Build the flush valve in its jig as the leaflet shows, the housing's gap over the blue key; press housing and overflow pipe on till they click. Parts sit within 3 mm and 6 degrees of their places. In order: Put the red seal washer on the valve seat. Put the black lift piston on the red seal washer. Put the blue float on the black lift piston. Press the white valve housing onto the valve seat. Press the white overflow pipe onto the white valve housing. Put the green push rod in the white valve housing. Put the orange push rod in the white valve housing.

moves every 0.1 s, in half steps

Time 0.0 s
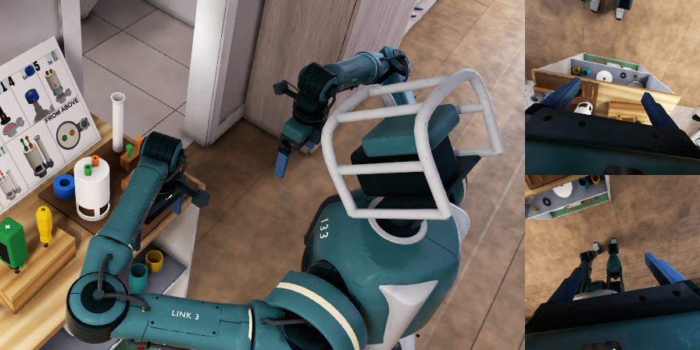C547 R562750487500600500557500582110e612719539 L494762442499600499443499418110e479716368

hold
B504499496
B514495487
B527490473
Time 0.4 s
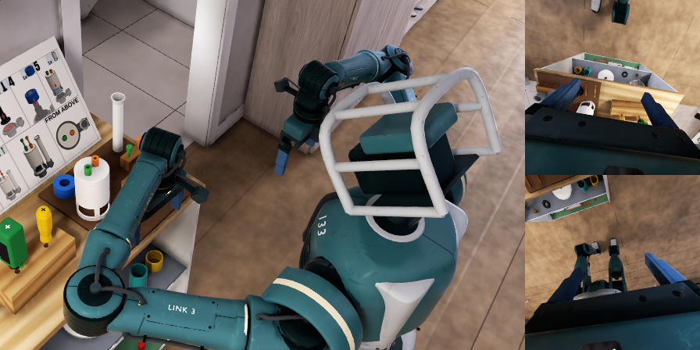C547 R562749490500600501559499581110e612719541 L493762446499600500441499419110e477716371

B540486461
B549482451
B556479444
B559478442
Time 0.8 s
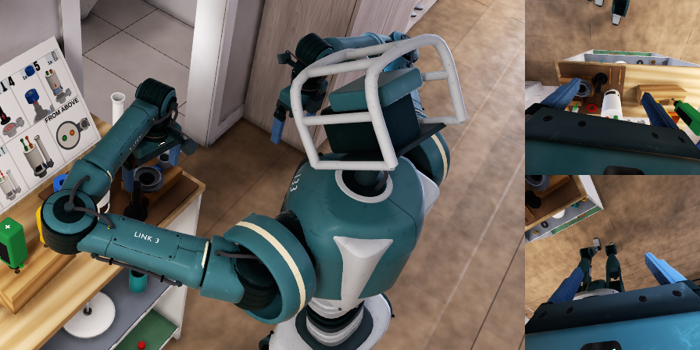C547 R562750514500600500570499571110e619719555 L487762481499600499430499429110e462716406

B558478443
B553480447
B545483455
B535487464
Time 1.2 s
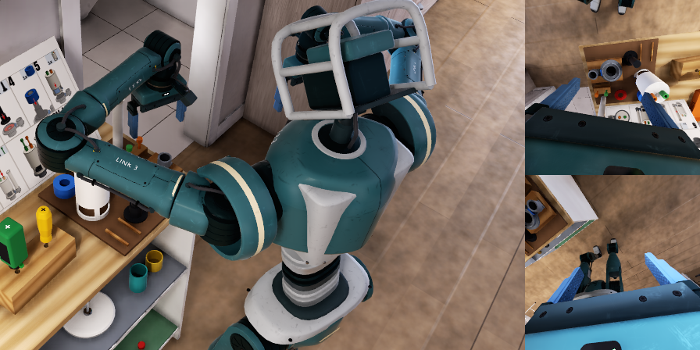C547 R566750538500600500580500560110e628719570 L487762516499600499420499440110e450716447

B523492476
B510497490
hold
hold
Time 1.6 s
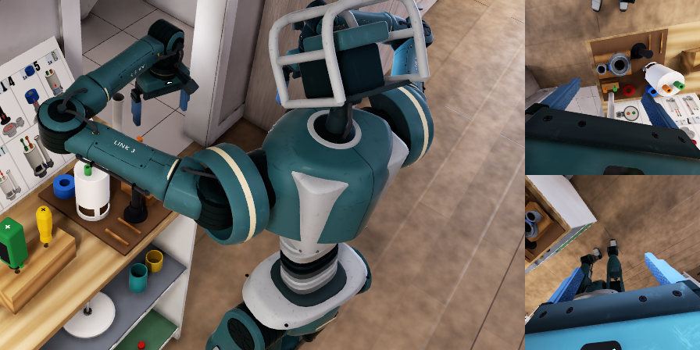C547 R567750542500600500581500558110e631719574 L487762522499600499418499442110e448716459

hold
hold
hold
hold
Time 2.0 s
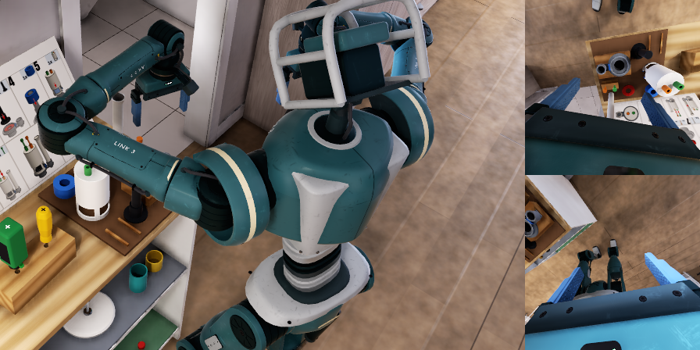C547 R567750542500600500581500558110e631719574 L487762522499600499418499442110e448716458

hold
hold
L483498501500492500466
L463496503500484500500
L432492503500472500500
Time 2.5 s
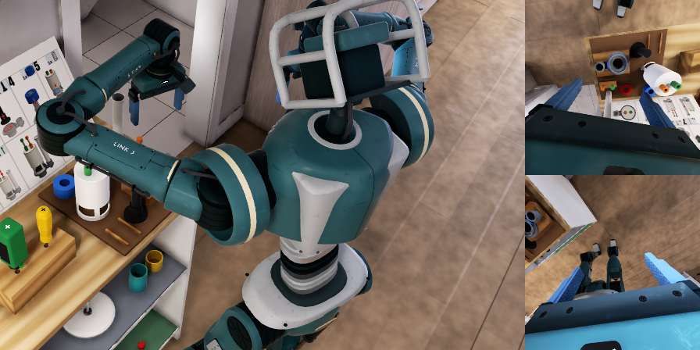C547 R567750542500600500581500558110e631719574 L484762523499600499422499438099e447716457

L409490503500462500500
L401490500500458500500
L410492501500460500500
L441504501500468500500
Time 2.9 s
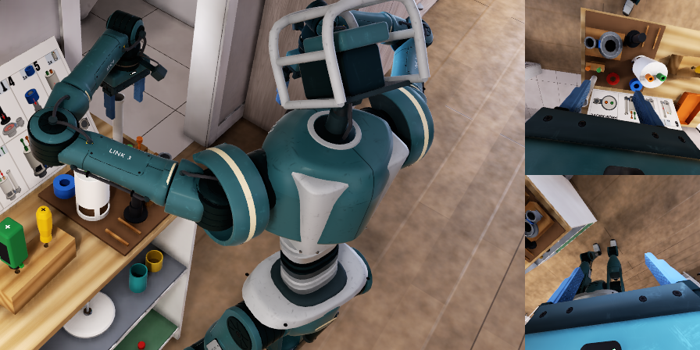C547 R567750542500600500581500558110e631719574 L465760523500600499442499418076e445717451

L473516502499478502500
L493514500
L497506501502496501500
hold
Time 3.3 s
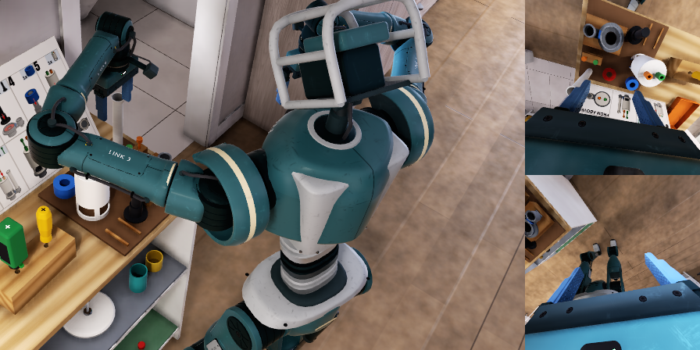C547 R567750542500600500581500558110e631719574 L461762524500600499451499413076e445718450

L500500500500500500500
hold
hold
L493518503
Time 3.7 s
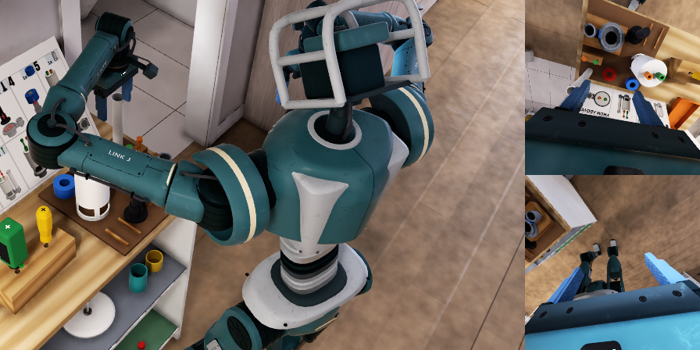C547 R567750542500600500581500558110e631719574 L461762524500600499451499413076e445718450

L484540507
L476570513
L471592520
L468604522
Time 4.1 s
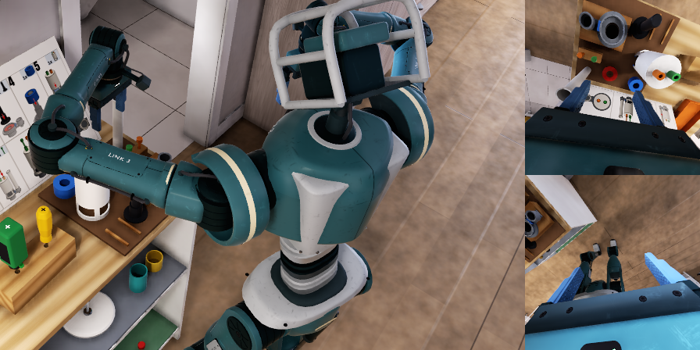C547 R567750542500600500581500558110e631719574 L456775526500600499451499413076e445723452

L467604520
L472608515e507538516
L477612511
L487610510
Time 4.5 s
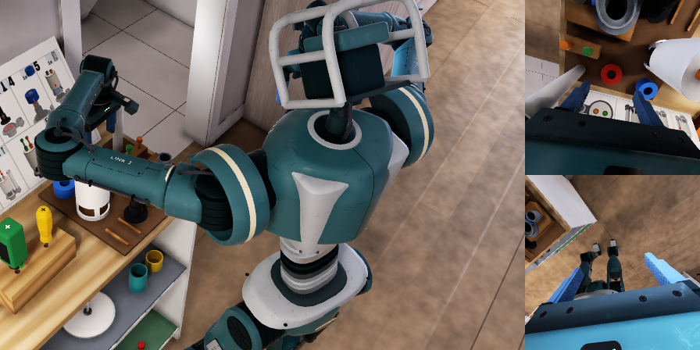C547 R567750542500600500581500558110e631719574 L450798530500600498451499413076e447732455

L494604506
L500582504
L499554502
L500526500
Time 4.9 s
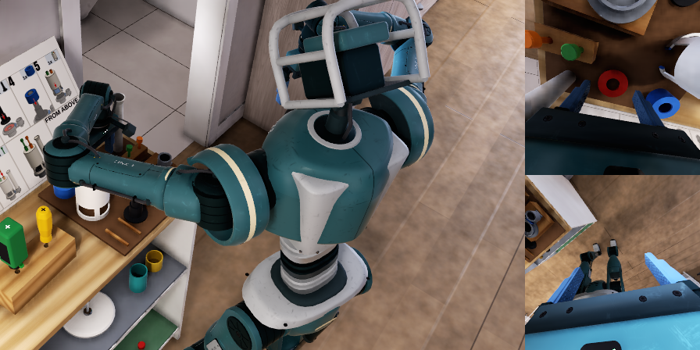C547 R567750542500600500581500558110e631719574 L450816531500600498451499413076e449740458

L500508500
hold
hold
hold
L498512499
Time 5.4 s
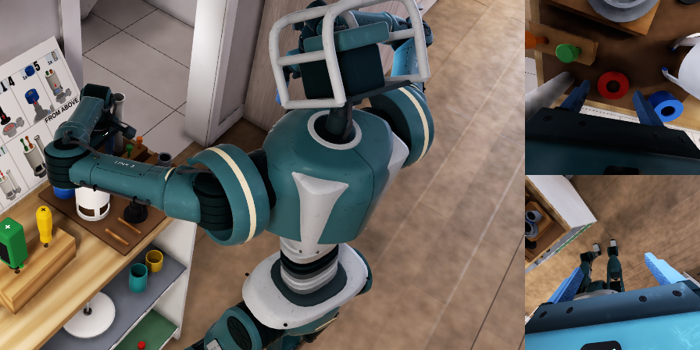C547 R567750542500600500581500558110e631719574 L450817531500600499451499413076e449741458

L498524499
L499530497
L498524499500500500473
L500514500
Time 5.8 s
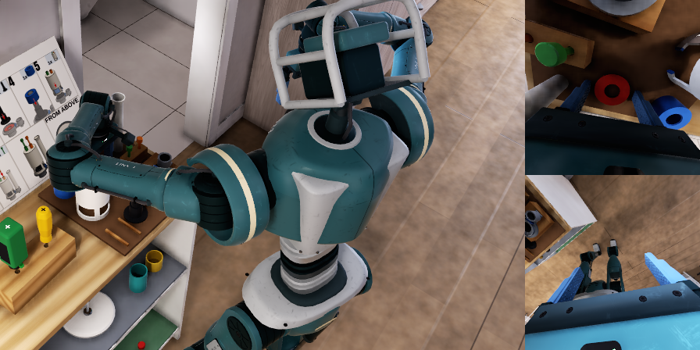C547 R567750542500600500581500558110e631719574 L449822531500600499451499413070e450743459

hold
hold
hold
hold
L498500499
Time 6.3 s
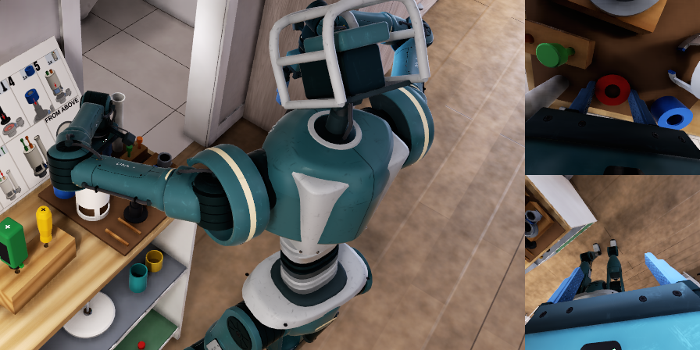C547 R567750542500600500581500558110e631719574 L449822531500600499451499413059e450743459

L498486499
L498464499
L501430503
L502404501
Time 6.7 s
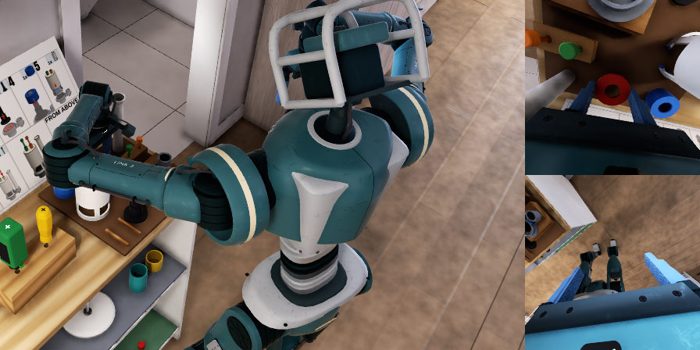C547 R567750542500600500581500558110e631719574 L449812531499600499451499413059e449740458

L506390499
L519396493498496499500
L545430483498478499500
L572468474500458500500
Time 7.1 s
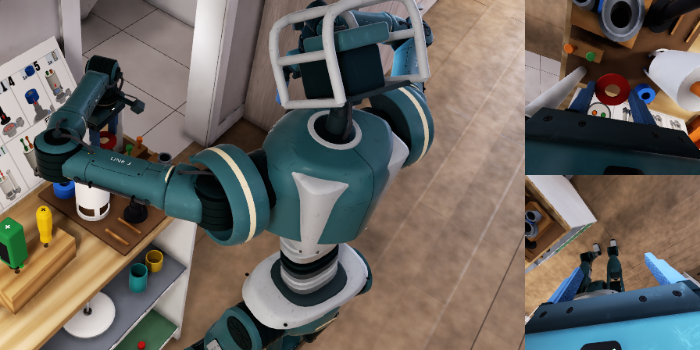C547 R567750542500600500581500558110e631719574 L456794528500600499461499408059e446731454

L589506466500448500500
L596528463498446499500e497508489
L595538464498448499500
L587534469500452500500
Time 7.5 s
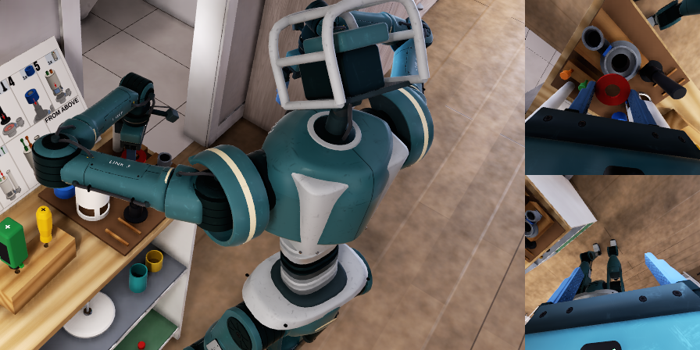C547 R567750542500600500581500558110e631720574 L475799521500600498498498400059e446733452

L560534478500466500500
L532534489501482498500
L511522497
hold
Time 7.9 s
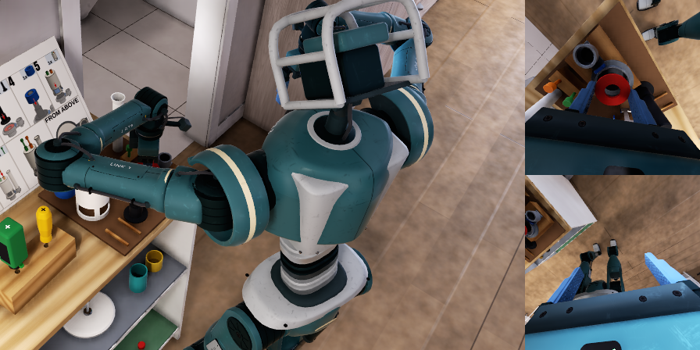C547 R567750542500600500581500558110e631720574 L481805519500600499510499400059e446736453

hold
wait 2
L502514501
L503526502
L502530501
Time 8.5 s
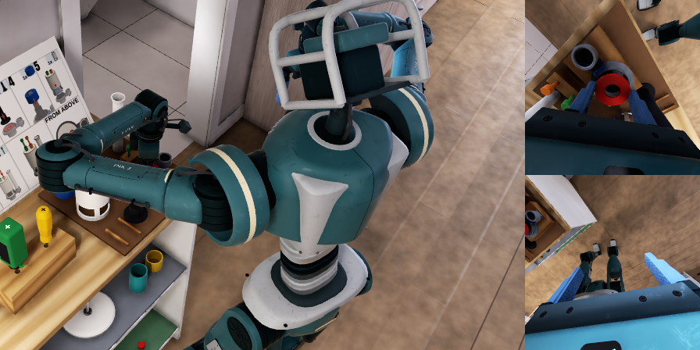C547 R567750542500600500581500558110e631720574 L482808519500600499510499400059e447738453

L499524502
hold
L500504500500500500514
L500504500500500500510
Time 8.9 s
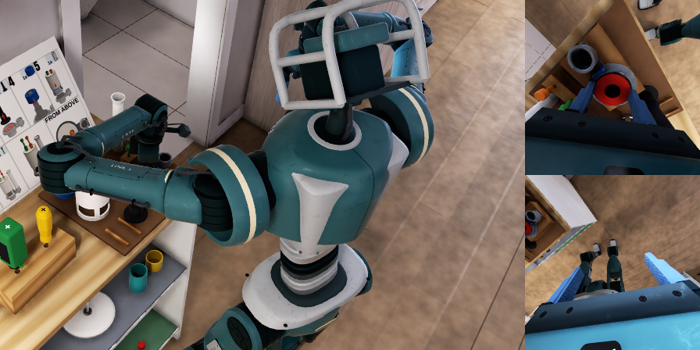C547 R567750542500600500581500558110e631719574 L481810519500600499510499400060e447739454

hold
hold
L501500498
L500486500
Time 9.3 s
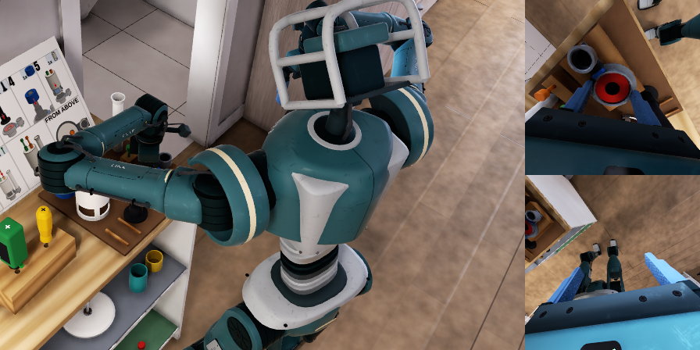C547 R567750542500600500581500558110e631720574 L482810519500600499510499400069e447739454

L500466500500500500473
L498434492
L497412475
L490416447
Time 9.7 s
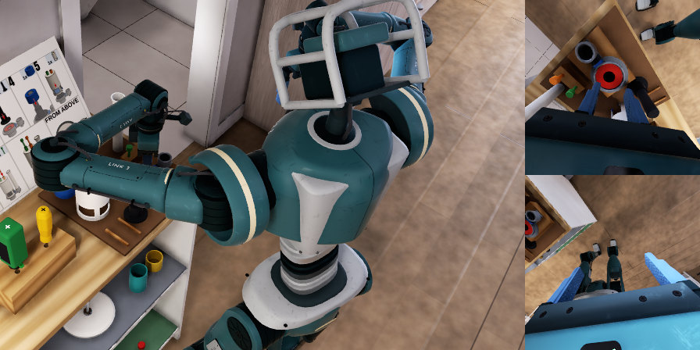C547 R567750542500600500581500558110e631720574 L481796516500600499510499400042e446734451

L486438423
L485460413
L486478416
L491500443
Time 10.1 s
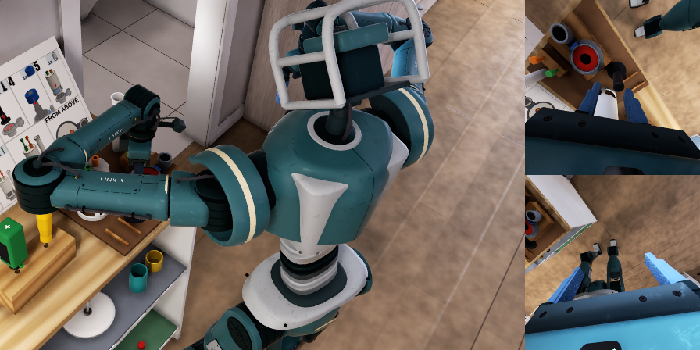C547 R567750542500600500581500558110e631720574 L478788499500600499510499400042e443729433

L494516471
L499516490
hold
hold
hold
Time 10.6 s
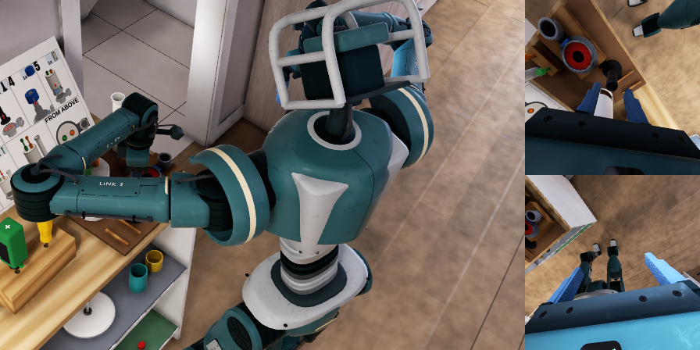C547 R567750542500600500581500558110e631720574 L478790497500600499510499400042e443730429

hold
L499510502
L499524502
L501542503
L501552503500498500500e502512508
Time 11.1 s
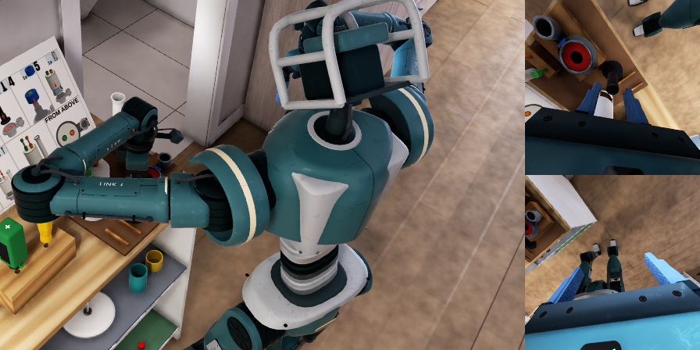C547 R567750542500600500581500558110e631719574 L478795497500600499510499400042e443732430

L501544503
L501528503
hold
L500504500
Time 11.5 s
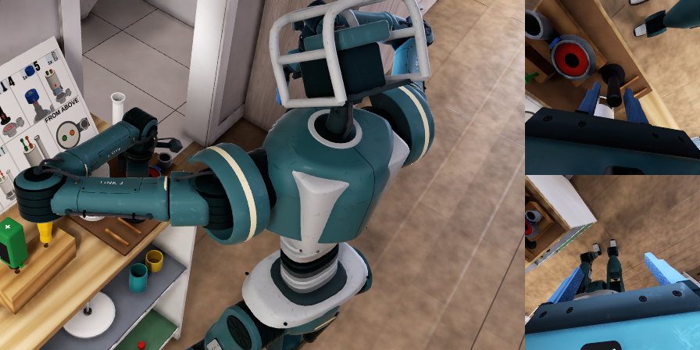C547 R567750542500600500581500558110e631719574 L478802498500600499510499401042e443733432

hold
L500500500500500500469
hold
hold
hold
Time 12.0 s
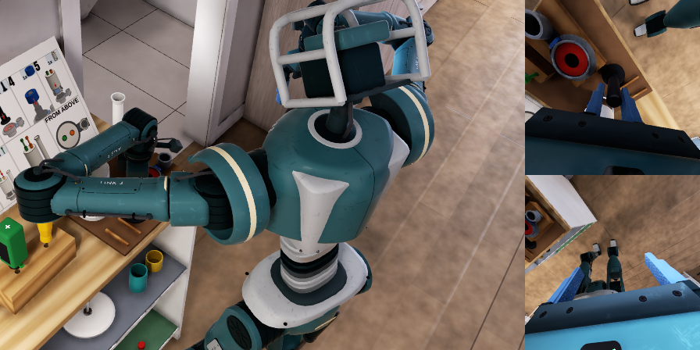C547 R567750542500600500581500558110e631719574 L478802498500600499510499401023e443733431

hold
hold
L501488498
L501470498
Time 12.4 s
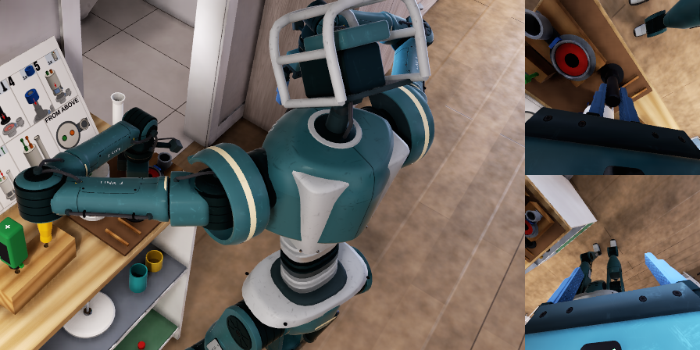C547 R567750542500600500581500558110e631719574 L478801497500600499510499401022e443733431

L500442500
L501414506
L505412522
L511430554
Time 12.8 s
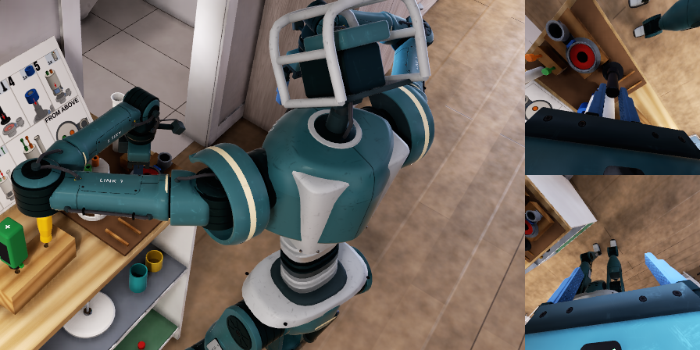C547 R567750542500600500581500558110e631719574 L478786499500600499511499401021e443728432

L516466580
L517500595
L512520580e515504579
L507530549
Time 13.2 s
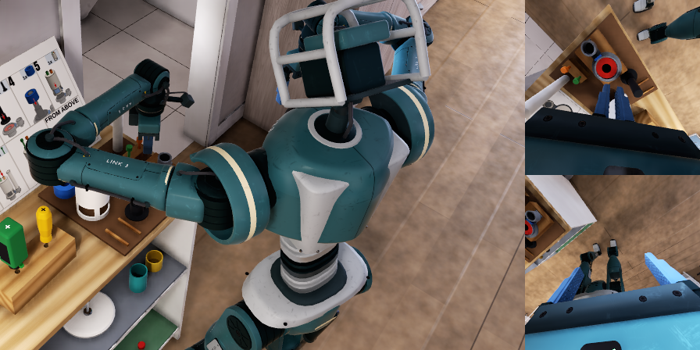C547 R567750542500600500581500558110e631719574 L482783517500600498510498401011e445727450

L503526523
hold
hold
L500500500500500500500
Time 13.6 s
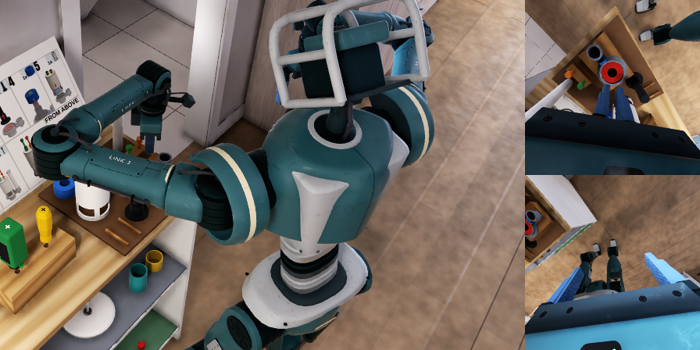C547 R567750542500600500581500558110e631719574 L482787519500600498511498401011e446728453

hold
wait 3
L499500486500498500531
L496500469
L488502443500494500500
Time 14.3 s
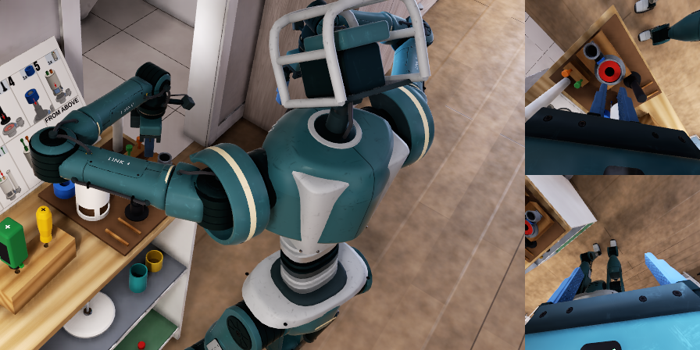C547 R567750542500600500581500558110e631719574 L482787517500600498511498401025e445728450

L482504426500492500500
L483506421500492500500
L489506430500492500500
L494514456
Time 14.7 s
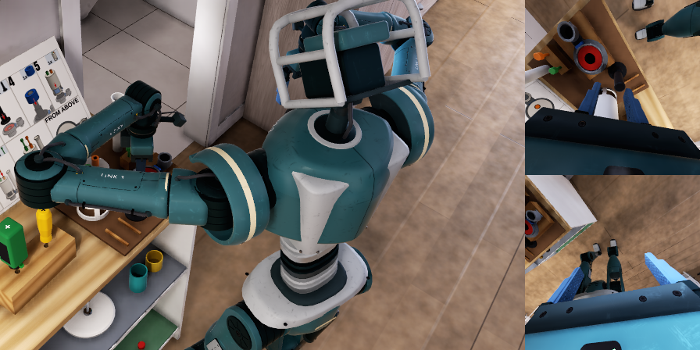C547 R567750542500600500581500558110e631719574 L478788501500600499517499401042e443728434

L498520480500496500500
L499516494
hold
hold
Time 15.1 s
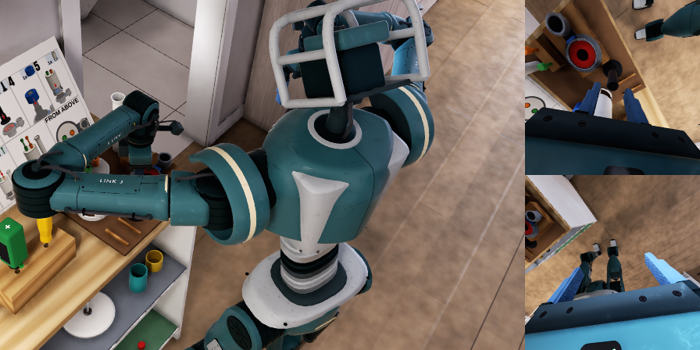C547 R567750542500600500581500558110e631719574 L478790498500600499519499402042e443729431

hold
hold
L502510501
L502522501
L500540500
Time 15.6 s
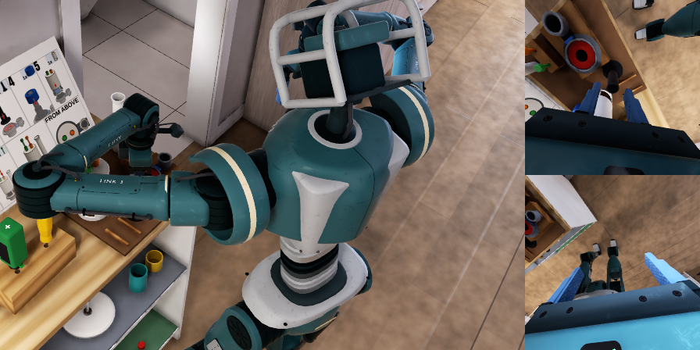C547 R567750542500600500581500558110e631719574 L478793499500600499519499402042e443730432

L499550502
L499544502
L500530500
hold
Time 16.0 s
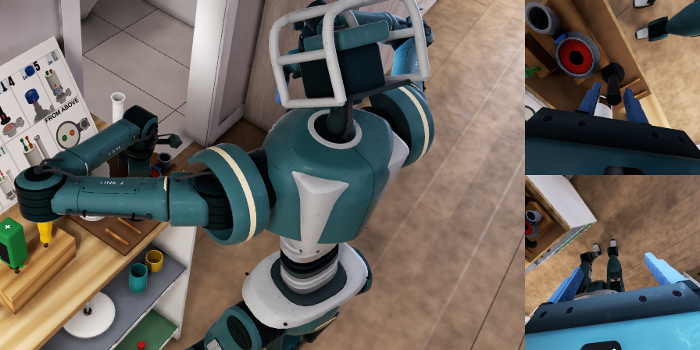C547 R567750542500600500581500558110e631719574 L478802499500600499519499402042e443734432

hold
L500500500
L500500500500500500469
hold
hold
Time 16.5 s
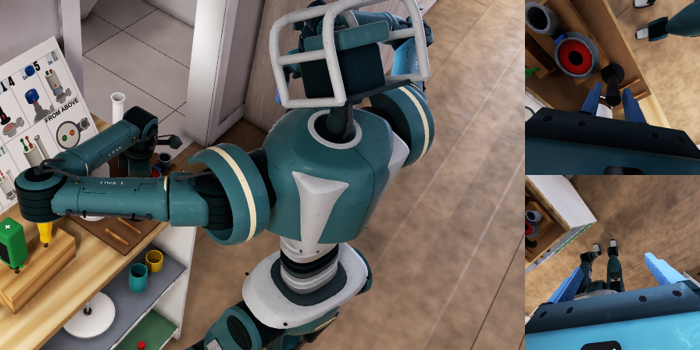C547 R567750542500600500581500558110e631719574 L478802499500600499519499402032e443734432

hold
hold
hold
L502490501
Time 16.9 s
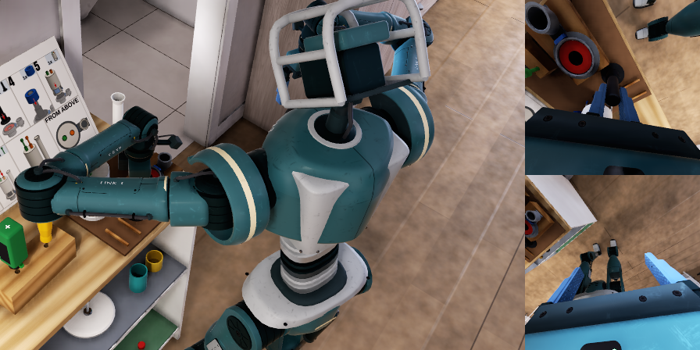C547 R567750542500600500581500558110e631719574 L478802499500600499519499402022e443734432

L502472501
L501444503
L499416506e496462500
L500412526
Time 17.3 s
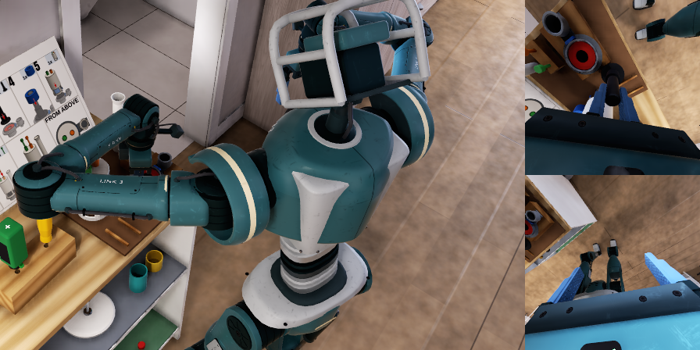C547 R567750542500600500581500558110e631719574 L478791499500600499519499402022e443729432

L507430554
L513462578498500499500
L516494592
L516520578
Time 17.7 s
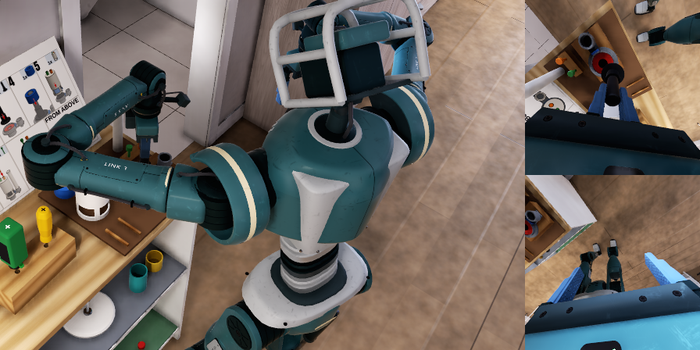C547 R567750542500600500581500558110e631719574 L480781514501600498519498402022e444726447

L512532545
L506526518
L501512503
L499504502
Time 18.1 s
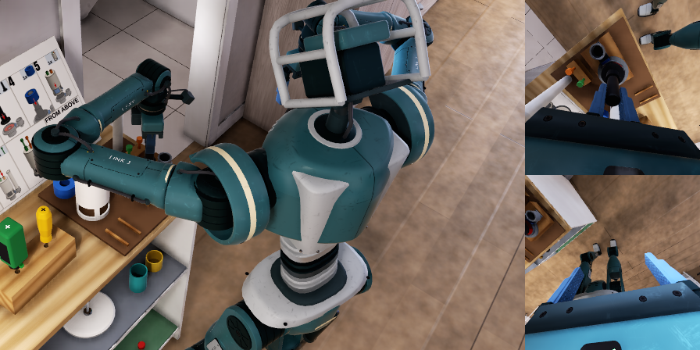C547 R567750542500600500581500558110e631719574 L482786520501600498519498402022e446729453

hold
hold
hold
L498508496
L496514495
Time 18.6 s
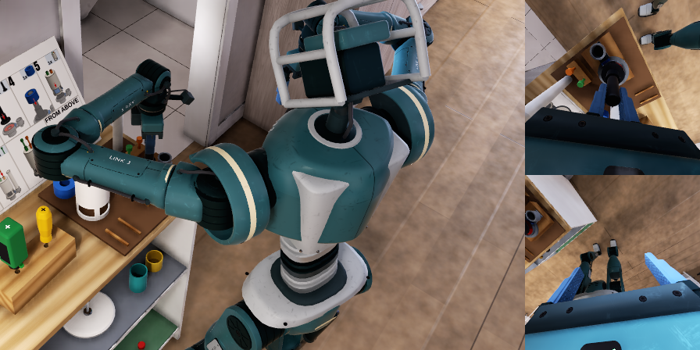C547 R567750542500600500581500558110e631719574 L482787520501600499519499402022e446729453

L496518495
L498516496
L499516497
L500514500
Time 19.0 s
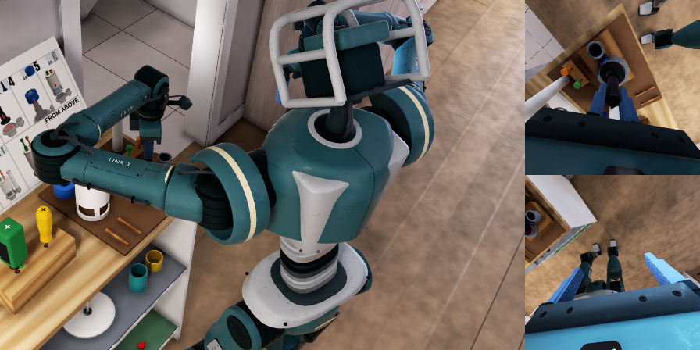C547 R567750542500600500581500558110e631719574 L481790519501600499519498402022e446731452

L500508500
hold
hold
L500500500
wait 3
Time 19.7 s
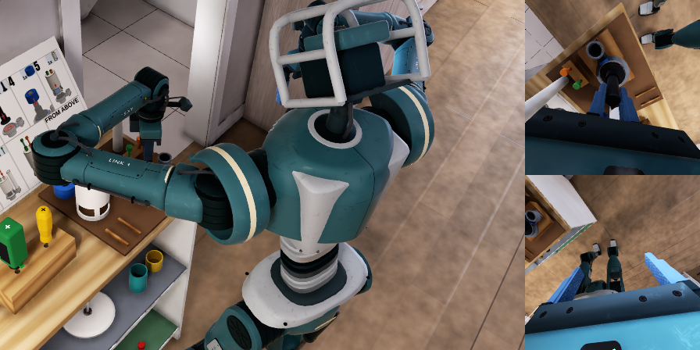C547 R567750542500600500581500558110e631719574 L481791519501600499519499402022e446731452

L500500500500500500516
hold
hold
hold
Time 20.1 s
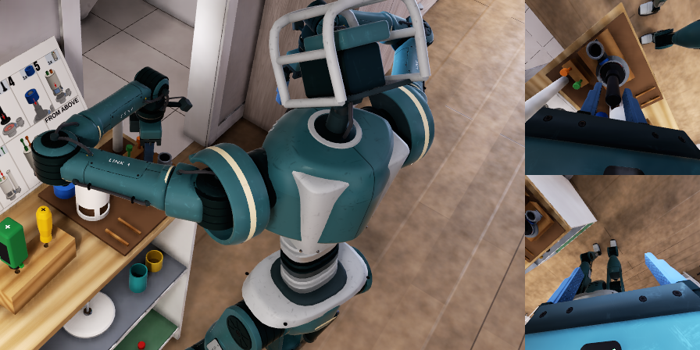C547 R567750542500600500581500558110e631719574 L481791519500600499519499402038e446731452

L500494500
L500480500
L498458499501500498500
L497432501
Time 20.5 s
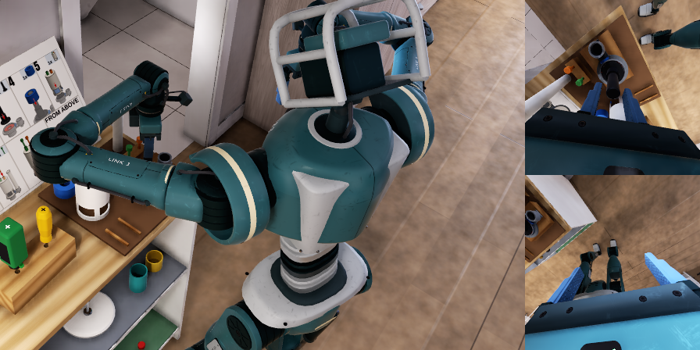C547 R567750542500600500581500558110e631719574 L481785519501600499519499402038e445729452

L488416497501500498532
L461420490500500496500
L433442482
L409472480500500496500
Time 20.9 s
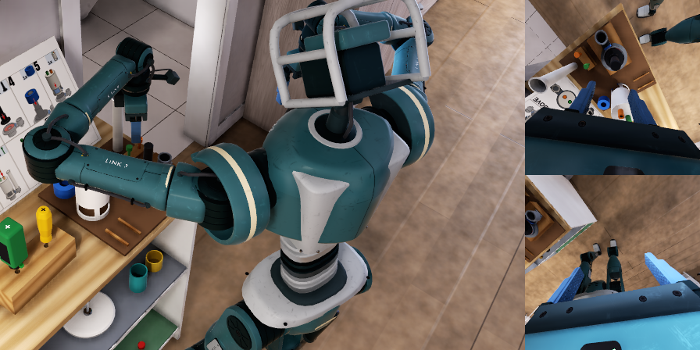C547 R567750542500600500581500558110e631719574 L471770517503600500519499402063e444723447

L398494479500500496500
L395508480500500496500
L398516482500500496500
L403528483500500496500
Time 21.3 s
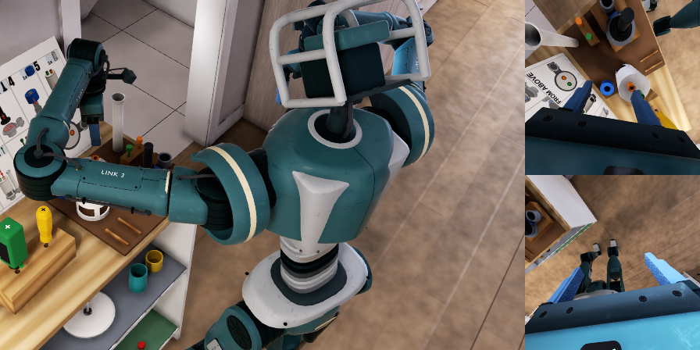C547 R567750542500600500581500558110e631719574 L449772513508600500519499402070e443724437

L412544483500500496500
L423566483502500497500
L441584489502500497500e500520496
L460596492500500496500
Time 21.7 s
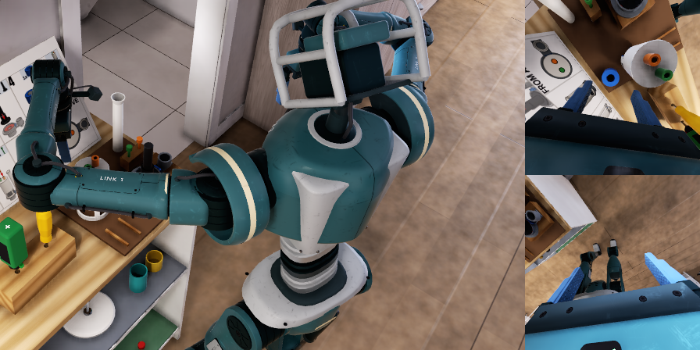C547 R567750542500600500581500558110e631719574 L434787510511599501519499402070e443728434

L476600497
L489602498501500498500
L497592501502500497500
L502568501
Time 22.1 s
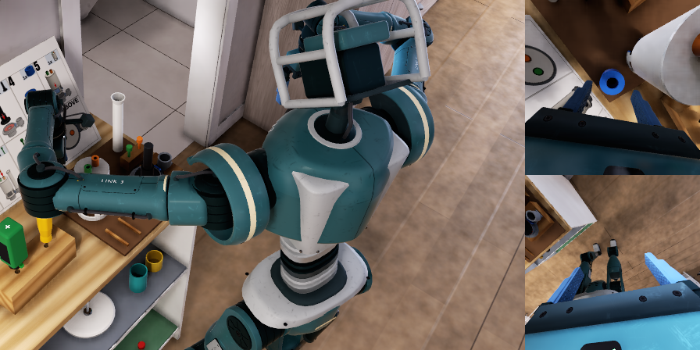C547 R567750542500600500581500558110e631719574 L432807509514599501519498402070e444736436

L504540500
L503518499
hold
hold
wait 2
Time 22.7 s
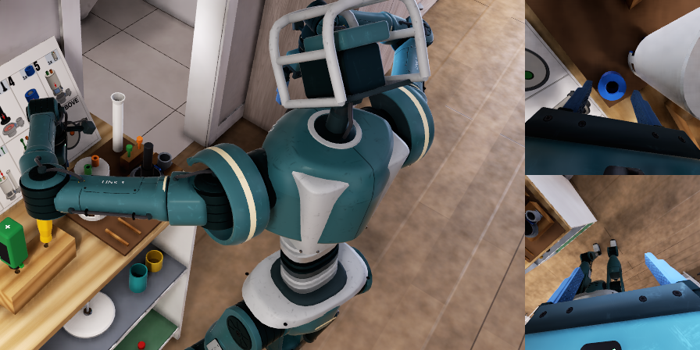C547 R567750542500600500581500558110e631719574 L433811509514599501519499402070e444738437

L498518499
L499536497
L502544497
L503538499
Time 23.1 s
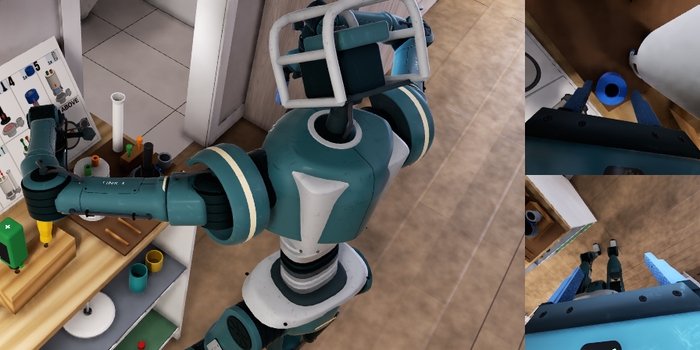C547 R567750542500600500581500558110e631719574 L433817509514599501519499402070e445740438

L502522501
hold
hold
L500500500500500500473
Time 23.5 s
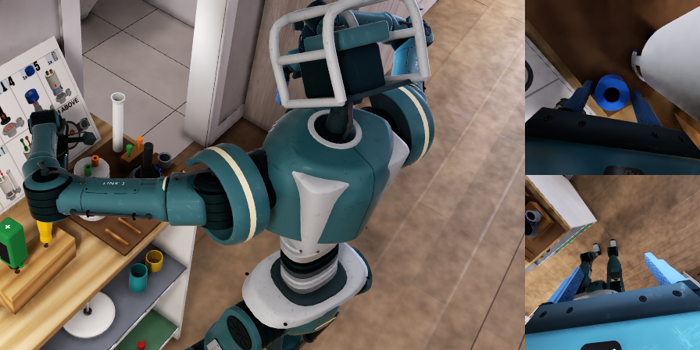C547 R567750542500600500581500558110e631719574 L433819509514599501519499402070e445741439

hold
hold
hold
hold
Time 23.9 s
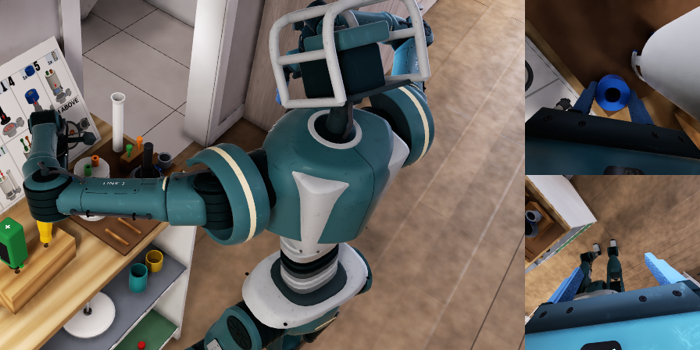C547 R567750542500600500581500558110e631719574 L433819509514599501519499402053e445741439

hold
L500496500
L500480500
L499458502500496500500
L501428503500488500500
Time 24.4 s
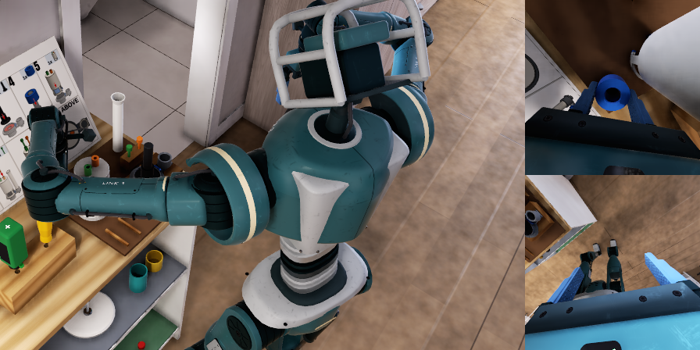C547 R567750542500600500581500558110e631719574 L433815509514599502520499402053e445740438

L502404504500482500500
L500388500500478500500
L503382499499476497500
L515388502499474497500e496456483
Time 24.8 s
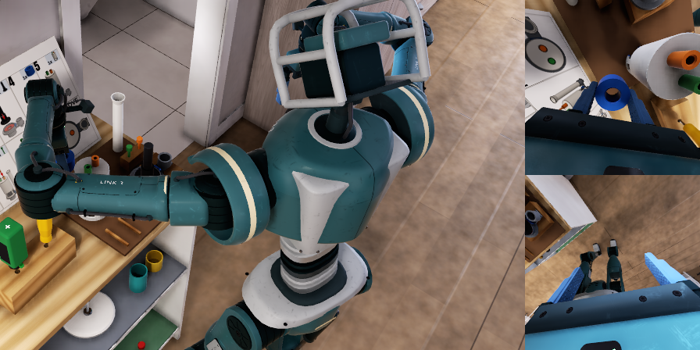C547 R567750542500600500581500558110e631719574 L433793510514599504534499406053e443732433

L535396508498472499500
L566422515500472500500
L591448521500472500500
L604470522500474500500
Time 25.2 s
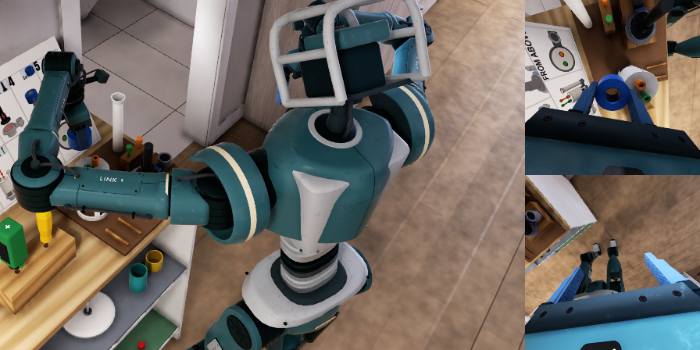C547 R567750542500600500581500558110e631719574 L445776512512599507553499415053e443726432

L609480522498476499500
L613482522499476497500
L611484521501476498500
L602494521500476500500e503492542
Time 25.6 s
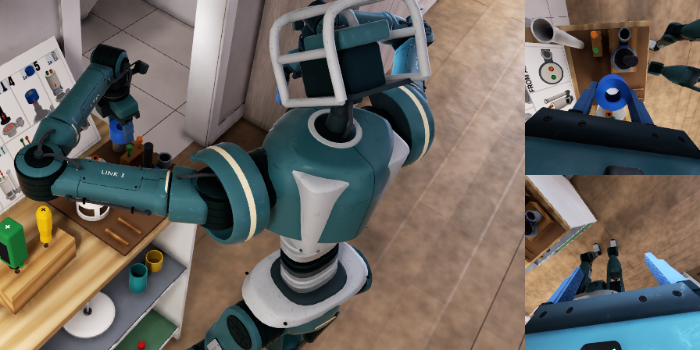C547 R567750542500600500581500558110e631719574 L468772517511599509567499426053e443725439

L587506518500476500500
L554524512498480499500
L523534505501486498500
L506526499501492498500
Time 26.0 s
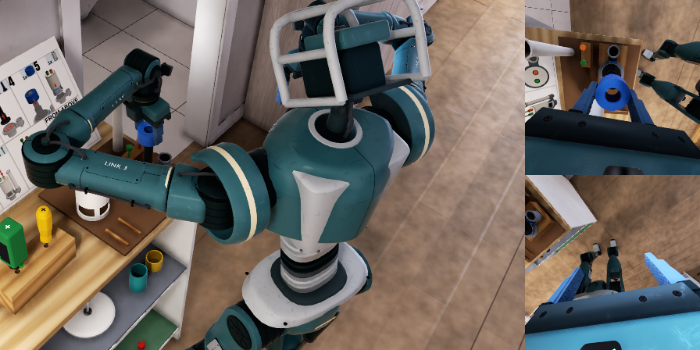C547 R567750542500600500581500558110e631719574 L481776519510599510577499436053e444726445

L501510498
hold
hold
hold
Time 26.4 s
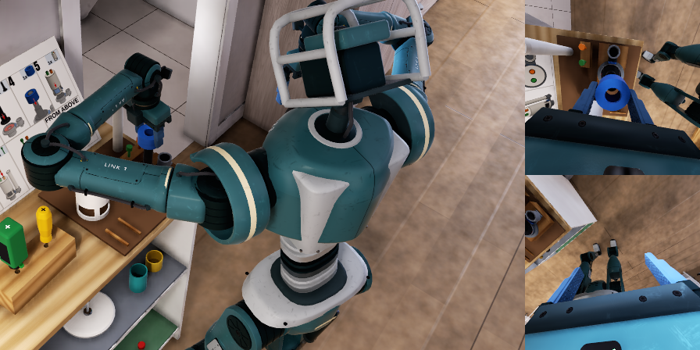C547 R567750542500600500581500558110e631719574 L481777519510599510578499437053e444726445

hold
L499506502
L500512504499500502500
L501516503
L502514501
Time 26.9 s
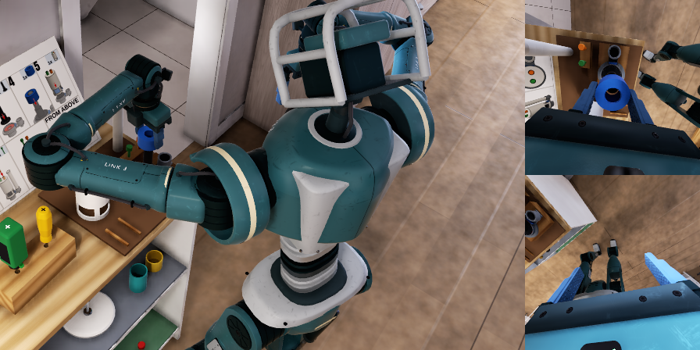C547 R567750542500600500581500558110e631719574 L481779520509599510577499437053e444727446

L500514500
L500514500
hold
hold
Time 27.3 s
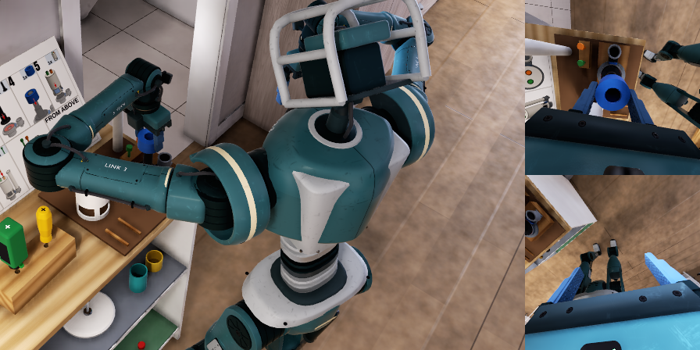C547 R567750542500600500581500558110e631719574 L481781519509599509577499437053e444728446

hold
hold
L499518497
L498540499
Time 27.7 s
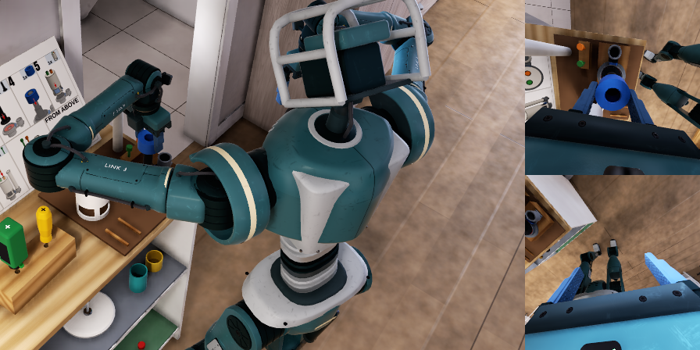C547 R567750542500600500581500558110e631719574 L481783520509599510577499437053e444729446

L500564500
L502574501
L500562500
L500538500
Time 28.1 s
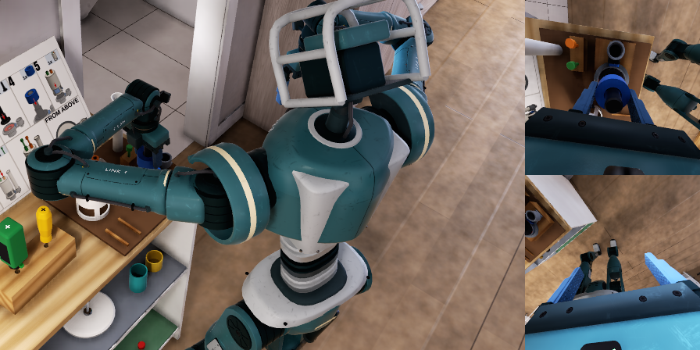C547 R567750542500600500581500558110e631719574 L481797520509599509578499437053e445735446

L500516500
L500506500500500500514
hold
hold
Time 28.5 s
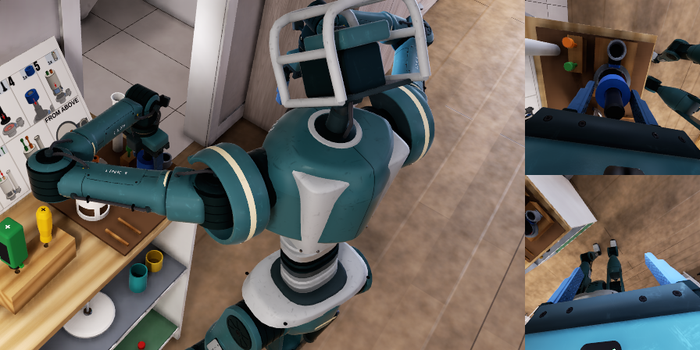C547 R567750542500600500581500558110e631719574 L481799520509599510578499437066e445736446

hold
L500498500
L500486500
L500468500
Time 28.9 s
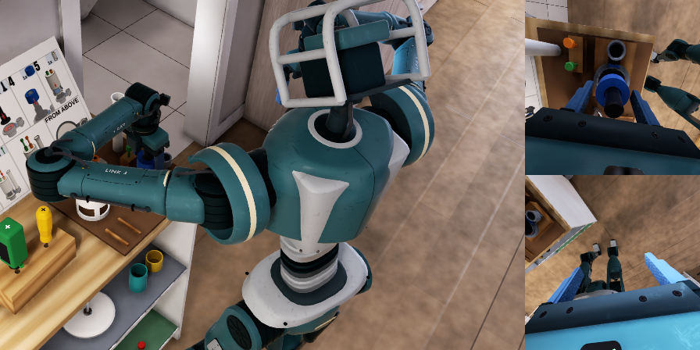C547 R567750542500600500581500558110e631719574 L481797520510599510578499437067e445735446

L498440499e496468500
L497418498498498503530
L482410487495496504500
L465418474492494505500
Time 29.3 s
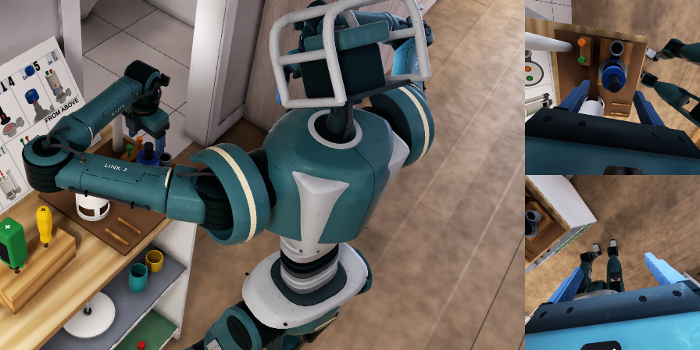C547 R567750542500600500581500558110e631719574 L478780518507599508579499438082e444728445

L440446456492494505500
L426474445492494505500
L417494440492496505500
L419500441493496503500
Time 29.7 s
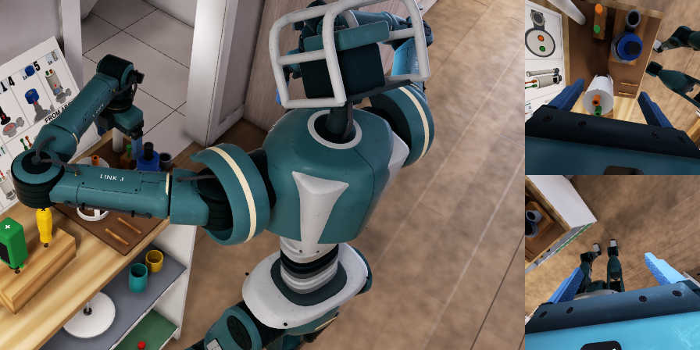C547 R567750542500600500581500558110e631719574 L463775506504600503581499441097e443724433

L426506445495496504500
L434508450495496504500
L457514467495498504500
L482520484496498502500
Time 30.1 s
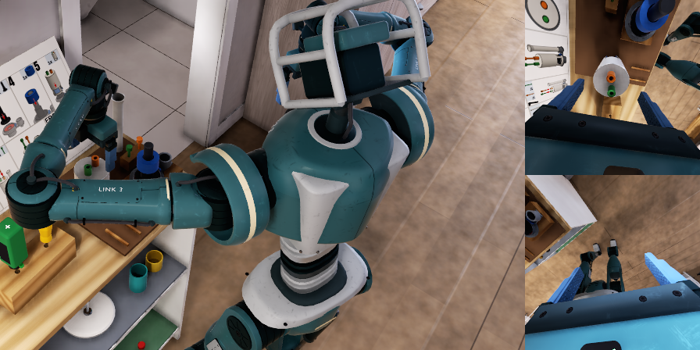C547 R567750542500600500581500558110e631719574 L452777498501600500582499443097e443725422

L495516497
hold
hold
hold
hold
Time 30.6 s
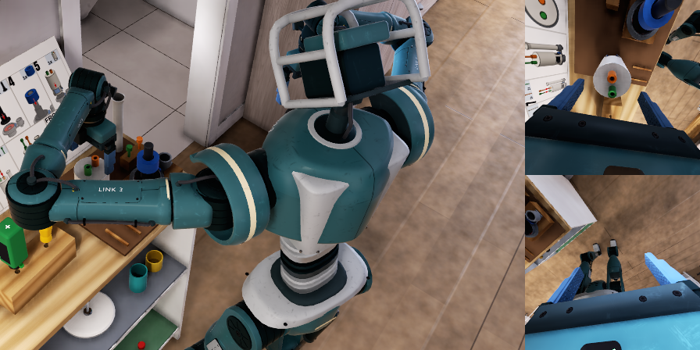C547 R567750542500600500581500558110e631719574 L451778497501600500583499444097e443725422

L499518502
L499538502e500504500
L500560500
L498570499
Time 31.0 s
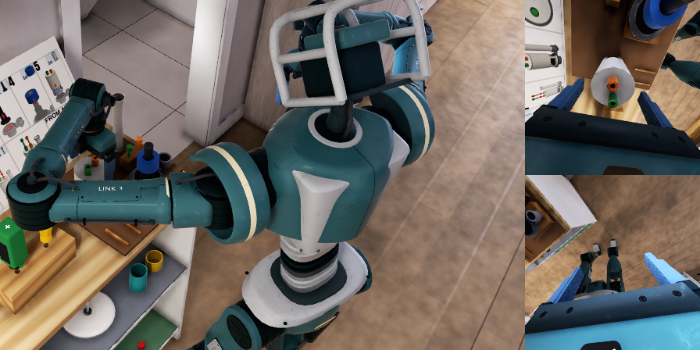C547 R567750542500600500581500558110e631719574 L451788498501600499583499444097e443726422

L500562500
L501542503
L500520500
hold
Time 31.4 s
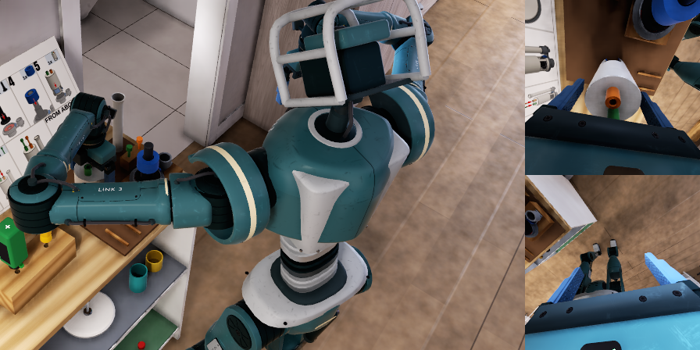C547 R567750542500600500581500558110e631719574 L451795498501600500583499444097e443730423

L500500500
L500500500500500500460
L500500500500500500460
L500500500500500500460
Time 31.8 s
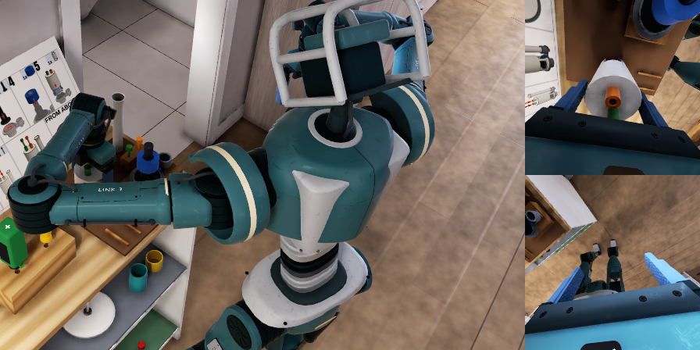C547 R567750542500600500581500558110e631719574 L451795498501600500583499444081e443730423

L500500500500500500460
L500500500500500500460
L500500500500500500490
L500498500500500500490
L500482500500500500490
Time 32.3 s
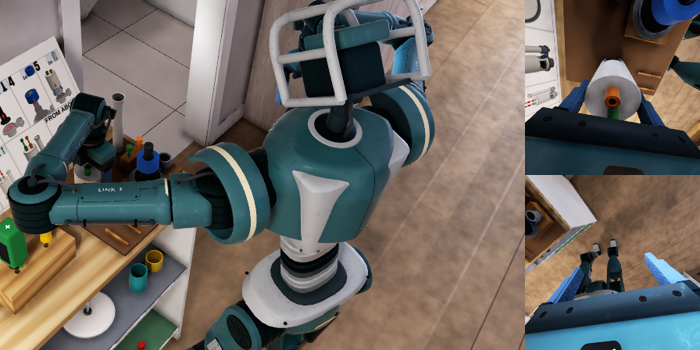C547 R567750542500600500581500558110e631719574 L451795498501600499583499444078e443730423

L499462502
L501432503500504500500
L503408502500508500500
L511396505500508500500
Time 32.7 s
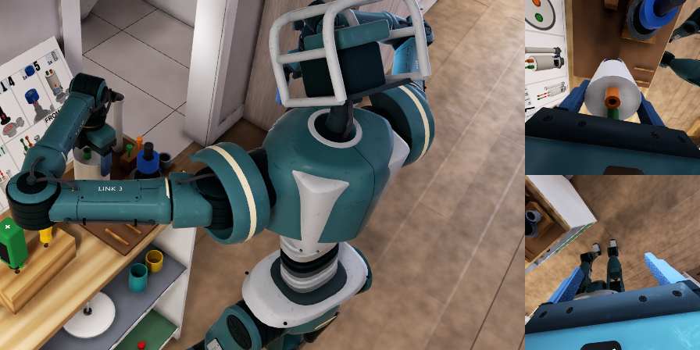C547 R567750542500600500581500558110e631719574 L451779498501600500581499441078e443726422

Re500502500 L520394510500508500500e498464518
L531400522498510499500e497462536
L542404531498512499500
L557418542500510500500
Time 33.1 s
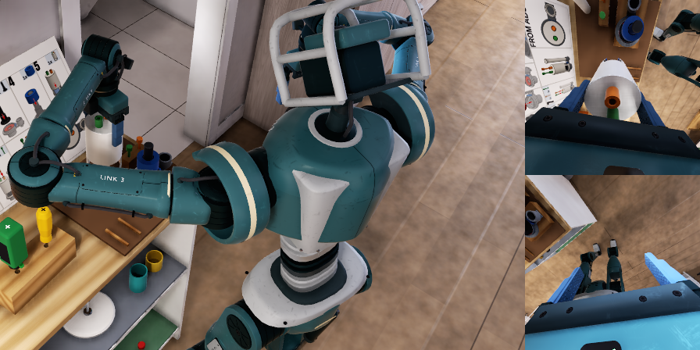C547 R567750542500600500581500558110e631719574 L459759503501600499576499435078e443719429

L567432548500510500500
L574444555500510500500
L576456556500510500500
L572478551500510500500
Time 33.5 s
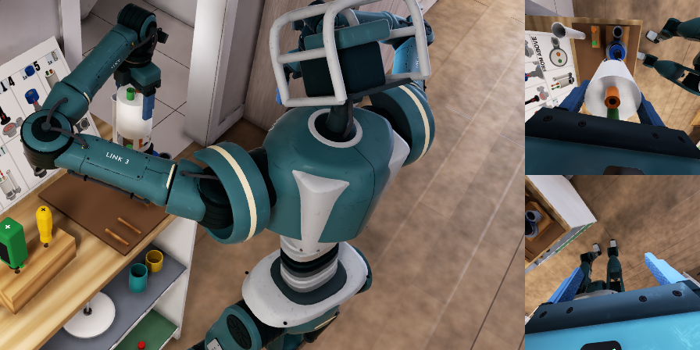C547 R567750542501600500581499558110e631719574 L474748514501600499571499430078e444713446

L560500539500508500500e517486557
L536520525501506498500
L514530511501504498500
L502522504
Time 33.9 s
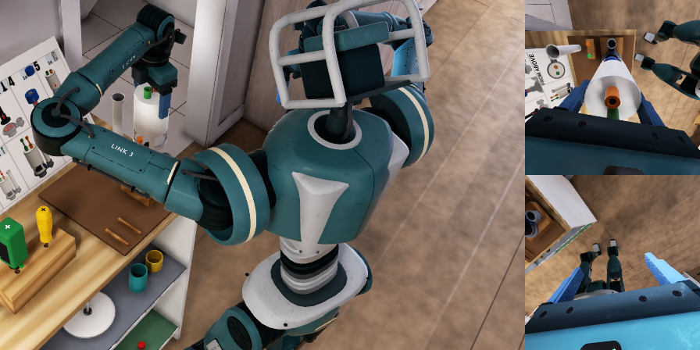C547 R567750542500600500581500558110e631719574 L481752519501600499568498427078e446713454

hold
hold
L500500500
hold
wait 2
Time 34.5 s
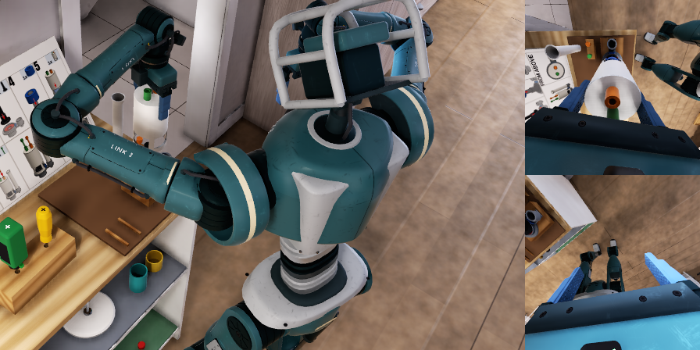C547 R567750542500600500581500558110e631719574 L481752519501600499568498427078e446713454

L500516500
L499534502
L499558502
L500576500
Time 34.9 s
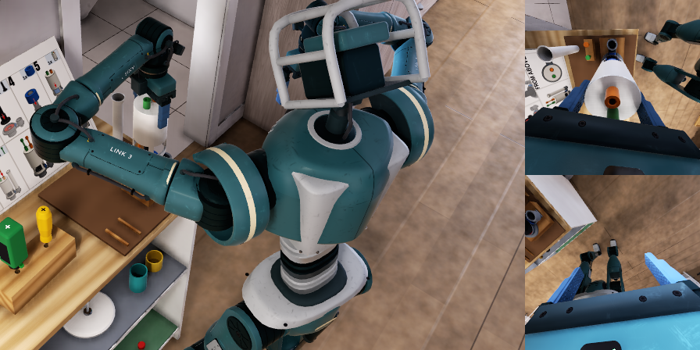C547 R567750542500600500581500558110e631719574 L481761519501600499568498427078e446716453

L501586498
L498586499
L497576501
L499562502
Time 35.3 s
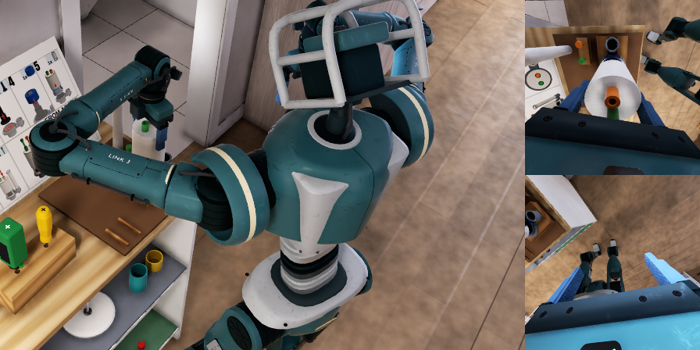C547 R567750542500600500581500558110e631719574 L481778519501600499568498427078e445725452

L502544501
L502526501
L500520500
L500518500
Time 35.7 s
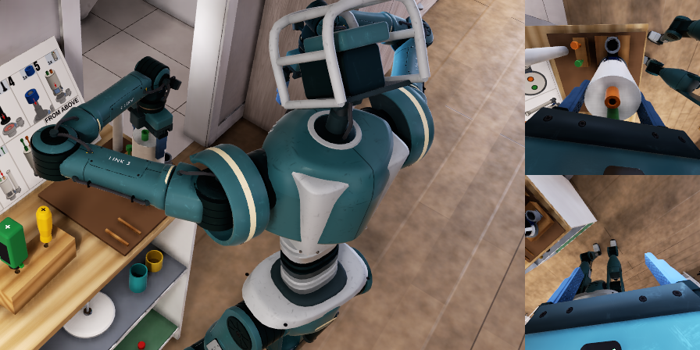C547 R567750542500600500581500558110e631719574 L481785519501600499568498427078e445728453

L500518500
L501514503502500501500
hold
hold
hold
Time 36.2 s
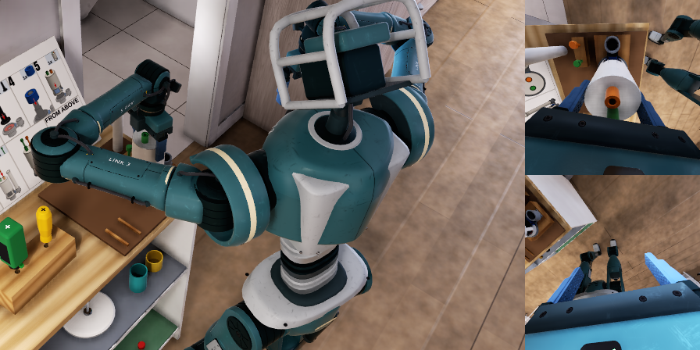C547 R567750542500600500581500558110e631719574 L481786519501600499568499427078e446729452

L501504503
L501496503e501490503
L501494503
L501492503
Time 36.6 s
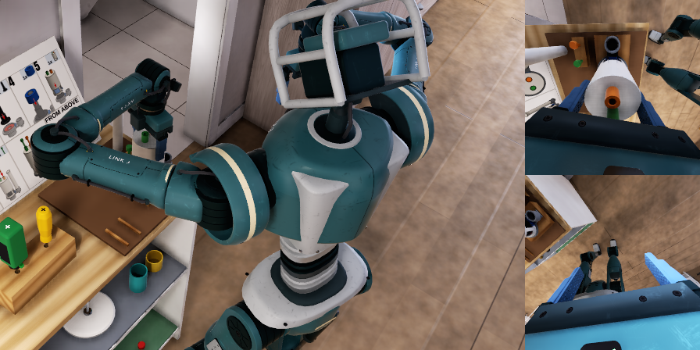C547 R567750542500600500581500558110e631719574 L481785519501600499568499427078e446728453

hold
hold
hold
L500502500
L500506500502500501514
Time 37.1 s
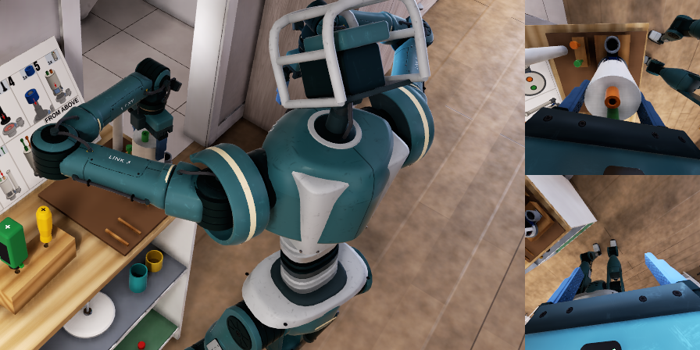C547 R567750542500600500581500558110e631719574 L481785519501600499568499427078e446727453

L500506500
hold
hold
L500498500
L500486500
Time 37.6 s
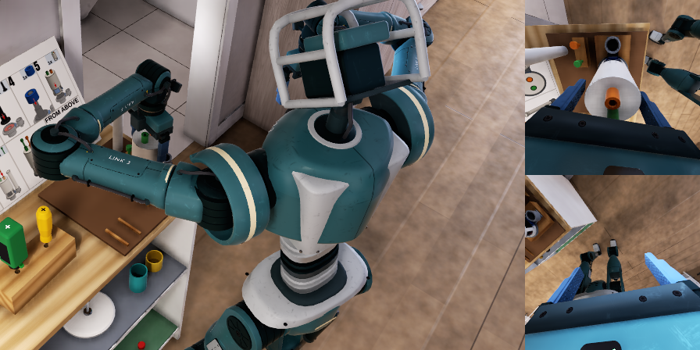C547 R567750542500600500581500558110e631719574 L481786519500600499568499427092e446728453

L500468500
L500440500500496500500
L499420506498490499460
L483428525498476499500
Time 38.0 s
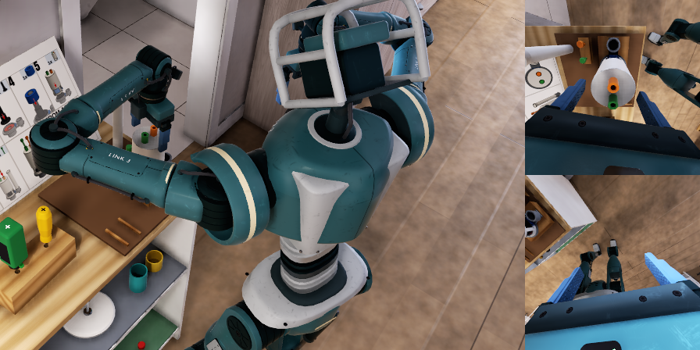C547 R567750542500600500581500558110e631719574 L481774520500600499571499429091e445723453

L468452544500464500500
L453480565500460500500
L443498578500460500500
L438508582500460500500
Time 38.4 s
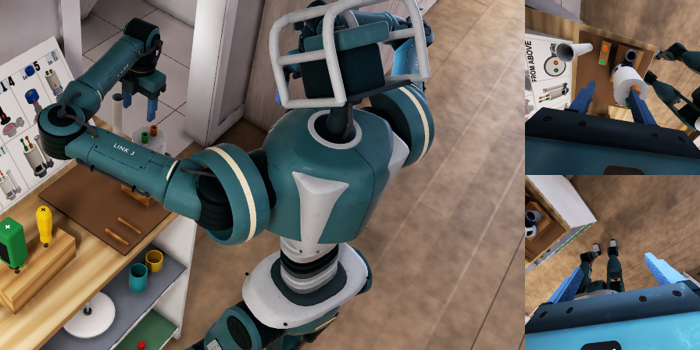C547 R567750542500600500581500558110e631719574 L471768532501600499587498451055e448720461

L439510580502462501500
L442512575502464501500
L448514566502466501500
L466518545502474501500
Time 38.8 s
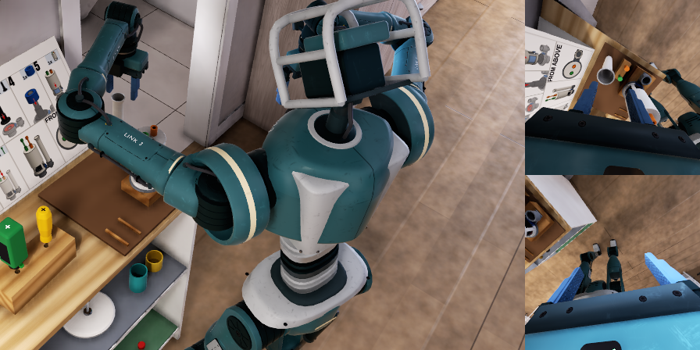C547 R567750542500600500581499558110e631719574 L459770547502600499597498476052e454721472

L484522523502482501500
L494516506
L497508501
hold
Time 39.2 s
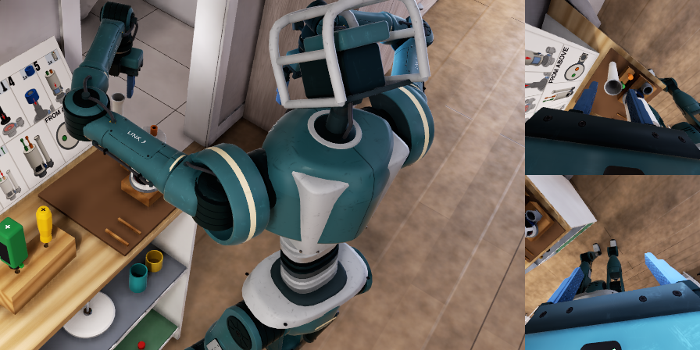C547 R567750542500600500581500558110e631719574 L457773550502600500599499484052e455722475

hold
hold
L500520500
L501538498
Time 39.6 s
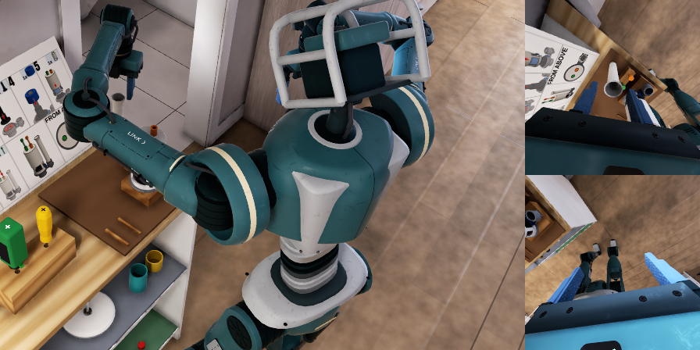C547 R567750542500600500581500558110e631719574 L457776550501600500599499484052e455723475

L501544498
L500536500
L502522501
hold
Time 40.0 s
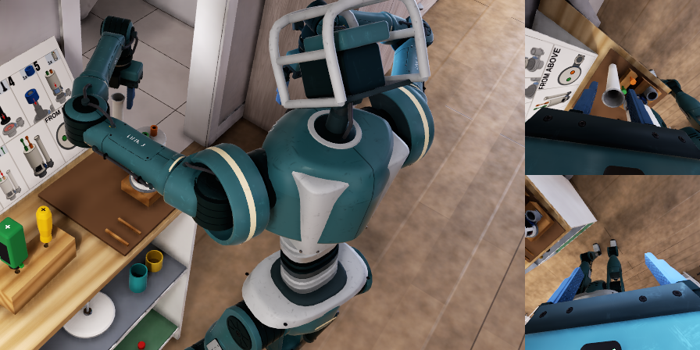C547 R567750542500600500581500558110e631719574 L457782550501600500599499484052e455727474

L500500500
L500500500499498502460
L500500500500498500460
L500500500500500500460
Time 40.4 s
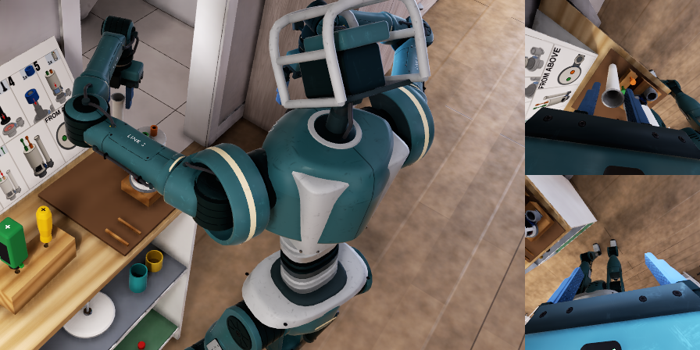C547 R567750542500600500581500558110e631719574 L457782550501600500599499484039e455727475

L498500499500500500460
L500500500500500500465
hold
L500498500
L500484500
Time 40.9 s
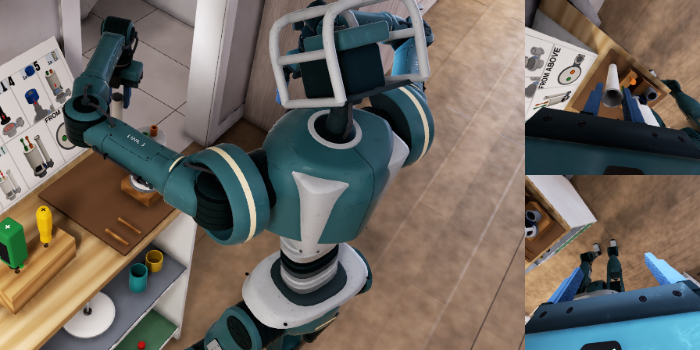C547 R567750542500600500581500558110e631719574 L457782550501600500599499484033e455727474

L500464500
L500436500
L503414499
L518404494
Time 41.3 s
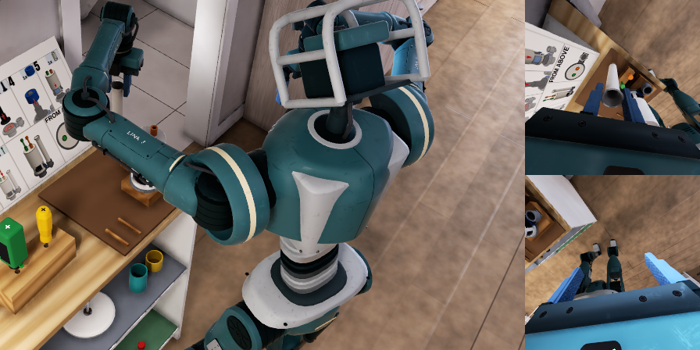C547 R567750542500600500581500558110e631719574 L457770550501600501599499484033e455721474

L535410484
L560438471e493464484
L578470461
L589498454
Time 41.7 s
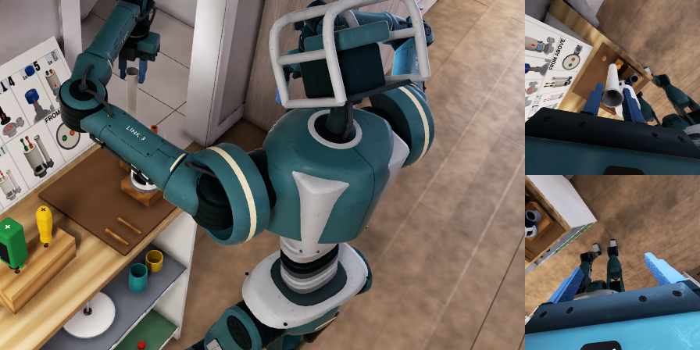C547 R567750542500600500581500558110e631719574 L469756545501600501599500484033e454714471

L592514453498500499500
L586522456
L574524463
L551526475
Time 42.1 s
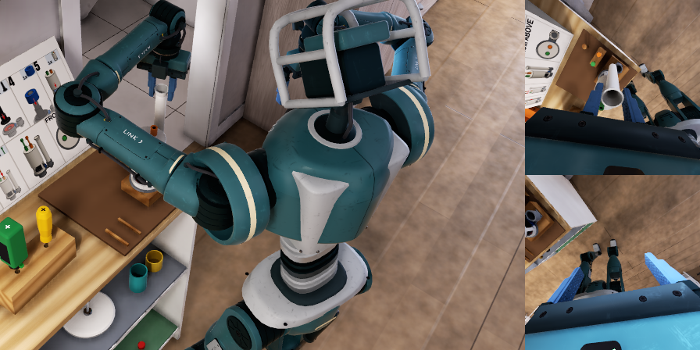C547 R567750542500600500581500558110e631719574 L486760536500600500599500484033e453715469

L524526487
L508518495
hold
hold
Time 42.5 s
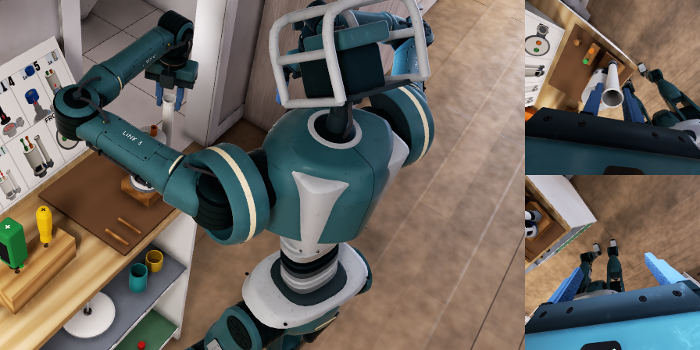C547 R567750542500600500581500558110e631719574 L490763534501600500599499484033e452717469

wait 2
L500502500
L501506498
L502510497
L500512496
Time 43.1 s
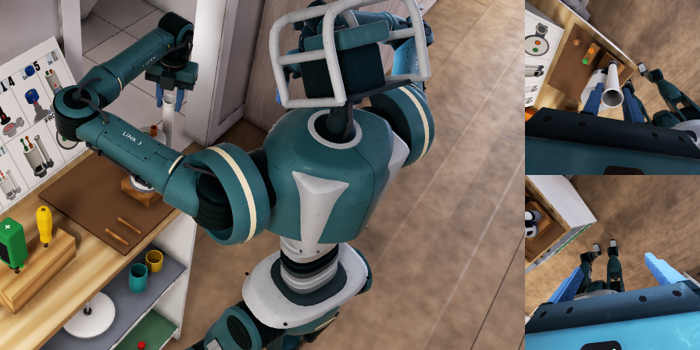C547 R567750542500600500581500558110e631719574 L490765534501600500599499484033e452718469

L499512497
L500512500
L500512500
L501512498
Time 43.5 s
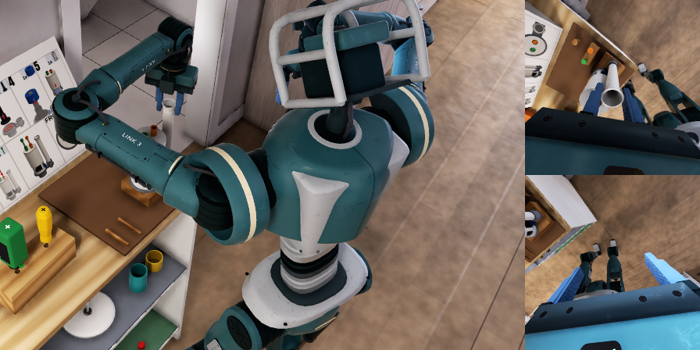C547 R567750542500600500581500558110e631719574 L490767533501600500599499484033e452719469

L501512498
L500512500
L500512500
L500512500
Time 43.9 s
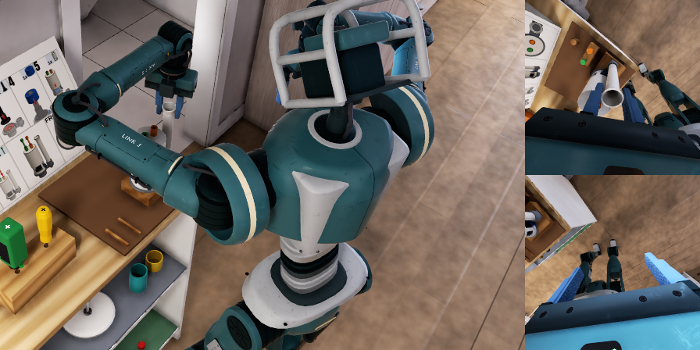C547 R567750542500600500581500558110e631719574 L490770533501600500599499484033e452720469

L500512500
L500512500
L500512500
L500512500
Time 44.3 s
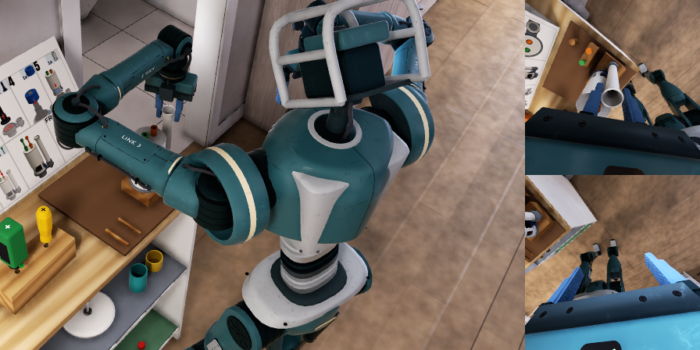C547 R567750542500600500581500558110e631719574 L490772533501600500599499484033e452722469

L500512500
L500516500
L500518500
hold
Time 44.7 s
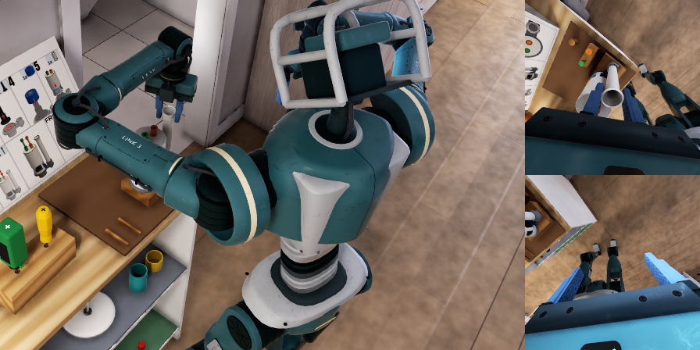C547 R567750542500600500581500558110e631719574 L490773533501600501599499484033e452722469

hold
L501510498
L499502497
L501498498
L501496498
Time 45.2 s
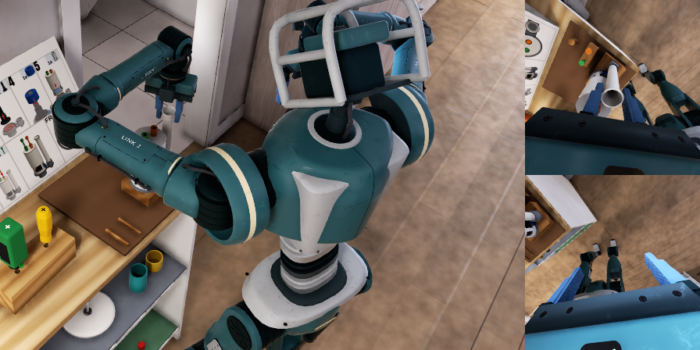C547 R567750542500600500581500558110e631719574 L490773533501600500599499484033e452722469

hold
L500496500
hold
hold
L502500501
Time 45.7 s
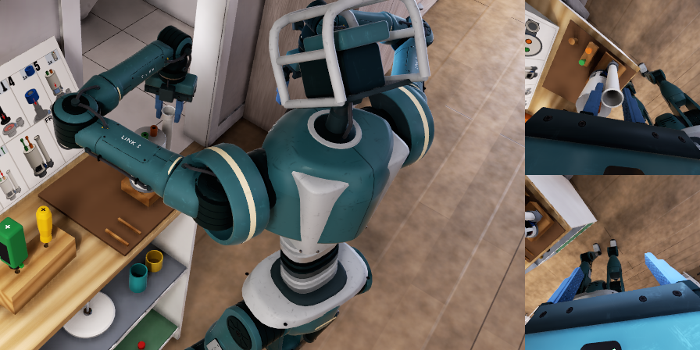C547 R567750542500600500581500558110e631719574 L490772533501600500599499484033e452722469

L502506501500500500515
hold
hold
hold
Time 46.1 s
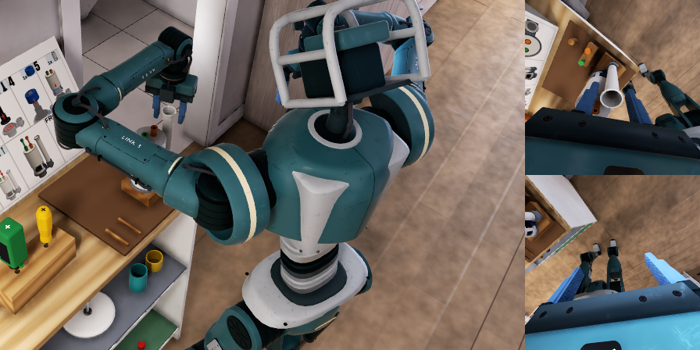C547 R567750542500600500581500558110e631719574 L490773533501600500599499484048e452722469

L498498499
L498484499
L498466499500500500481
L494446501
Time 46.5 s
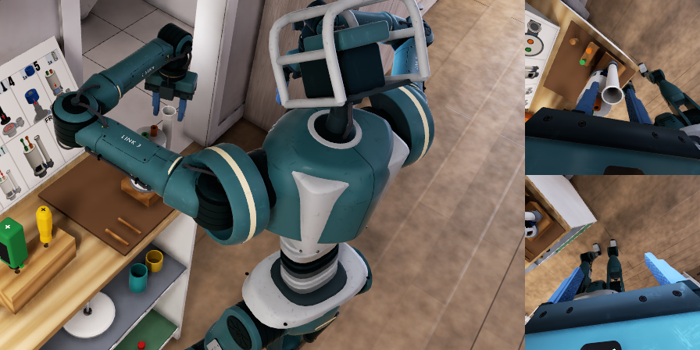C547 R567750542500600500581500558110e631719574 L490770533501600500599499484044e452720469

L489436503499498502500
L469454504492484502500
L450488505483466501500
L435524507475450499500
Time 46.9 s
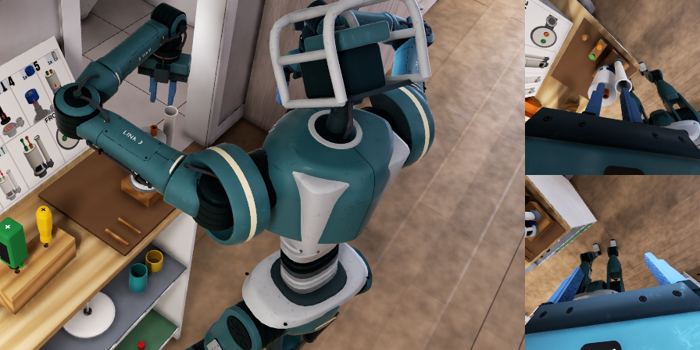C547 R567750542500600500581500558110e631719574 L484761534501600494600499497029e453716470

L432548508472444497500
L439568507474450496500
L449580506480460495500
L464592506489478498500
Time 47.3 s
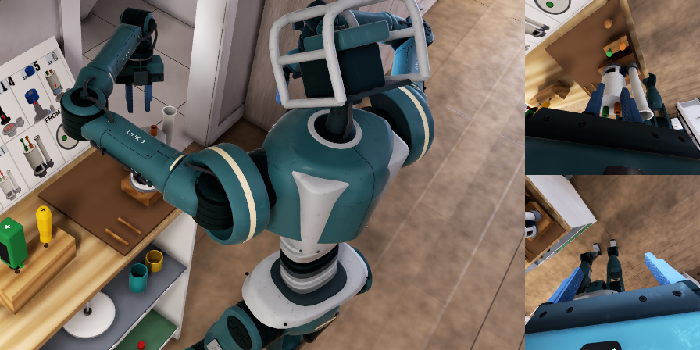C547 R567750542500600500581500558110e631719574 L471774535509597477595498532029e455722474

L472600507497492501500
L485604505
L492596505
L496574502
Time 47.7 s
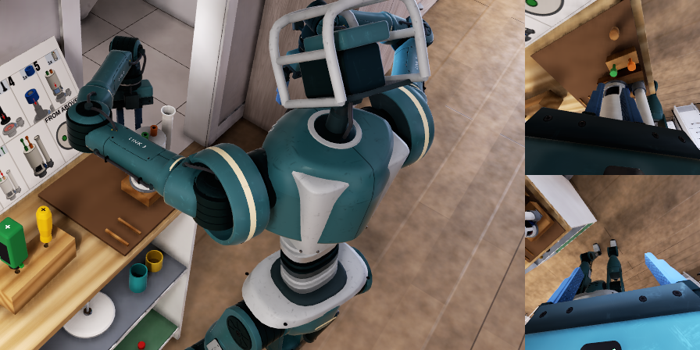C547 R567750542500600500581500558110e631719574 L467795536510596476593499536029e456732475

L497546501
L500522500
hold
hold
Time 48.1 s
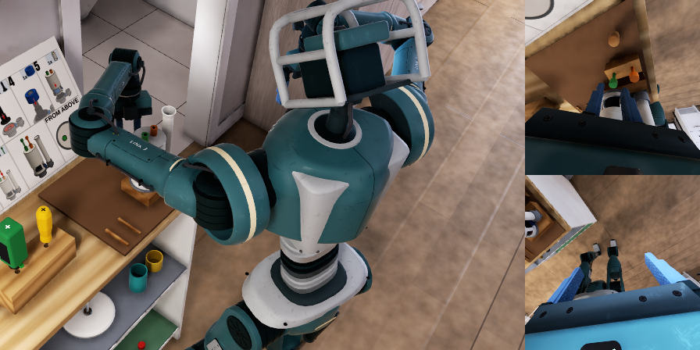C547 R567750542500600500581500558110e631719574 L467801536510597476593499536029e457735476

hold
hold
hold
hold
L501482498
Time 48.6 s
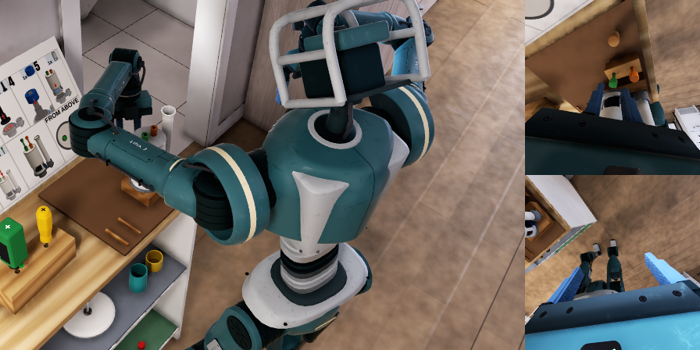C547 R567750542500600500581500558110e631719574 L467801536510597476593499536029e457735476

L501460498
L500430500
L500406500500500500523
L500392500
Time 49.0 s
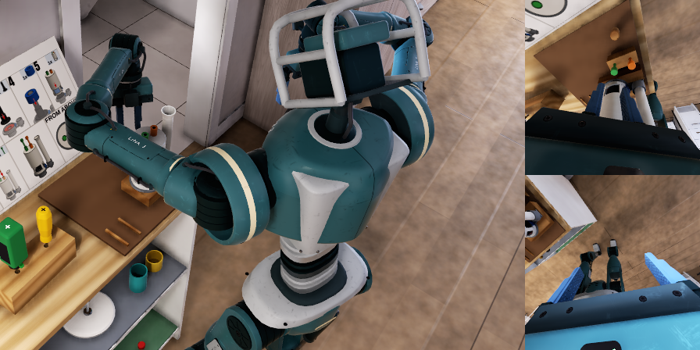C547 R567750542500600500581500558110e631719574 L467788536510597476593499536030e455729475

Re500500500 L502392501e498442499
L513404498502506501500e499442497
L528418496506516501500e498440492
L553442490517536503500e493454481
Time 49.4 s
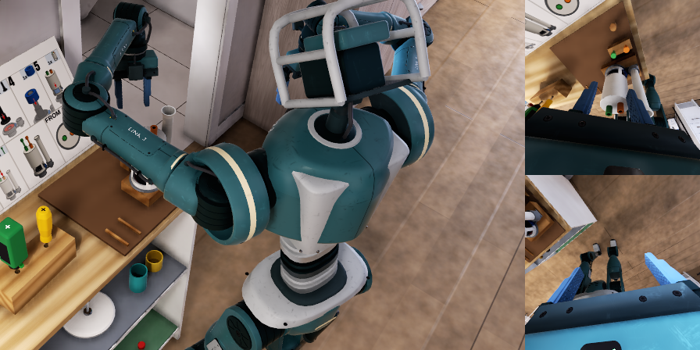C547 R567750542500600500581500558110e631719574 L469767536508597478595499531052e455717473

L574462487526554504500e488470474
L584478486528560503500
L581482491526554500500
L558502493517536499500
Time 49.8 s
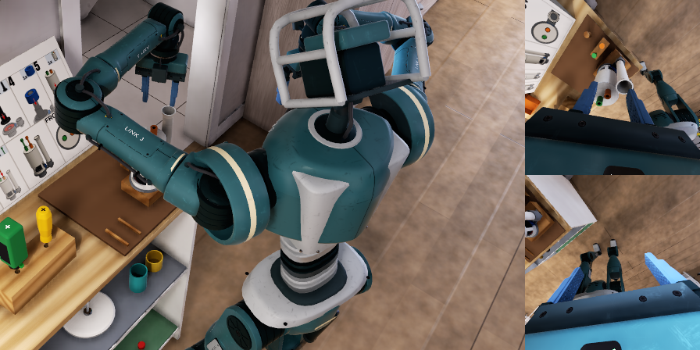C547 R567750542500600500581500558110e631719574 L486761533500600496600499492052e453712469

L528516496508516498500
L507516500504506498500
hold
hold
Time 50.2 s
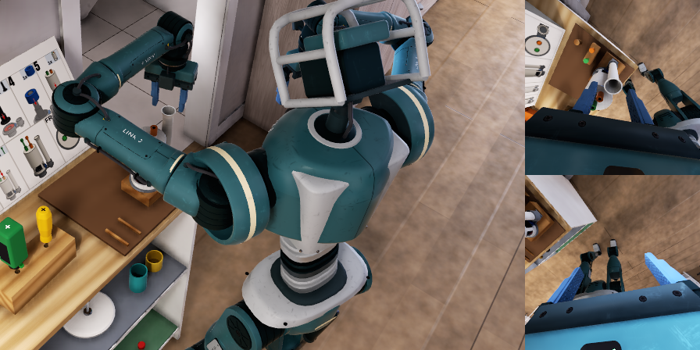C547 R567750542500600500581500558110e631719574 L489763533501600500599499483052e452714468

hold
hold
L500520500
L502540501
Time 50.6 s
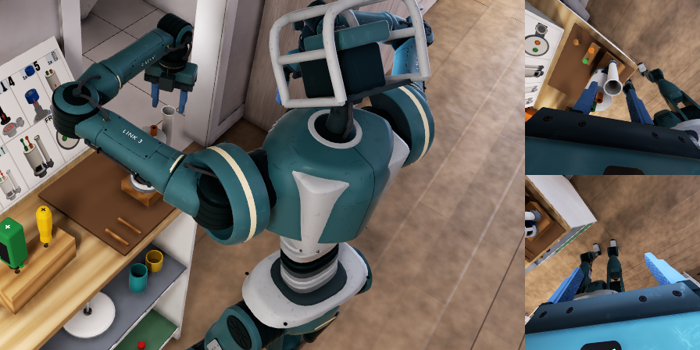C547 R567750542500600500581500558110e631719574 L490766533501600500599499484052e452714468

L500546500
L500538500
L500522500
hold
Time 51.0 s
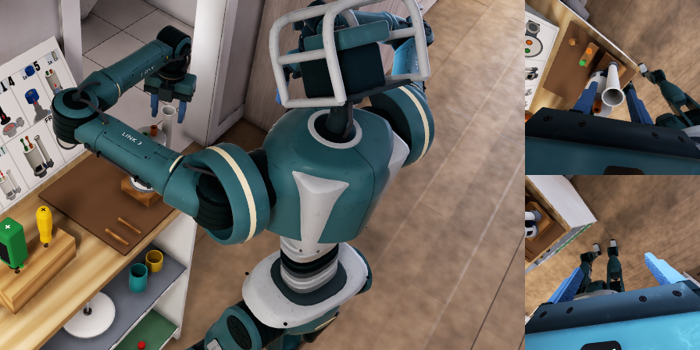C547 R567750542500600500581500558110e631719574 L490772533501600500599499484052e452718468

hold
L500500500500500500460
L500500500500500500460
L500500500500500500460
L500500500500500500460
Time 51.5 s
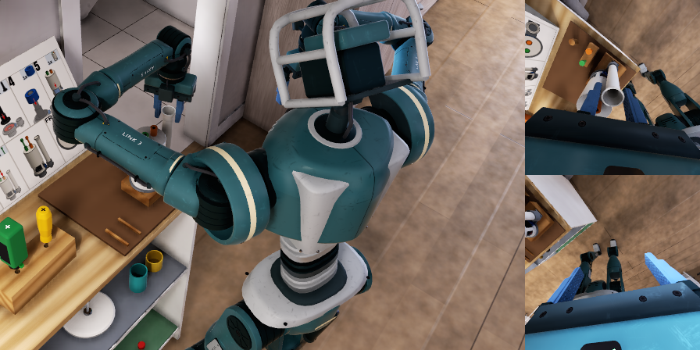C547 R567750542500600500581500558110e631719574 L490772533501600500599499484034e452718468

L500500500500500500466
hold
hold
L500496500
L500494500
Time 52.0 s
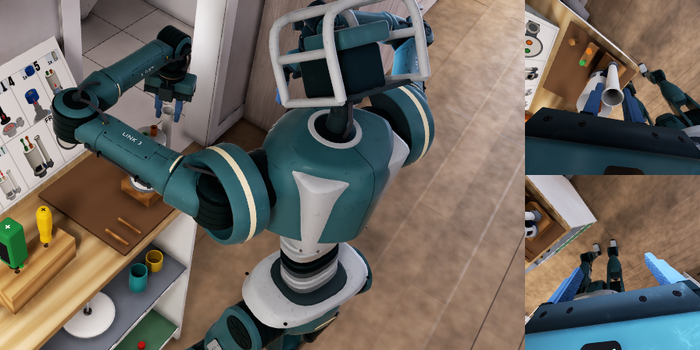C547 R567750542500600500581500558110e631719574 L490772533501600500599499484033e452718468

hold
hold
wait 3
L502494501
L502488501
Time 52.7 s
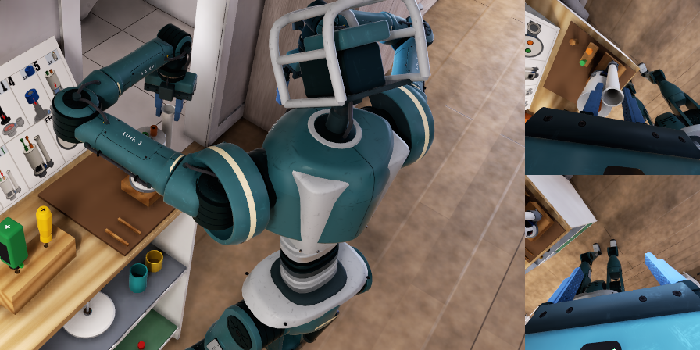C547 R567750542500600500581500558110e631719574 L490771533501600500599499484033e452718468

L502486501
L500488500
L500498500
L499510502
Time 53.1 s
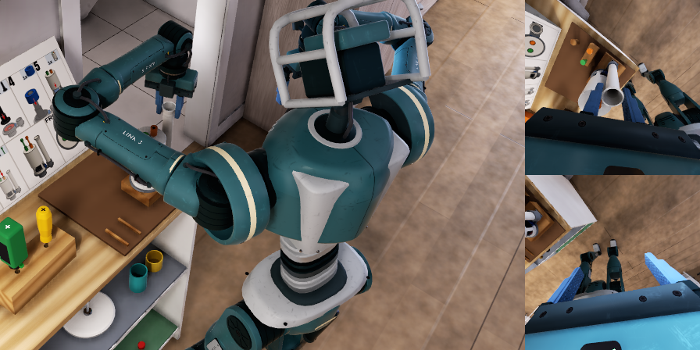C547 R567750542500600500581500558110e631719574 L490770533501600500599499484033e452717468

L500518500
L500518500
L500518500
L500516500
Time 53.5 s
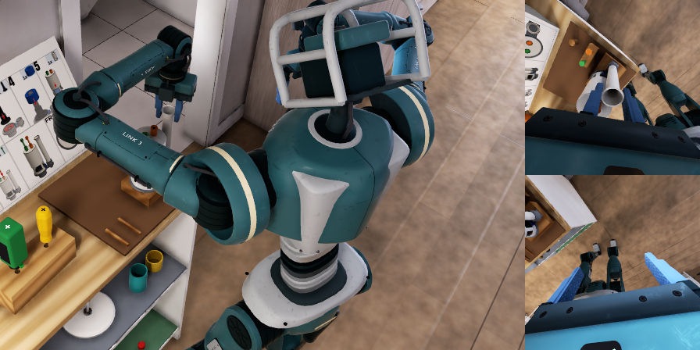C547 R567750542500600500581500558110e631719574 L490772533501600500599499484033e452718468

L500514500
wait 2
L500508500
L501500498
L501498498
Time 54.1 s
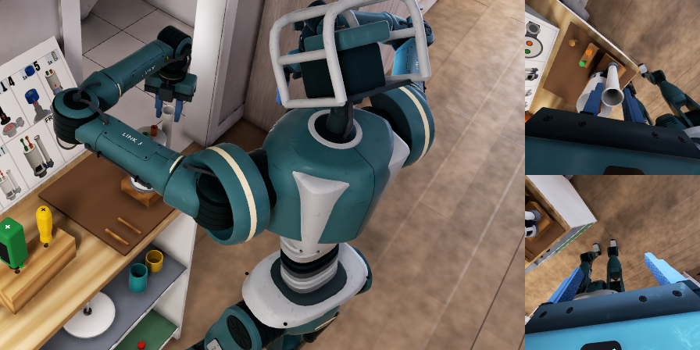C547 R567750542500600500581500558110e631719574 L490772533501600500599499484033e452718468

L500496500
hold
hold
L502498501
hold
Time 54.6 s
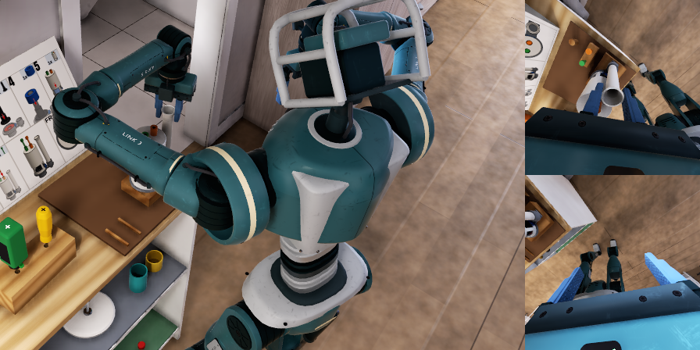C547 R567750542500600500581500558110e631719574 L490772533501600500599499484033e452718468

hold
L502500501
L502504501500500500517
hold
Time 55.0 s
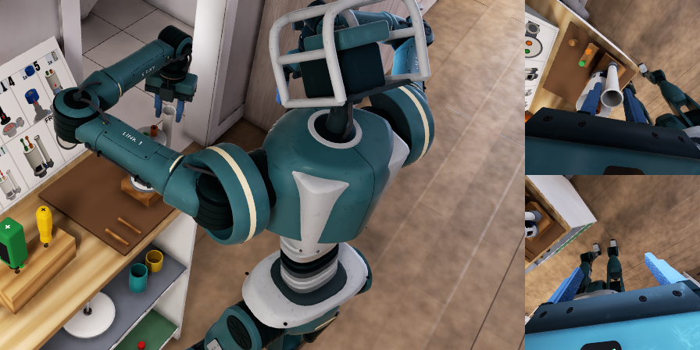C547 R567750542500600500581500558110e631719574 L490773534501600500599499484043e452718469

hold
hold
L498500499
L498490499
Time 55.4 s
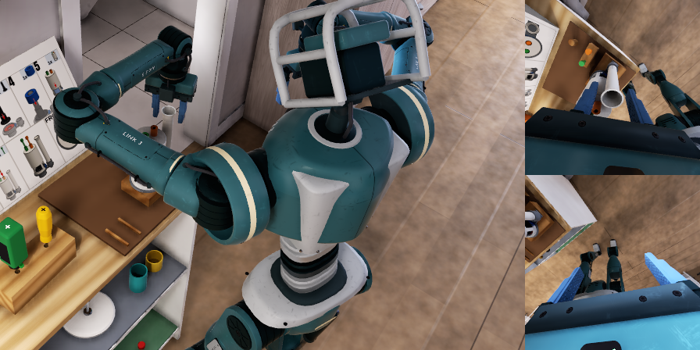C547 R567750542500600500581500558110e631719574 L490773533501600500599499484050e452719469

L500478500
L502462501
L502454501
L500460500
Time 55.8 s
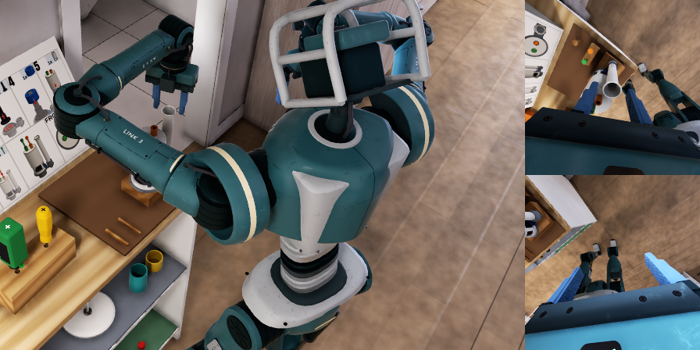C547 R567750542500600500581500558110e631719574 L490765534501600500599499484050e452715469

L500472500
L500486500
hold
hold
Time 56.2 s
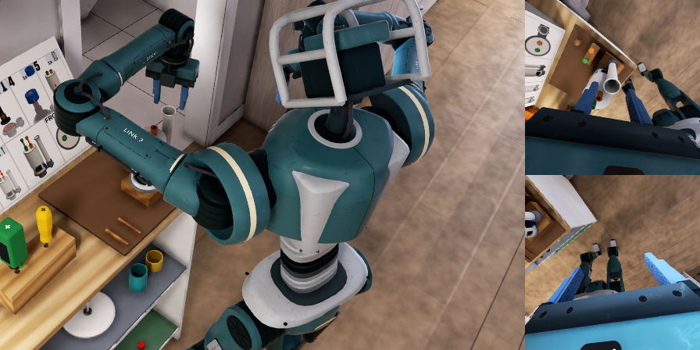C547 R567750542500600500581500558110e631719574 L490762534501600500599499484050e453714469

L494490501500498500479
L486480503497494501500
L465488504488478500500
L444508508478460501500
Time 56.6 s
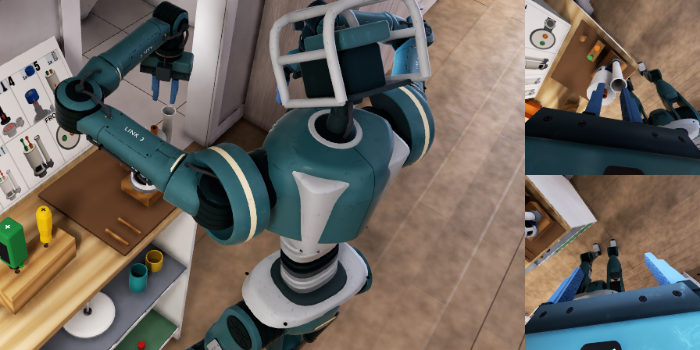C547 R567750542500600500581500558110e631719574 L485760534501600495600498495029e453712469

L427528509472446499500
L424542509472442497500
L432560508477452495500
L448576508485468498500
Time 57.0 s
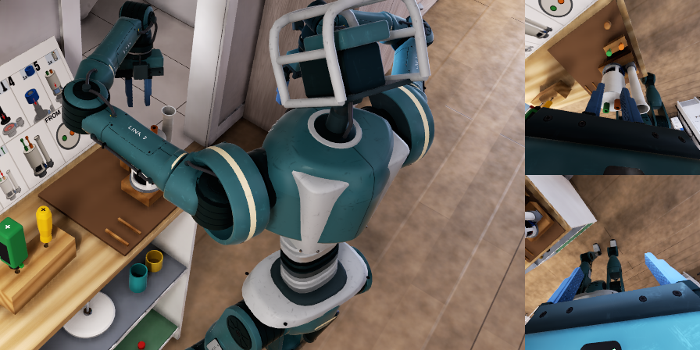C547 R567750542500600500581500558110e631719574 L470770536509597478595498531029e455717474

L468596506491482499500
L486606503
L496610500
L500602500
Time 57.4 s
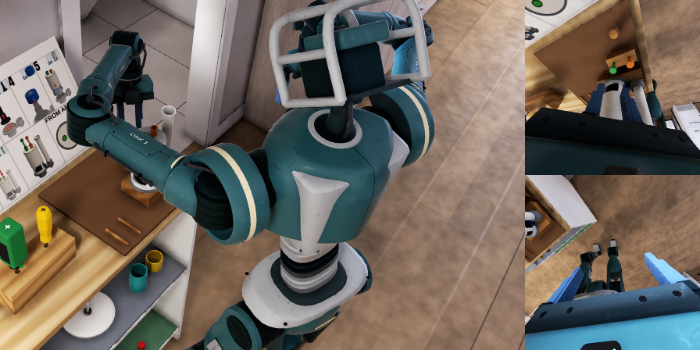C547 R567750542500600500581500558110e631719574 L467792536511596476593499536029e456727476

L501580498
L501550498e503516502
L501524498
L500508500
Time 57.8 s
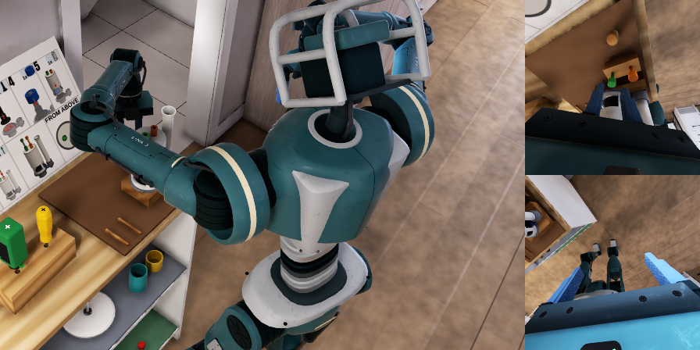C547 R567750542500600500581500558110e631719574 L467802536510596476593499536029e457732476

hold
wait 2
L500514500
L498528499
L499536497
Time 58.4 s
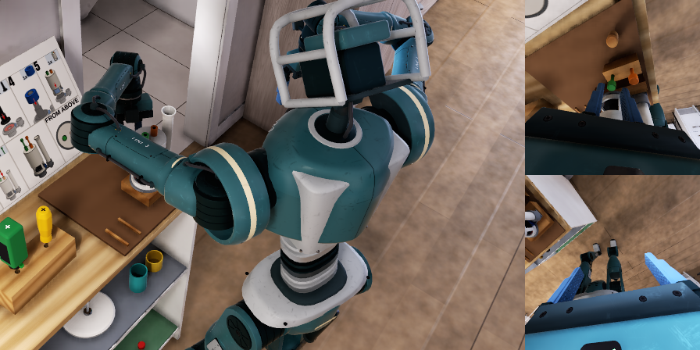C547 R567750542500600500581500558110e631719574 L467805536510597476593499536029e458734477

L498532499
L498520499
hold
L500500500
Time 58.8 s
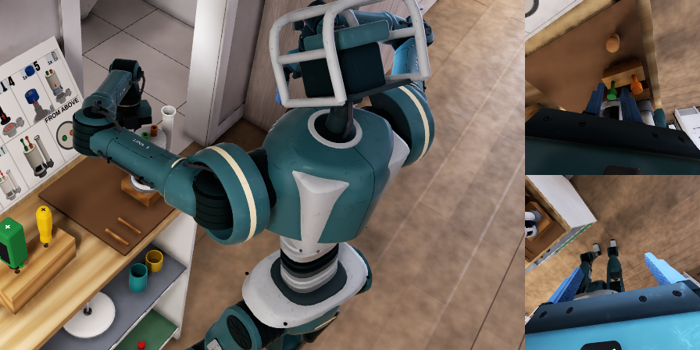C547 R567750542500600500581500558110e631719574 L467809536510597476593499536029e458736477

L500500500502500501478
hold
L500498500500500500500
hold
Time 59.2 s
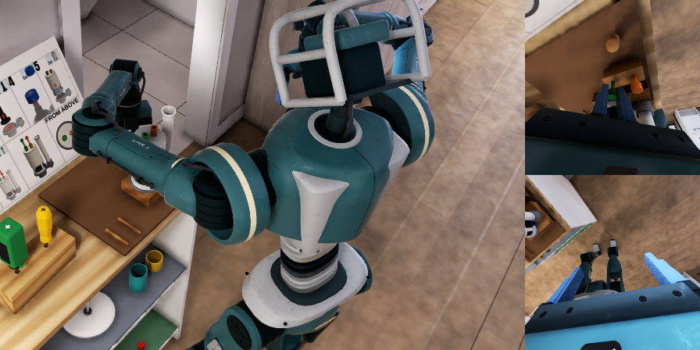C547 R567750542500600500581500558110e631719574 L467809536510597476593499536015e458736477

L500496500
L500482500
L500460500
L500430500
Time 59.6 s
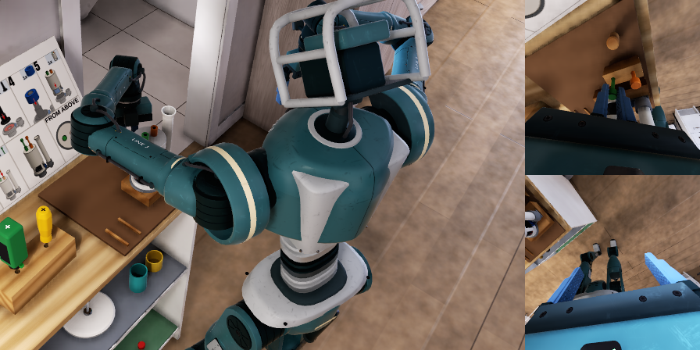C547 R567750542500600500581500558110e631719574 L467805536510597476593499536015e457734476

L498404499
L497390501
L498390499
L505388491
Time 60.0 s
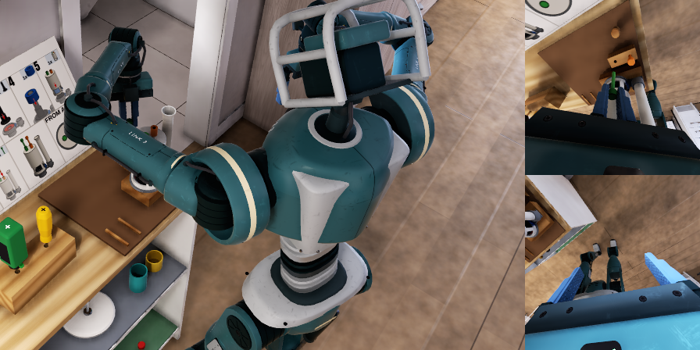C547 R567750542500600500581500558110e631719574 L467783536510597477593499536015e455724474

L512390484
L518392474e494436480
L526400462e493428470
L531412446e491426457
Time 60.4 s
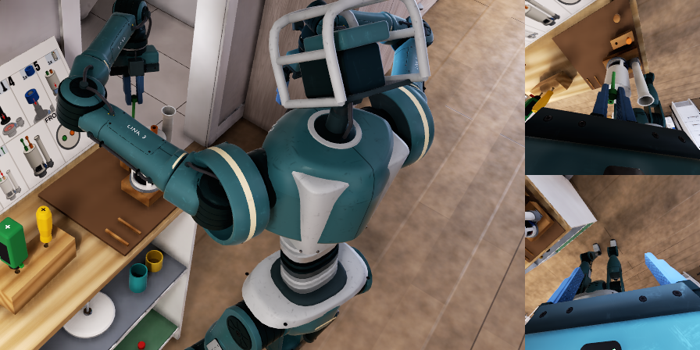C547 R567750542500600500581500558110e631719574 L470760530510597477593499536015e453710469

L536428433498500499500e488442448
L535456432e485468448
L531488442
L518518464
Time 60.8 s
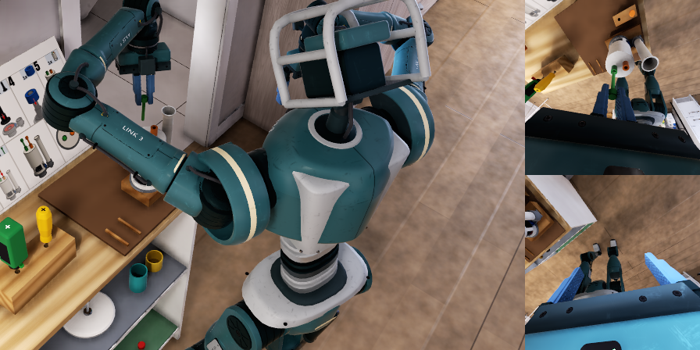C547 R567750542500600500581500558110e631719574 L477750517510597477593499536015e450702459

L508532484
L502526497498500499500
hold
hold
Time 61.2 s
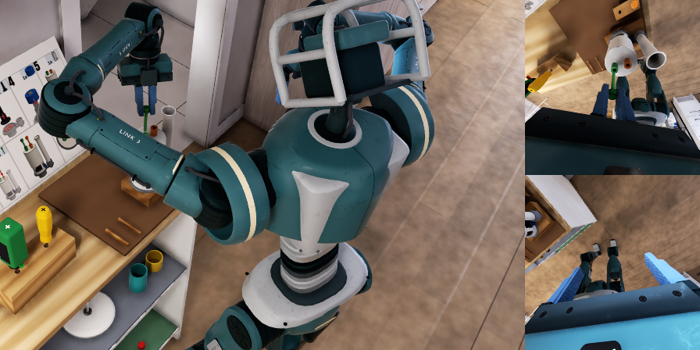C547 R567750542500600500581500558110e631719574 L478755515510596476593499536015e449704458

L500500500
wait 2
L500502500
L500508500
L500512500499500497500
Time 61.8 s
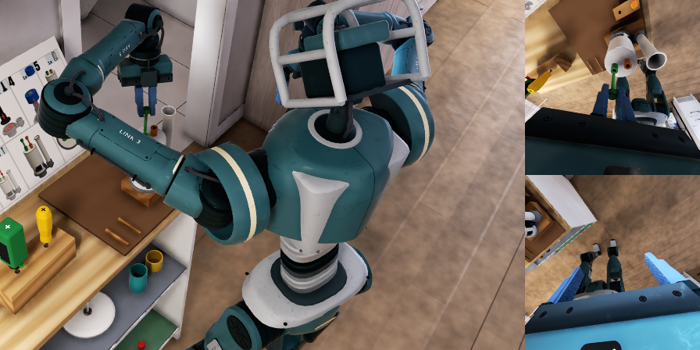C547 R567750542500600500581500558110e631719574 L478756515510596476593499536015e449705458

L500512500
L500512500
L502512501
L502512501
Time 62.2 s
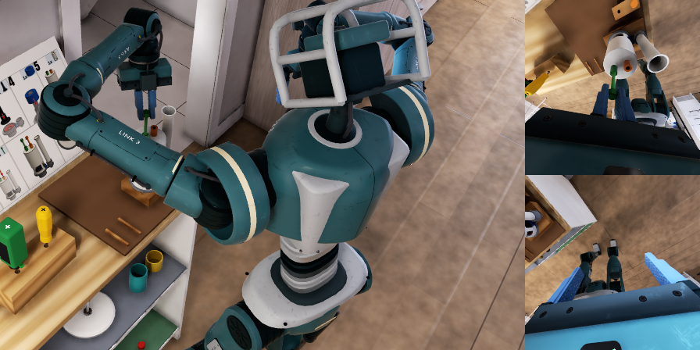C547 R567750542500600500581500558110e631719574 L479758515511596476593498536015e449706458

L500512500
L500516500
L502520501
L502516501
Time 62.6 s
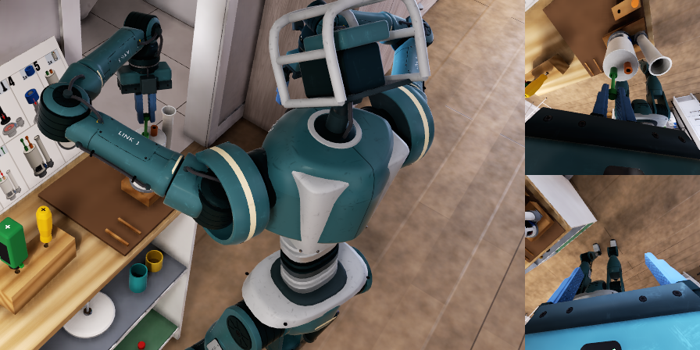C547 R567750542500600500581500558110e631719574 L479761515511596475593498536015e449707458

L502512501
L502512501
L502512501
L500510500
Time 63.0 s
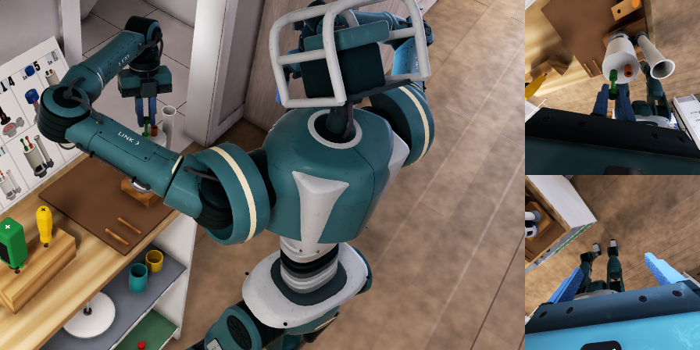C547 R567750542500600500581500558110e631719574 L479763515511596475593498536015e449708458

hold
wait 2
L499500502
hold
hold
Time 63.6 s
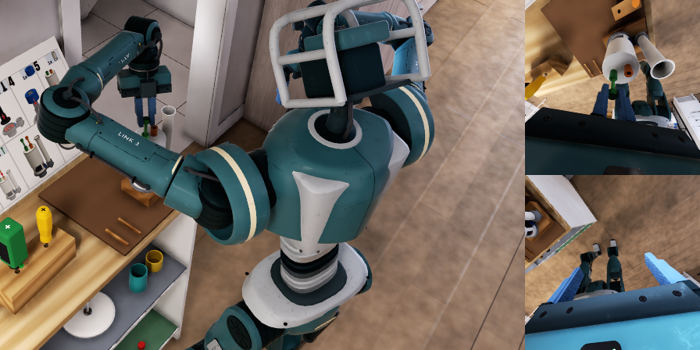C547 R567750542500600500581500558110e631719574 L479763515511596475593498536015e449709458

hold
L500500500
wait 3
L500500500500500500514
L500500500500500500512
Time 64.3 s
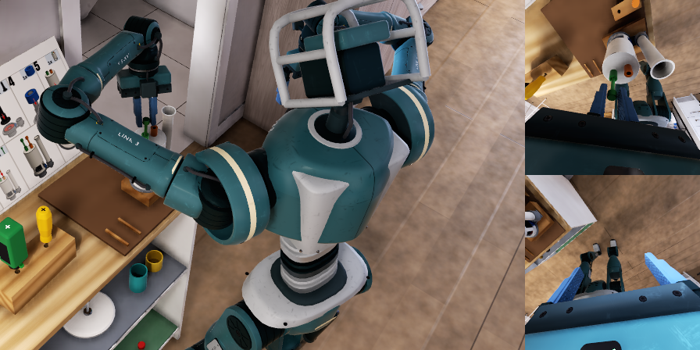C547 R567750542500600500581500558110e631719574 L479763515511596475593498536025e449709458

hold
hold
hold
L500488500
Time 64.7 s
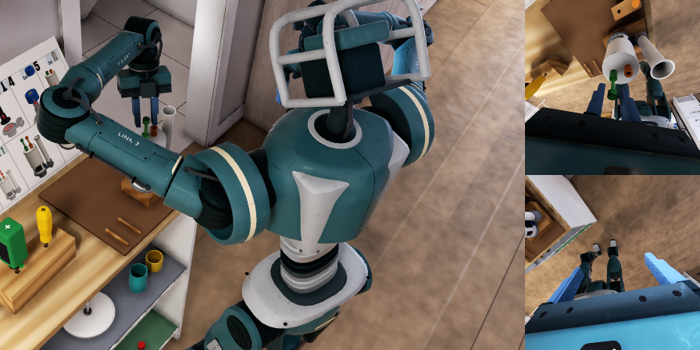C547 R567750542500600500581500558110e631719574 L479763515511596475593498536027e448709458

L500472500
L498452508503498502505
L497442520505494503500
L493464545508490502500
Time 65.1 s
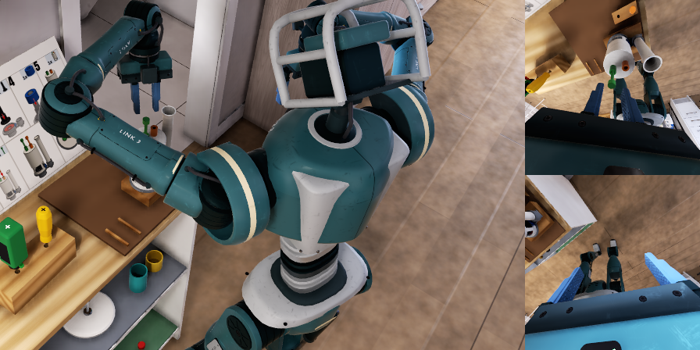C547 R567750542500600500581500558110e631719574 L478753518511597478592498538032e449705458

L487506572510490504497
L482542587510490506500
L482562587510488506500
L484578575512488507500
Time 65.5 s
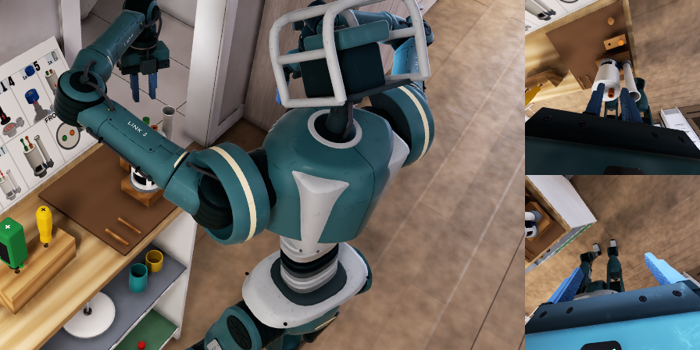C547 R567750542500600500581500558110e631719574 L475762535509599486589499546029e454707469

L486594564514488508500
L490604548514486508500
L490610531512486507500
L494610517512488507500e500540504
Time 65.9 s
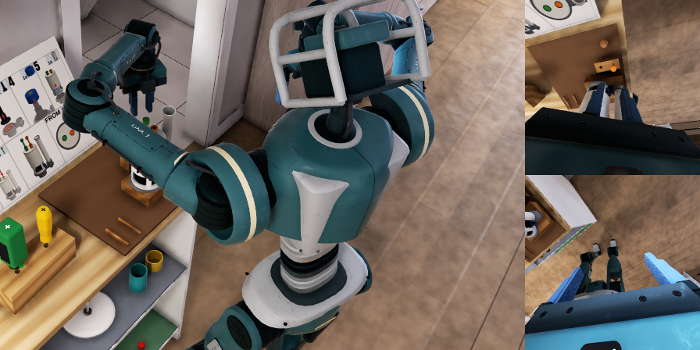C547 R567750542500600500581500558110e631719574 L472784544504600495584499554029e456717474

L498606508512490507500
L499586502509492505500
L497560498505494503500
L496532500503496502500
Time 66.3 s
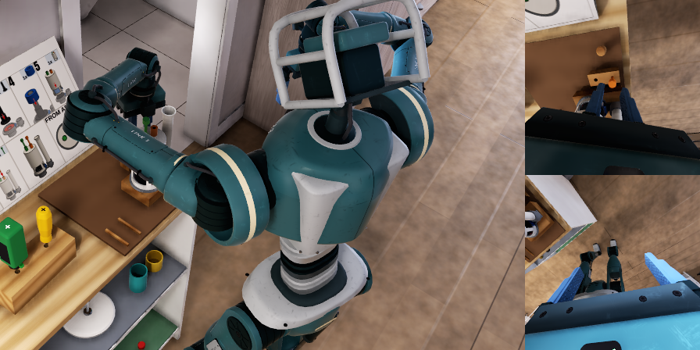C547 R567750542500600500581500558110e631719574 L472800544501600500581499558029e455724475

hold
L500502500
hold
hold
L500518500
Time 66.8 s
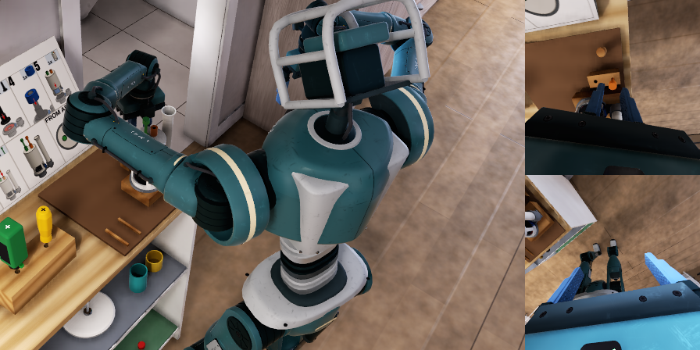C547 R567750542500600500581500558110e631719574 L472800544501600501581499559029e455725475

L500534500
L502540501
L501532503
L500520500
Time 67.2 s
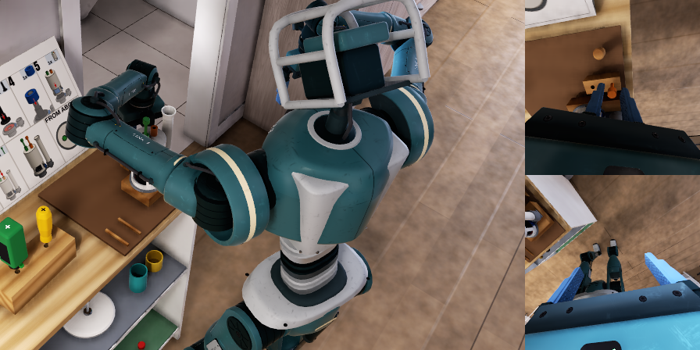C547 R567750542500600500581500558110e631719574 L472808545501600500581499559029e456729476

hold
hold
L500500500500500500479
hold
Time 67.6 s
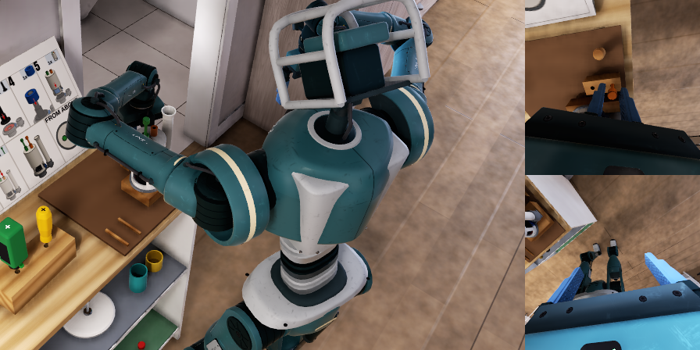C547 R567750542500600500581500558110e631719574 L472808545501600500581499559021e456729476

hold
hold
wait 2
L500498500
L500482500
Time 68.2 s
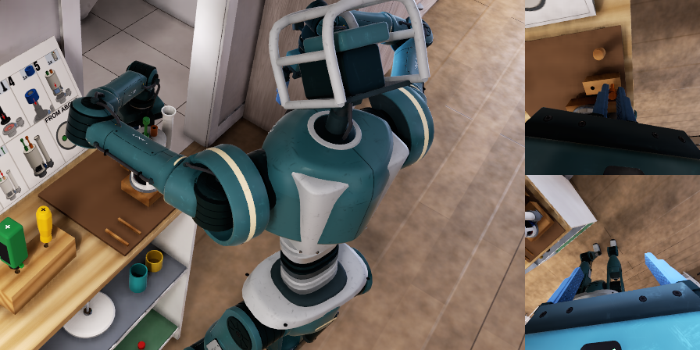C547 R567750542500600500581500558110e631719574 L472808545501600500581499559015e456729476

L500460500
L500430500500504500500
L500408500500510500500
L502394492500520500500
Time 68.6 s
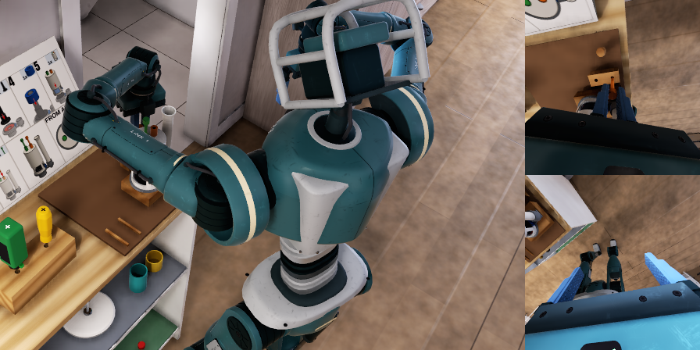C547 R567750542500600500581500558110e631719574 L472795545501600501583499556015e455722474

L510394480498528499500
L512396470498532499500
L516398463498532499500
L521400454497530501500
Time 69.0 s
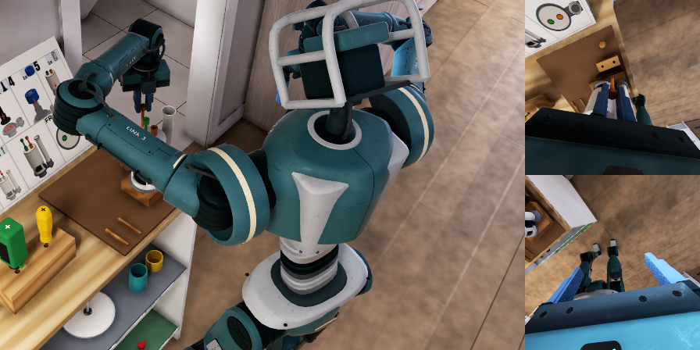C547 R567750542500600500581500558110e631719574 L474773539501600501593499537015e452712468

L528402447497530501500e491448461
L528406447498532499500e494450461
L524416449498532499500
L522450453498534499500
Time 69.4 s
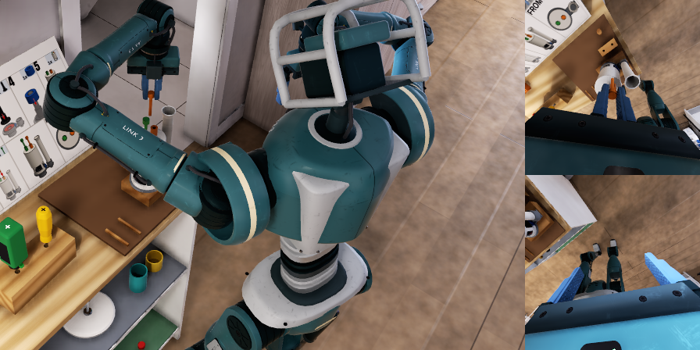C547 R567750542500600500581500558110e631719574 L480753528501600500599499514015e451702460

L521486459497536501500
L514518473497528501500
L505532489500518500500
L501526498
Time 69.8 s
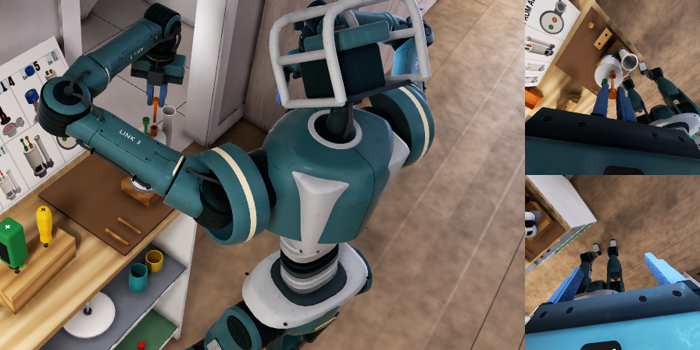C547 R567750542500600500581500558110e631719574 L483754523500600499600500494015e449703456

L500510500500504500500
hold
L500500500
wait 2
L500502500
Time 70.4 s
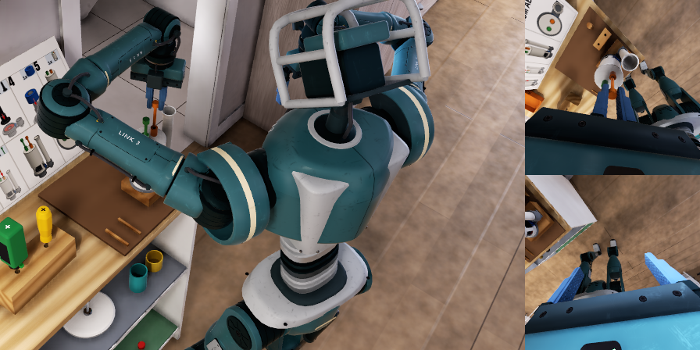C547 R567750542500600500581500558110e631719574 L483755522500600499600500492015e449704456

L500508500
L502512501
L502512501502500501500
L500510500
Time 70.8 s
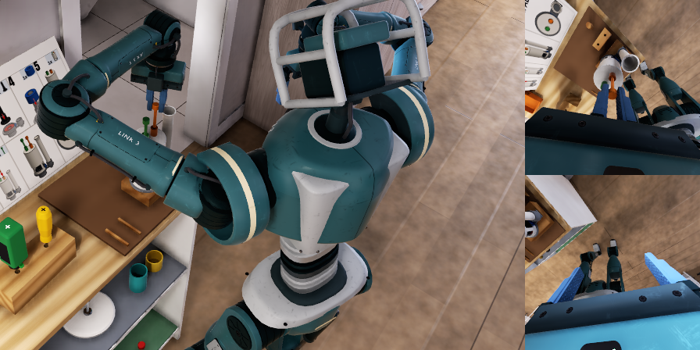C547 R567750542500600500581500558110e631719574 L483757523500600499600500492015e449705457

L500510500
L500512500
L500512500
L500510500
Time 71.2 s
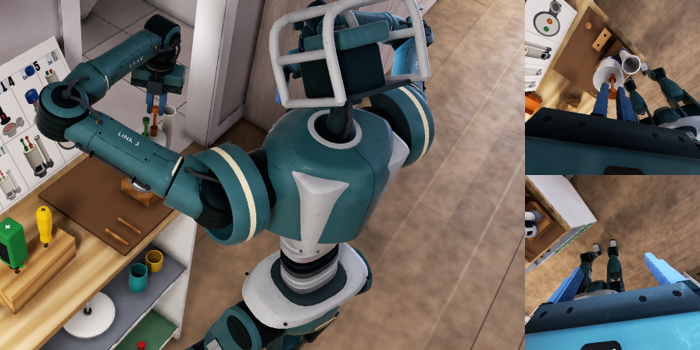C547 R567750542500600500581500558110e631719574 L483760523500600500600500492015e449706456

L500510500
L500512500
L500512500
L500512500
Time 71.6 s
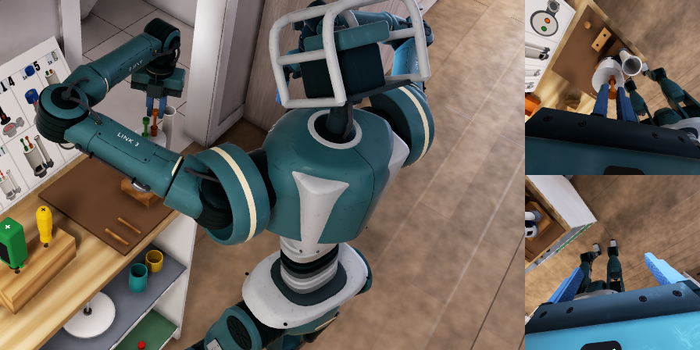C547 R567750542500600500581500558110e631719574 L483762523500600500600500492015e448707457

L500510500
L500506500
hold
hold
L500500500
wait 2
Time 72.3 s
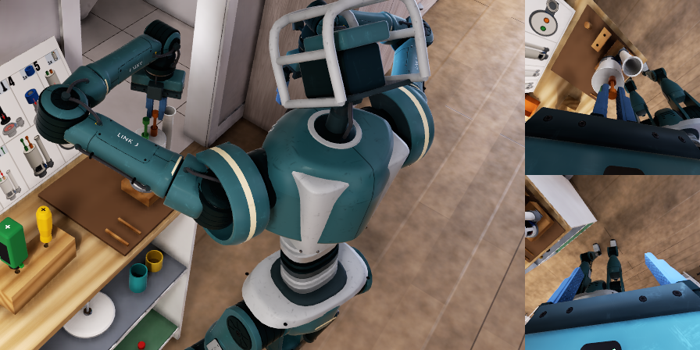C547 R567750542500600500581500558110e631719574 L483763523500600500600500492015e448707457

hold
L500500500500500500514
L500500500500500500512
hold
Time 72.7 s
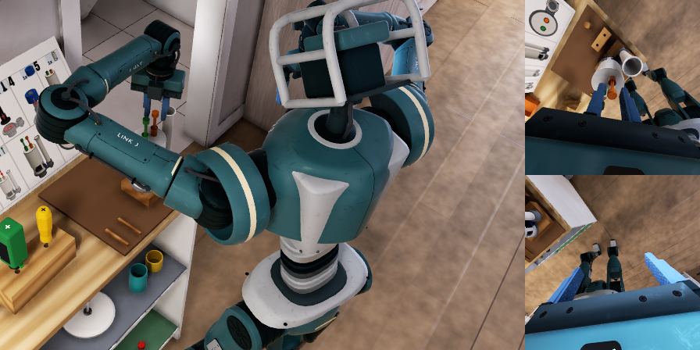C547 R567750542500600500581500558110e631719574 L483763523500600500600500492027e448707457

hold
L500498500
L497486501
L497466501501500498540
L499434497500500500540
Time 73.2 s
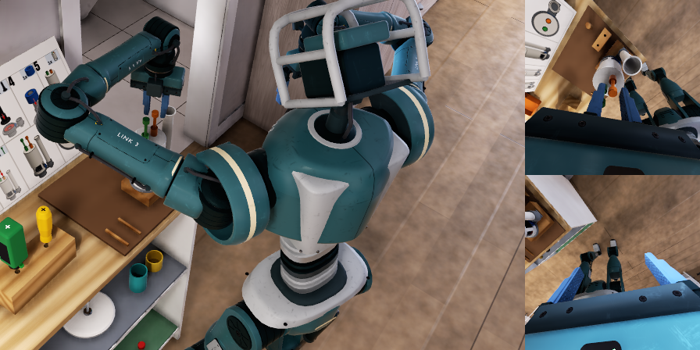C547 R567750542500600500581500558110e631719574 L483760523500600500600500492027e448706456

L504408490500500500540
L519412465500500500535
L534430437
L535460435
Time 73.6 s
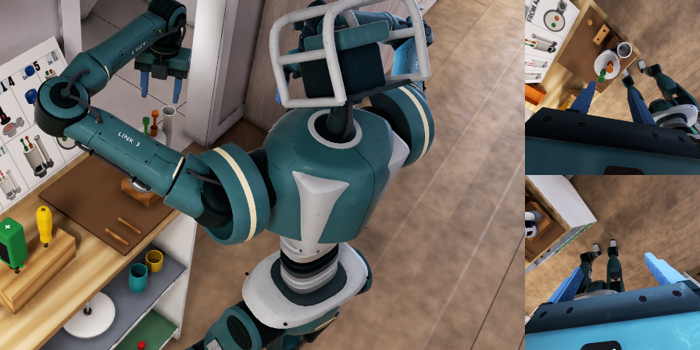C547 R567750542500600500581500558110e631719574 L486742516500600500600500492062e449699452

L529482450
L517496473
L506500490
hold
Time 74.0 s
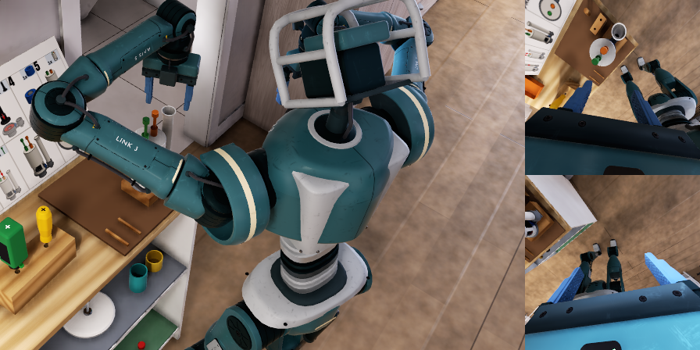C547 R567750542500600500581500558110e631719574 L490740509500600500600500492070e449698448

hold
hold
hold
hold
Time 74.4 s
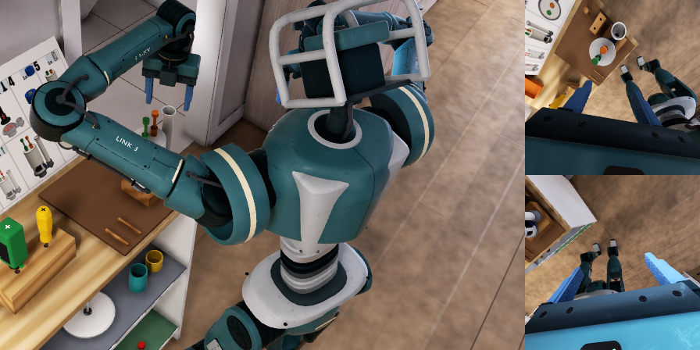C547 R567750542500600500581500558110e631719574 L490740509500600500600500492070e449698448

hold
hold
hold
hold
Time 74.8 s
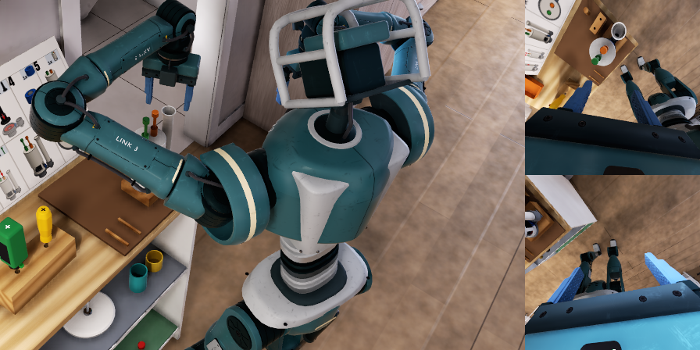C547 R567750542500600500581500558110e631719574 L490740509500600500600500492070e449698448

done
